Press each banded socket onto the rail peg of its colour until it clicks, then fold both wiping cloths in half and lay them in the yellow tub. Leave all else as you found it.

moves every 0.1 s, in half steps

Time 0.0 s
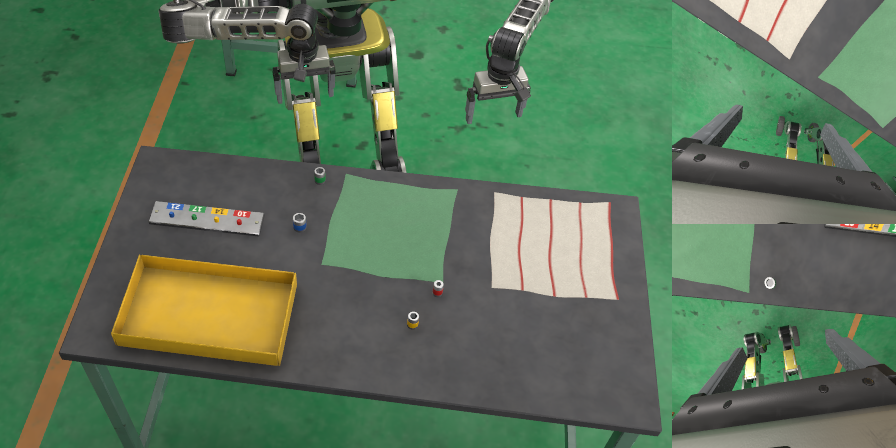C553 R473847607500600500402500481110e404804623 L584854597500600500402500481110e611809663

hold
B503500496
B511500486
B522499473
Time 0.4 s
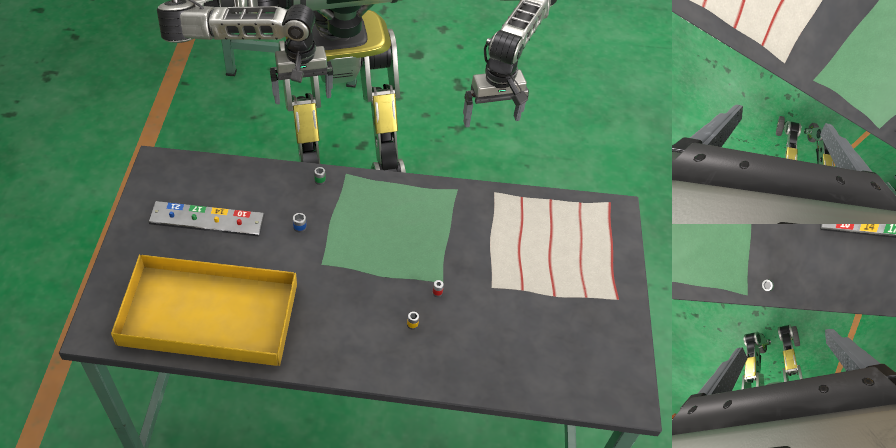C553 R471847605500600499401500484110e403804623 L581853592500600500401500484110e611809659

L498502496 B532499460
R498502498 B541498449
L498500498 B548498439
B554497433
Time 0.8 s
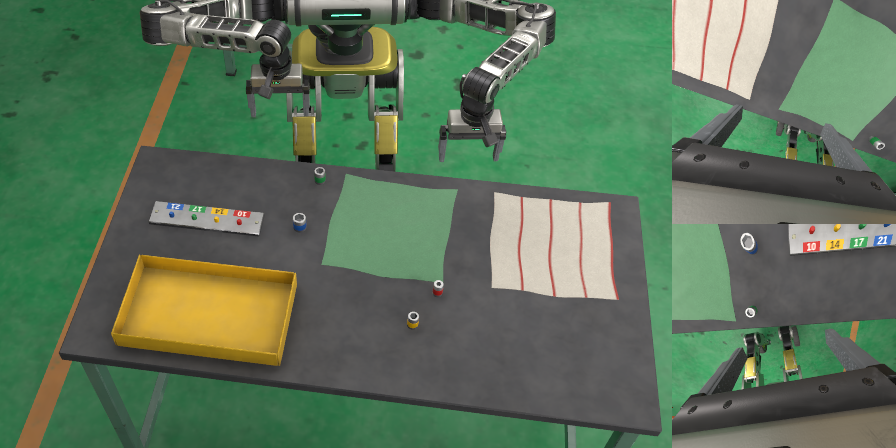C553 R457847591500600500400500500110e393804620 L563853559500600500400500500110e604809625

L498502498 B557496429
R498500500 B558496427
B557496428
L500498500 B554496432
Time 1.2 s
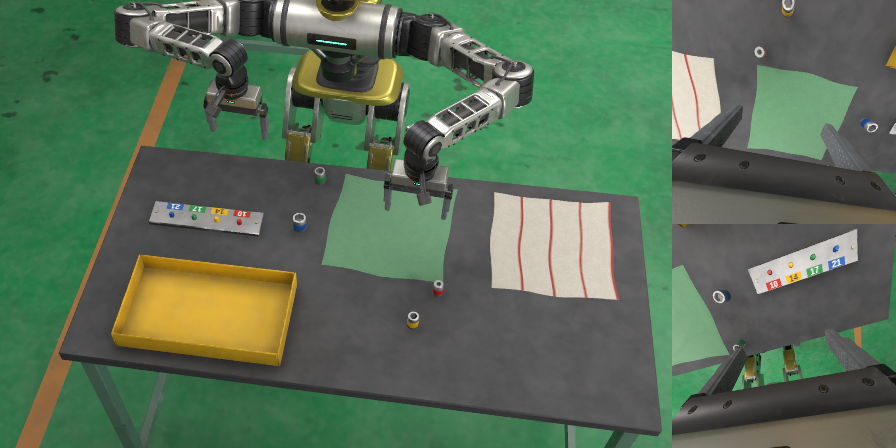C553 R434847576500600500403500523110e379804619 L531854522500600500403500523110e585809577

R500500500 B549497438
B542498446
B534498457
L502500502 B524499469
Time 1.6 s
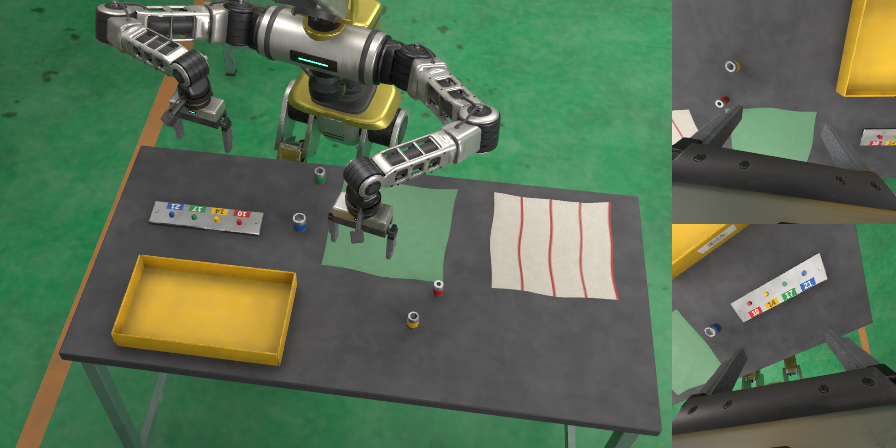C553 R417847570500600500407500537110e368804621 L504854501500600500407500537110e564808544

B513500482
L504498502
R504498500 L506498502
hold
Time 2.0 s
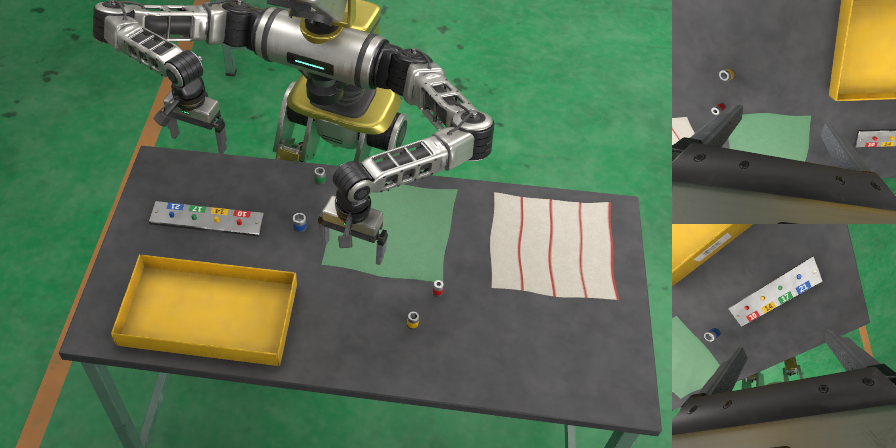C553 R415847569500600500408500539110e366804621 L501853499500600500408500539110e560809539

hold
hold
hold
R486500506 L510510496500496500460
R468500513 L524522487500490500460
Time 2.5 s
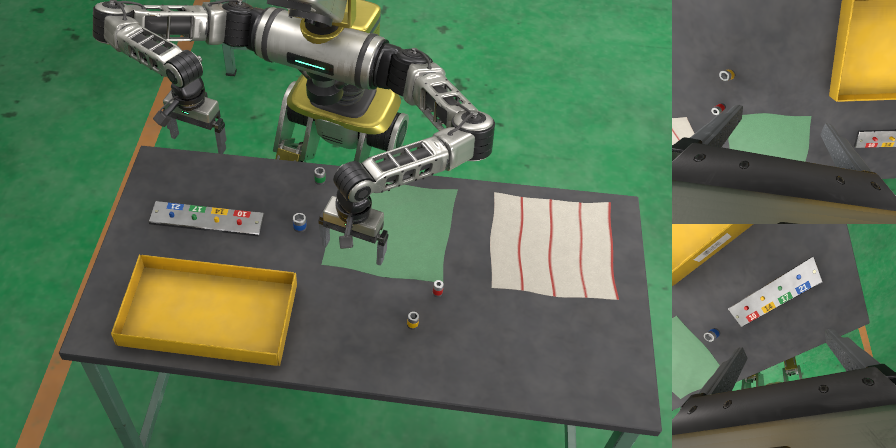C553 R414847570500600500408500539110e366804622 L502854499500600500407500538104e561809539

R443500526 L543538477500484500460
R421500536 L561552468500478500481
R407500541 L571562464500474500500
R403500541 L573566462500472500500
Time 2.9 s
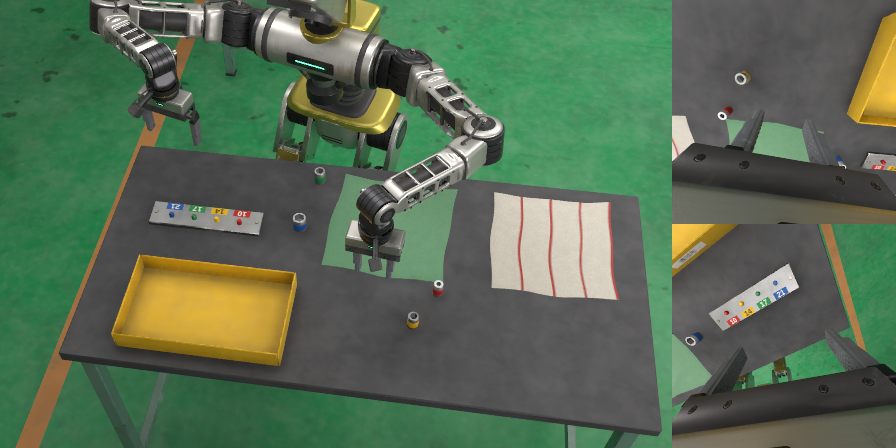C553 R397847577500600500408500539110e360810636 L514865492500600500403500523055e568815541

R401500543e486524576 L575566462500472500500
R403500543e492520572 L573564464500472500500
R409500539e496520560 L565560468498474500500
R419500534e499516546 L553554472498480500500
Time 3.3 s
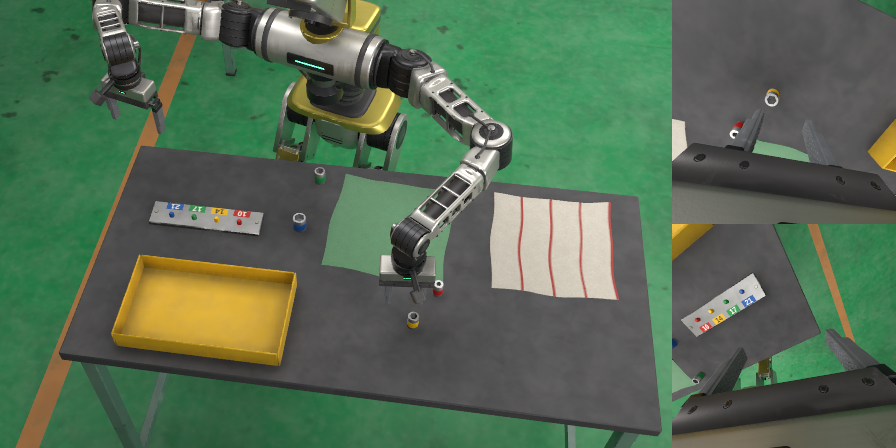C553 R376847586500600500408500539110e358815652 L530879485500600500400500502055e573820543

R441500526 L530540483500490500500
R464500515 L510528494500496500500
R484500506 L502514498
hold
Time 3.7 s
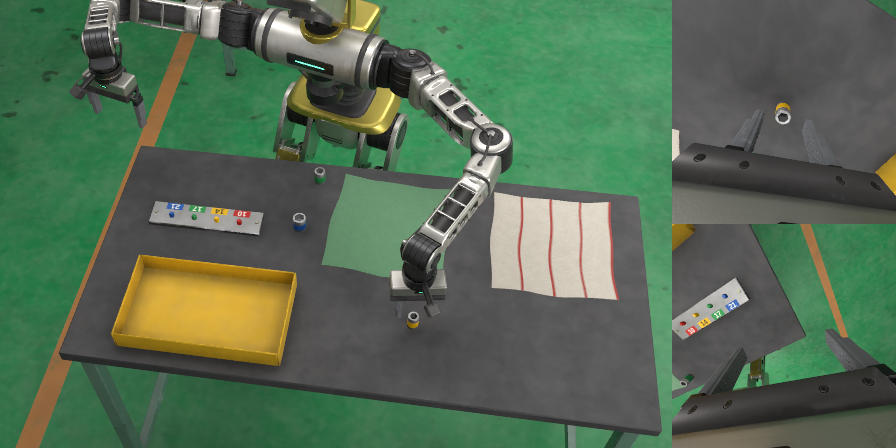C553 R367847590500600500408500539110e358817657 L534886482500600500400500497055e573823543

hold
hold
hold
L500526502
L500552502500500498500
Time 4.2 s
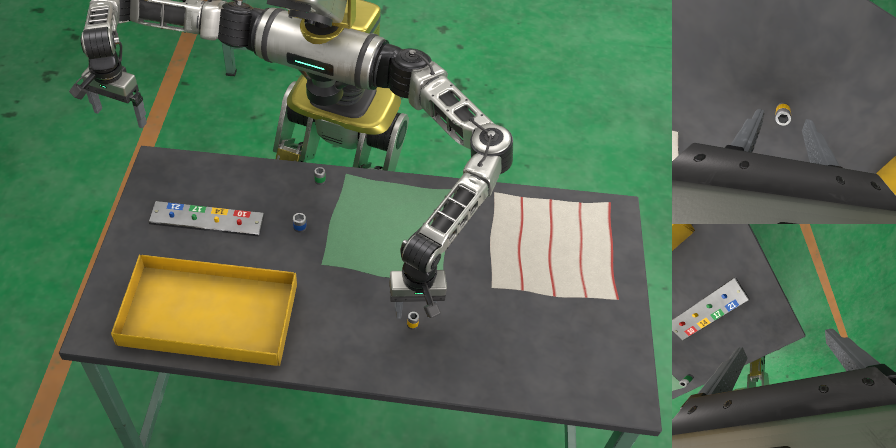C553 R367847590500600500408500539110e358817657 L534888482500600500400500497055e573824543

L502550502
L500532500
L500516500
hold
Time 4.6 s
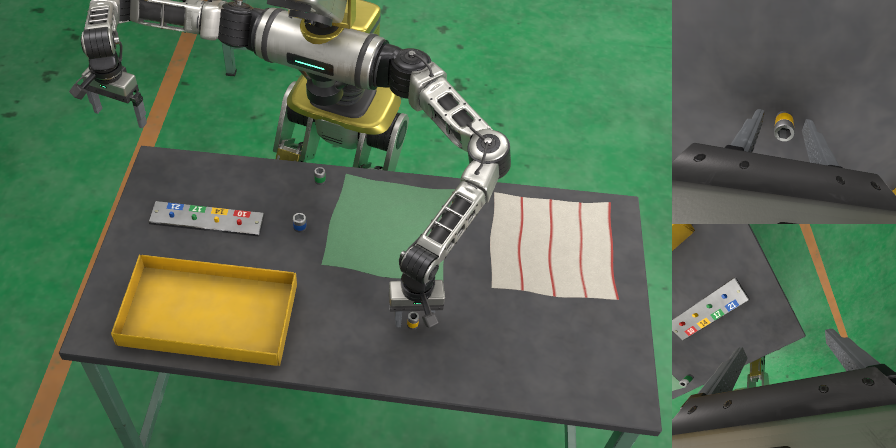C553 R367847590500600500408500539110e358817657 L534896483501600500400501497055e572827542

hold
L500498500500500500460
L500498500500500500460
L498500500500500500460
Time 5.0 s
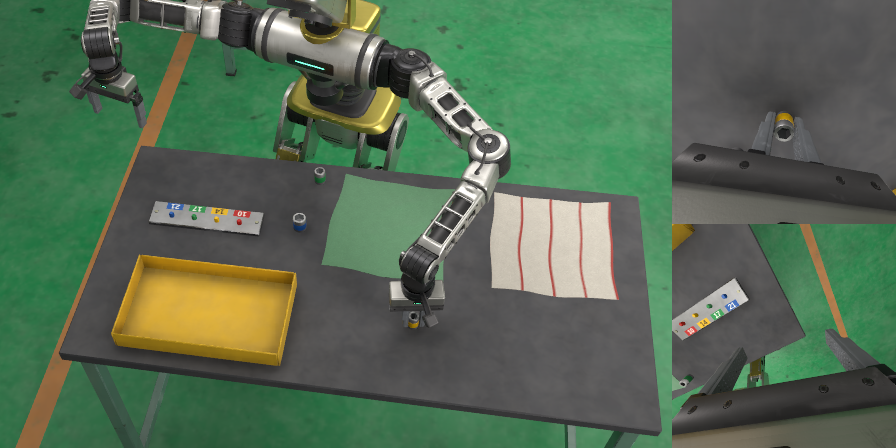C553 R367847590500600500408500539110e358817657 L534896483501600500400501497023e572827542

L500500500500500500476
hold
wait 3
L486498508e498492500
L471496519e498488500
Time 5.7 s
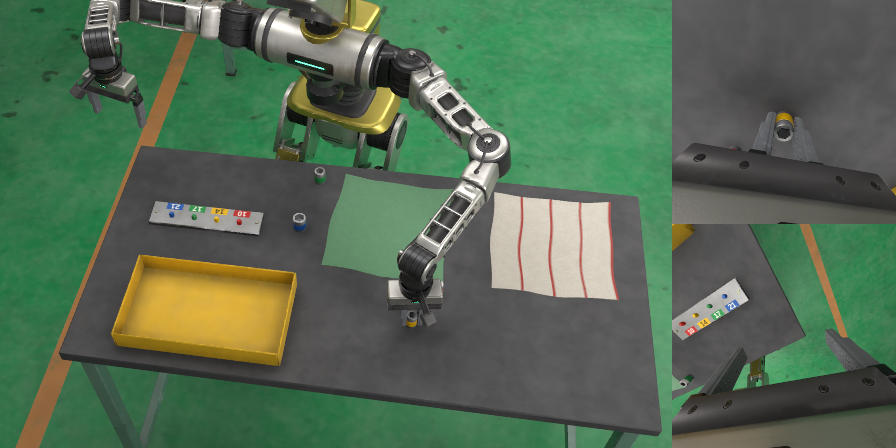C553 R367847590500600500408500539110e358817657 L532896484501600500400501497023e572826542

L445490534
L425486546
L415482552
L412484555
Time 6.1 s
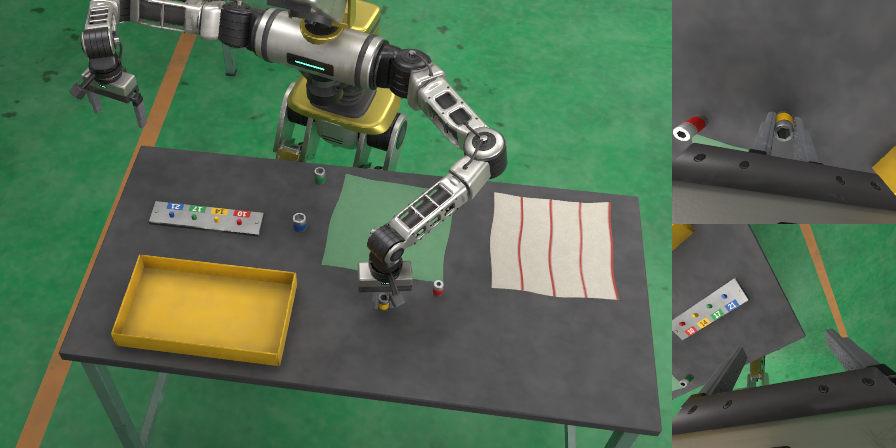C553 R367847590500600500408500539110e358817657 L518893493501600500400501497023e570824541

L410484555
L410484557
L410484557e453484481
L410484555
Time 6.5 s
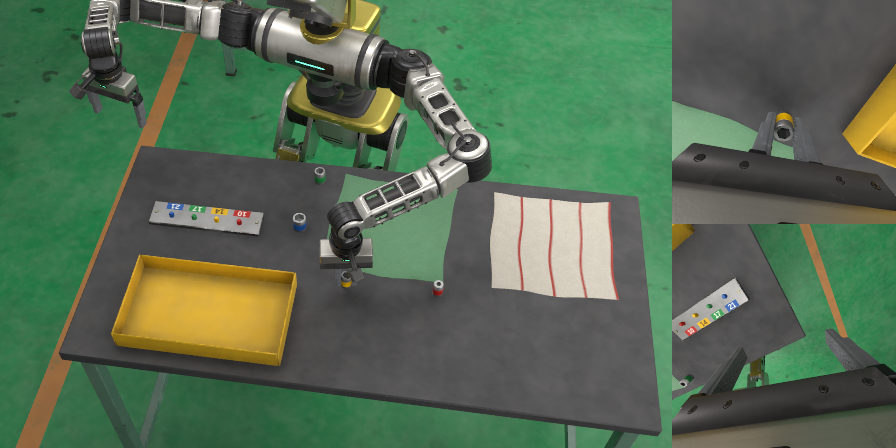C553 R367847590500600500408500539110e358817657 L495889506501600500400501497023e561822537

L410484555
L410484557
L410484557
L410484557
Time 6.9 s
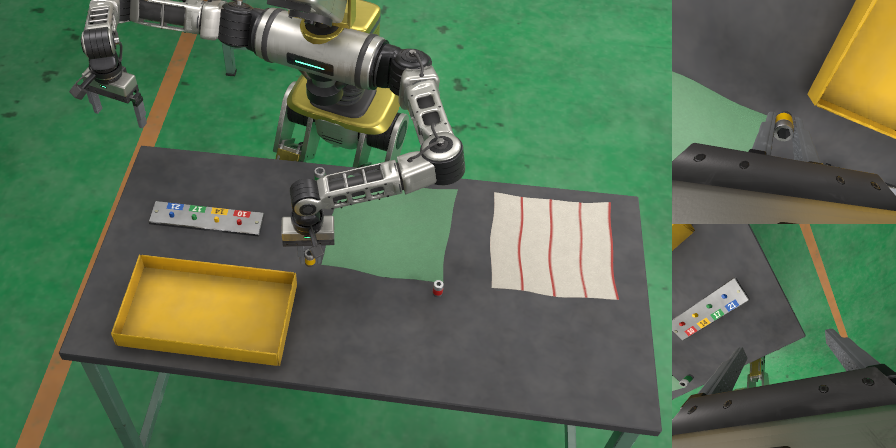C553 R367847590500600500408500539110e358817657 L475886519501600500400501497023e547820533

L412484557
L412484555e422484498
L410484555
L410484555
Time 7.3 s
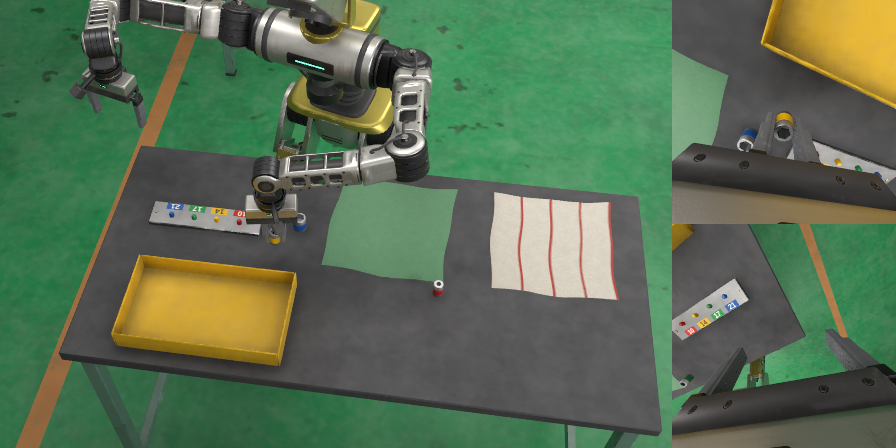C553 R367847590500600500408500539110e358817657 L455883531501600500400501497023e528817532

L410484557
L410484557
L410484555
L412484555
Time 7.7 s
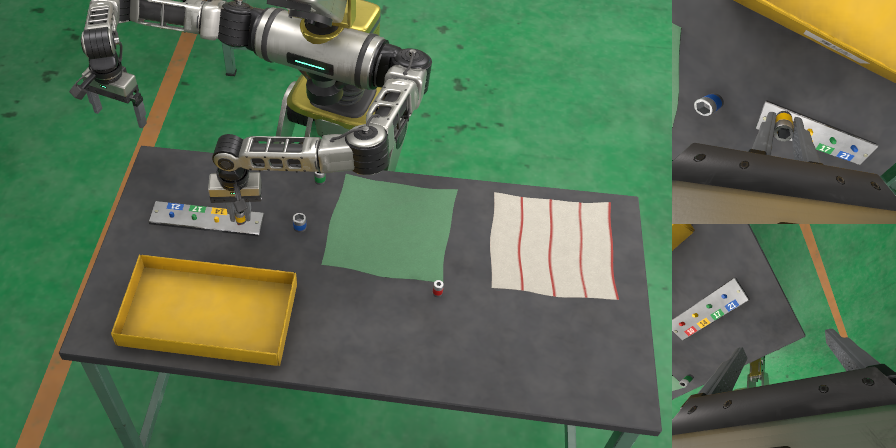C553 R367847590500600500408500539110e358817657 L435879543501600500400501497023e508817537

L414484554
L421488550
L449496531
L476504515
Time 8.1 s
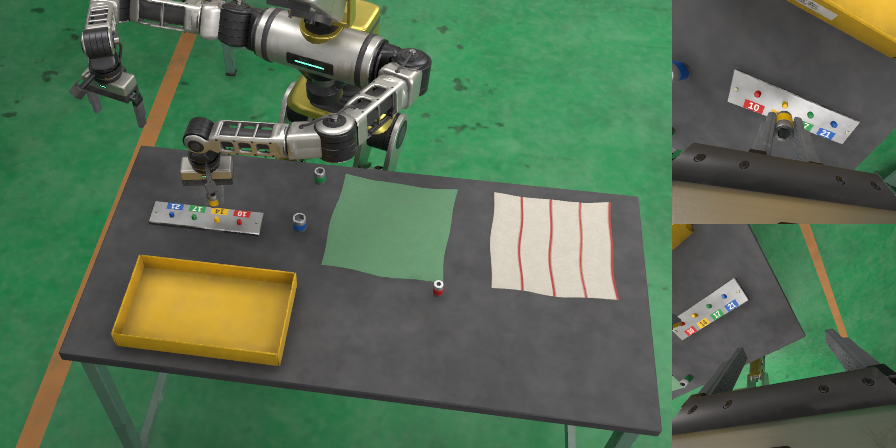C553 R367847590500600500408500539110e358817657 L421877552501600500400501497023e492817545

hold
L498500500
hold
hold
hold
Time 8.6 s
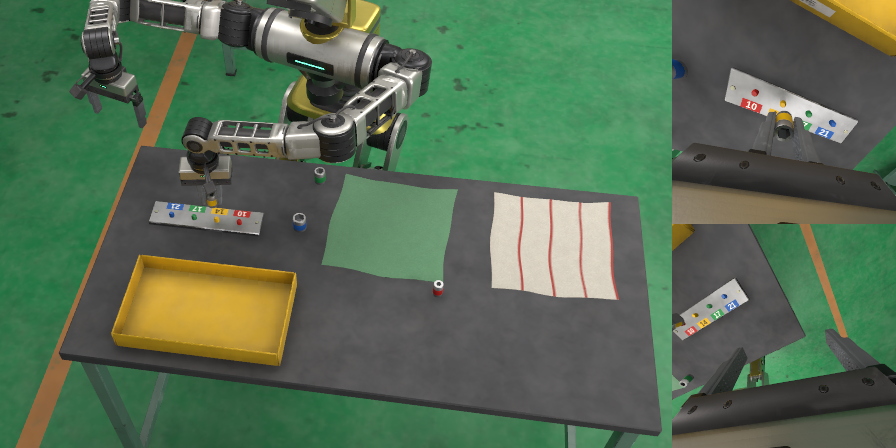C553 R367847590500600500408500539110e358817657 L420878553501600500400501497023e491817545

L502524498
L502548498
L502552500
L502544500
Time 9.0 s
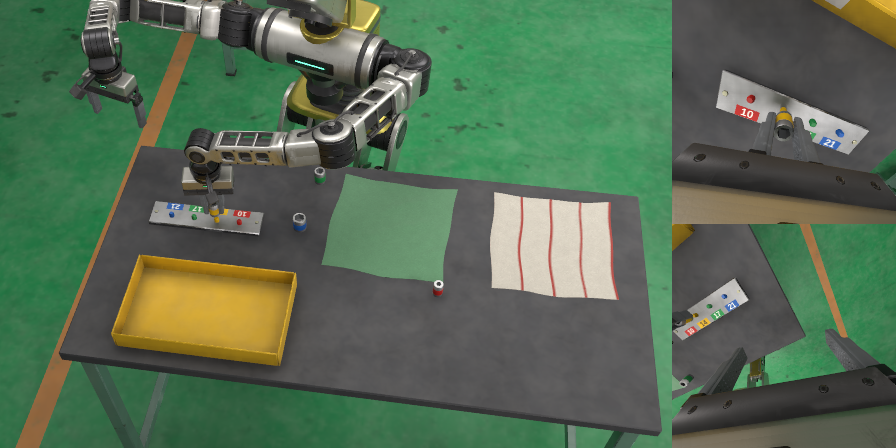C553 R367847590500600500408500539110e358817657 L420886552501600500400501497023e491821545

L500534500
L500524500
L500520500
L500518500
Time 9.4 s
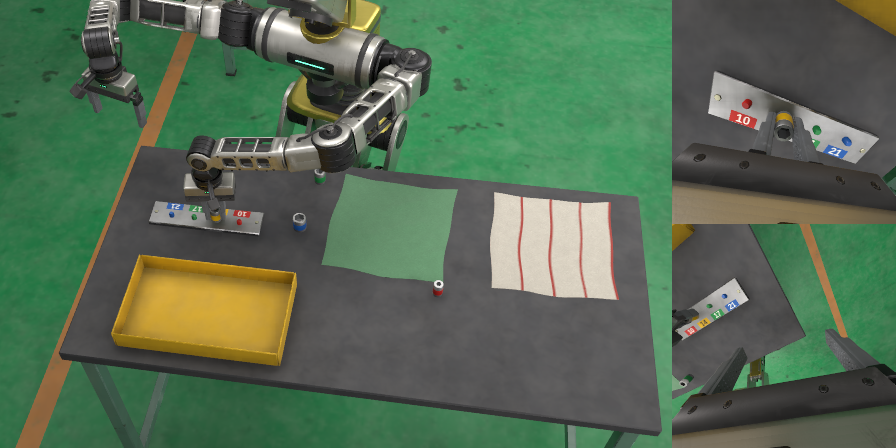C553 R367847590500600500408500539110e358817657 L421892552501600500400501497023e491824545

L500520500
L500522500
L500520500
L500514498
L500510498
L500506498
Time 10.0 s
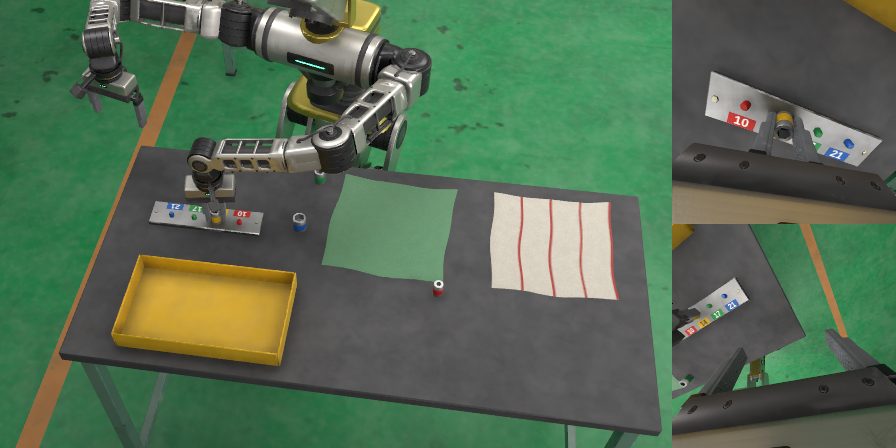C553 R367847590500600500408500539110e358817657 L421893552500600500400500497023e491825545

L500502500
L500498500
hold
hold
L500500498
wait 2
L500502500500500500513
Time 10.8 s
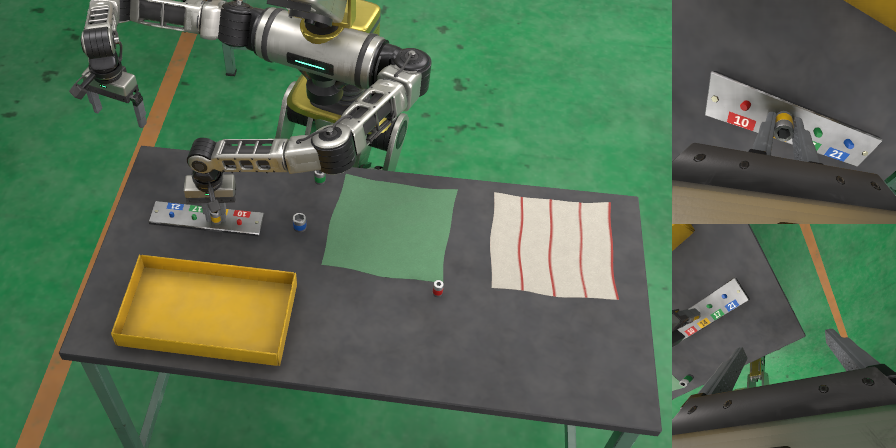C553 R367847590500600500408500539110e358817657 L421893552500600500400500497023e491825545

hold
hold
L500500500
L500490500
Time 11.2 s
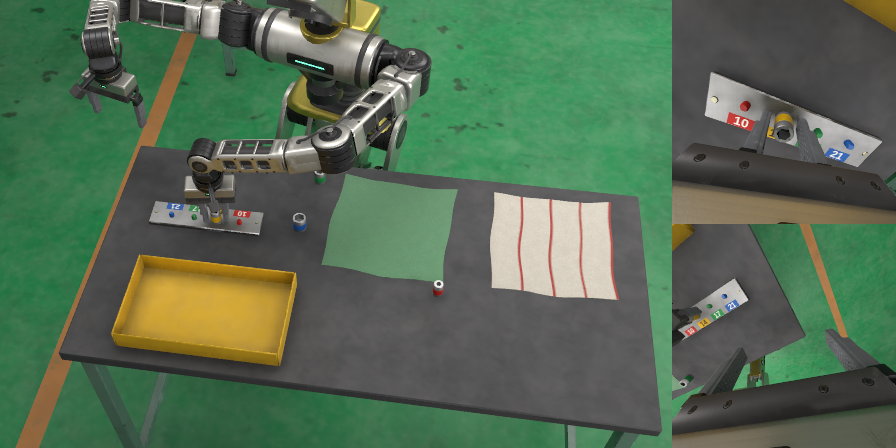C553 R367847590500600500408500539110e358817657 L421893552501600500400501497036e491825545

L500474500
L504454498
L512434496
L534438487
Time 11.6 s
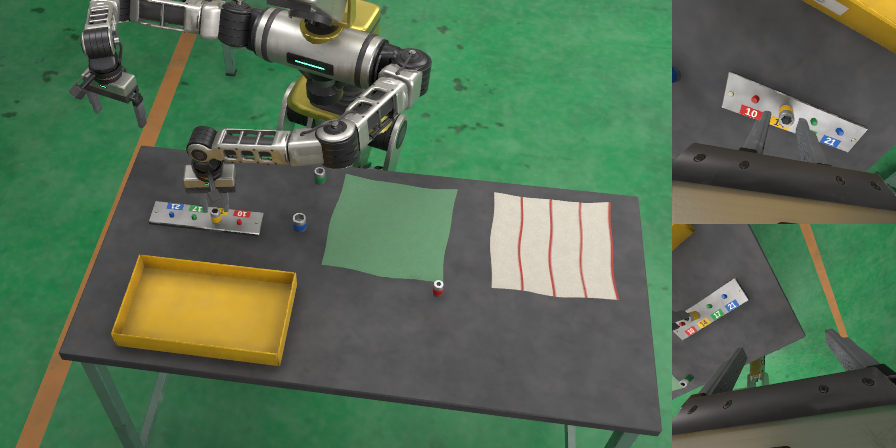C553 R367847590500600500408500539110e358817657 L423882551500600500400500497036e493820544

L561464476e563470468
L583488468500500500516e583478462
L593500463
L597504463
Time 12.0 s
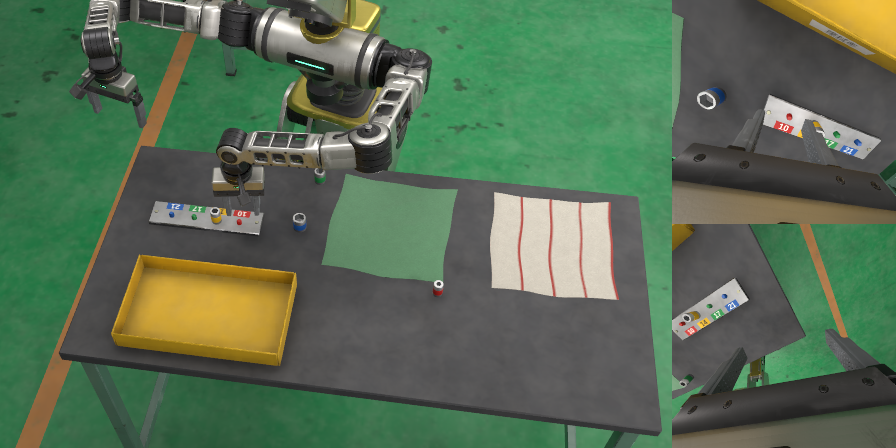C553 R367847590500600500408500539110e358817657 L441879544500600500400500497052e510815536

L599504461
L599504461
L597504463
L597504463
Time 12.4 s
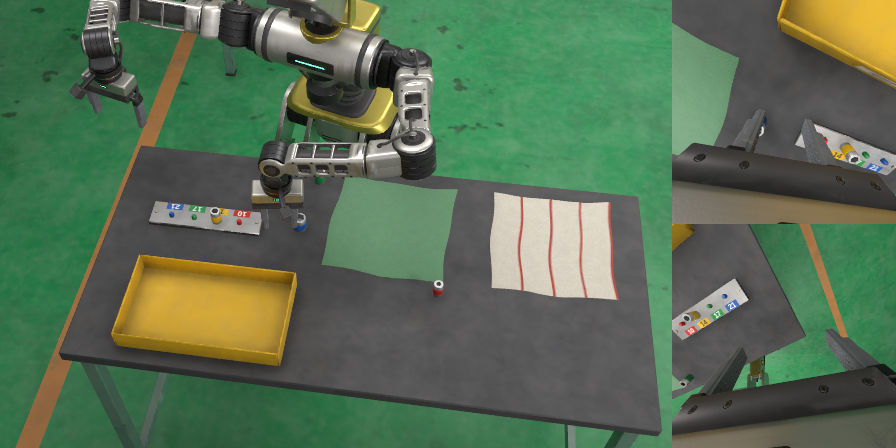C553 R367847590500600500408500539110e358817657 L463880536500600500400500497052e532815532

L597504461
L599504461e598498513
L599504461
L597502463
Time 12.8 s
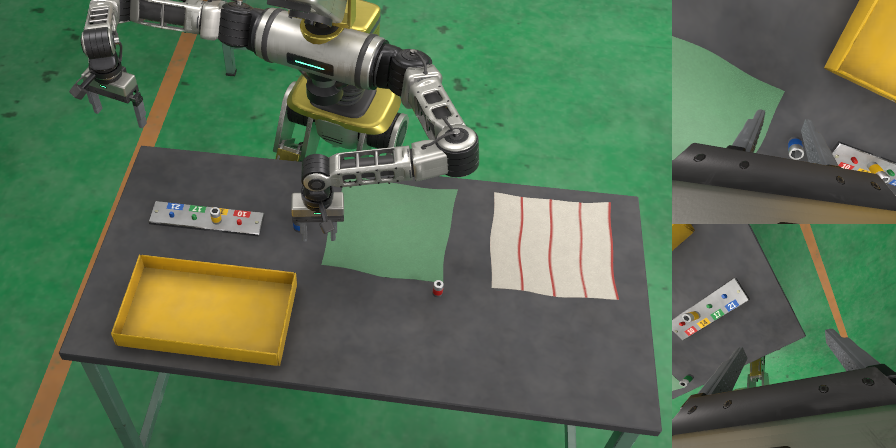C553 R367847590500600500408500539110e358817657 L485880528500600500400500497052e554816535

L597502461
L597504461
L597504463
L597504463500500500500
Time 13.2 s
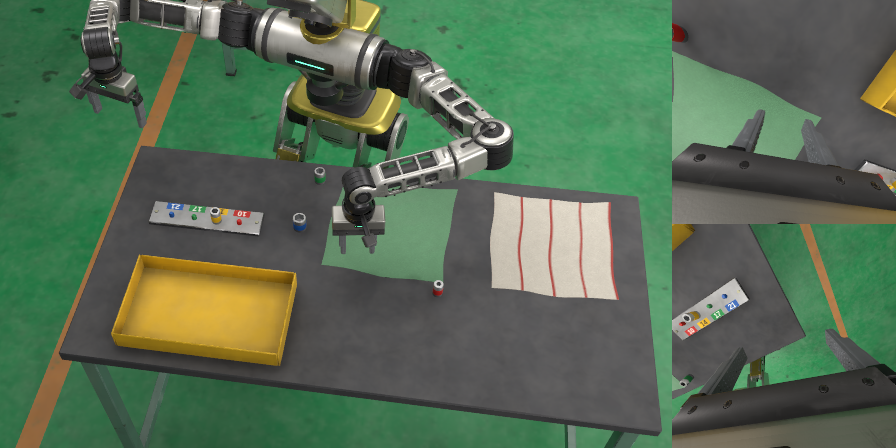C553 R367847590500600500408500539110e358817657 L504881520500600500400500497052e572819543

L597504461e565508544
L597502461e555508542
L597502463e549508543
L597504463
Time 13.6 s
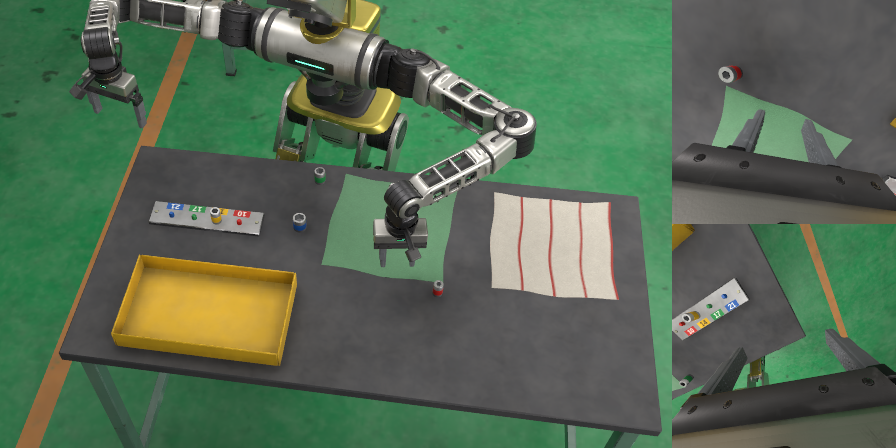C553 R367847590500600500408500539110e358817657 L526882512499600500400499497052e586821553

L597504461
L589506463
L577508470
L555512480
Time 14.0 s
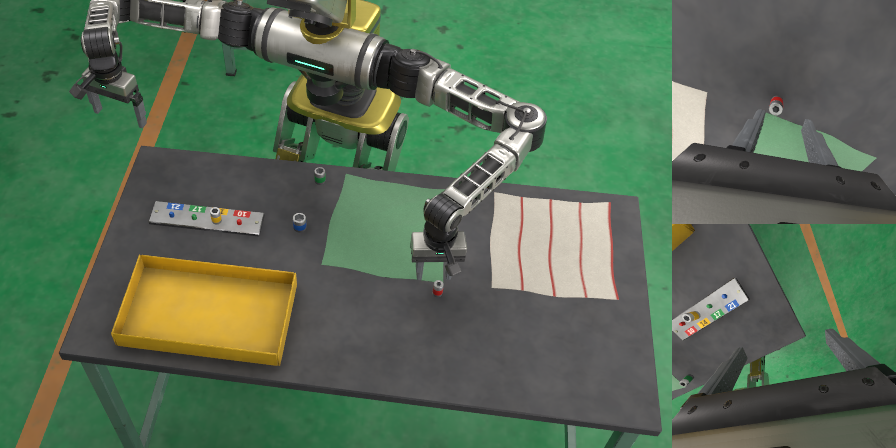C553 R367847590500600500408500539110e358817657 L547883504499600500400499497052e592824560

L526518491
L506516498
L498508498
hold
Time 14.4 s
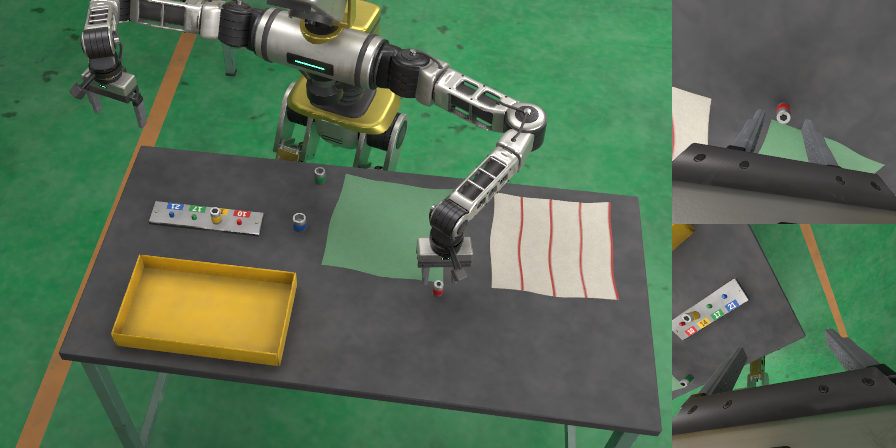C553 R367847590500600500408500539110e358817657 L549886503500600500400500497052e593825560

L500500500
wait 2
L500528502
L500552502
L500550502
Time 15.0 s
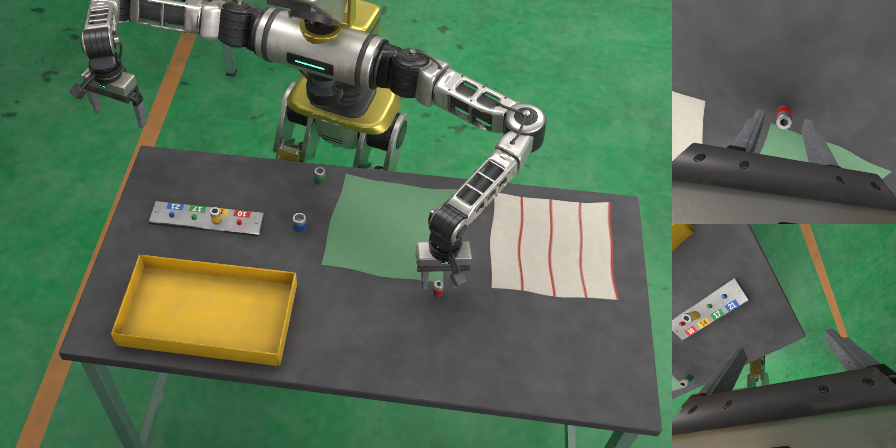C553 R367847590500600500408500539110e358817657 L549892504500600500400500497052e592826560

L500532500
L500516500500498500500
hold
hold
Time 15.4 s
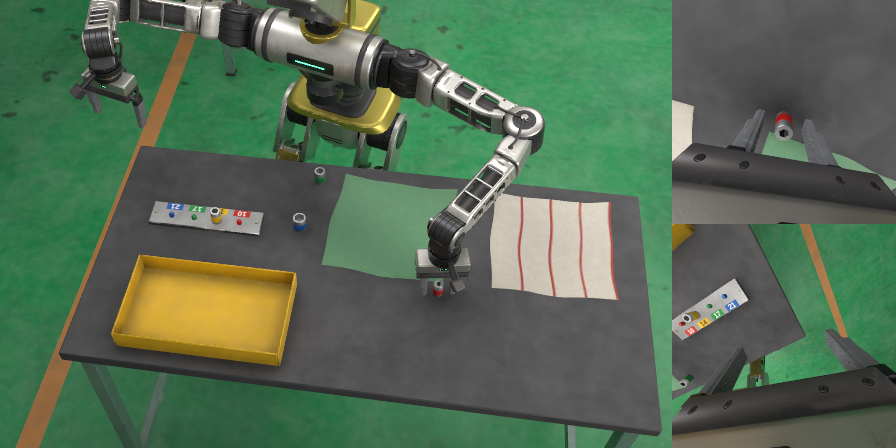C553 R367847590500600500408500539110e358817657 L549896504500600500400500496052e592826559

L500498500500500500460
L500498500500500500460
L500500500500500500460
L502500500500500500479
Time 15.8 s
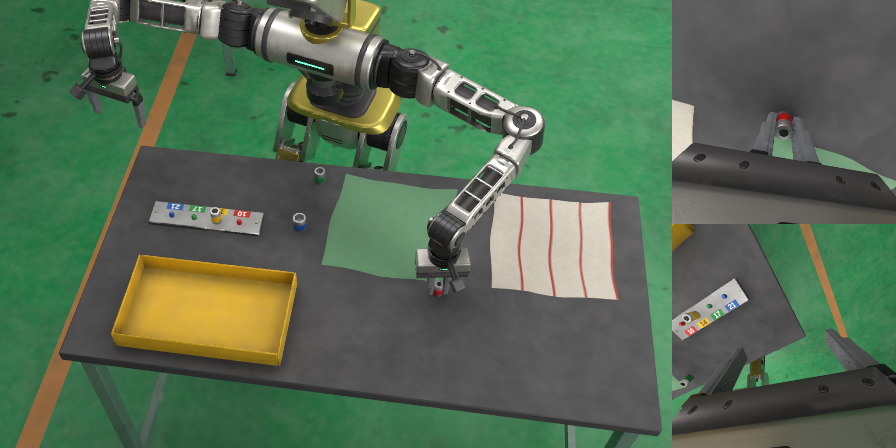C553 R367847590500600500408500539110e358817657 L549896504500600500400500496021e592826559

hold
L500500500
hold
hold
L486498504
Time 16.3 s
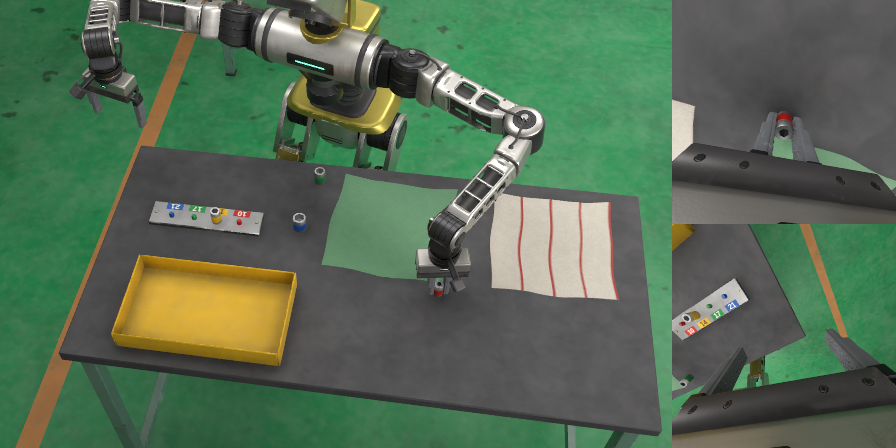C553 R367847590500600500408500539110e358817657 L549896504500600500400500496021e592826560

L470496511
L449490521
L427486530e479490479
L415484536e473488471
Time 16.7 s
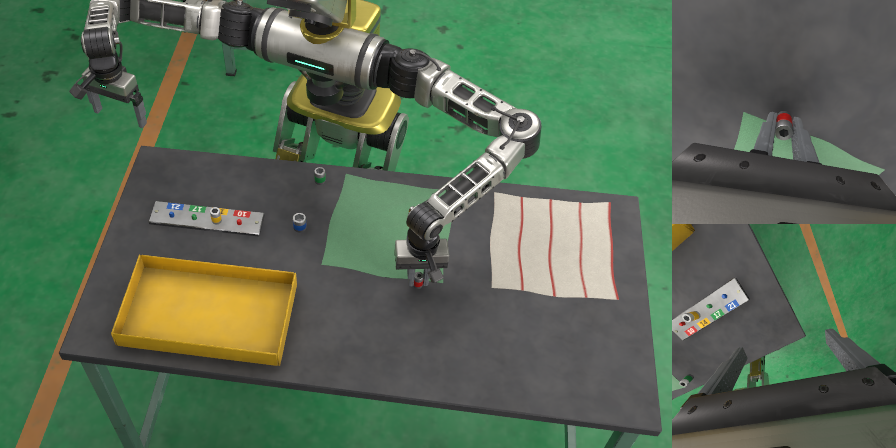C553 R367847590500600500408500539110e358817657 L536894509500600500400500496021e590825557

L409484539e467488467
L409486539e461490463
L409484539e455488461
L407484539e449488459
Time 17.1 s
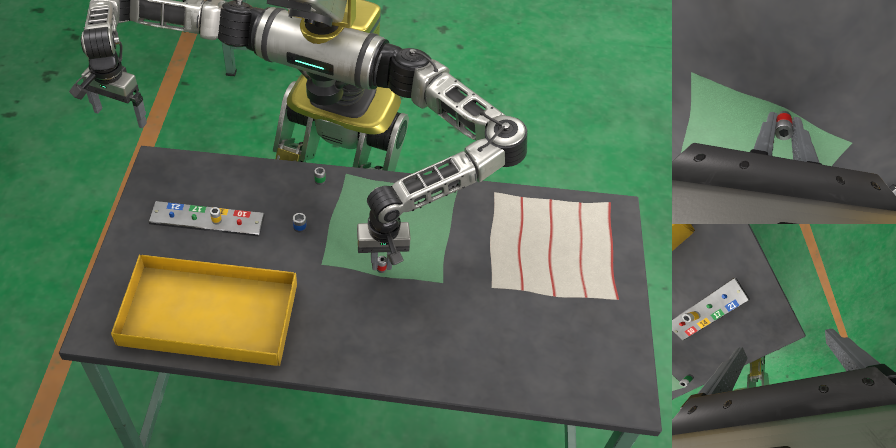C553 R367847590500600500408500539110e358817657 L515890517500600500400500496021e581823548

L407484539e443490460
L409486539e439486462
L409484539
L407484539
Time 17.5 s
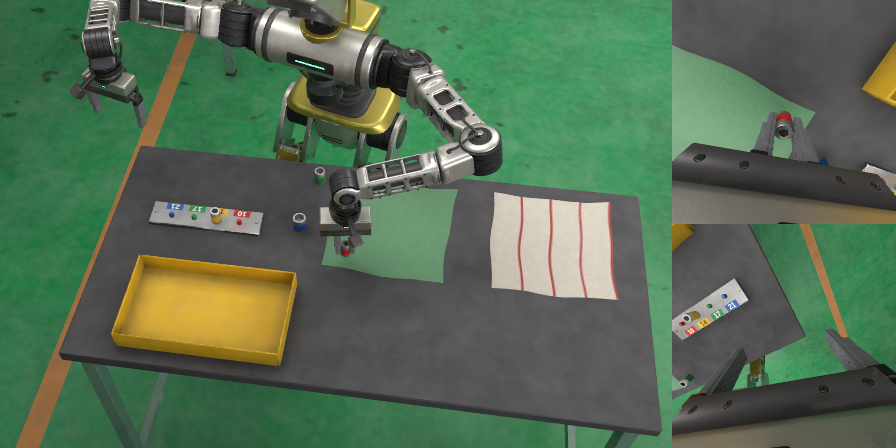C553 R367847590500600500408500539110e358817657 L495887526500600500400500496021e567820539

L407484539
L409484537
L409484539e415484480
L409484539
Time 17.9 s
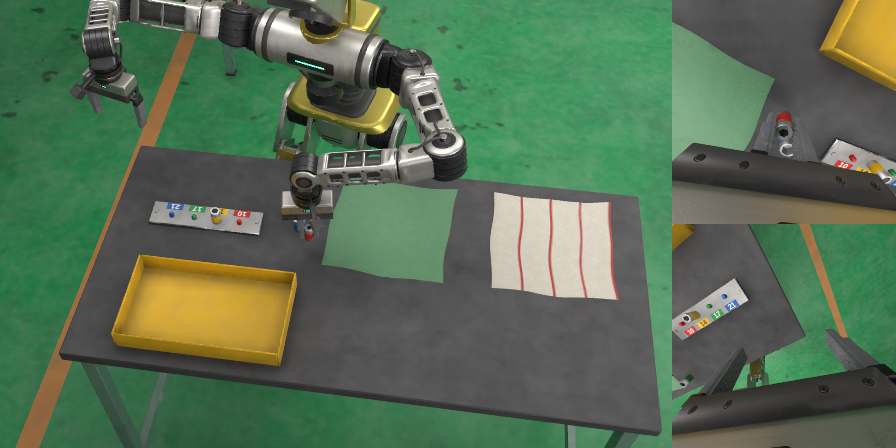C553 R367847590500600500408500539110e358817657 L474884534500600500400500496021e548817533

L407484539
L407484539
L409484537
L409484539
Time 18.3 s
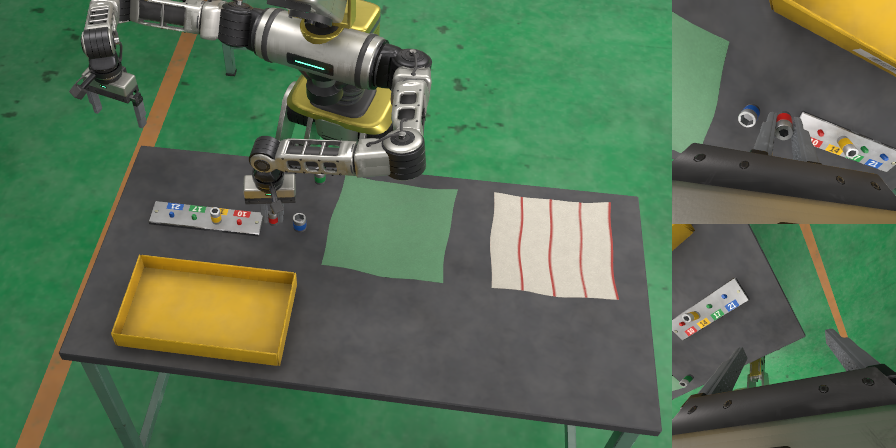C553 R367847590500600500408500539110e358817657 L454880543501600500400501496021e527816533

L409486539
L413486536
L423488532
L451496521e451492519
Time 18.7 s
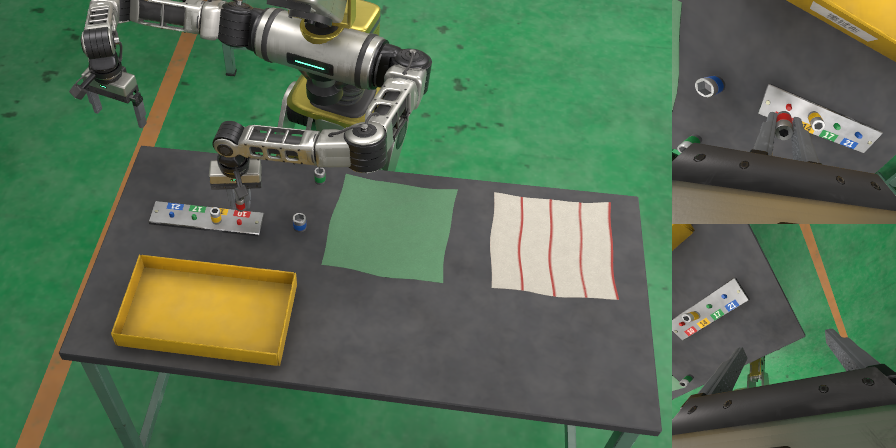C553 R367847590500600500408500539110e358817657 L436878550501600500400501496021e507816537

L478504509e480496509
L494504500
hold
hold
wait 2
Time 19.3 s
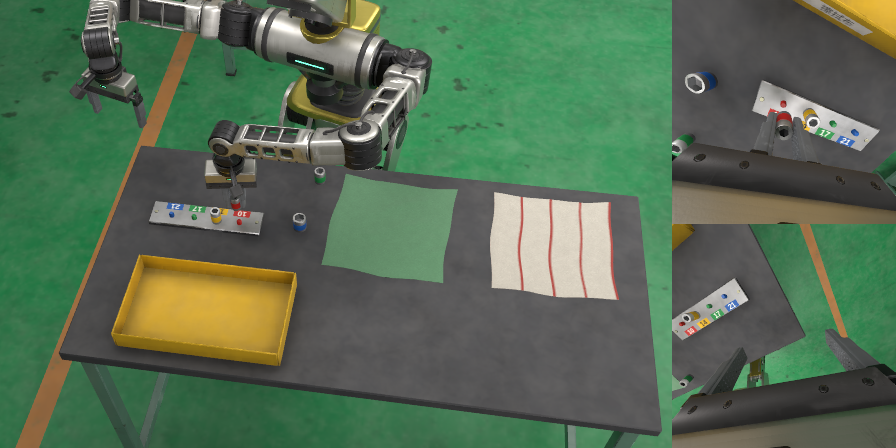C553 R367847590500600500408500539110e358817657 L434878551500600500400500496021e505815538

L500524500
L502548500
L502550500
L500540500
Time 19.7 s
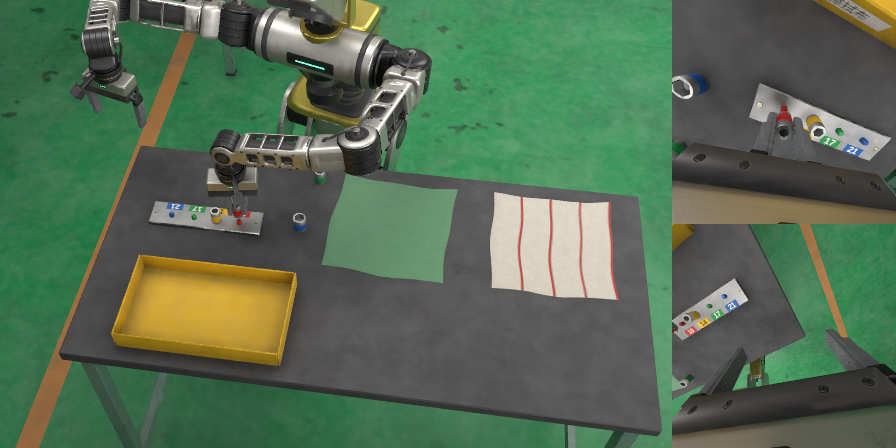C553 R367847590500600500408500539110e358817657 L434886551500600500400500496021e504819538

L500530502
L500522500
L500518500
L500518500
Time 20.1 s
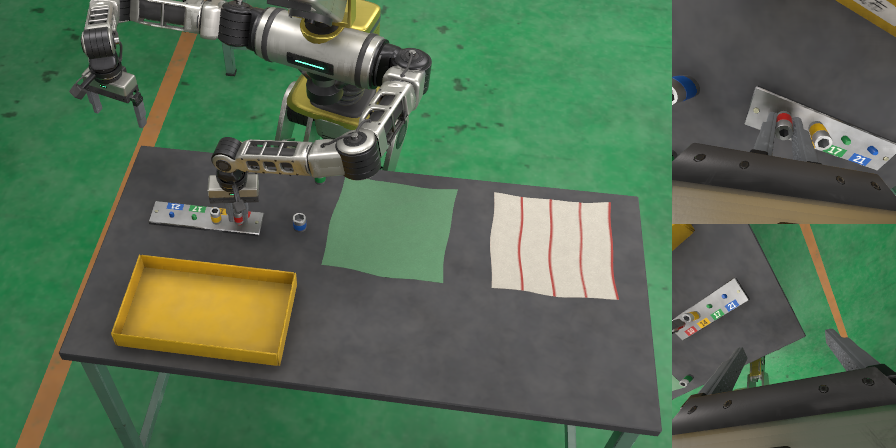C553 R367847590500600500408500539110e358817657 L434891551500600500400500496021e504822538

L500520500
L500522500
L500520500
hold
L500510500
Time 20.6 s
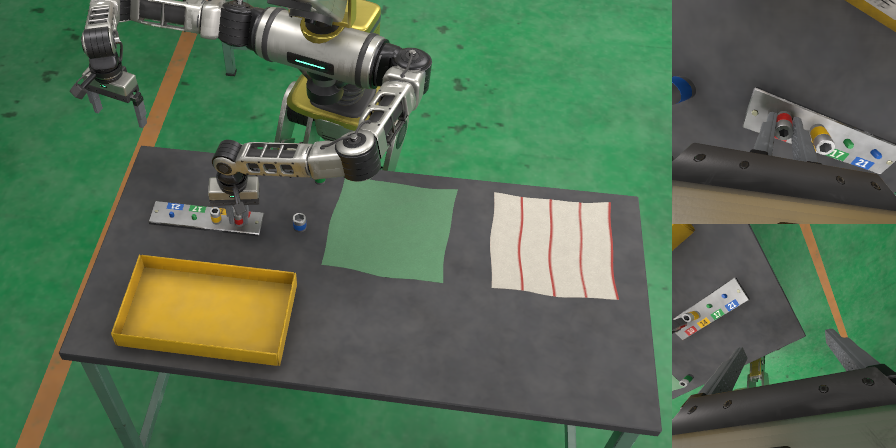C553 R367847590500600500408500539110e358817657 L434893551500600500400500496021e504823538

L500506500
L500502500
L500498500
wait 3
L500500500
hold
hold
R512504498500500500460 L500500500500500500513
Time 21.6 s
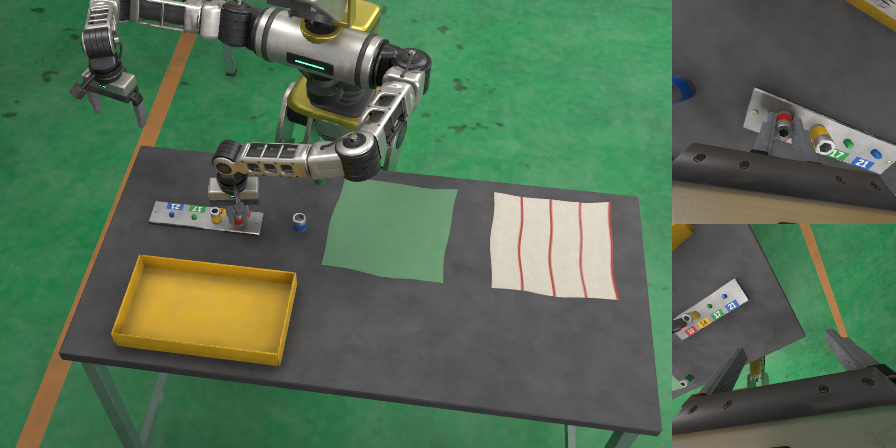C553 R367847590500600500408500539110e358817657 L434893551500600500400500496024e504823538

R528510495500500500460 L500498500
R554516492500502500460 L500484500
R576522490500502500486 L502466500
R588526488 L508442498
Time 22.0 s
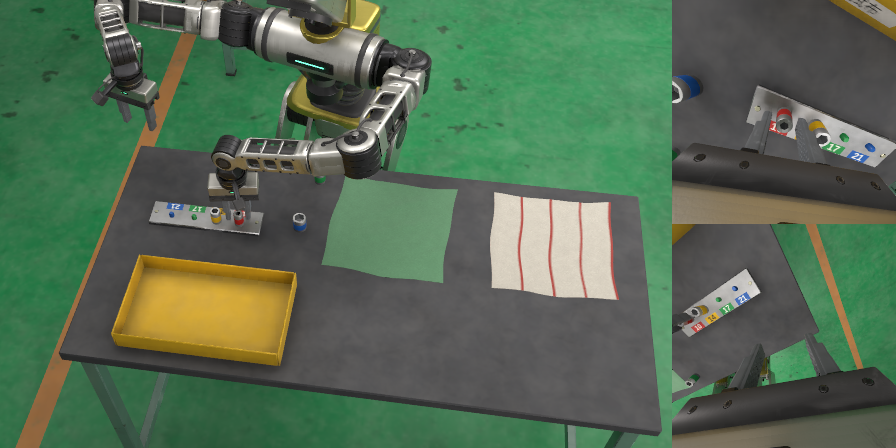C553 R378850588499600500408499540057e358816654 L434889551500600500400500496034e504821538

R592530485500502500500 L518430491
R596530485 L543446481
R596530485500502498500 L571468470
R596528485500502498500e508484438 L587484464
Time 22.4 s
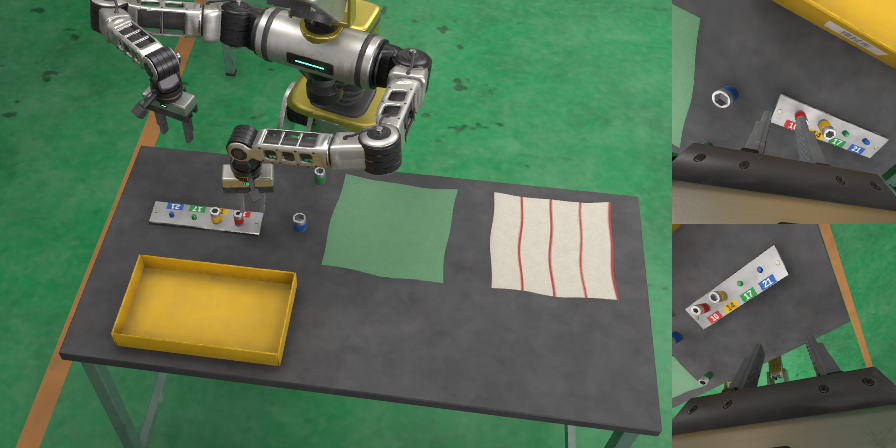C553 R402858585499600500409499541057e358814643 L446877546500600500400500496034e515815535

R596528487500502498500e514478432 L593492459
R594528487 L595494457
R594530487500502500500 L595492459
R594530491 L595494459e596494505
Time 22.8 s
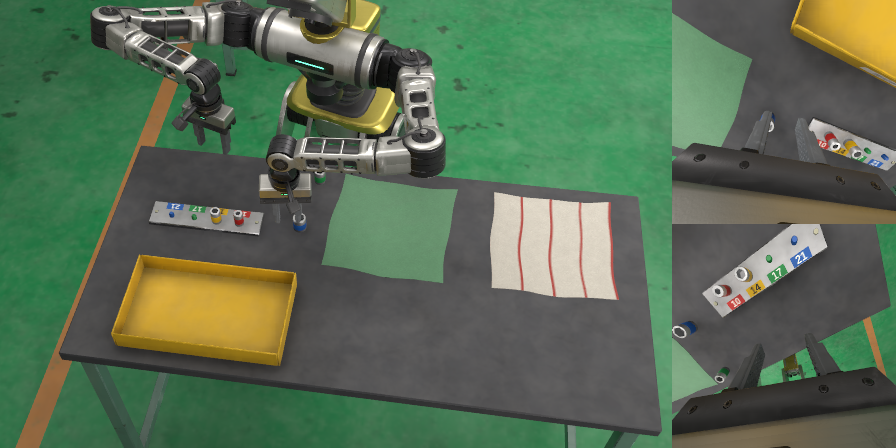C553 R423864582499600500410499543057e363811625 L467876537499600500400499496034e537814533

R594530497500502498500 L595494459
R594530499500504498500e548490417 L593492459
R594528501e558488416 L593492459
R594528505 L595492459
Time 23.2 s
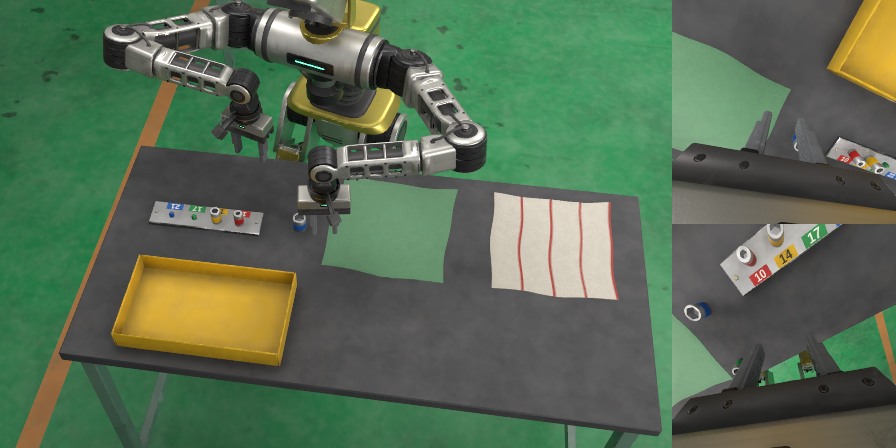C553 R444871582499600500410499544057e374808606 L488874528499600500400500496034e558814536

R594528509500502500500 L595492459
R594530509 L595494459
R594530509500502498500 L593494459
R594528511498502498500 L587494462e557508536
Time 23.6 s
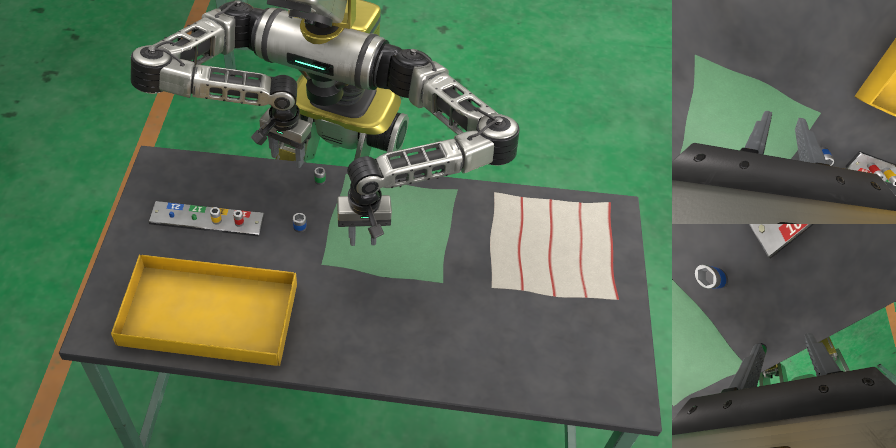C553 R465877585499600500411499546057e392809589 L509872519499600500400500496034e575817545

R592528511498502498500 L575494466e545502533
R580530508500502498500 L555496476
R562528506 L532496487
R534524503 L514498494
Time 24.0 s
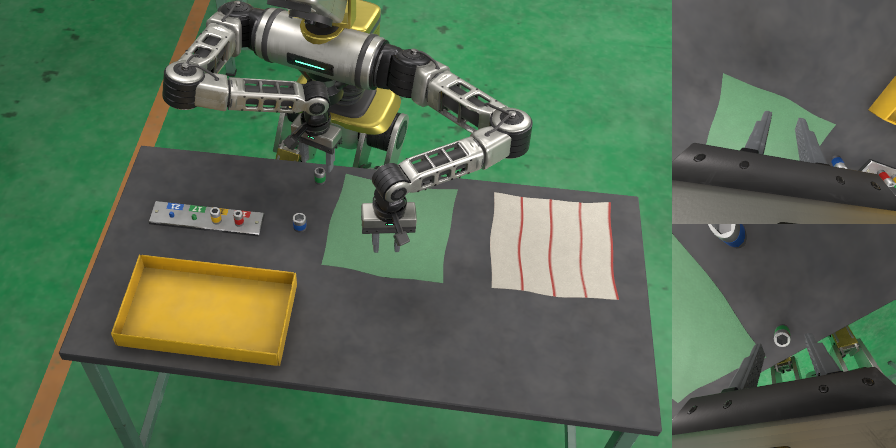C553 R481884587500600500412500547057e410813580 L520871514500600500400500496034e582818550

R510520502
R500512500500500500500
R500504500
L500500500
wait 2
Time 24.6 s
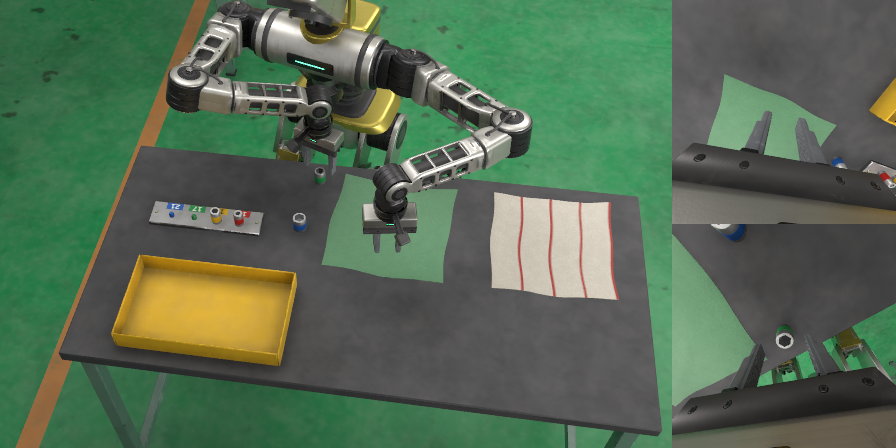C553 R482886587500600500412500547057e412814579 L520872514500600500400500496034e583818550

R498528500
R498552502
R500548502
R500532500
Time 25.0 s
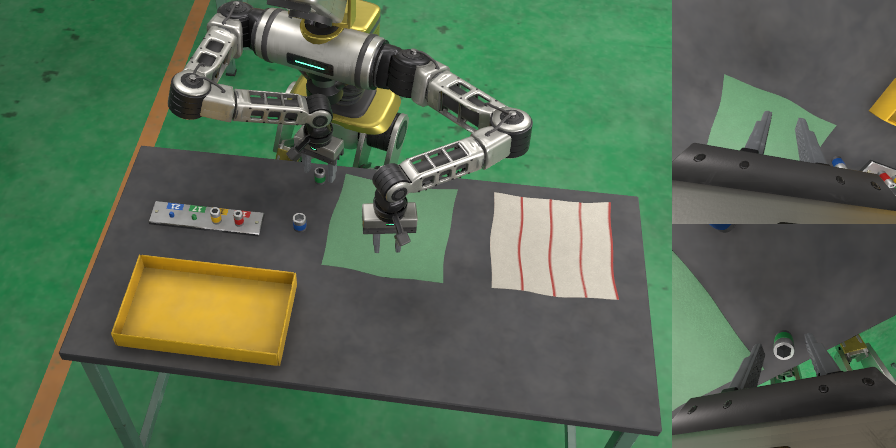C553 R481894587500600500412500547057e413818578 L520872514500600500400500496034e583818550

R498516500e504498500
Re502494500
hold
R500500500498500500460
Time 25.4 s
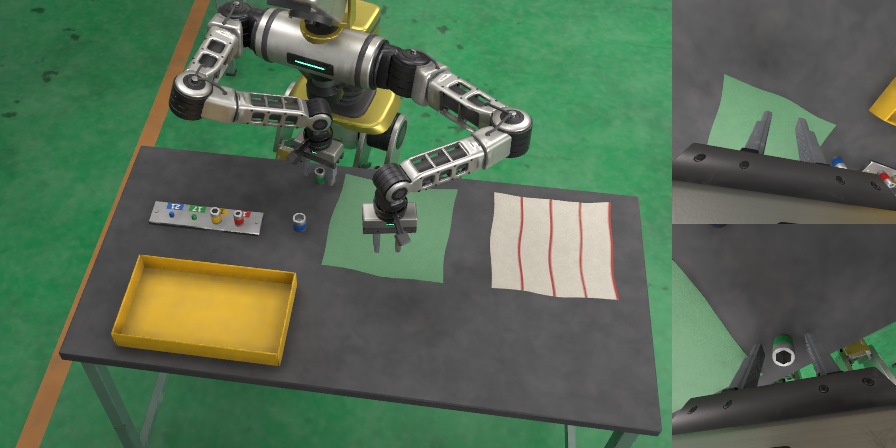C553 R481896587500600500412500547057e413818578 L520871514500600500400500496034e583818550

R500500500498502500460
R500498500500500500460
R500500500500500500473
hold
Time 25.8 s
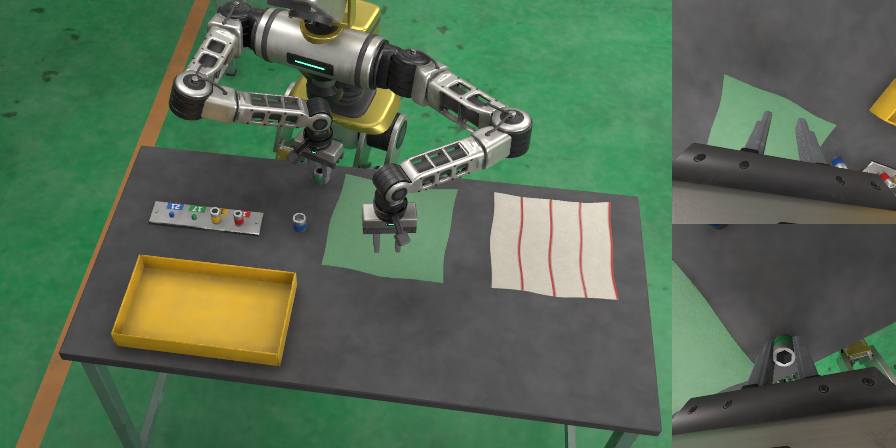C553 R481896587500600499412500547026e413818578 L520872514500600500400500496034e583818550

hold
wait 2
R488496494
R472492487
R445484478
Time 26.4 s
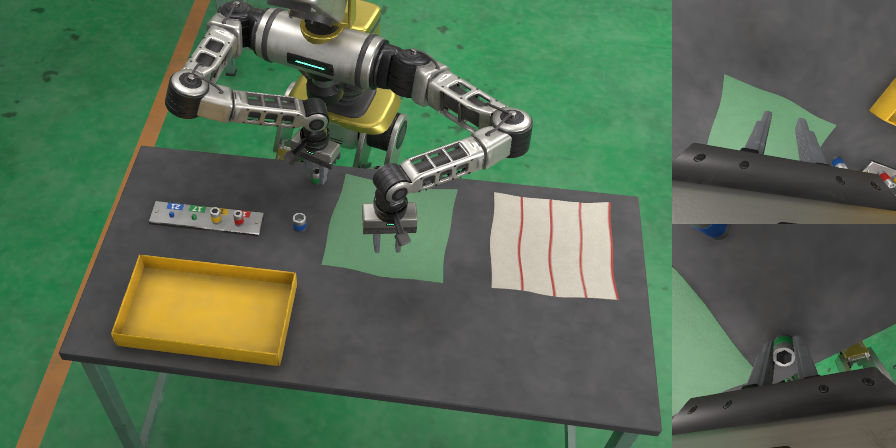C553 R479896586500600499412500547026e410818579 L520872514500600500400500496034e583818550

R425480468
R413476462
R409474461
R409474461
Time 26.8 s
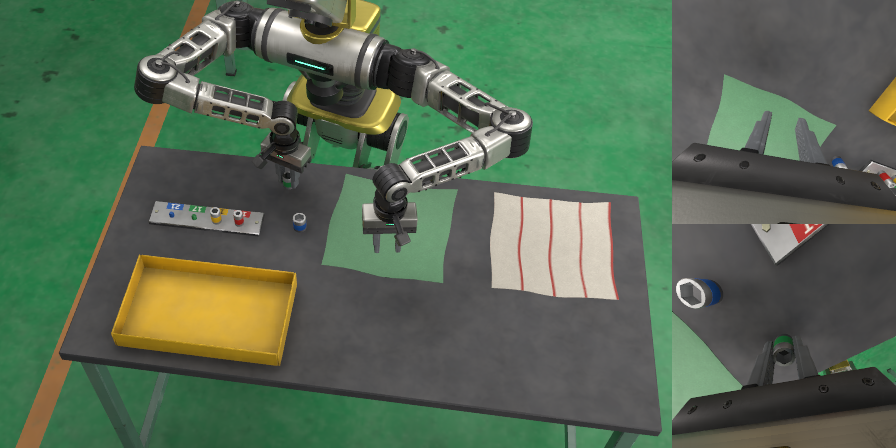C553 R460890577500600499412501547026e391814588 L520872514500600500400500496034e583818550

R409476461
R407476459
R407474461
R407474461500500500500
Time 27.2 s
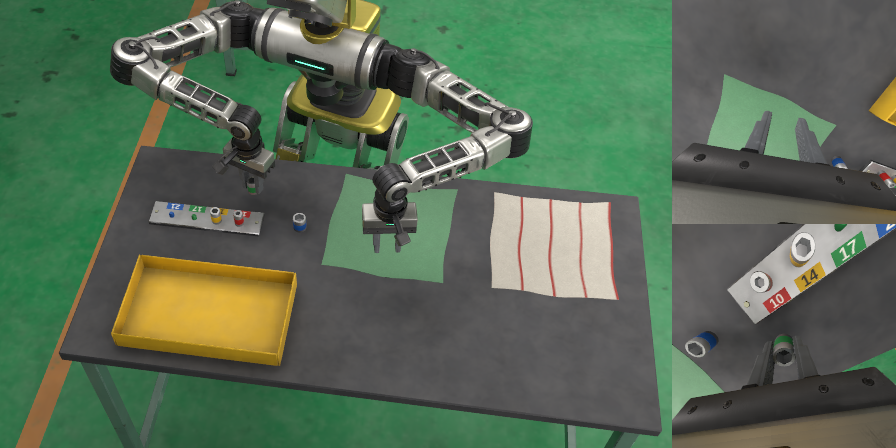C553 R439885569500600499412501547026e377813601 L520872514500600500400500496034e583818550

R409474461e463492549
R409476459e471492543
R409476461
R411476463
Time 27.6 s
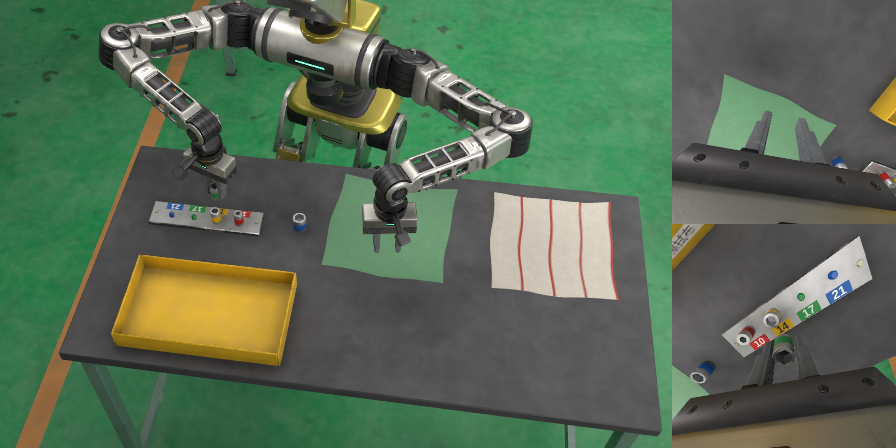C553 R419879560501600500412501547026e369812611 L520872514500600500400500496034e583818550

R421480466
R447492477
R476502491
R494502496
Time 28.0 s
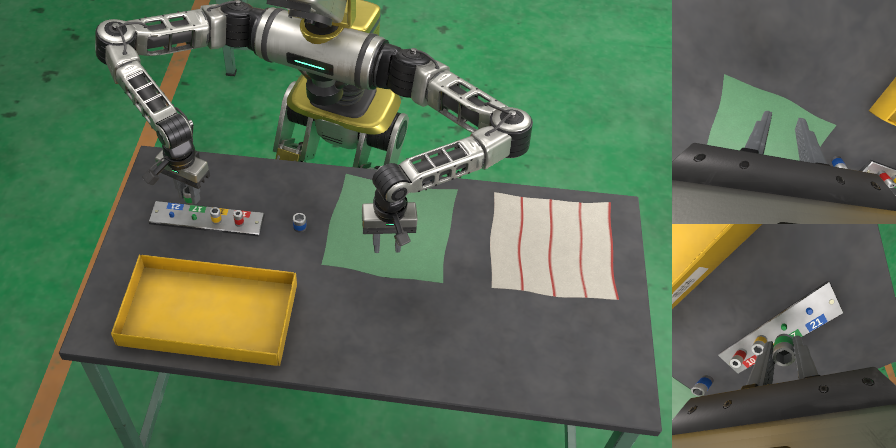C553 R407877555500600500412501547026e367813615 L520872514500600500400500496034e583818550

R500500498
hold
hold
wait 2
R502524500
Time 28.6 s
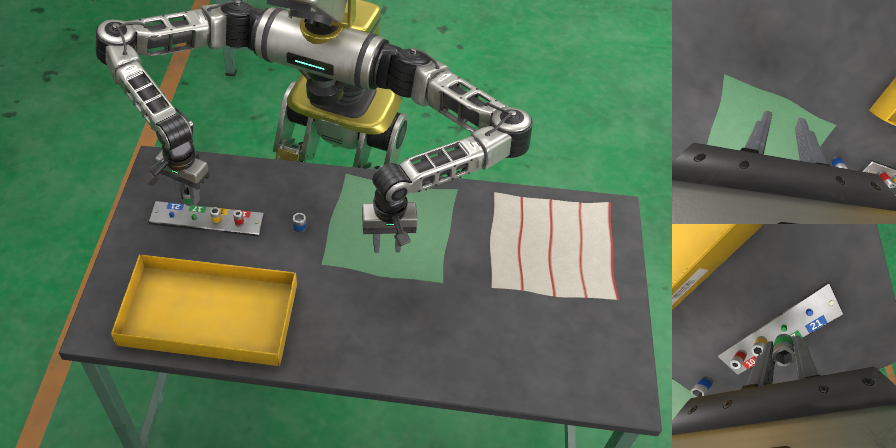C553 R407877554500600499412500547026e367813614 L520872514500600500400500496034e583818550

R502548502
R502554502
R502546500
R500534500
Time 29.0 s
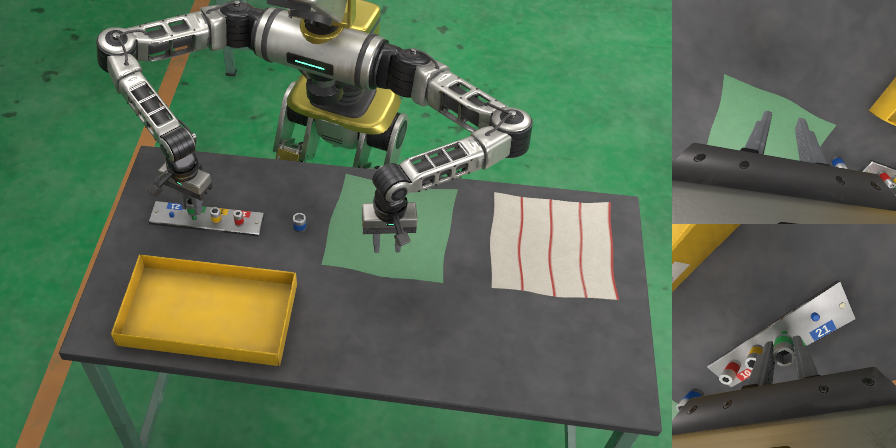C553 R407888554500600499412500547026e367817613 L520872514500600500400500496034e583818550

R500524500e502504496
R500518500
R502518502
R502522500
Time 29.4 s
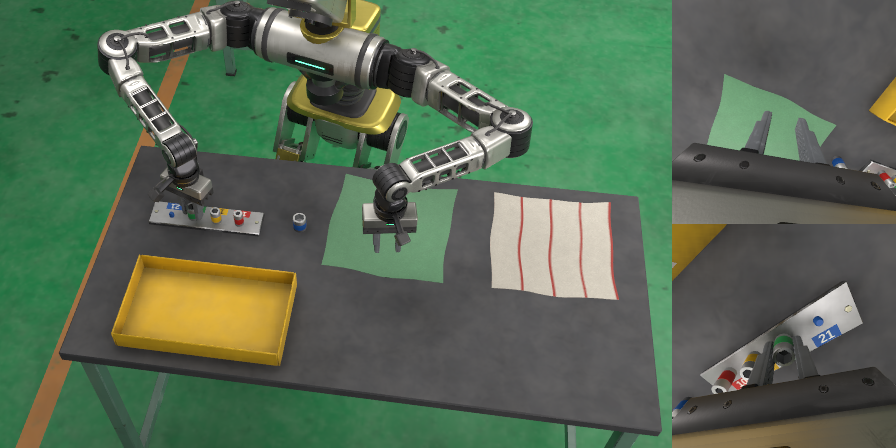C553 R407892554500600499412500547026e367818612 L520871514500600500400500496034e583818550

R502522500
R502520502
R502514502
R502510502
R502506502
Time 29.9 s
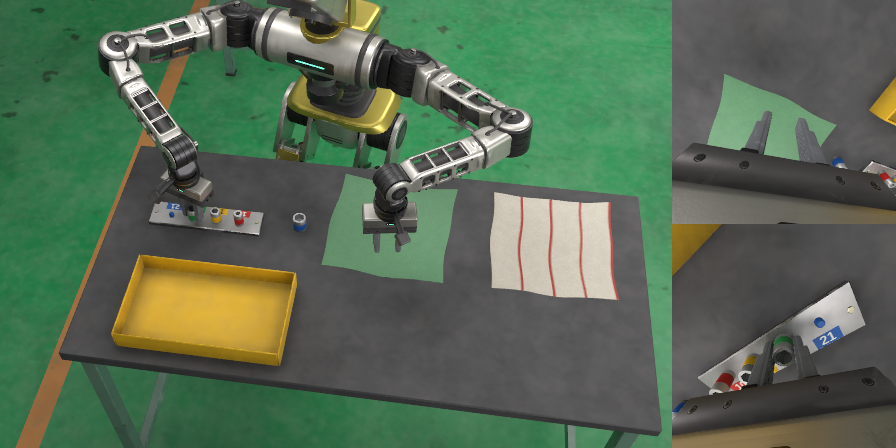C553 R407893554500600499412500547026e368819612 L520872514500600500400500496034e583818550

R502502502
R502498500
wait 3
R502500500
hold
hold
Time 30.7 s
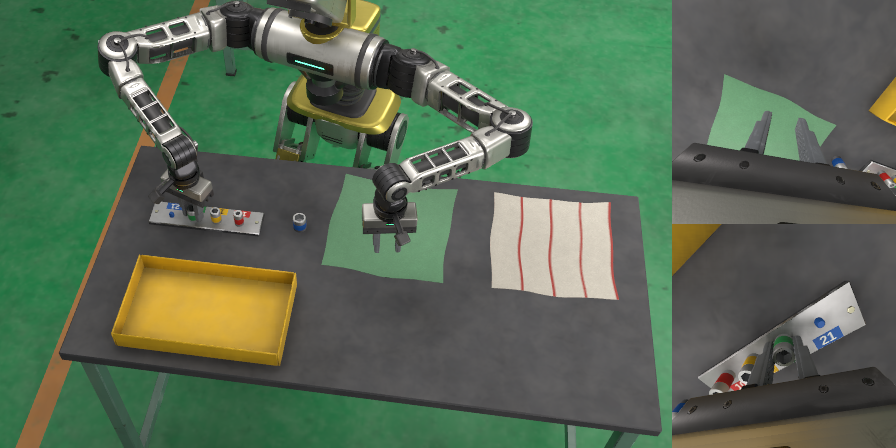C553 R407893554500600499412500547026e368819612 L520871514500600500400500496034e583818550

R502502502500500500513
hold
hold
hold
R498492500
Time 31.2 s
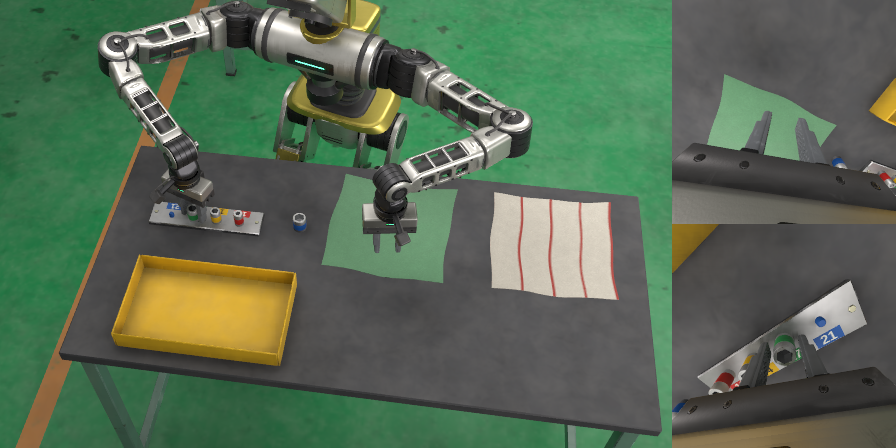C553 R407893555500600499412500547039e368819612 L520872514500600500400500496034e583818550

R498476500
R504454498
R510434498
R532440497
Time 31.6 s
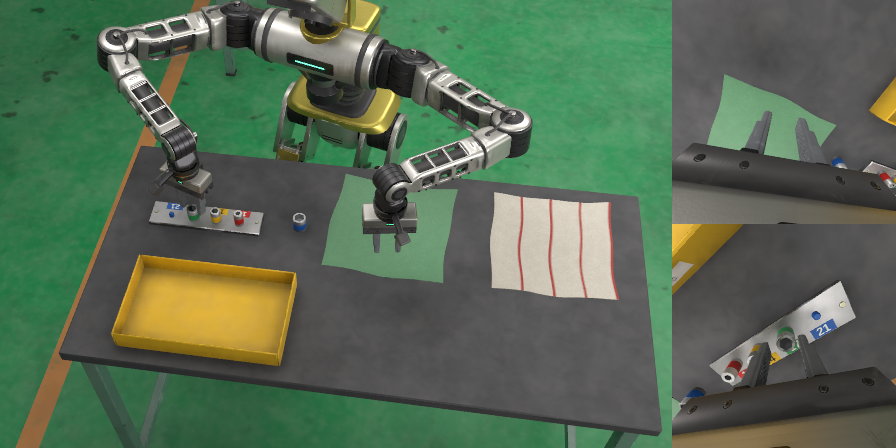C553 R408884554500600499412500547039e368815613 L520872514500600500400500496034e583818550

R560464496
R582488494502500500522e535482453
R594500493e544488443
R600506491e550494441
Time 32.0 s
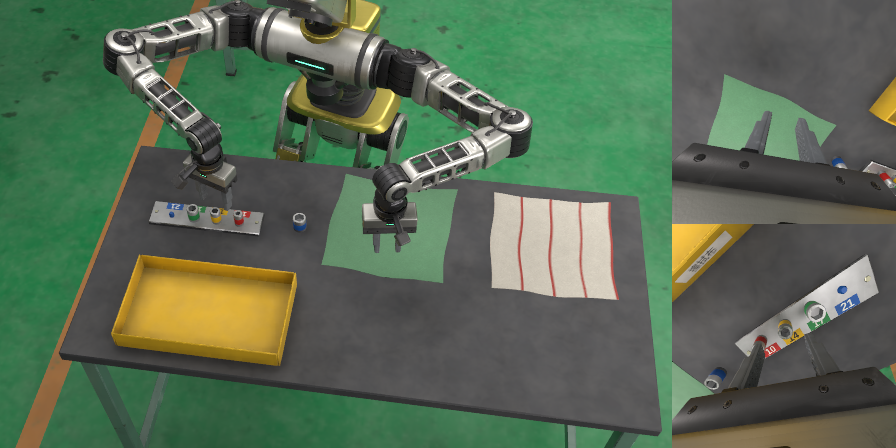C553 R425879553500600500412500547061e375811604 L520871514500600500400500496034e583818550

R602508491e556498440
R600506491e562496442
R600506493
R600506493
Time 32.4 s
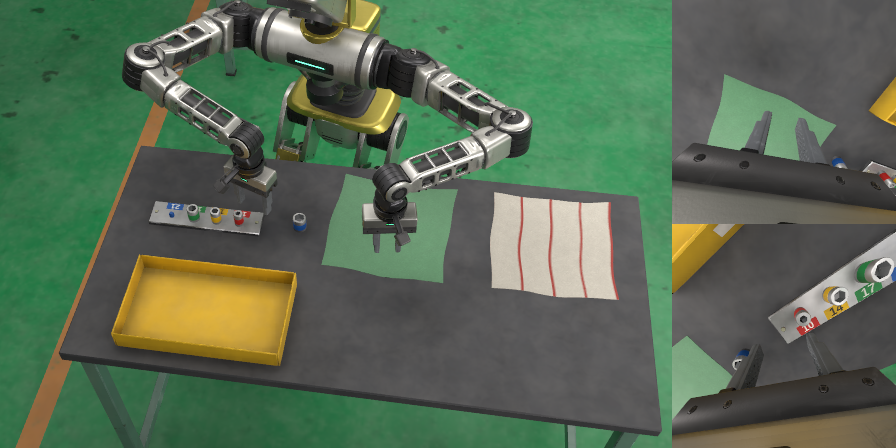C553 R447881551500600500412500547061e389811591 L520871514500600500400500496034e583818550

R600506493
R592508491
R576512494
R552516497
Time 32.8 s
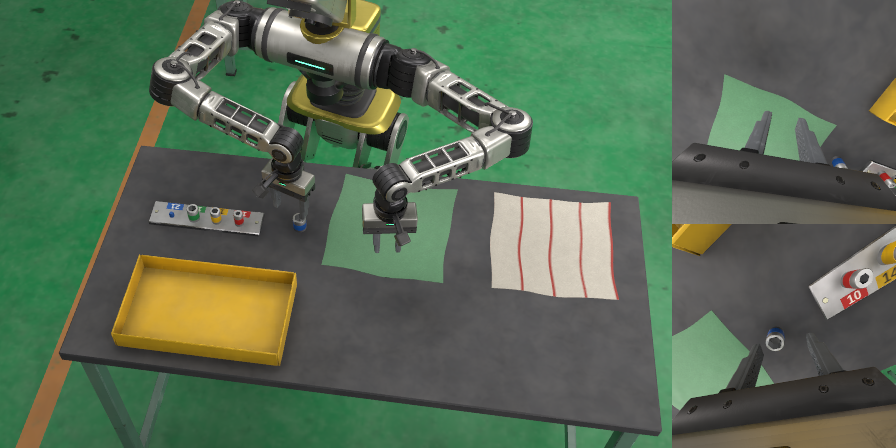C553 R467883550500600500412499547061e404813582 L520872514500600500400500496034e583818550

R524518497
R504516498
hold
hold
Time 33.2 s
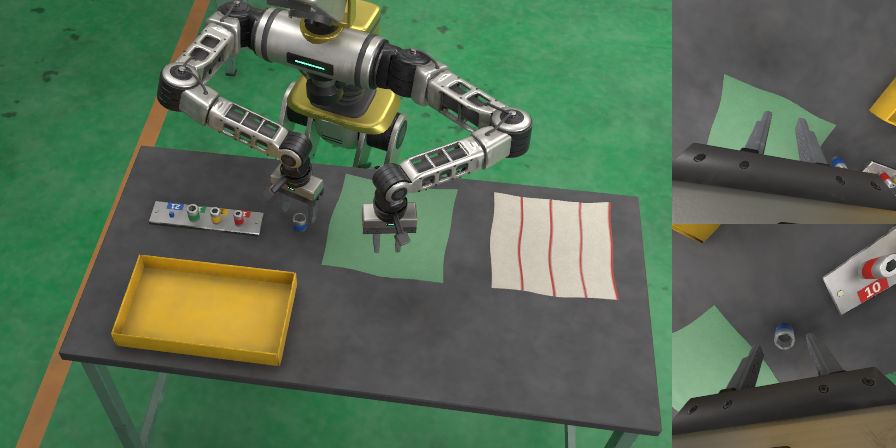C553 R470886550500600500412500547061e407814580 L520872514500600500400500496034e583818550

hold
R500500500
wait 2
R498528502500498500500
R498554502
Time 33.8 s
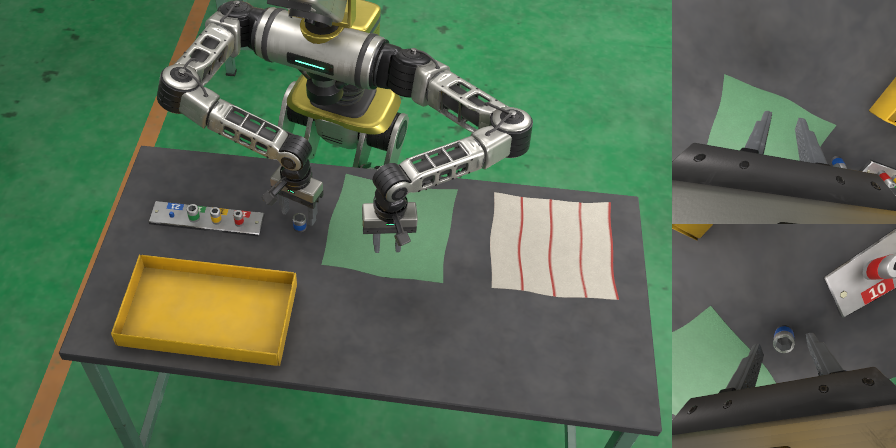C553 R470890550500600500412500547061e407816580 L520871514500600500400500496034e583818550

R500550500
R500532500
R500516502
hold
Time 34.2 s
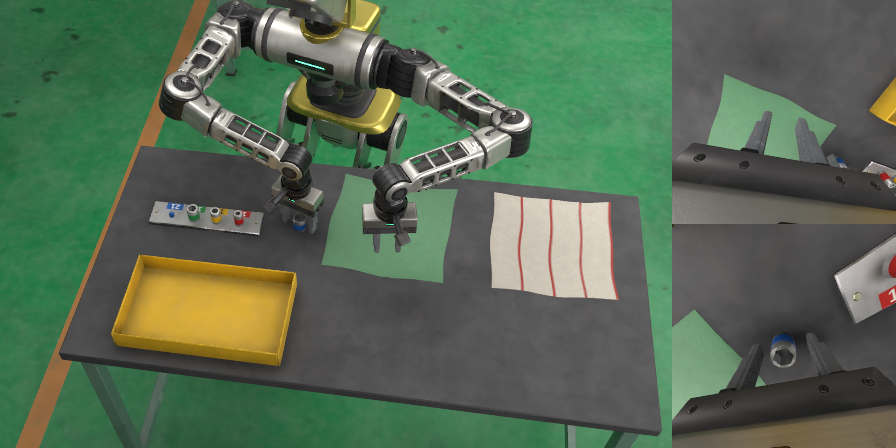C553 R470896550500600500411500547061e407820579 L520872514500600500400500496034e583818550

hold
R500500500500500500460
R500500498500500500460
R500500498500500500460
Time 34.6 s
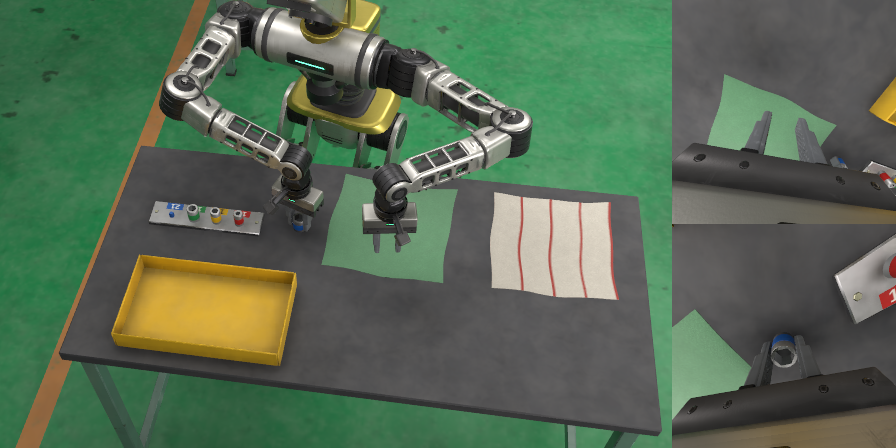C553 R470896550500600500411500547030e408820579 L520872514500600500400500496034e583818550

R500500500500500500490
R500500500500500500490
R500500500500500500490
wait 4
R500484500
R498464500
R492442500
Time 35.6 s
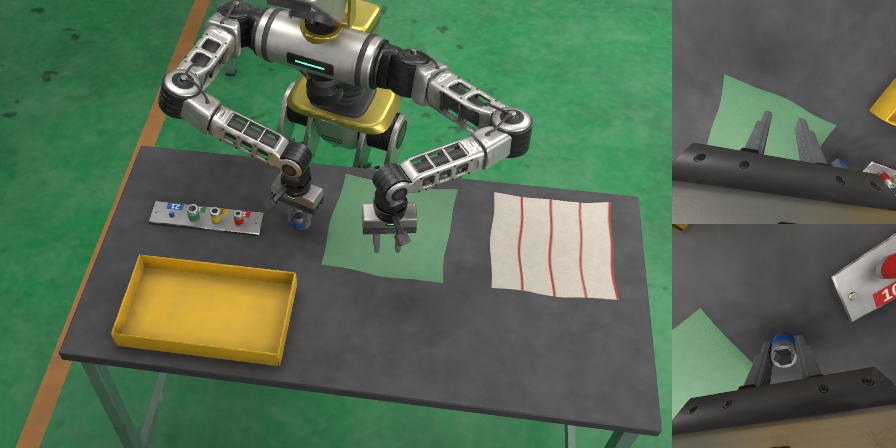C553 R470892550500600500412500547030e407818580 L520872514500600500400500496034e583818550

R484430502
R456442503e463462523
R430466506
R412482508
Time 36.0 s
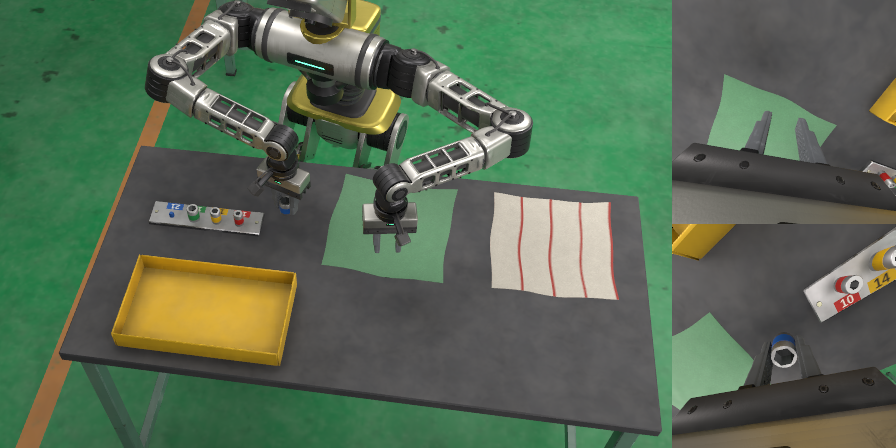C553 R461881551500600500411500547030e398811585 L520872514500600500400500496034e583818550

R404490509
R400492509
R400492509
R402492509
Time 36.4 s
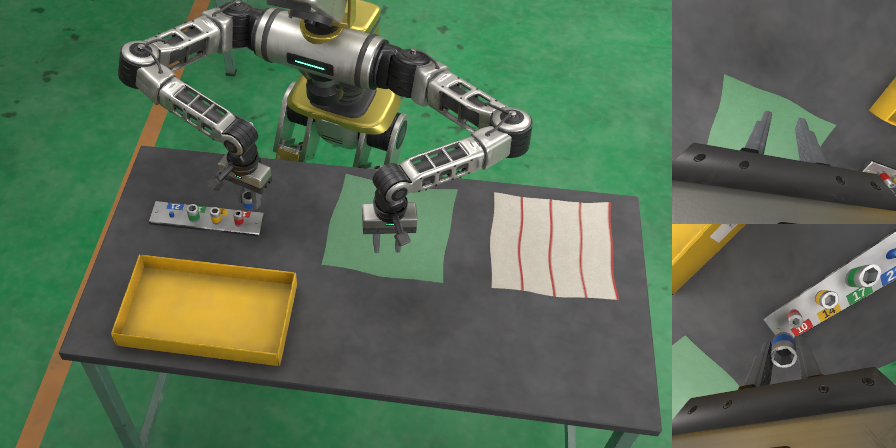C553 R439879553500600500411500547030e382811596 L520872514500600500400500496034e583818550

R402492509e446498558
R402492509e452496559
R402494509e456502559
R400492509e460506559
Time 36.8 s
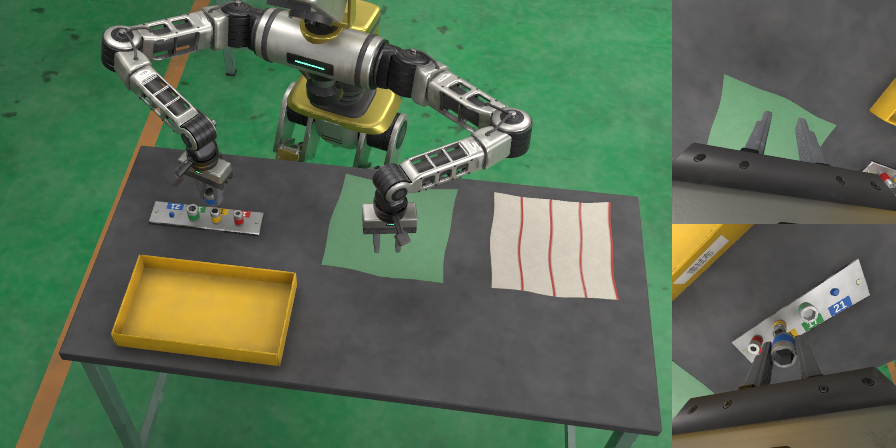C553 R417877555500600500411500546030e371811609 L520872514500600500400500496034e583818550

R400492509e466506557
R406494509e471504553
R418496506
R448500503
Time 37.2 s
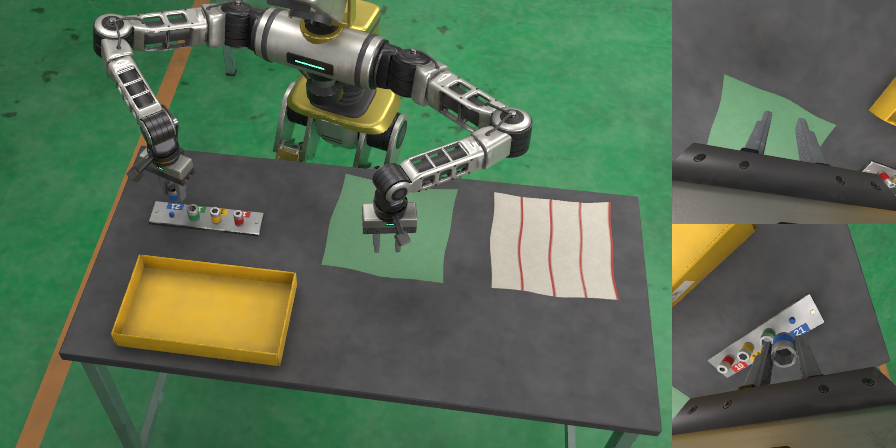C553 R396876556500600500411500546030e364813620 L520871514500600500400500496034e583818550

R478504503
R494504500
hold
hold
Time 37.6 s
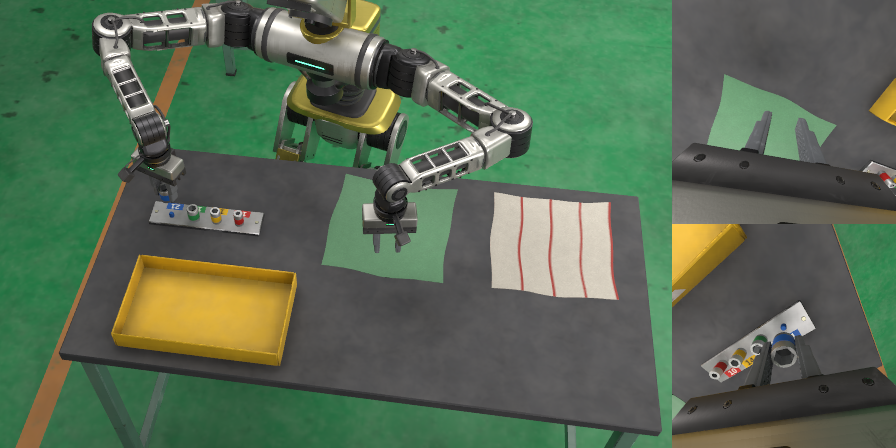C553 R393877556500600500412500547030e364813622 L520872514500600500400500496034e583818550

hold
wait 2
R500522500
R502548500
R502554500
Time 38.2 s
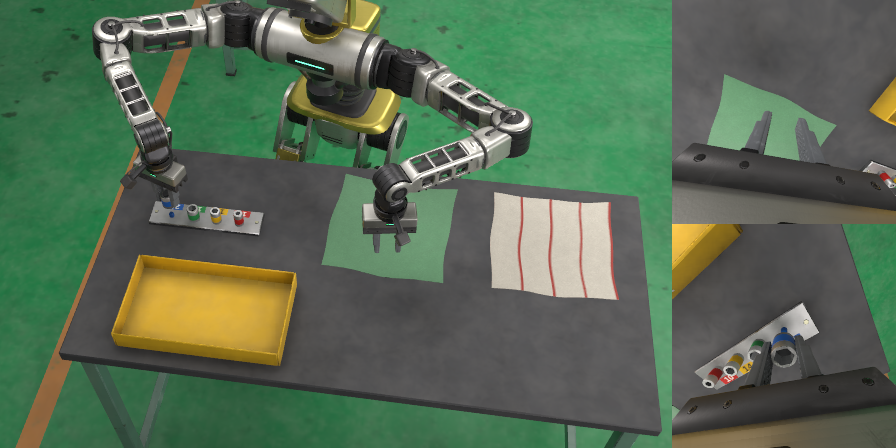C553 R394884556500600501411500546030e364816621 L520872514500600500400500496034e583818550

R500548500
R500536500
R500526500
R500520500
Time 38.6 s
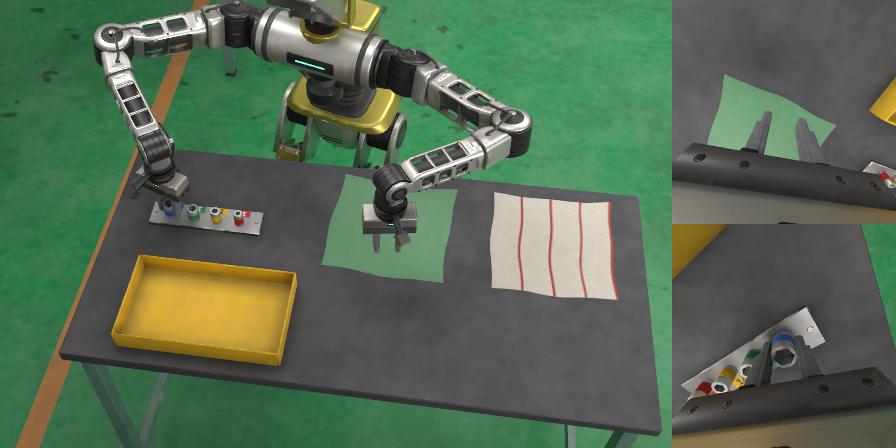C553 R393891556500600500412500547031e364819620 L520871514500600500400500496034e583818550

R500518500
R500520500
R500522500
R500520500
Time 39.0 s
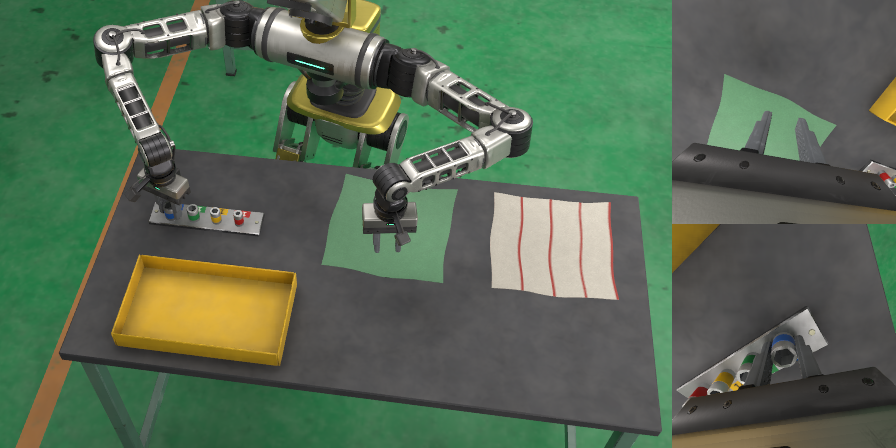C553 R393893556500600500411500546031e364820619 L520871514500600500400500496034e583818550

hold
R502508500
R502504500
R502500500
R502498500
R502496500
hold
R502498500
R502500500
hold
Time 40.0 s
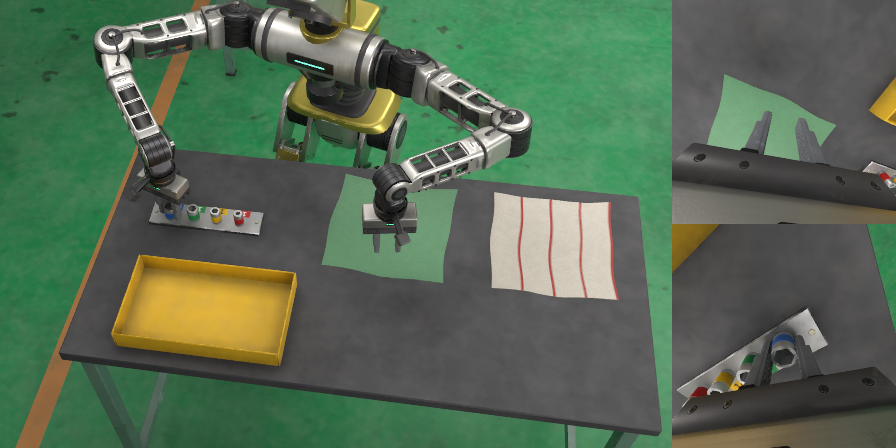C553 R393893556500600500412499547030e364821619 L520871514500600500400500496034e583818550

hold
R502500500500500498513
hold
hold
hold
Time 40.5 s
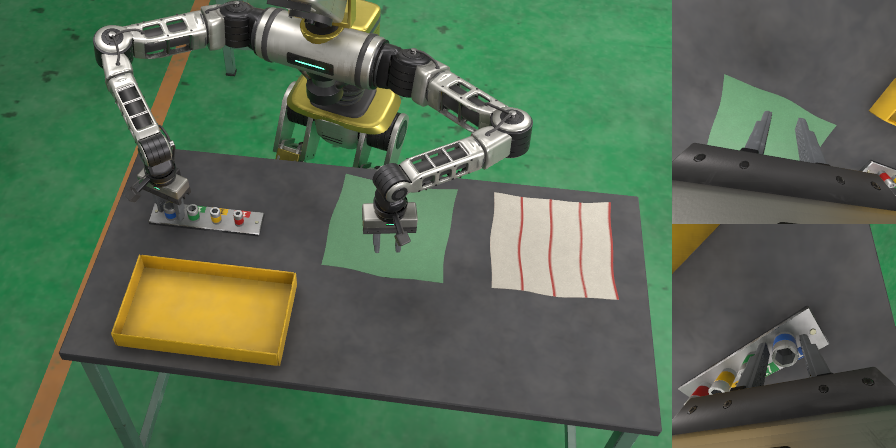C553 R394893556500600500411500546043e364821619 L520872514500600500400500496034e583818550

R498494502
R498480502
R500458502
R504436504e500466510
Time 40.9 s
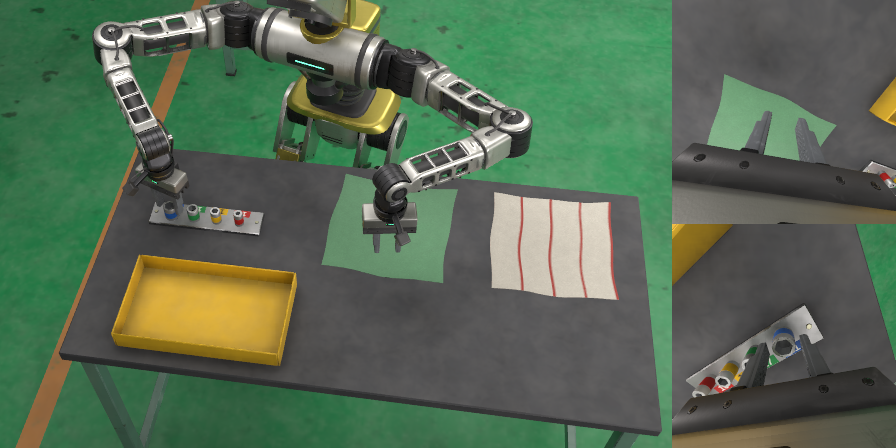C553 R394886557500600500411500547043e363819621 L520872514500600500400500496034e583818550

R510428516
R521434535
R527446549
R532458555
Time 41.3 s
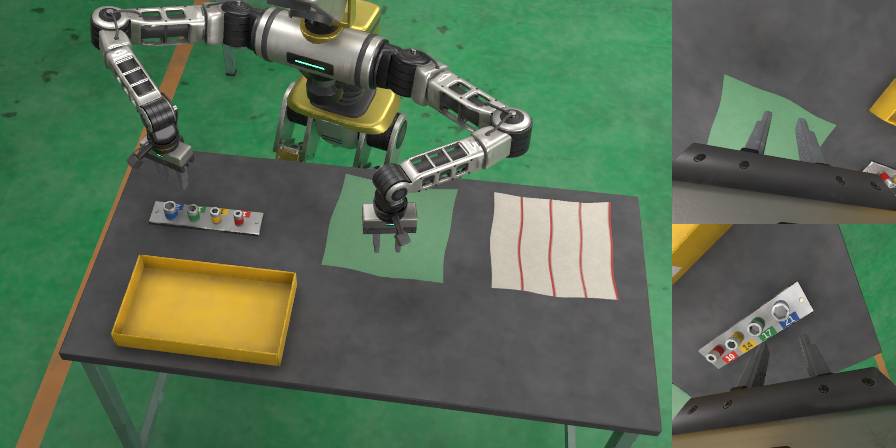C553 R399873565500600500412500547043e362812626 L520872514500600500400500496034e583818550

R529470549
R521480533
R511490518
hold
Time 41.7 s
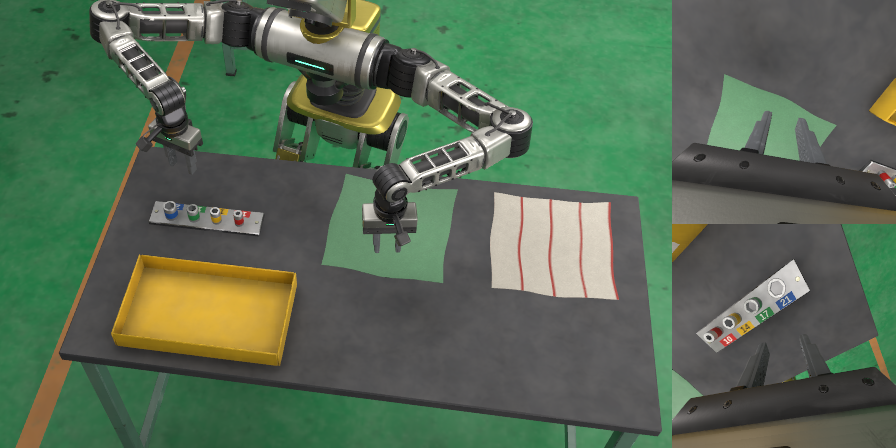C553 R402869571500600500412500547043e361811631 L520872514500600500400500496034e583818550

hold
hold
B496500495
B487500481
B475501463
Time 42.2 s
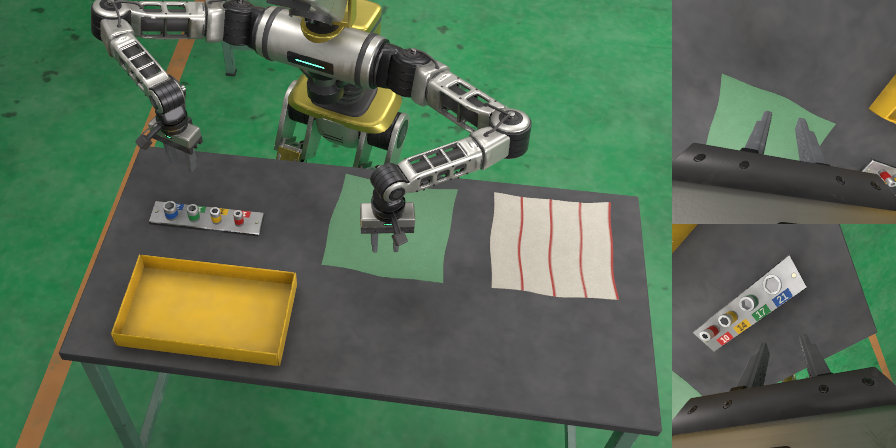C553 R402869575500600500413500549043e362811636 L518872515500600500400500498034e581818550

R500498504 L498498502 B467501451
R500498504 B465501448
L498500500 B471501456
B482501472
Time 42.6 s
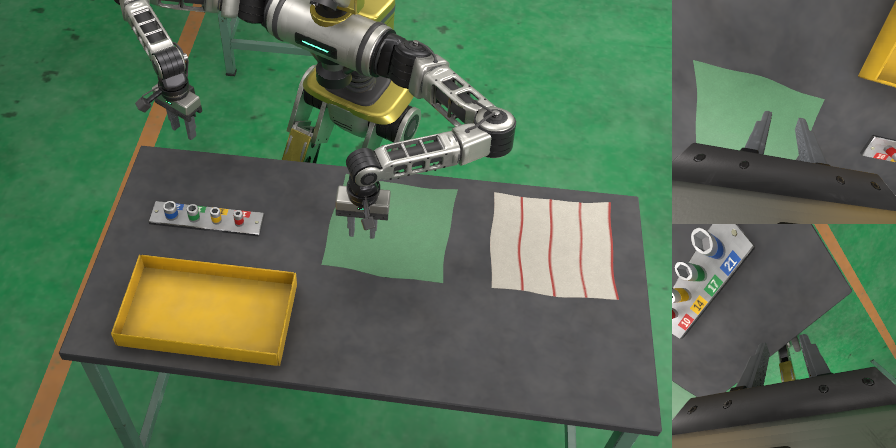C553 R399869600500600500420500560043e369811667 L507871524500600500401500512034e573818550

L502502498 B492501492
R500502494 B491500510
B480499524
L504498502 B466499535
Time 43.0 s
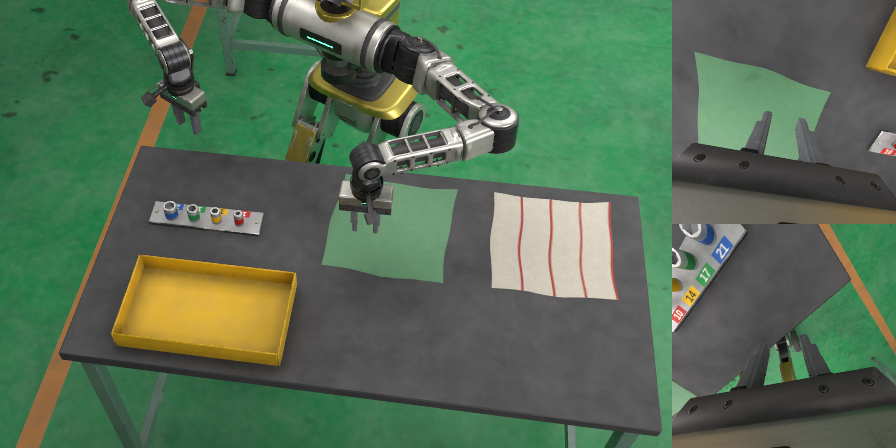C553 R403869605501600500420500560043e372811670 L511872530500600500401500512034e578818556

B455499545
B447498554
R502500500 L502498502 B441497559
B438496562
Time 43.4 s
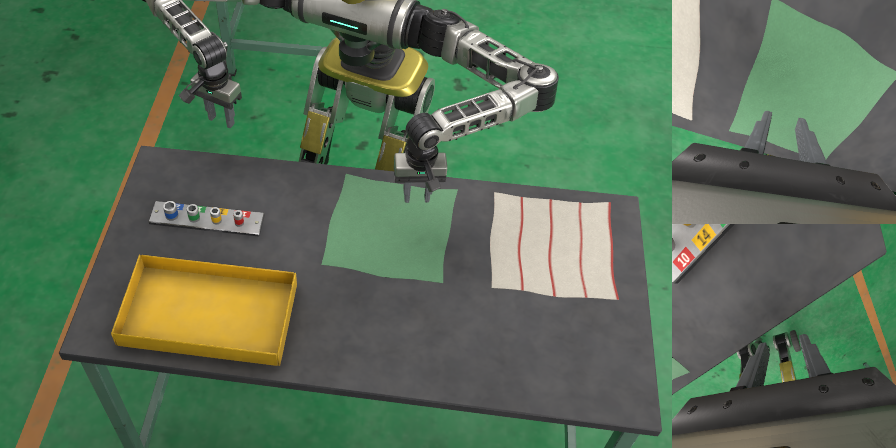C553 R424869610500600500411500546043e383811669 L542872554500600500400500496034e605818590

B438496562
B442496559
B448497554
B456498546
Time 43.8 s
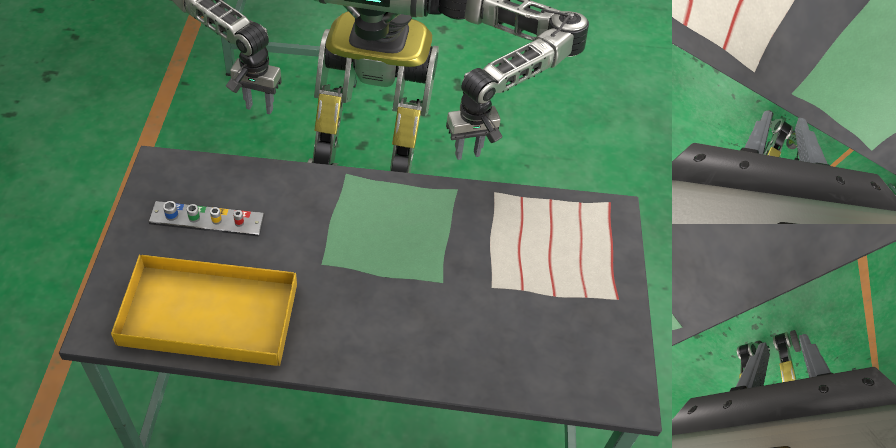C553 R446869621500600500404500529043e394811671 L572871587500600500403500477034e627818634

L498502498 B465499535
B477500523
B490500511
R498502498 L498502496 B504500507
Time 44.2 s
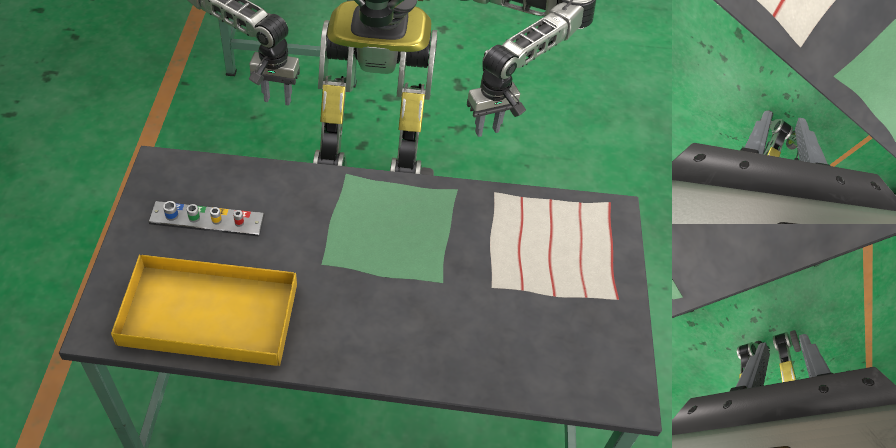C553 R455869627500600500402500522043e399811673 L583871603500600500405500470034e634818654

B516500513
B527501525
R502500498 B537501537
L502502500 B546502547
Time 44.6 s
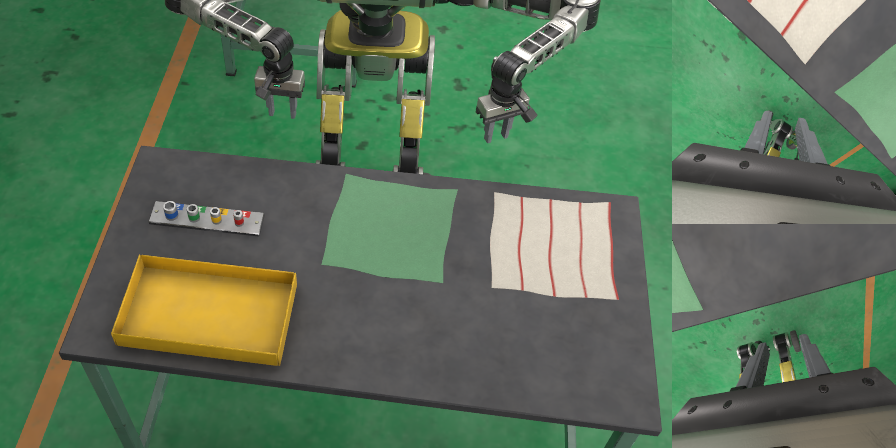C553 R460869612500600500401500515043e401811654 L590871597500600500407500463034e637818651

B554503555
B559503561
R502500498 B562504564
L502500500 B563504564
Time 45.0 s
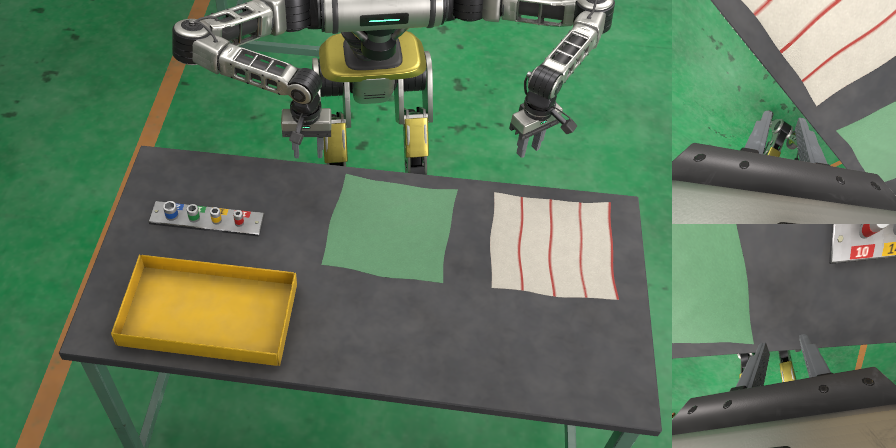C553 R478869577500600500400500496043e413811607 L609872586500600500415500447034e645818648

B562504563
B559503560
B553503554
B545502546
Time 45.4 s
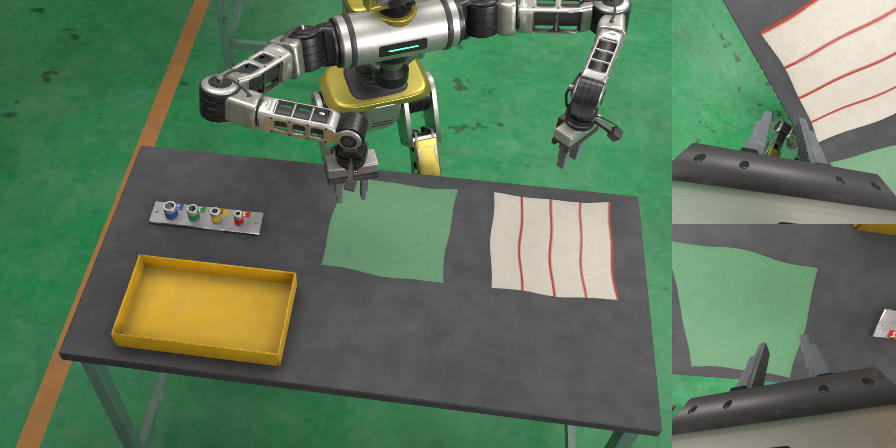C553 R500869548500600501402500480043e433811563 L628872579500600500425500434034e654818646

B536501536
L498498500 B526501526
B514500514
R496498502 L498498500
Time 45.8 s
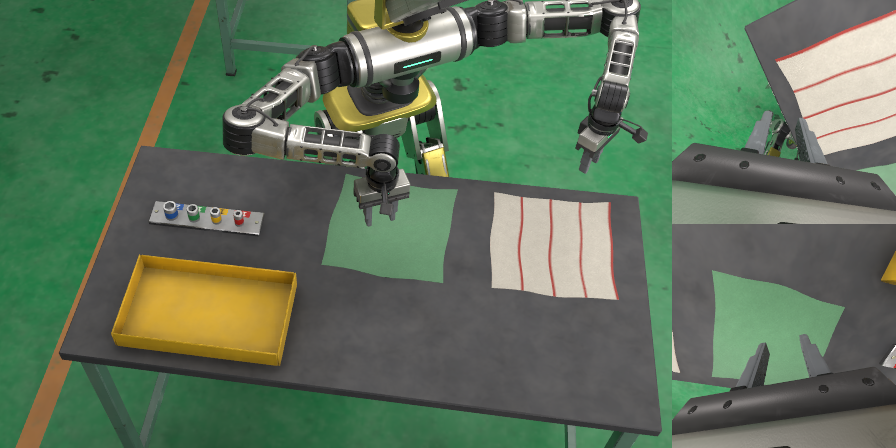C553 R517869532500600501405500470043e446811545 L640872576500600500433500426034e658818646

hold
hold
hold
hold
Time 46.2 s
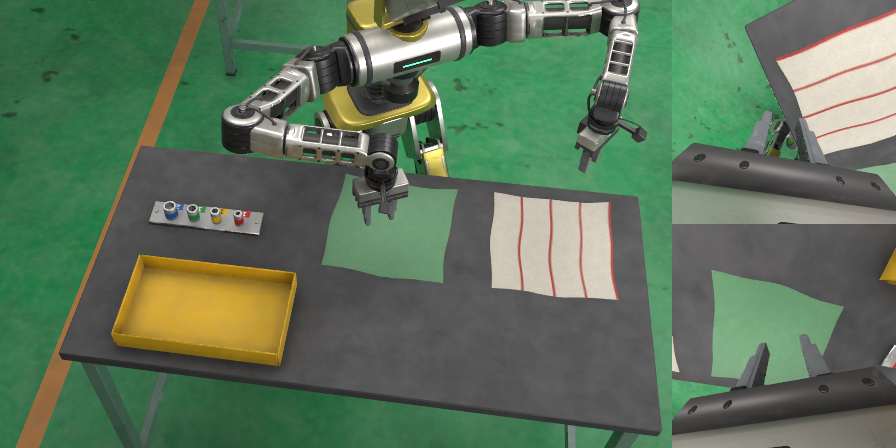C553 R516869533500600500405500470043e445811545 L639871576500600500433500426034e658818646

hold
R512504502500510500500 L502506490500496500510
R526508503500520500500 L505512476500490500500
R538512503500528500500 L509522454500482500500
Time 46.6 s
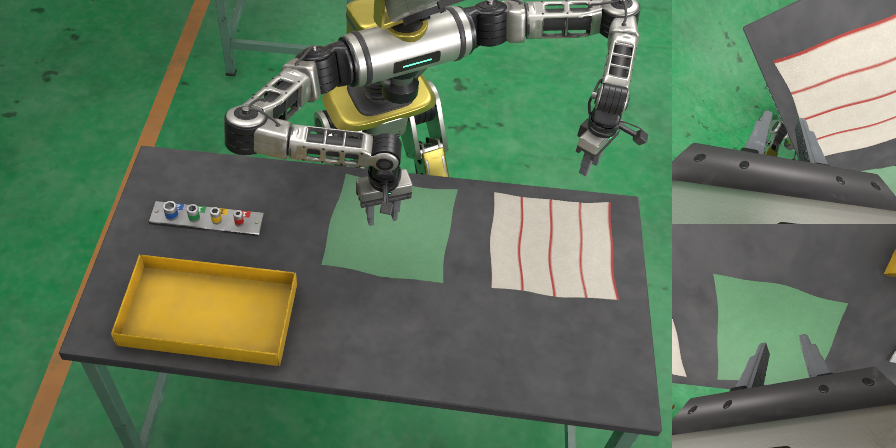C553 R519870533500600500403500477043e447811544 L640873573500600500435500424034e658818643

R544514505500534500500 L512532436500474500500
R546516505500536500500 L514536426500468500500
R546514505500536500500 L514538422500466500500
R548514505500536500500 L514538420498466498500
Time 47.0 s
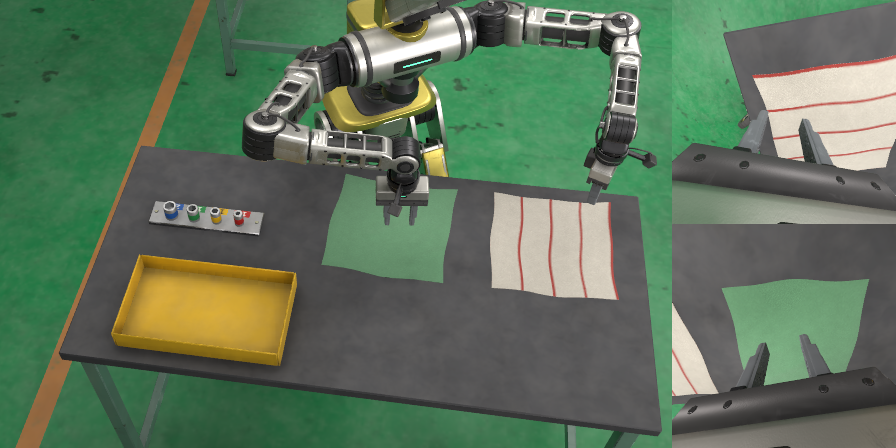C553 R529873534500600500400500504043e457810540 L643880558499600501454500411044e655820628

R548514505500536500500 L514538420498468498500
R546514505500536500500e548494489 L516538420500468500500
R546514505500536498500e546496491 L514538422498468500500
R548514505500536498500e548498493 L512538436498472498500
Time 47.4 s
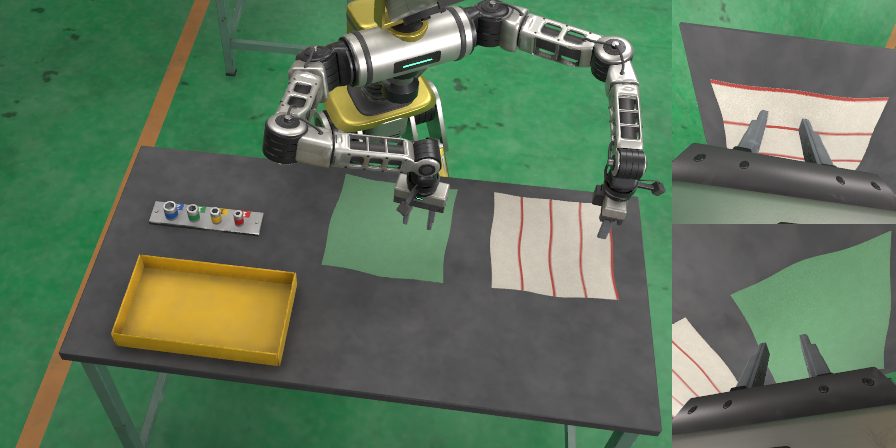C553 R539876535500600501405500532043e468809537 L646889540500600501478501403044e648824611

R548514505500536500500 L509536454498480498500
R546514505498536500500 L505528474498490500500
R546514505500536500500 L502520492
R546514505500536500500 L500512498
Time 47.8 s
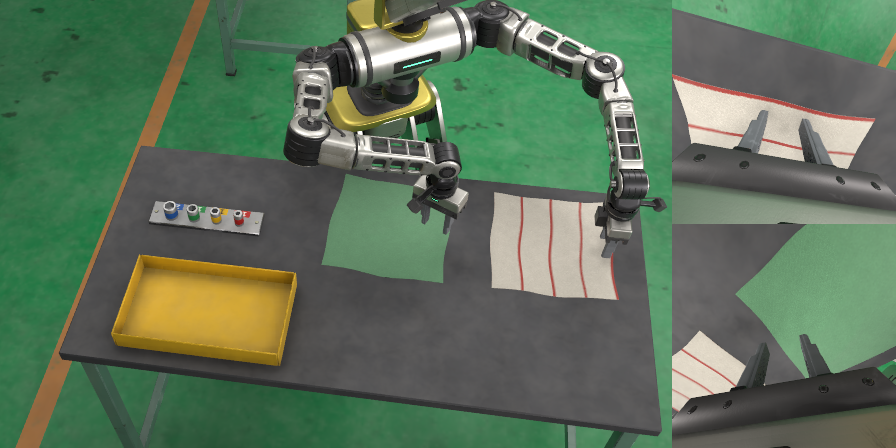C553 R550879536500600500418500557043e479810536 L647895534500600500487500401044e643828605

R548514507500536500500
R548514507500536500500
R546514505500536498500
R546516505498536498500
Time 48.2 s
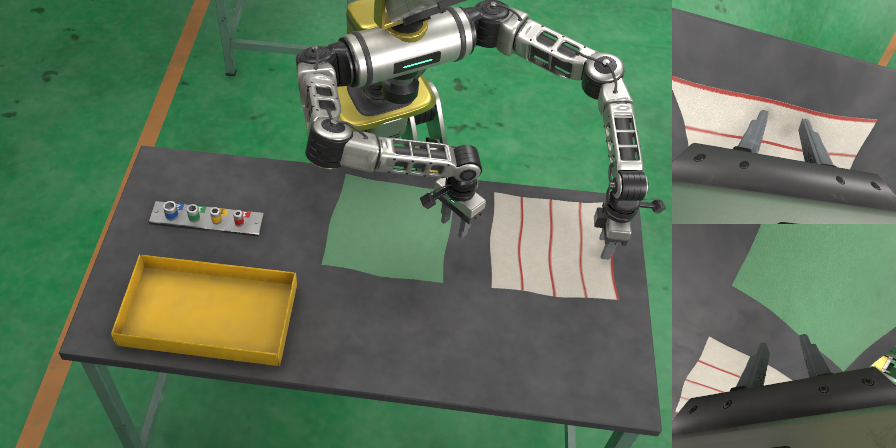C553 R560883538500600501437499577043e490811536 L647896534500600500487500401044e643828605

R546516505498536500500
R548514505500536500500
R546514505500536500500
R546514505500536500500
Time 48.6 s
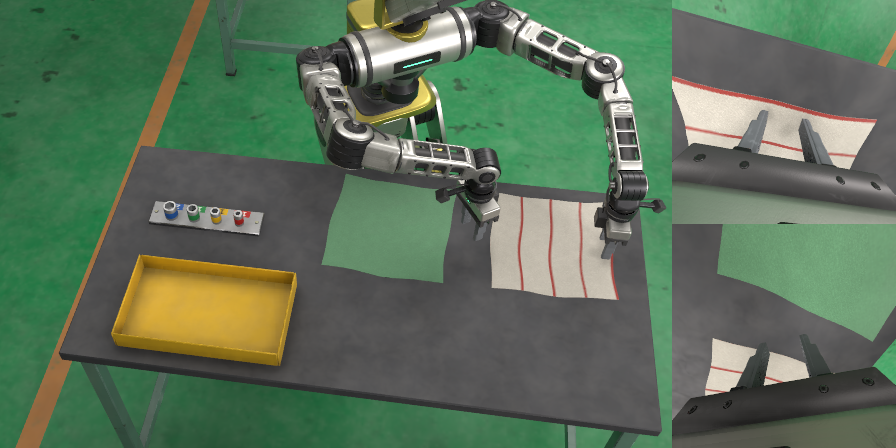C553 R571886539500600500461500592043e501814538 L647896534500600500487500401044e643828605

R546514505500536500500
R548514505500534498500
R548514505498534498500
R546514505498536500500
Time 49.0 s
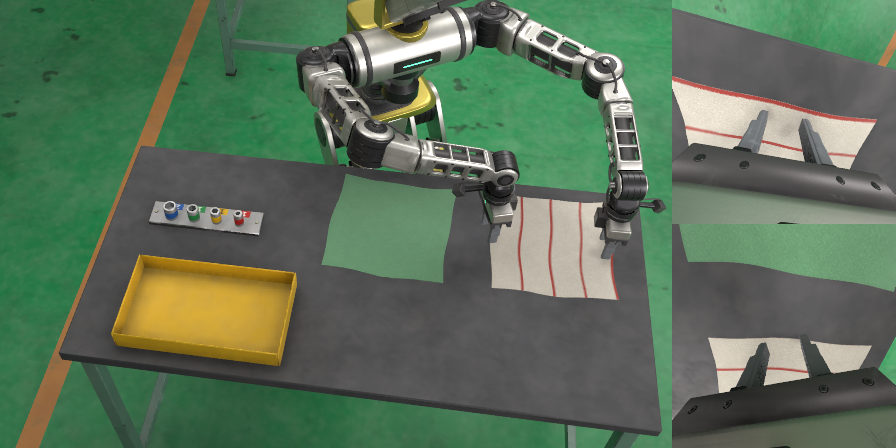C553 R580889540500600500484500599043e511817541 L647896534500600500487500401044e643828605

R546516505500536500500
R540518505500530500500
R532520503500524500500
R518522501500514498500
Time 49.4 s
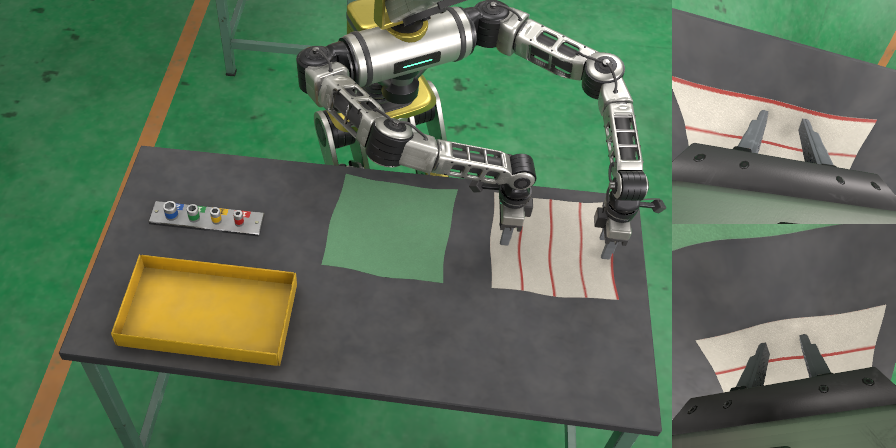C553 R590893541499600500511500599043e521821545 L647896534500600500487500401044e643828605

R506522502
R500514500
hold
hold
hold
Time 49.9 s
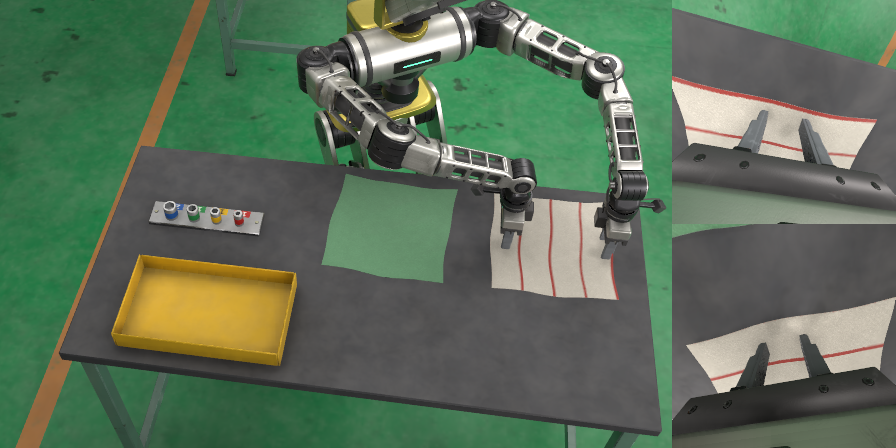C553 R591896541500600500513500599043e521822546 L647896534500600500487500401044e643828605

hold
R494504506500498502500 L496506510502498500500
R488508510 L494510516502496500500
R490512506498498500500 L496514512
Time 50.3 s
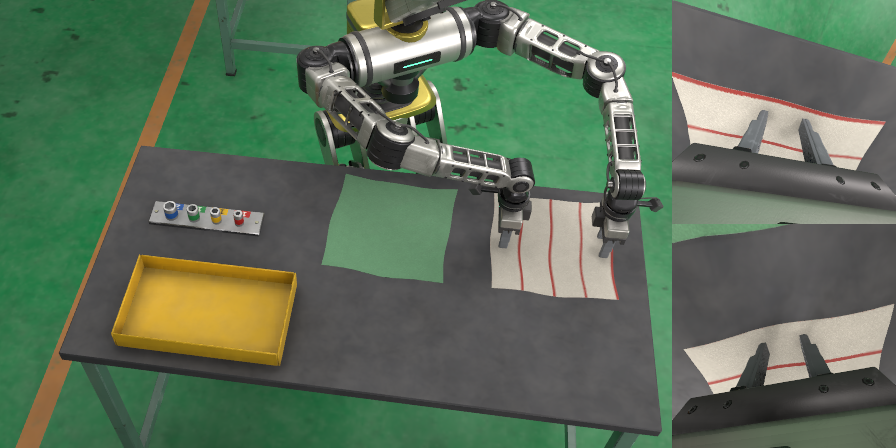C553 R589897542500600500512500599043e521822545 L646897536500600501488501401044e644828606

R496514500 L500514504
R500514500 L500514500
R502514500500500500490 L502514500500498500490e498498496
R502514500500500502490
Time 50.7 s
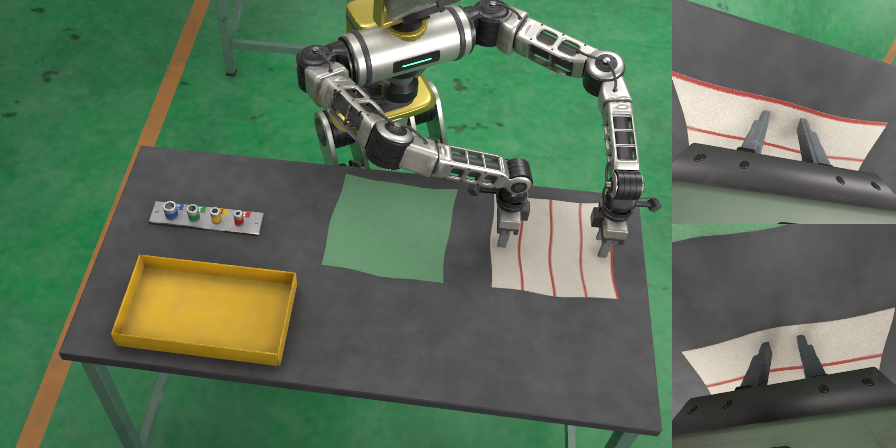C553 R589898543500600500511500599034e520823545 L646898536500600500489500401035e644828606

R500512496500500502490 L500514500502500500490
R500512496 L500512500502500500490
R500510496500500500490 L500510500500500500490
L502510500500500502490
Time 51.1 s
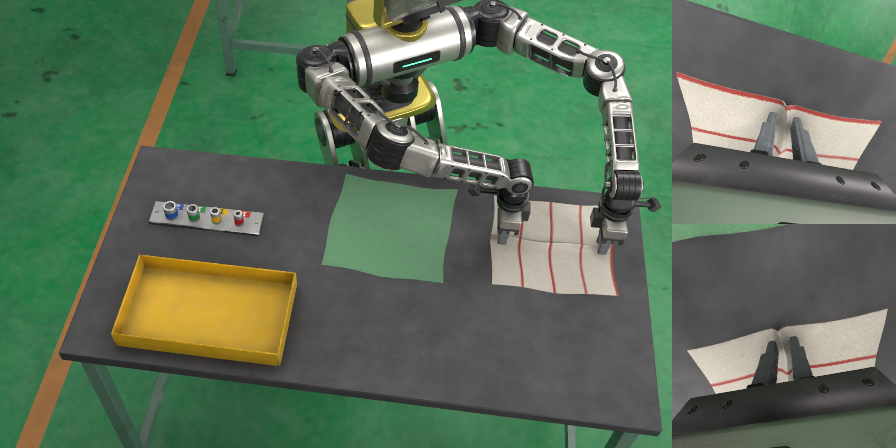C553 R589898543500600500511500599018e521823545 L646898536501600500489500401017e644828606

R500508498500500500491 L502508500502500502490
hold
R500506498500500500495 L500506500500500500494
L500506500500500500494
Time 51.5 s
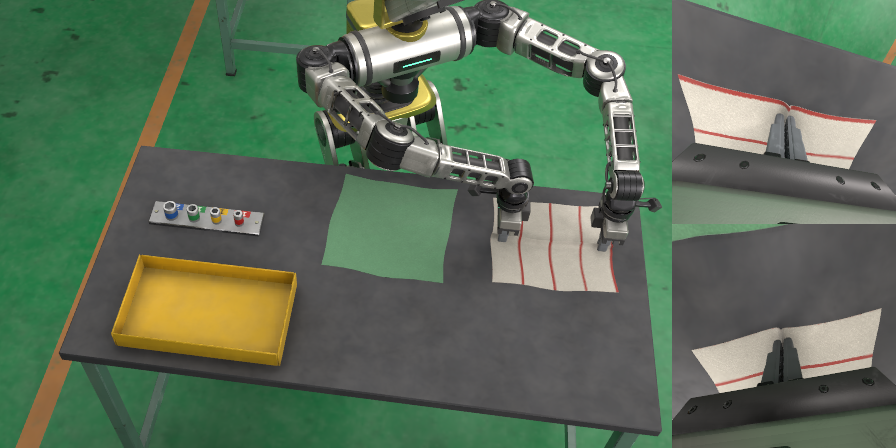C553 R589898543500600500511500599002e521823545 L646898536500600500489500401003e644828606

R500504498
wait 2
R500504498498500500490
hold
R500504498500500500500
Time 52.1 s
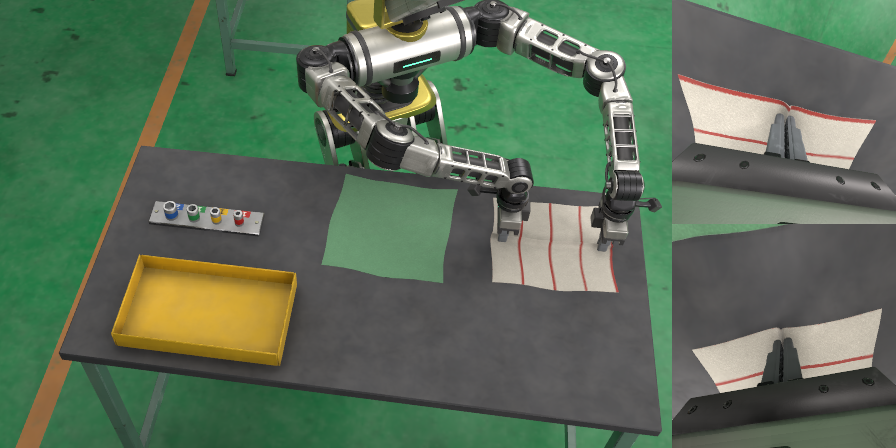C553 R589898543500600500511500599002e521823545 L646898536500600500489500401003e644828606

hold
R500502498 L500502502
R500492498 L500492502
R500474498 L500474500
R500442500 L500442498
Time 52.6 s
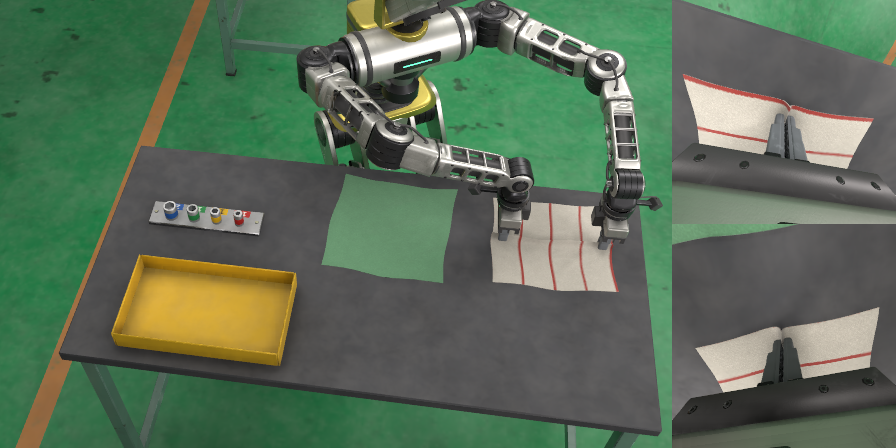C553 R589896542500600500511500599002e520821545 L646896536500600501489501401003e644827607

R498416502e492448502 L500416500
R500404502 L500404500
R500402500 L500400500
R500400500 L500400500
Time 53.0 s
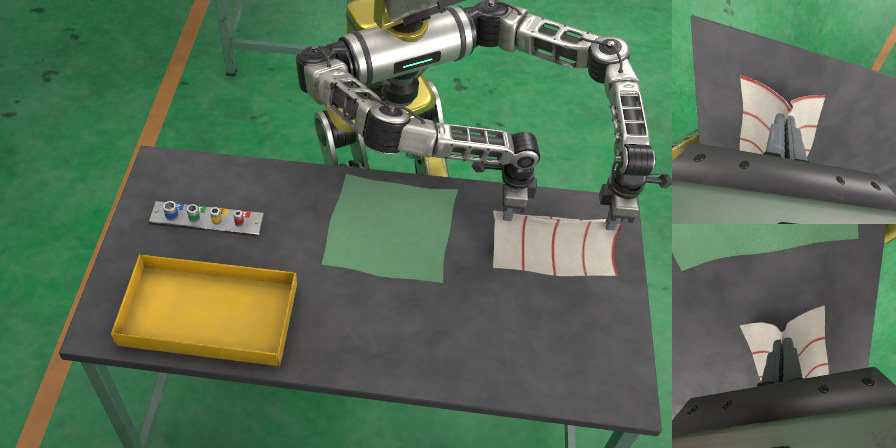C553 R589876542500600500511500599002e518810546 L646876536500600500489500401003e645818608

R500402500 L500402500
R500410500 L500410500
R500422500 L500422500
R500444500 L500444500
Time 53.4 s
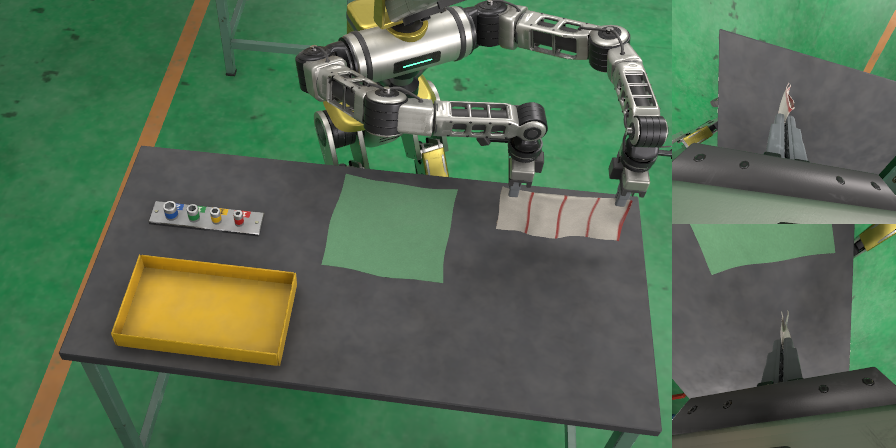C553 R589855542500600500511500599002e517801549 L646856536500600500489500401003e643810607

R500468500 L500466498
R500486500 L500486498
hold
hold
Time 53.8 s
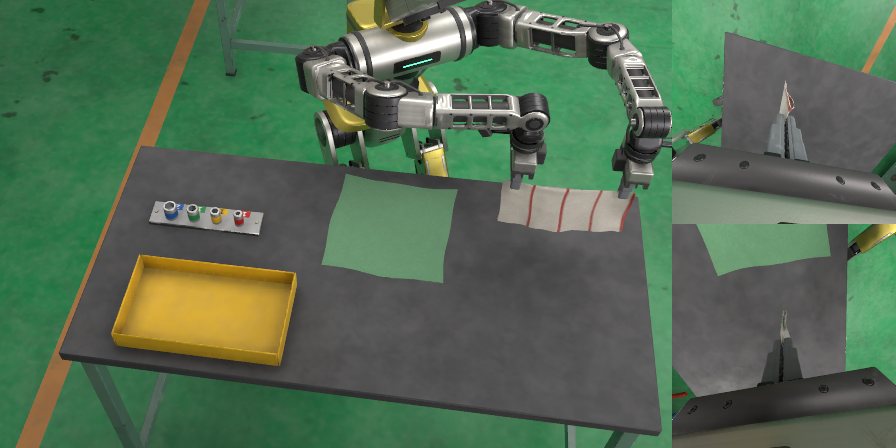C553 R589851542500600500511500599002e518799549 L646851536500600500489500401003e641808607

hold
B497500503
B488500514
B474499532
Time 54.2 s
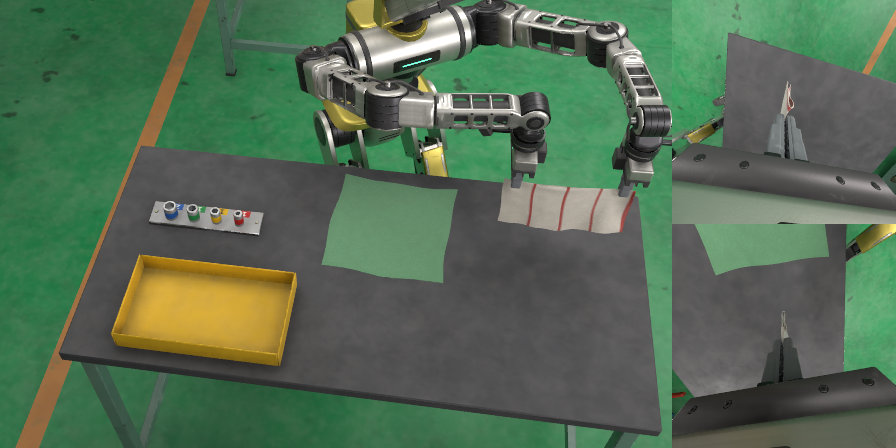C553 R590851545500600500510500600002e518799551 L647851539500600501491501400003e641808610

R502498506 L502498508 B461498548
B453498557
L502498504 B451498559
B456498554
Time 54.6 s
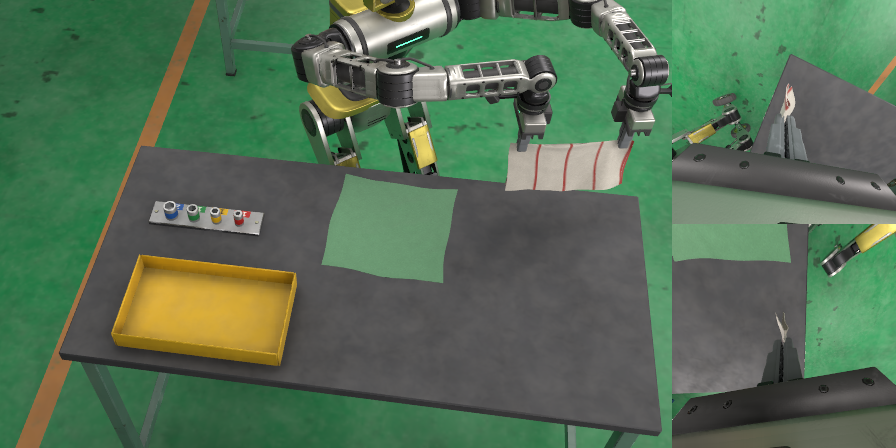C553 R597851574500600500493500600002e525799568 L654851579500600500507500400003e636808647

B466498542
B480499525
R500502494 L500502494 B492500506
R500502494 L500502492 B491500488
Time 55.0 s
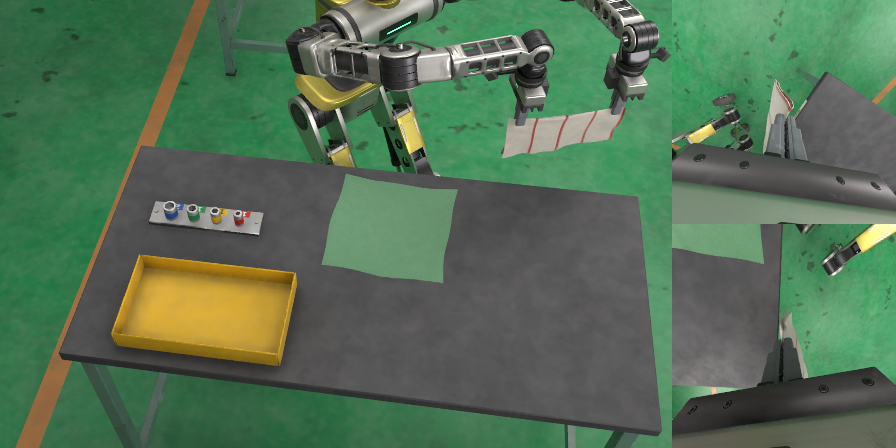C553 R597851590500600499485501599002e526799578 L654851599500600500516500401003e631808666

B478500473
R494496502 L494496500 B462501459
R494496504 B450503448
B443503440
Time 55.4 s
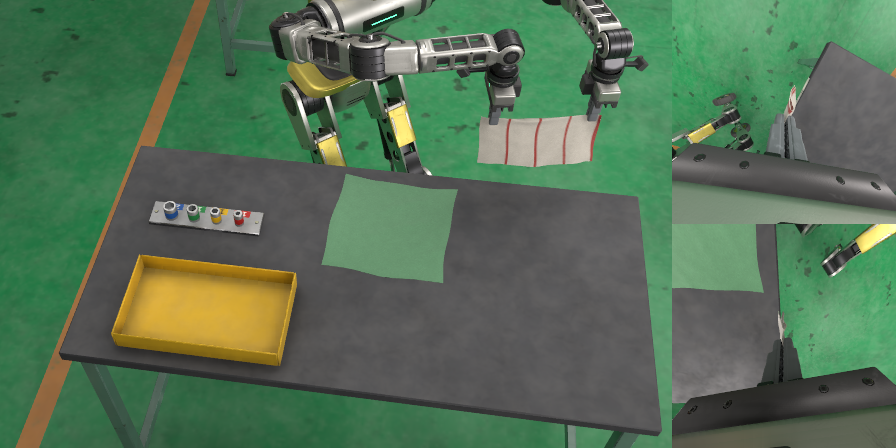C553 R579851592500600500497500600002e507799589 L636851594500600500504500400003e621808663

R500500500 L500500500 B441503436
B442503437
B446503441
B453503449
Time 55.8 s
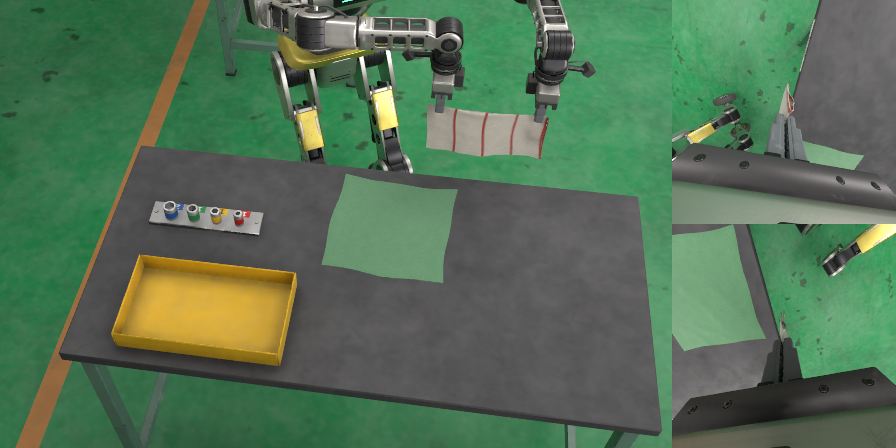C553 R549851603500600500516500599002e478799613 L606851593500600500485500401003e604808664

B464502461
L504502500 B478501476
B492500490
R504502498 L504504498 B506500493
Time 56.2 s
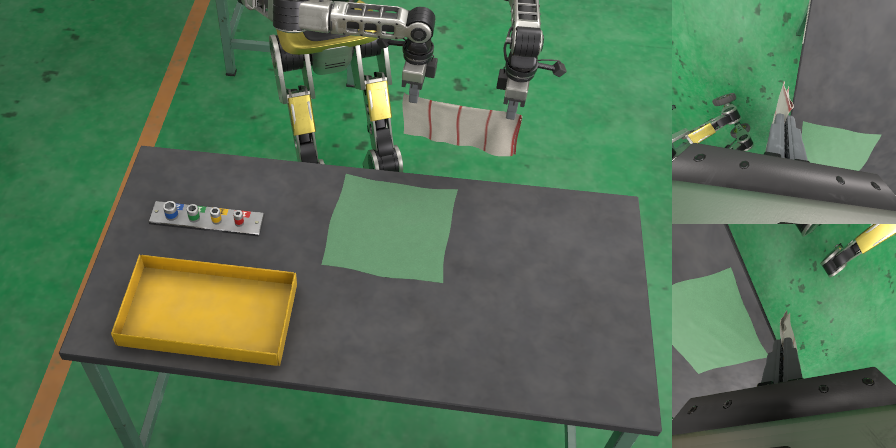C553 R538851609500600499524501597002e467799625 L593851595500600500477500403003e598808666

B518500485
B528499473
R498502496 B538498462
L498500498 B547498454
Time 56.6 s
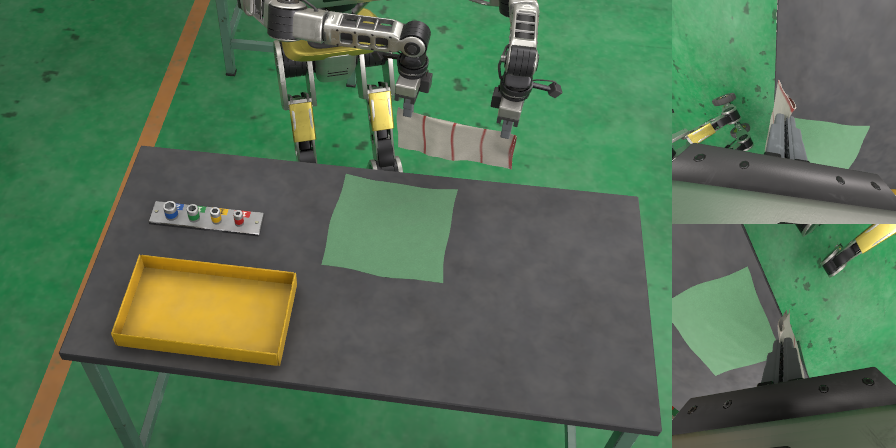C553 R532851594500600499531501595002e464799616 L587851577500600500469500405003e596808647

B554498447
R498502498 B559497441
L498500498500502500500 B563496438
B564496437
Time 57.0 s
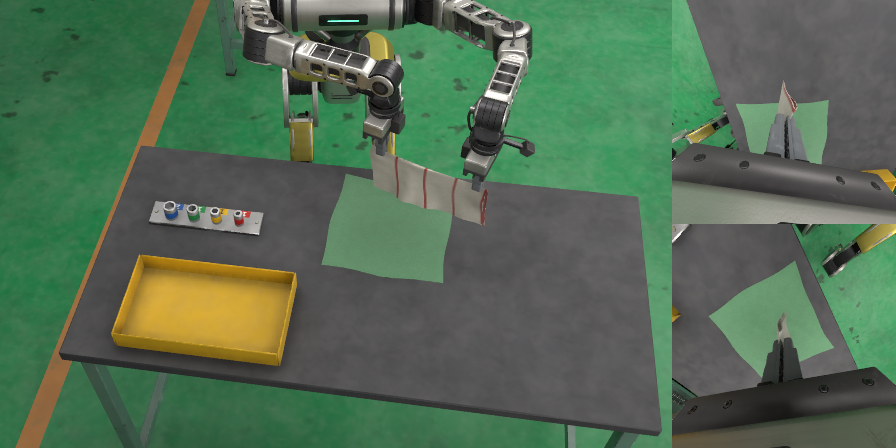C553 R515851563500600500547500588002e451799596 L565851536500600500452500412003e587808603

B563496438
B559497441
B554497446
B548498453
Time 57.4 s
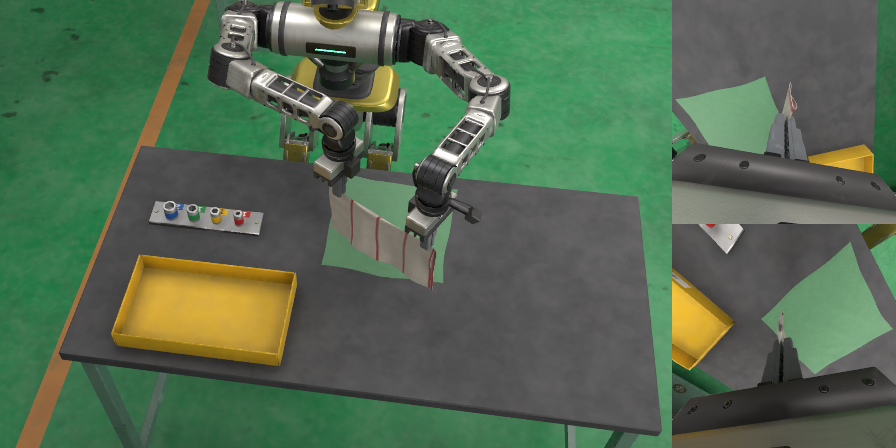C553 R494851537500600500561500579002e434799579 L539851502500600501438501421003e570808561

B539498462
R502498502 B529499471
B518500482
L504498502 B507500493
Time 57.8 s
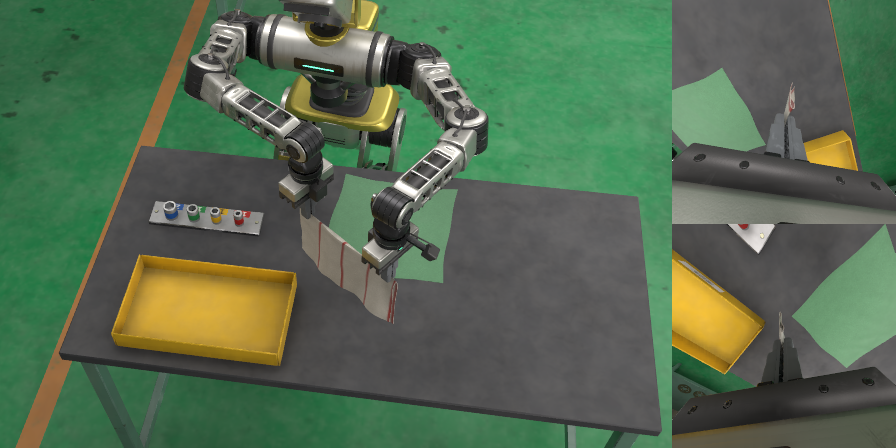C553 R477851521500600500570500572002e425799571 L518851481500600501430501429003e558808540

R504498502
hold
R500500500
hold
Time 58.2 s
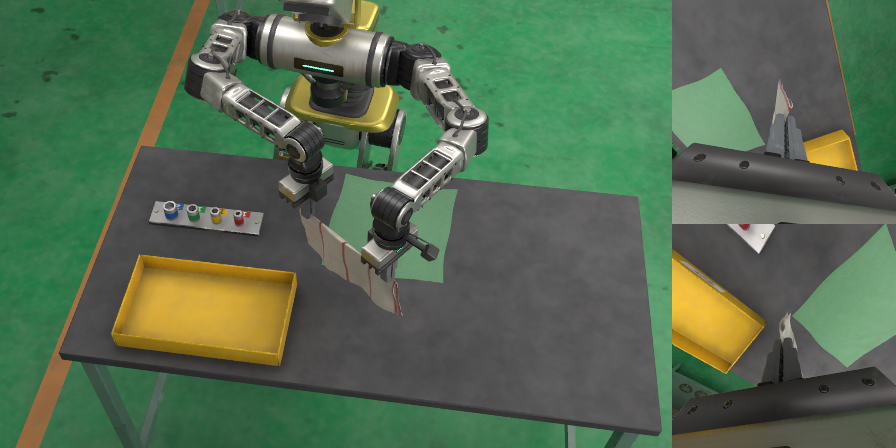C553 R478851522500600500570500572002e425799571 L518851482500600500430500429003e558808541

hold
hold
R488500492498498502500 L490500498496498502500
R470502483494494504500 L476502495494494504500
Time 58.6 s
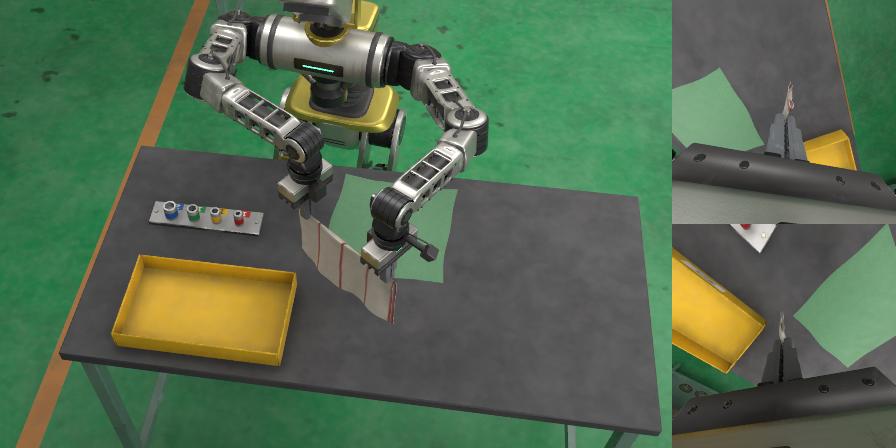C553 R476851521499600499569501572002e425799571 L518851481499600499430499428003e558808540

R443502472488490506500 L454502489488488506500
R423502458482486507500 L436502486482484509500
R411502451478482509500 L426502486480484509500
R407504449478480511500 L422504484478482511500
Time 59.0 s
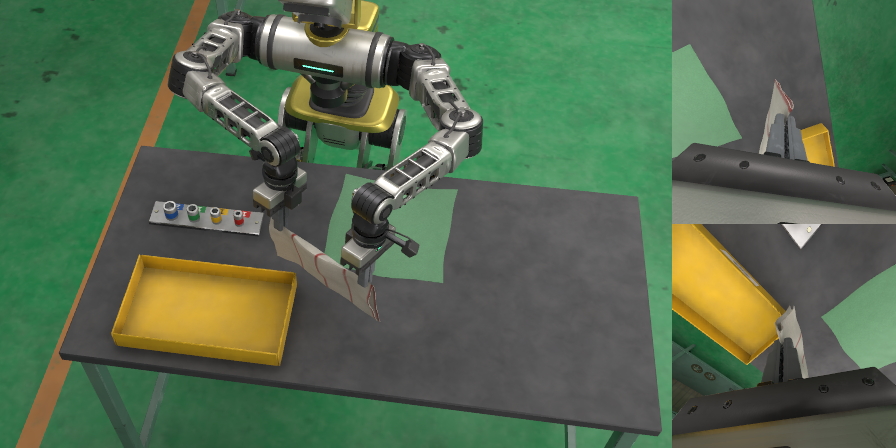C553 R461852512494599487561514578002e415799573 L505852478495599487439487422003e554808539

R407504449478482511500 L421504482478482511500
R407502449478482511500 L424502484478482511500
R407502449478480511500 L422502484478480511500
R407502449478480511500 L422502484478480513500
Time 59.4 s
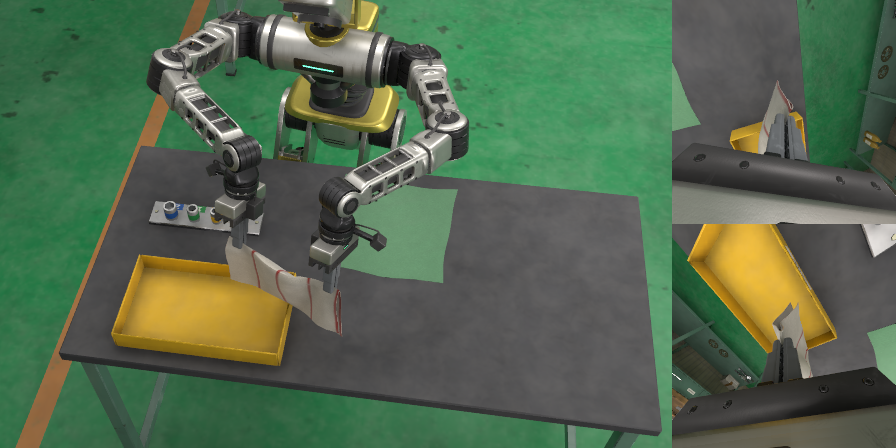C553 R440852501490595470547531582002e404800576 L487852475490595470452469418003e547808538

R407502449478482511500 L423502482478482513500
R407502449478482511500 L425502482478482511500
R407502449478482511500 L426500484478480511500
R407502449478482511500 L424500484478482511500
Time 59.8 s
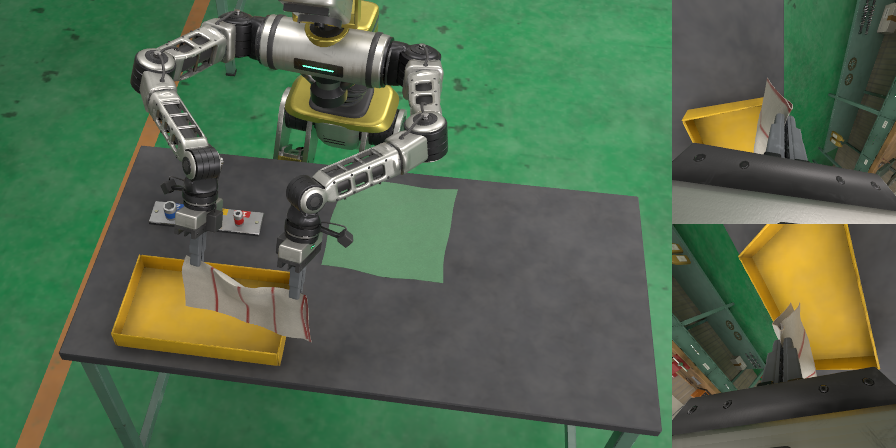C553 R419853489488588453532548582002e394804580 L470853471488588453468452418003e536809538

R409500449476482511500 L423500482478482511500
R409500451476482511500 L426502484478482511500
R415500454480482511500 L432500486478482511500
R427500458482484509500 L440500488480484509500
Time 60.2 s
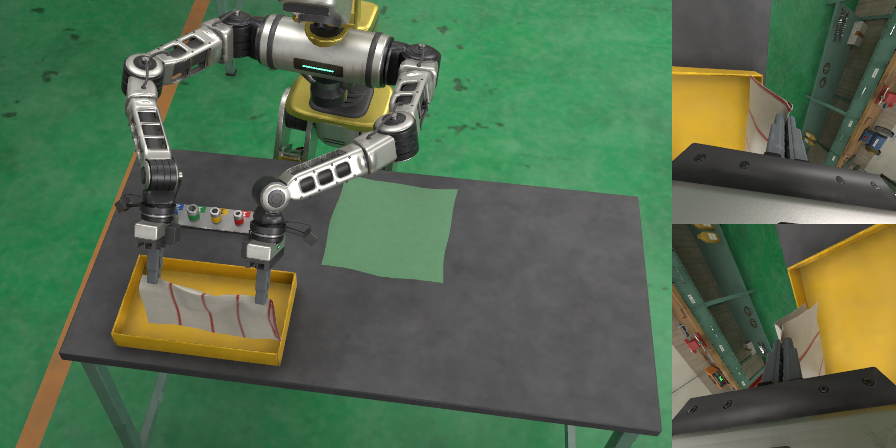C553 R399853478489578438517562576002e388810582 L454853467489578438484437424003e521810540

R447498469486490506500 L458500491486490506500
R468500483492494504500 L474500495492494504500
R488498492496496502500 L490498496
hold
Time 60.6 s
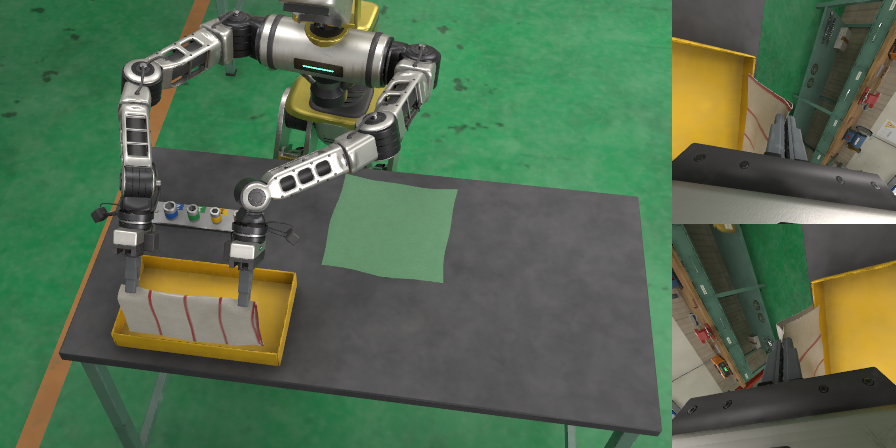C553 R391853474491573433510568573002e387814582 L447853466491573432490432428003e513812542

hold
R500500500
hold
hold
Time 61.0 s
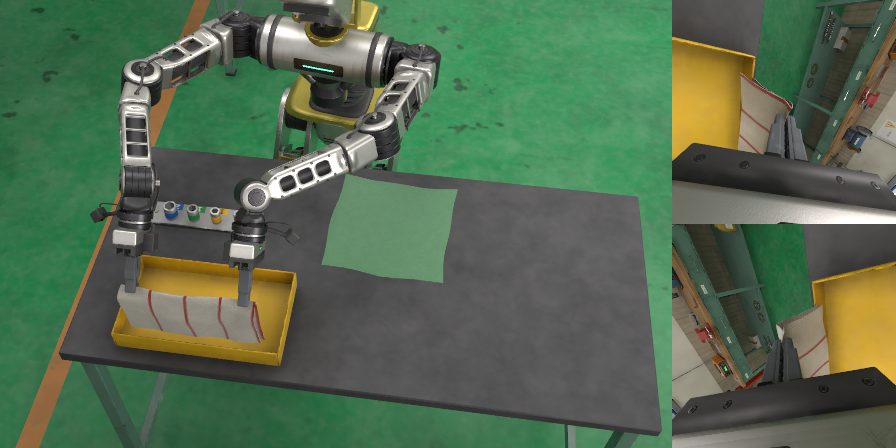C553 R391853474491573433510568573002e387814582 L447853466491573432490432428003e513812542

hold
hold
hold
R500514496 L500516498
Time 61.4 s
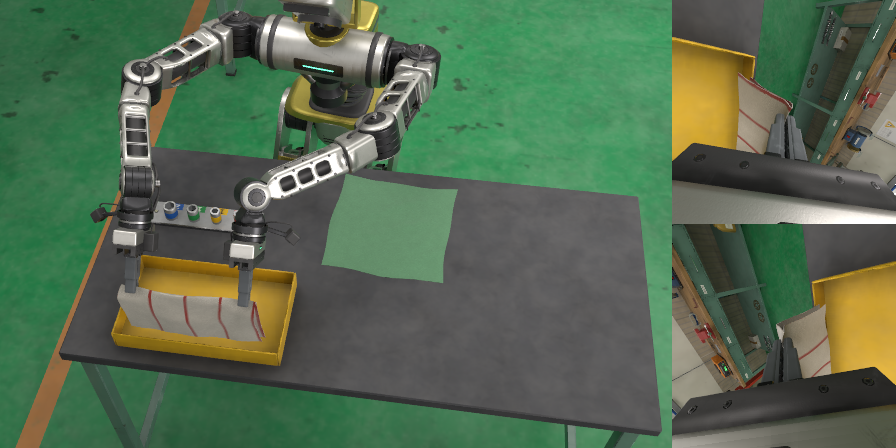C553 R391853474491573433510568573002e387814582 L447853466491573432490432428003e513812542

R500532494 L500534494
R500550494 L500550494
R500558498502500500500 L498558498502500500500
R502556514506500500500e496510500 L500556514508500500500
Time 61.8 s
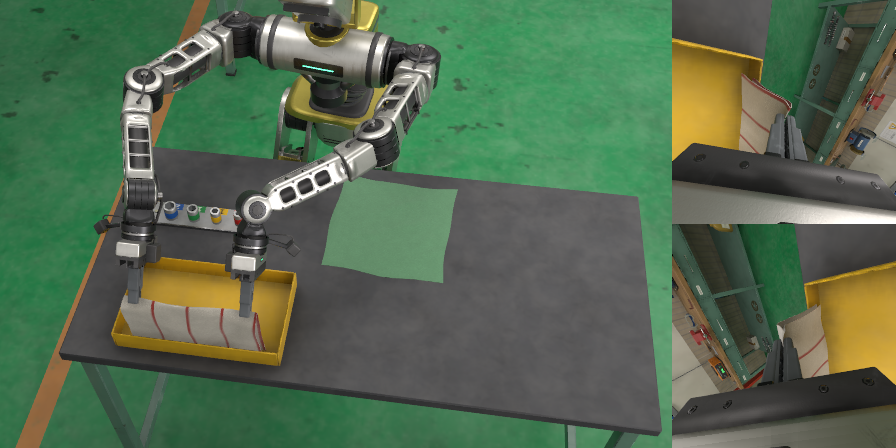C553 R391863473491574433510568573002e387818581 L447863465491574433490432427003e513817541

R505552532512500498500 L505552532512500498500
R505544548516500498500 L507546548516500498500
R508544556520500497500 L508544556520500497500
R508542558522500497500 L508542558520500497500
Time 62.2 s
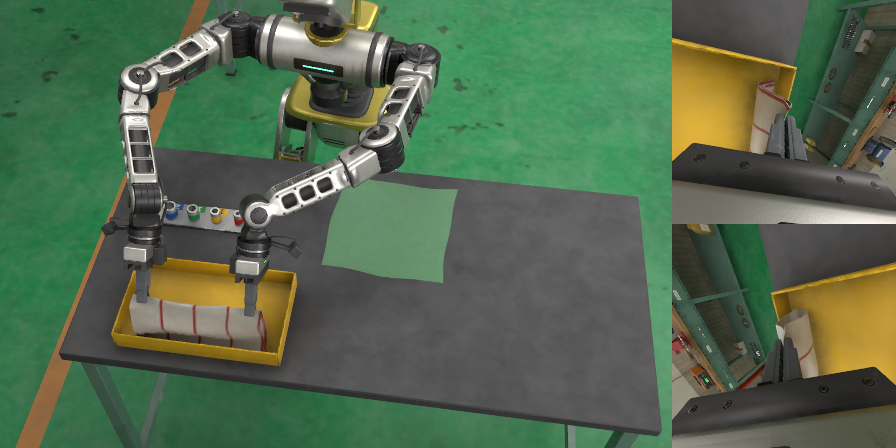C553 R392873482492581442511559580002e383818584 L448873474492581442489442420003e516819539

R508542556520500497500 L510540556520500497500
R508542554520500497500 L507542552520500497500e508506496
R507542550520500497500 L507542550520498497500e506504498
R507542548520500497500 L507542548520500497500e504512496
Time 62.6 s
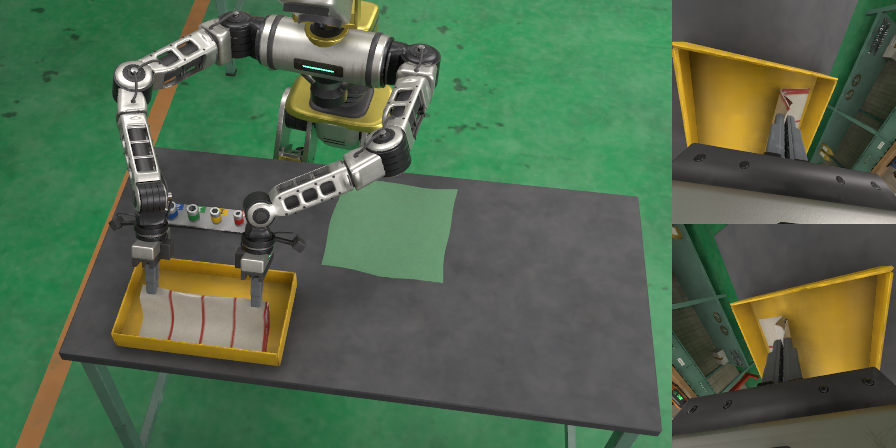C553 R394883494493589455512546588002e380819587 L450883486494589455488454412003e519820538

R507542548520498495500 L507542546520500497500
R505544546518500495500 L507544546518500495500
R505542544518500497500 L505540544518500497500
R507534536516500498500 L505534538516500498500
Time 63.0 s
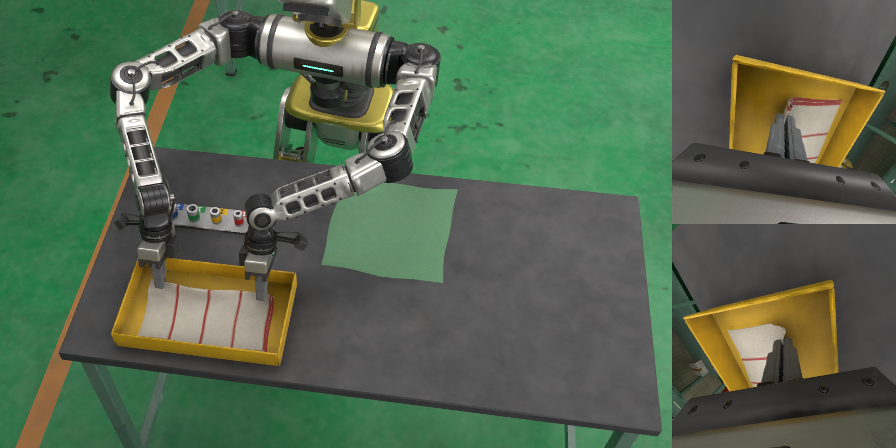C553 R395892504496594467513533594002e378822589 L452892496496595468487467406003e520824538

R505524526512500500500 L505524526510500498500
R500512514506500500500 L502512514506500500500
R500504506 L500504504
L500500500
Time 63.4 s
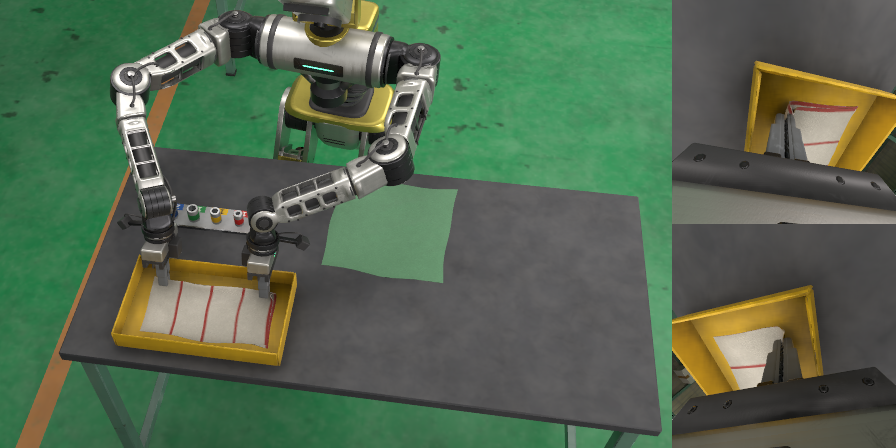C553 R396895508496596472513528595002e378822589 L452895500496596473487472405003e521826538

hold
R500500500500500500520 L500500500500500500520
hold
hold
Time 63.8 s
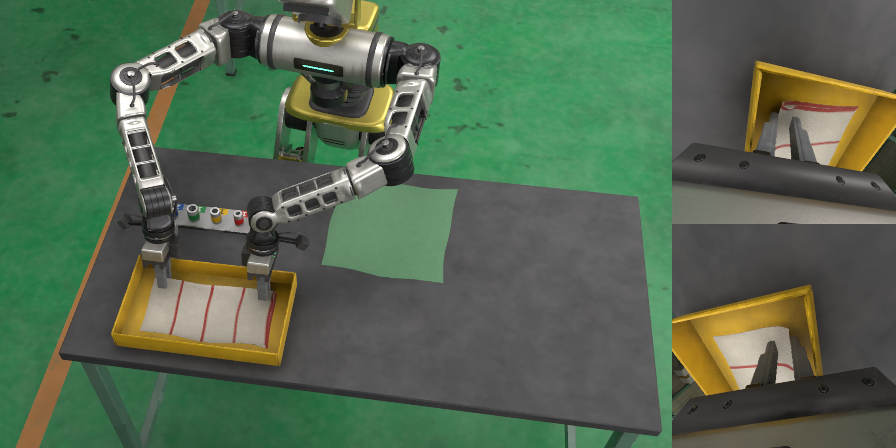C553 R396895508496596472513528595022e378823589 L452895500496596473487473405023e521826538

hold
R500498500 L500498500
R500488502502500500500 L500488504502500500500
R500476506506500500500 L500474508504500498500
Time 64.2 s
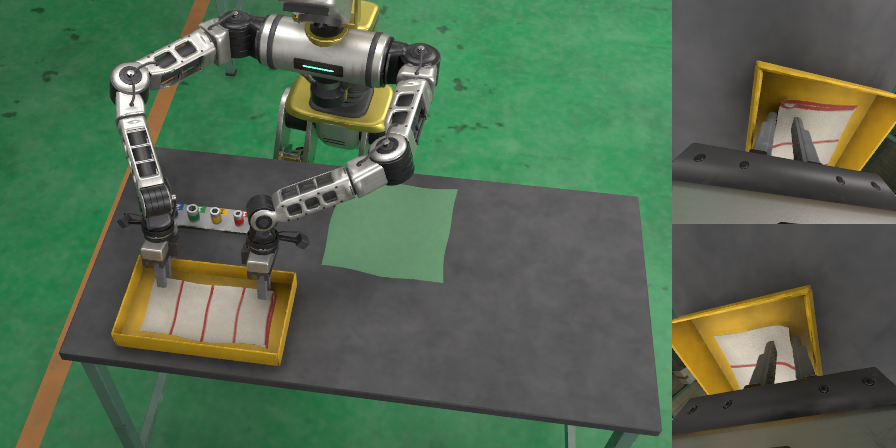C553 R396894508496596474513527596022e378822589 L452894501496596474487474404023e521826538

R502460510508500498500 L502462510508500498500
R504448512510500498500 L502450512510500500500
R508436514510500498500 L508436512510500500500
R518432515510500500500 L516432514510500498500
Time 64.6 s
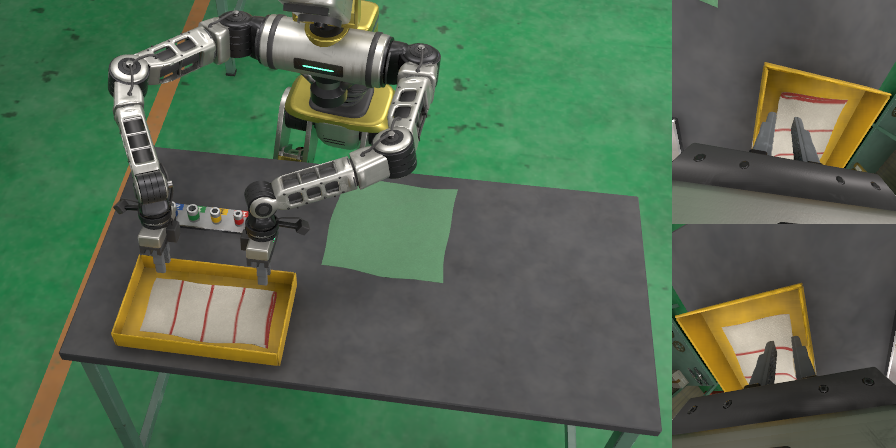C553 R397881511498598481514520597022e378817590 L454881503497598481487480403023e522820538

R545456525508500500500 L543456521508502498500
R573488532506502498522 L571488530506502498522
R587508538506502500500e512486492 L587506536506502500500
R591514541506502500500e518486485 L591512537506502500500
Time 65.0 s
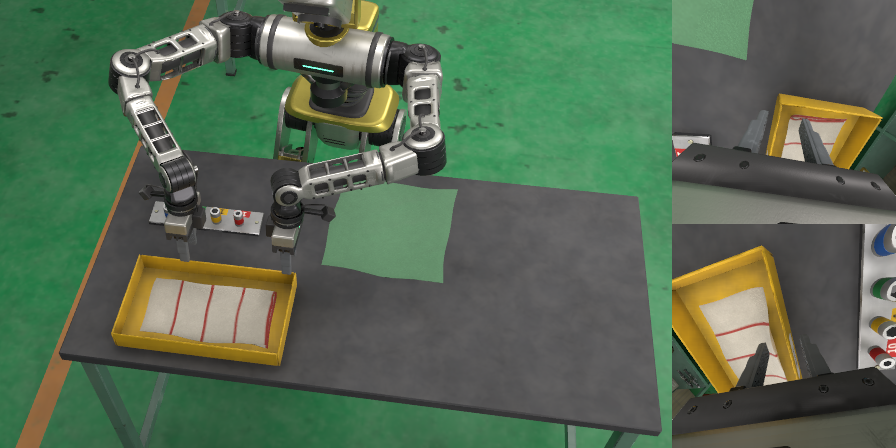C553 R413879519498599485514515598044e379813589 L469878510497599485485485402045e537816536

R593514541506502498500e520490483 L593516537506500498500
R593516541506502498500 L593518539506500498500
R593516541 L593518539506502498500
R593514541504502498500 L593516539506502498500
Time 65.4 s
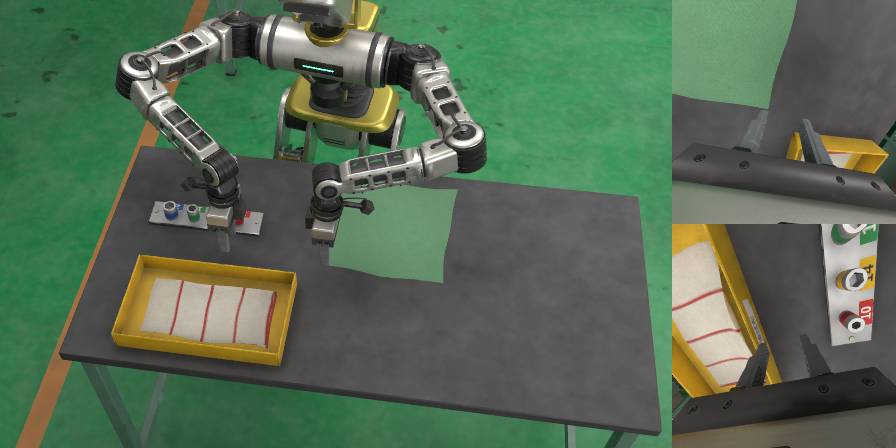C553 R434882528498599488516512598044e384811585 L490882519498599489484489402045e558817539

R591514541506502498500 L593516537506502498500
R591516541506502500500 L595518537506502498500e589504537
R593516541506502500500 L595518539506502500500e587504546
R593514541 L593514539506502500500
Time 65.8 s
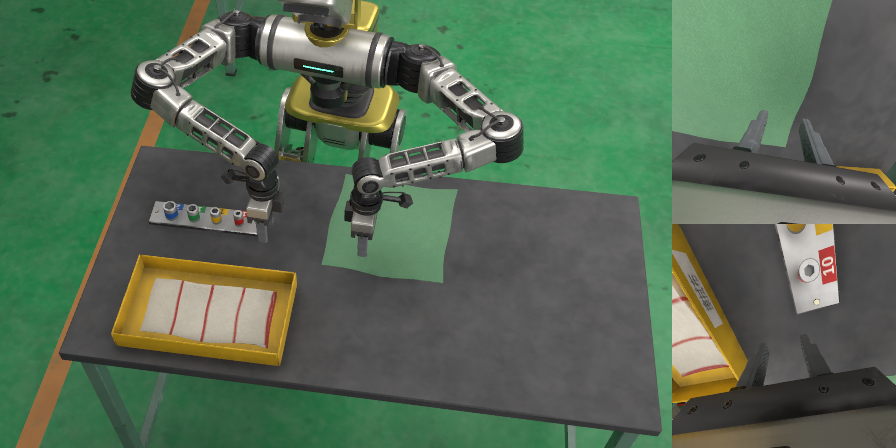C553 R454885537498600493518507598044e394811578 L510885527498600492483492402045e578818547

R593514541504500498500 L591514537506502498500
R593514541506502498500e561500470 L591516537
R591514541506502498500 L593516539504502498500
R591514539504502500500 L593514539506502498500
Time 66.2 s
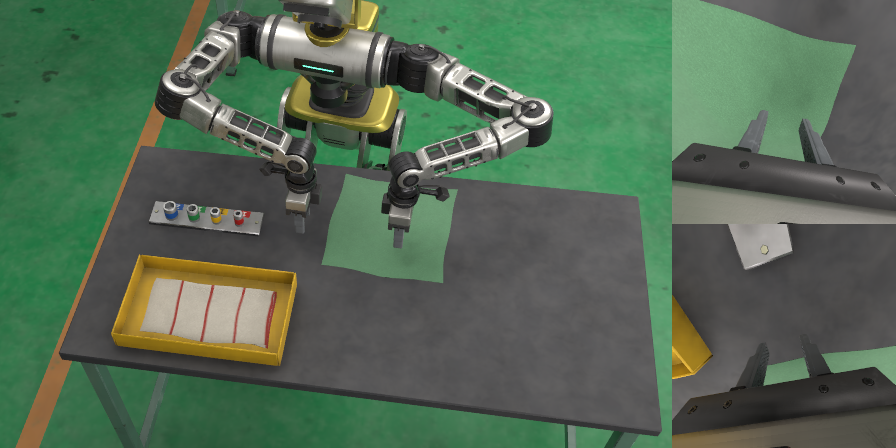C553 R475889547499600496519504598044e408811571 L531888536499600496481496402045e596822562

R593514539504502498500 L593516537506502498500
R591516539504502498500 L591516535506502498500
R577518536504500498500 L577518532
R559520526504500500500 L557520524504500498500
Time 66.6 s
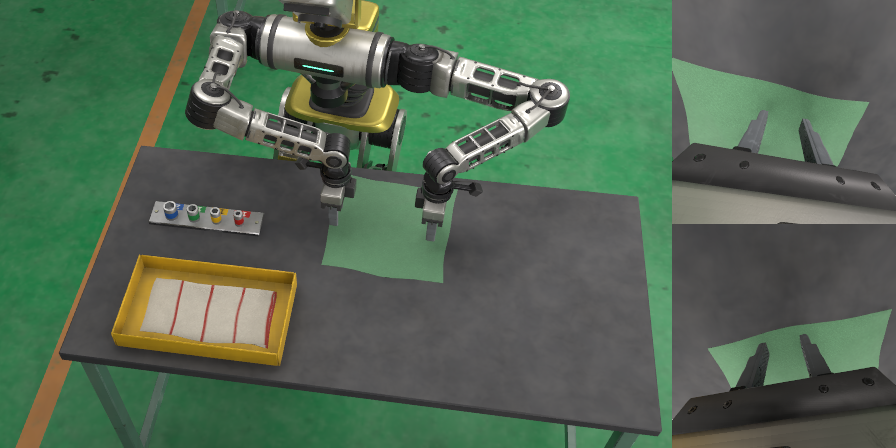C553 R493892555500600499520501598044e424815567 L549892544500600499480499402045e608827582

R532522515 L532522513
R510522506 L512522504
R500514500 L500514500500500500500
hold
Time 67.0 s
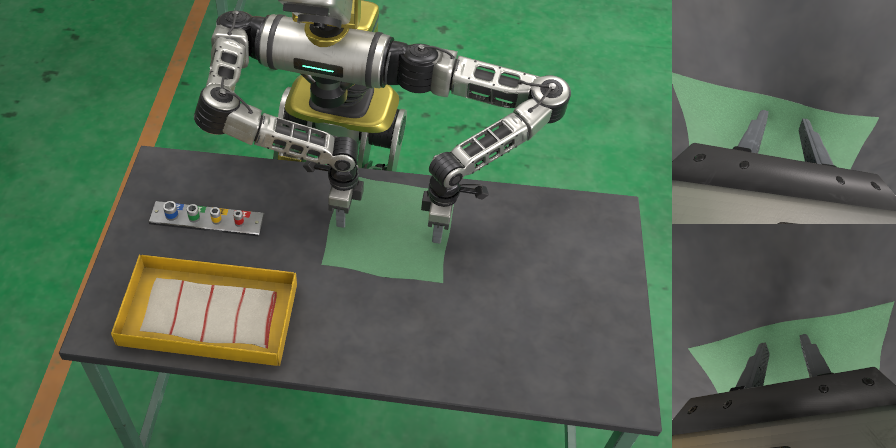C553 R496896556500600500520500598044e429817566 L552896545500600500480500402045e610828586

hold
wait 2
R500504502500498498500 L500504504500498500500
R498508504 L502508508
R498512504500498500500 L502512510500498500500
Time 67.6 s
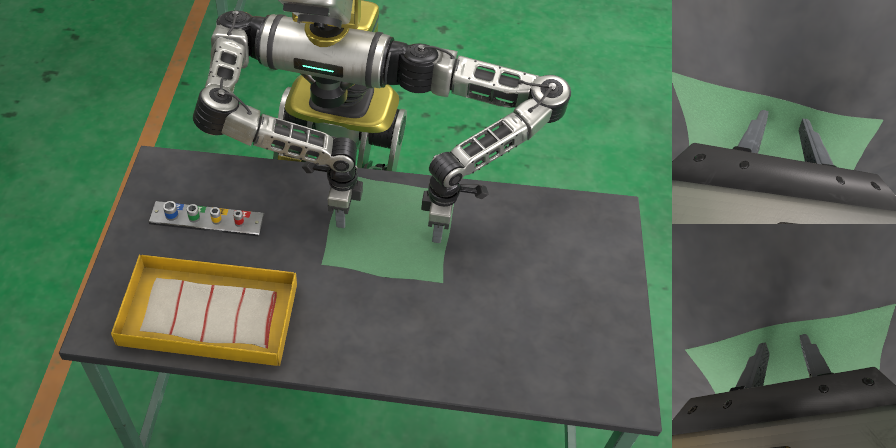C553 R496897557501600500519500598044e428818566 L552897546500600500481500402045e610828586

R498514504 L500514506
R500514502500498500500 L500514504
R500514500500498500490 L500514502500500500491
hold
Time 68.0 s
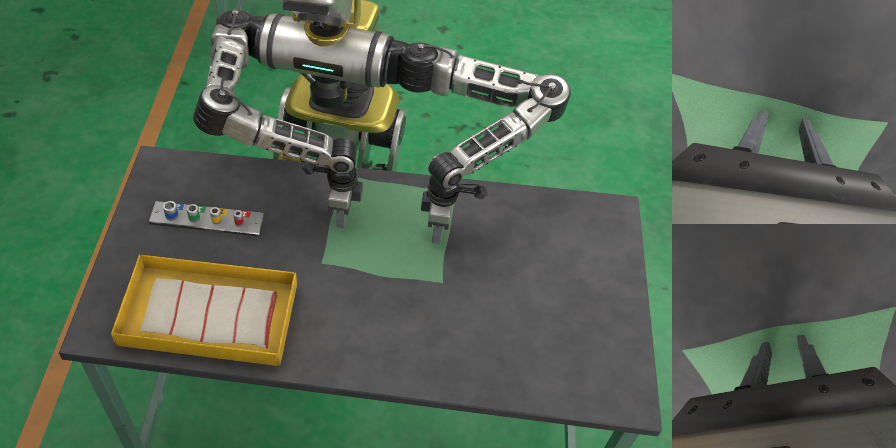C553 R496898557501600500518500598035e428819566 L552898547501600500481500402037e610828586

R498514500500500500490 L500512502500498502490
R498512498 L500512498500498502490
R498510498500500500490 L500510498500500500490
L500510496500500500490
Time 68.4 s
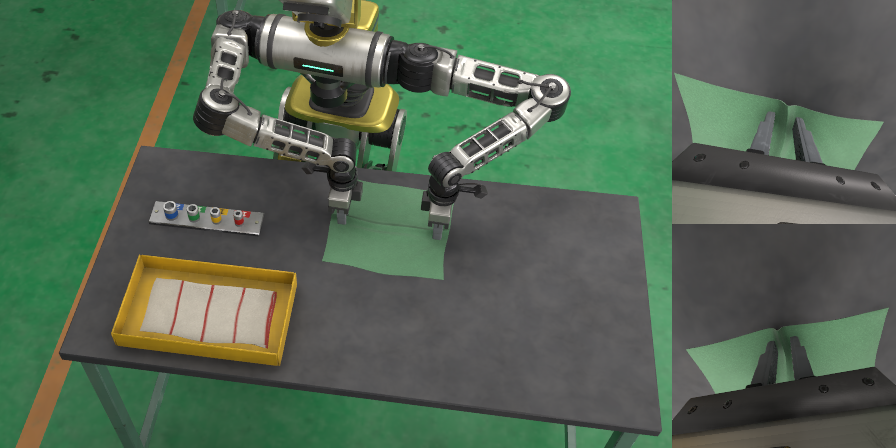C553 R496898557501600500518500598019e428819566 L552898547501600500482500402019e610828587

R498508498500500500490 L500508498500500502490
L502508498500500502490
R498506498500500502495 L502506498500500500491
R498506498500500502495 L502506498500500500495
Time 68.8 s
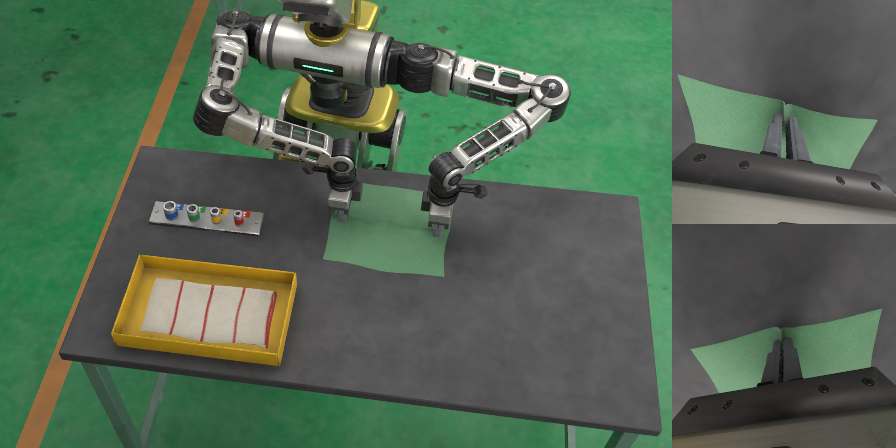C553 R496898557500600500518500598002e428819566 L552898547500600500482500402002e610828587

L502504500
hold
hold
hold
R498490498 L500490500
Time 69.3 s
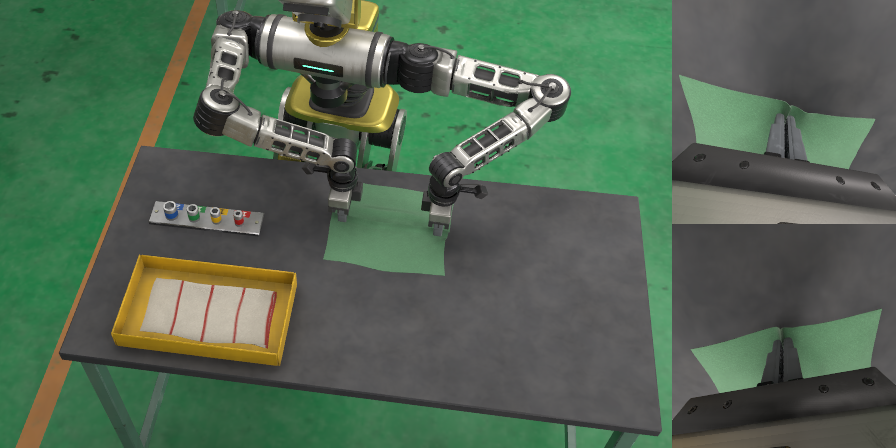C553 R496898557500600500518500598002e428819566 L552898547500600499482499402002e610828587

R498472498 L500470498
R494440496 L496440494
R490414492 L490414492
R486402488 L486402490
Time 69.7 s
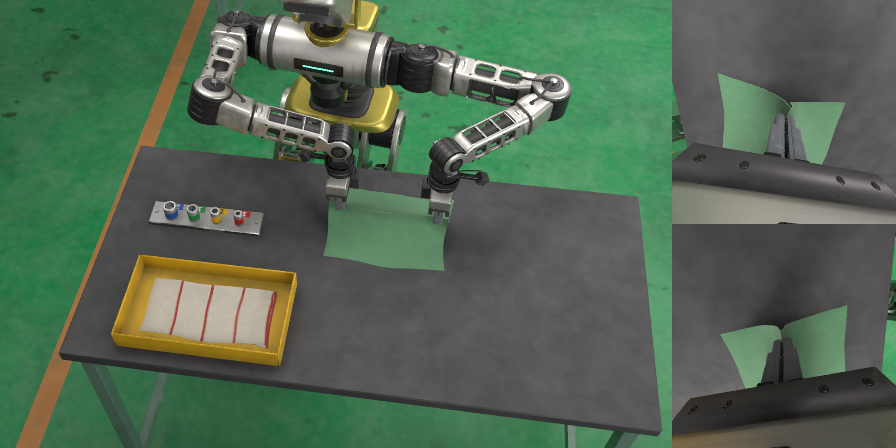C553 R494883556500600500518500598002e426812567 L550883545500600499482499402002e610828587

R484402488500500500500 L484402488
R475410483498500500500 L475412483498500500500
R465422473494500502500e471456519 L465422473494500500500
R451436461492500502500e465462521 L453434461490500500500e470462443
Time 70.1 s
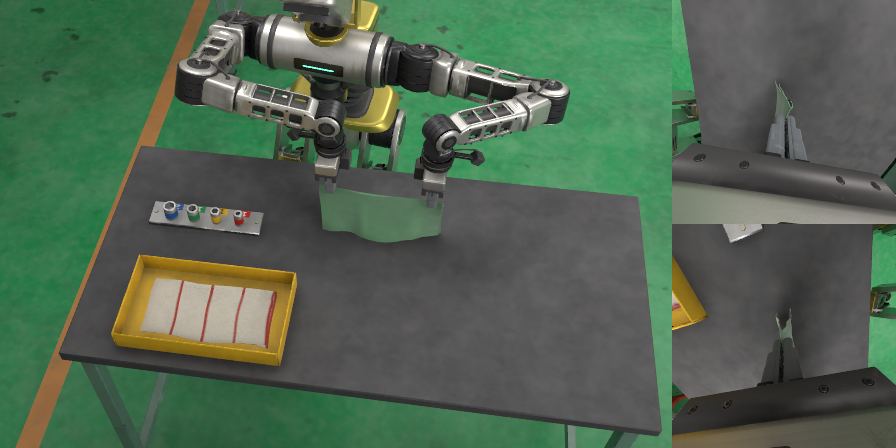C553 R488864551500600496518504598002e419802571 L544864540499600496482496402002e607824579

R441448452488500502500 L441448454488498502500
R430460444484498502500 L428460446486498502500
R422468438482498503500 L422468440484500502500
R420472436482500505500 L420470438482500503500
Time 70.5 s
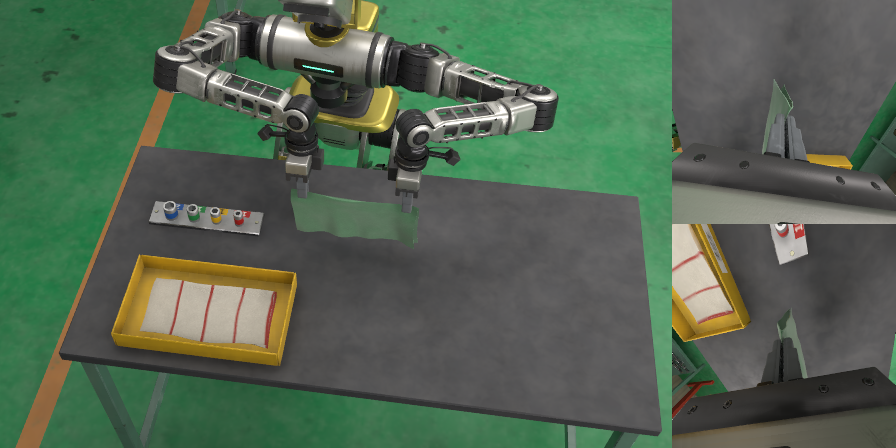C553 R472855538499599484517516597002e408798576 L528855528498599485483485403002e597814564

R420472436482500505500 L420472438480498505500
R420474436482498503500 L420476438480498505500
R422478438482498503500 L422478440482500505500e437470456
R424486440484500504500 L424484440482500503500
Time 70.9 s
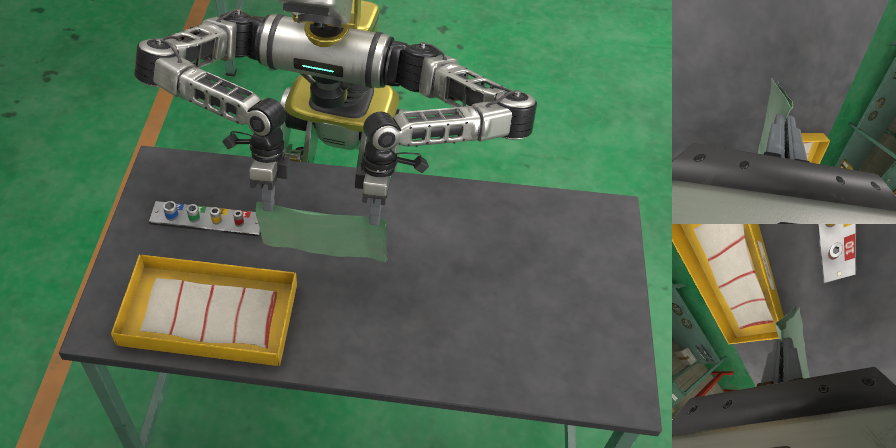C553 R454850524497596471516529594002e398797581 L511850515496596472484472405002e583808553

R426492442484500504500 L428492442482500503500
R428500442484498502500 L428500444484498504500
R430502444484498502500 L428502444484498504500
R430504446486500502500 L430504446484500502500
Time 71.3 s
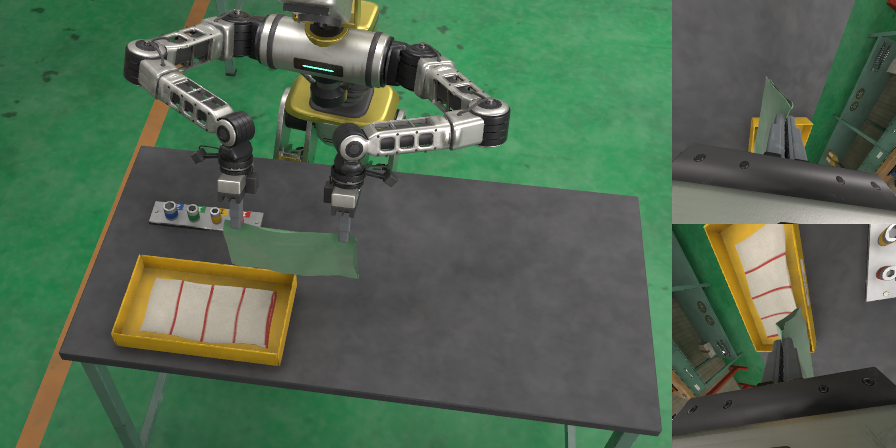C553 R440850513495592462514538591002e391800584 L496849504494592462486462409002e569805545

R432504446486500502500 L432506446484500502500
R432506444484500502500 L432506444484500502500
R430504444484500502500e484512508 L432506446484500502500
R430504446486500502500 L430506446484500502500e432500488
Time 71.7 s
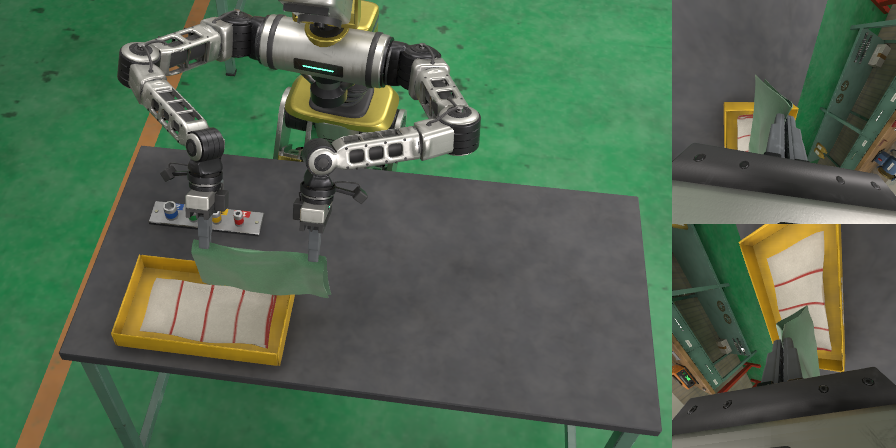C553 R423851499493587451513549586002e387804585 L479851491493587451487451414002e554806540

R430504446486498502500 L430506446484500502500
R430504446484498502500 L432504446484500504500
R430502446484500502500 L432506446484498504500
R432504446486500502500 L432504444484498502500
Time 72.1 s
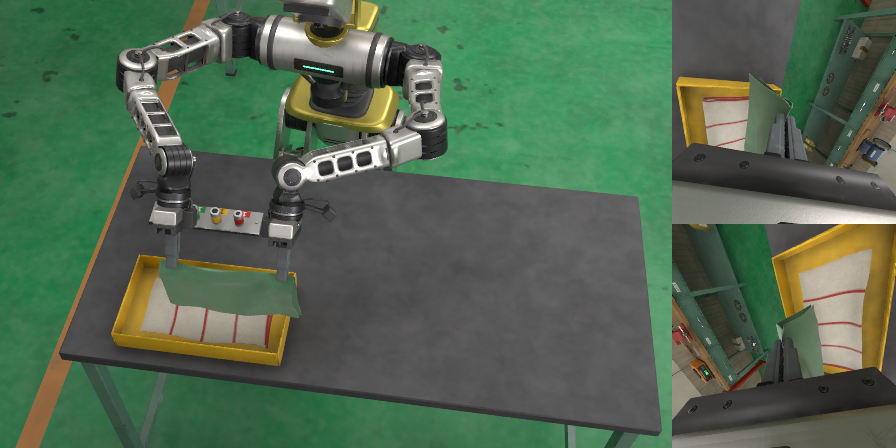C553 R408852487492581442512559580002e385809586 L464852479492581442489441420002e537807538

R432504446484500502500 L432504446484500502500
R434504448484500502500 L434504448484500502500
R439502452486498502500 L441504452486500502500
R455502463490498502500 L455504463490500502500
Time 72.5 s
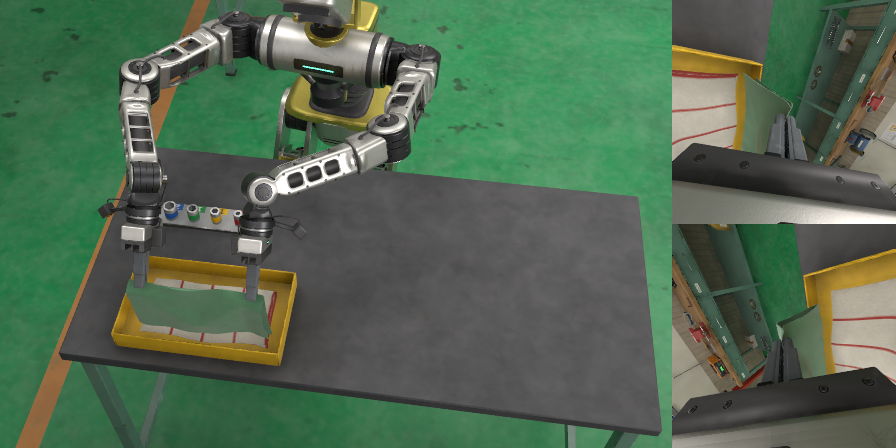C553 R394853475492575434510567574002e386814583 L450852468491575434490434426002e519812540

R473502477494500502500 L473504475492500500500
R490500490 L490500486
hold
R498498500
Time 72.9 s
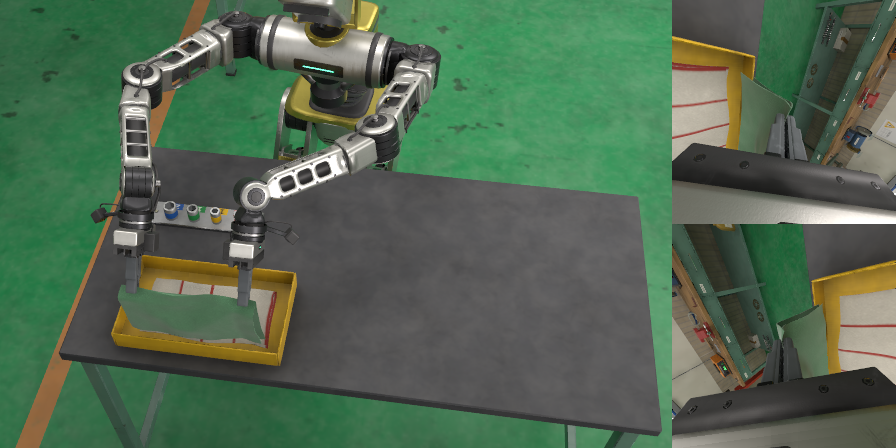C553 R391853473491573433510568573002e387816582 L447853466491573432490432428002e513813541

hold
hold
hold
hold
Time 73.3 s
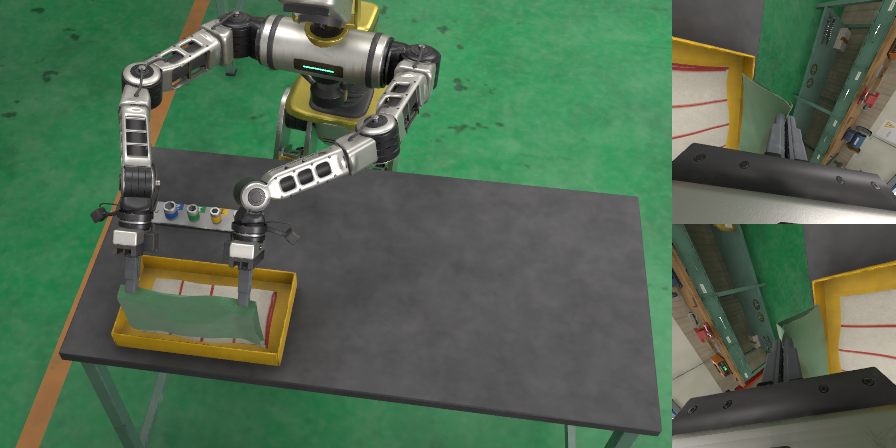C553 R391853473491573433510568573002e387815582 L447853466491573432490432428002e514814541

hold
R500502500 L500502500
R500516498 L500516496
R500532494 L500532494
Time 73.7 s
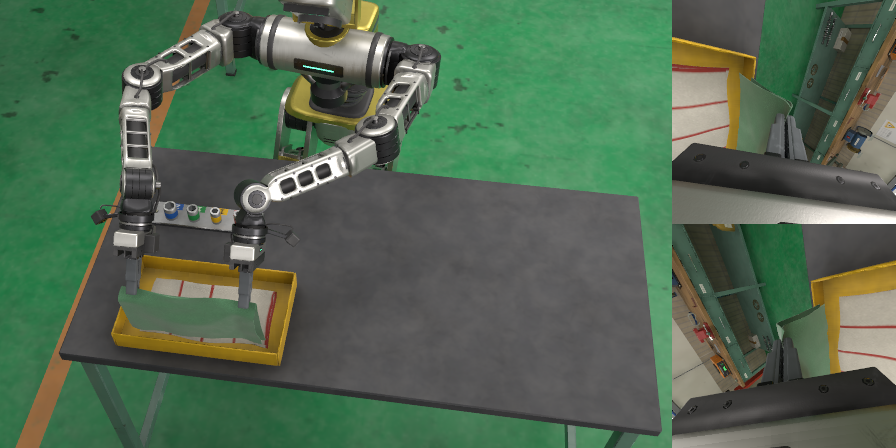C553 R391855473491573433510568573002e387816582 L448855465491573432490432428002e513814541

R500546494 L498546494
R500556500502500500500 L498554500502500500500
R502554516508500500500 L501556518508500500500
R505550534514500498500 L505550536514500498500
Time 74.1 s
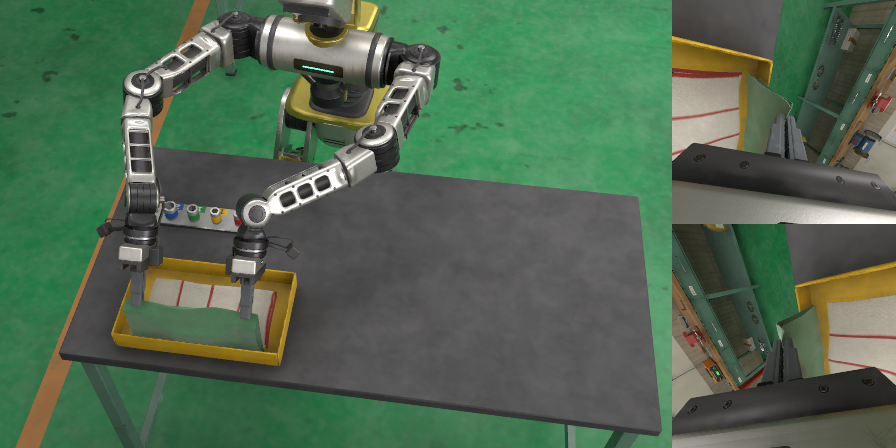C553 R392865474491575435510566575002e387821581 L447865466491575434490434426002e513819540

R507544550516500498500 L509542548518500497500
R508542556518500497500 L508540554520500497500
R508542556520500497500 L508542556520500497500
R508542554520500495500e484498512 L508542556520500497500
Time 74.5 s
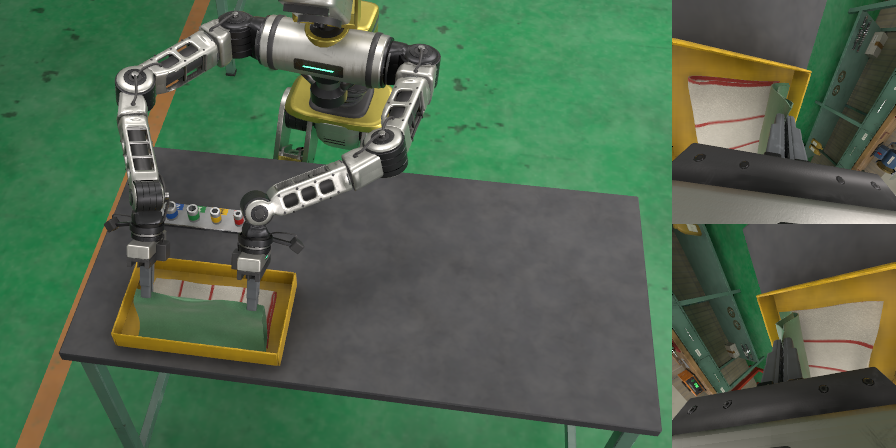C553 R393876487493585447511553584002e381822586 L449876479493585447489447416002e518821539

R507542552520500495500 L507542552520500497500
R505540550520500497500 L507542548518500497500
R507544548520500497500 L505542548518500497500
R507542546518500497500 L505542546518500497500
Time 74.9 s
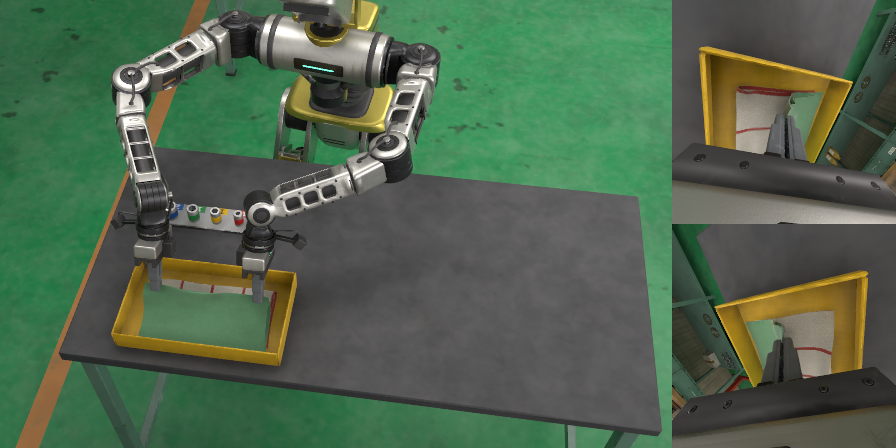C553 R395885498495591460512540591002e379822588 L451885490494591459488459410002e520824538

R507542546518500497500 L507542544518500497500
R507540544518500497500 L507540544518500497500
R505532536516500498500 L505532536516500498500
R503524526512500498500 L503524526512500498500
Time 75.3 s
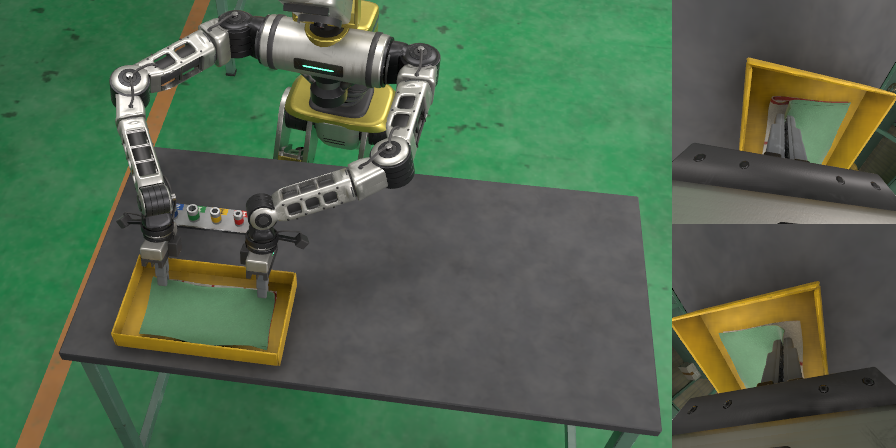C553 R396893507496596471513529595002e377824590 L452893499496596471487470405002e522828538

R500514514 L502512514
R500504504
L500500500
hold
hold
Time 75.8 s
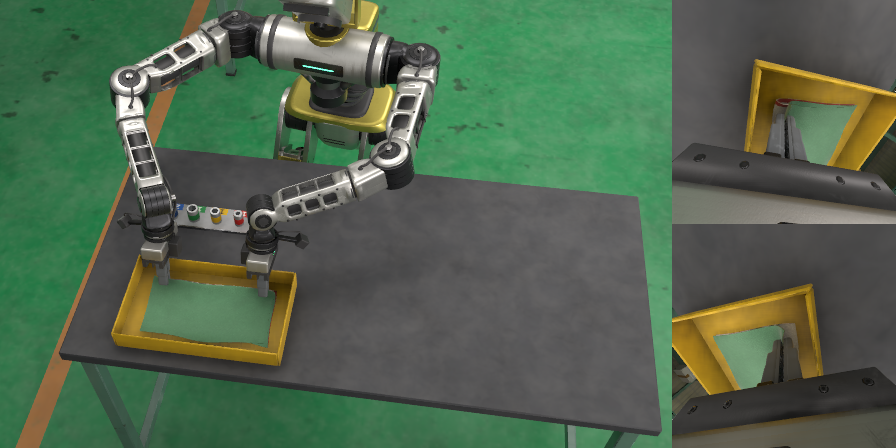C553 R396894508497596473513528595002e377825590 L452894500496596472487472405002e522829538

R500500500500500500520 L500500500500500500520
hold
hold
hold
R500498500 L500498500
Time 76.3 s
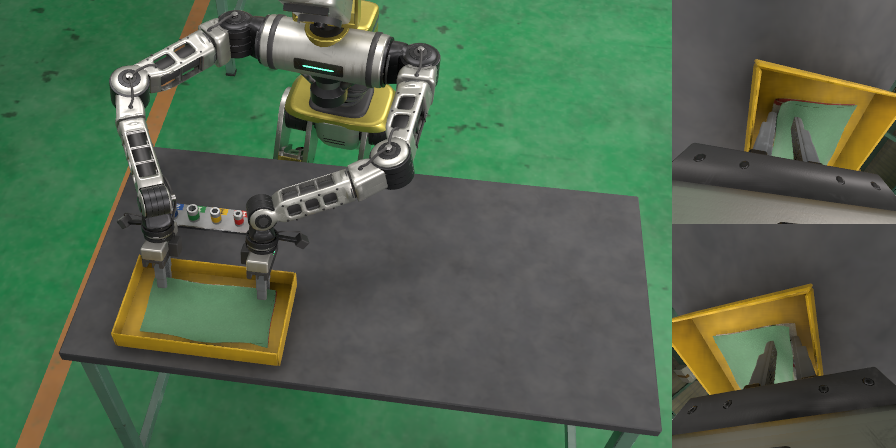C553 R396894508497596473513528595022e377825590 L452894500496596472487472405022e521829538

R502486504502500500500 L502488504504500500500
R502472508506500500500 L502474508506500500500
R502458510508500500500 L500458510508500498500
R500446514510500498500 L502444514510500498500
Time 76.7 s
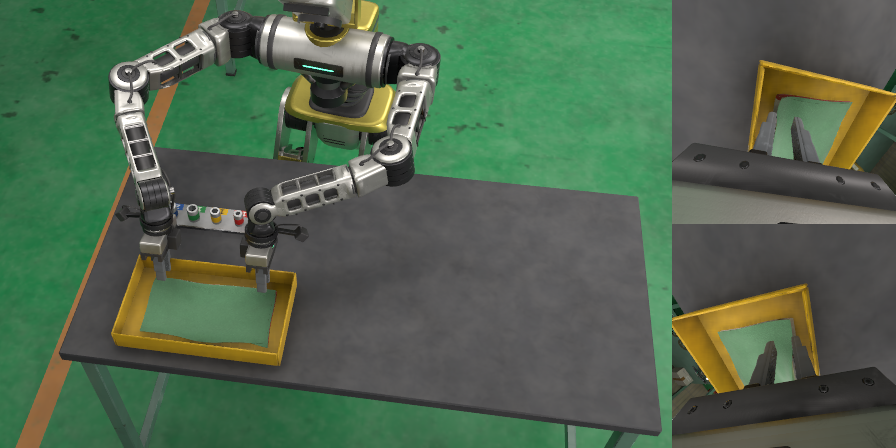C553 R396887509497597477513523596022e377822590 L452887502497597477487477404022e522826538

R501428522512500498500 L507428522512500498500
R499420534514500498540 L511420534514500498540
R496430560514500498540 L522430557514500498540
R490444584514500498530 L530444577514500498540
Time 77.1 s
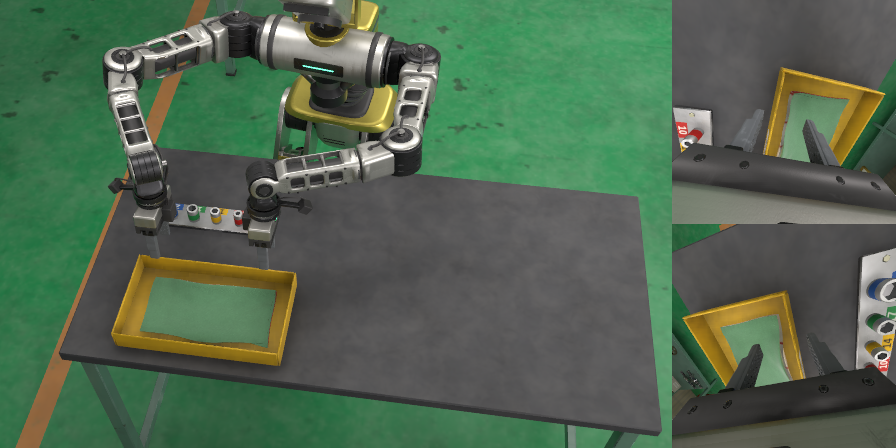C553 R396871520499599487514514598067e374815594 L456871512498599487487487402065e525818537

R489450596514500500500e466470559 L534450587514500498514
R491452596514500498500 L537452589514500498500
R493456590514500498500 L536456585512500498500
R492462580512500498500 L530462575512500498500e530476503
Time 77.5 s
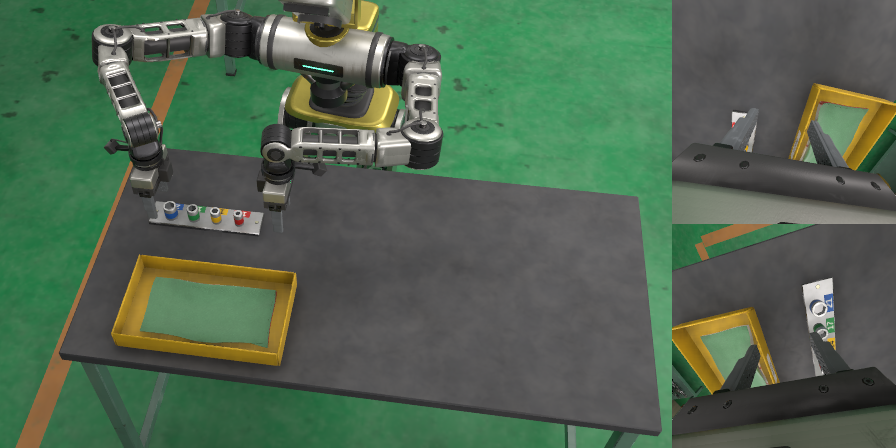C553 R394862538500600495513505599070e367810608 L463862529499600494486494401070e535813537

R494474558510500498500 L522472555510500498500
R495484536 L513484534
R498494516504500500500 L506494514504498500500
R500498504 L502498504
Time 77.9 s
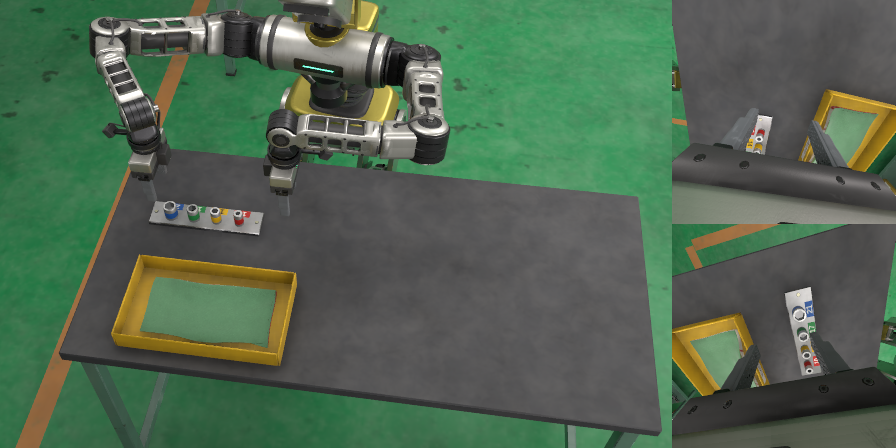C553 R393858547501600500513500599070e364810614 L466858537500600499487499401070e538810537

hold
hold
hold
hold
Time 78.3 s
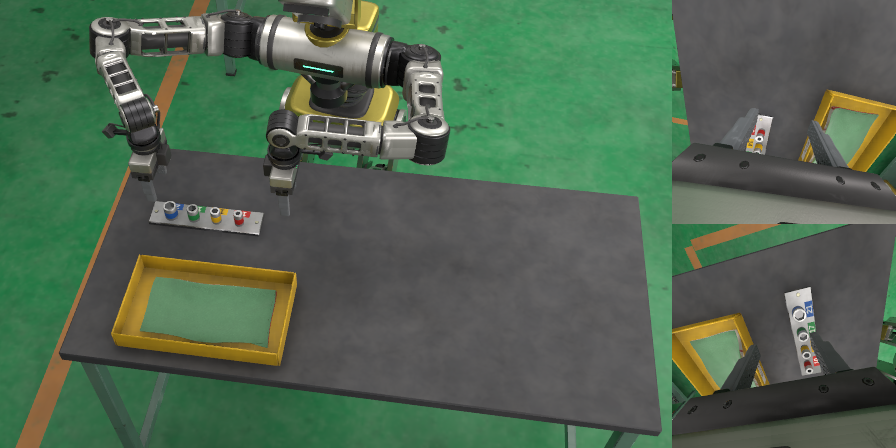C553 R393858547501600500513500599070e365810614 L466858537500600500487500401070e538810537

hold
hold
hold
hold
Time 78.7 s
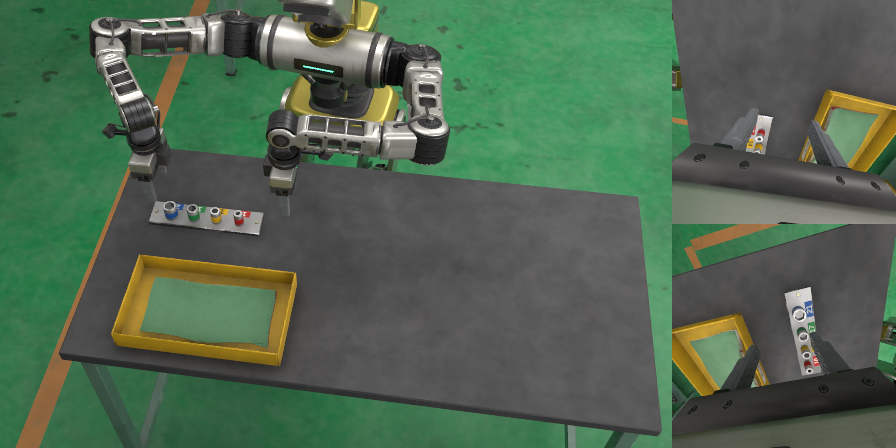C553 R393858547501600500513500599070e365810614 L466858537500600500487500401070e538810537

done
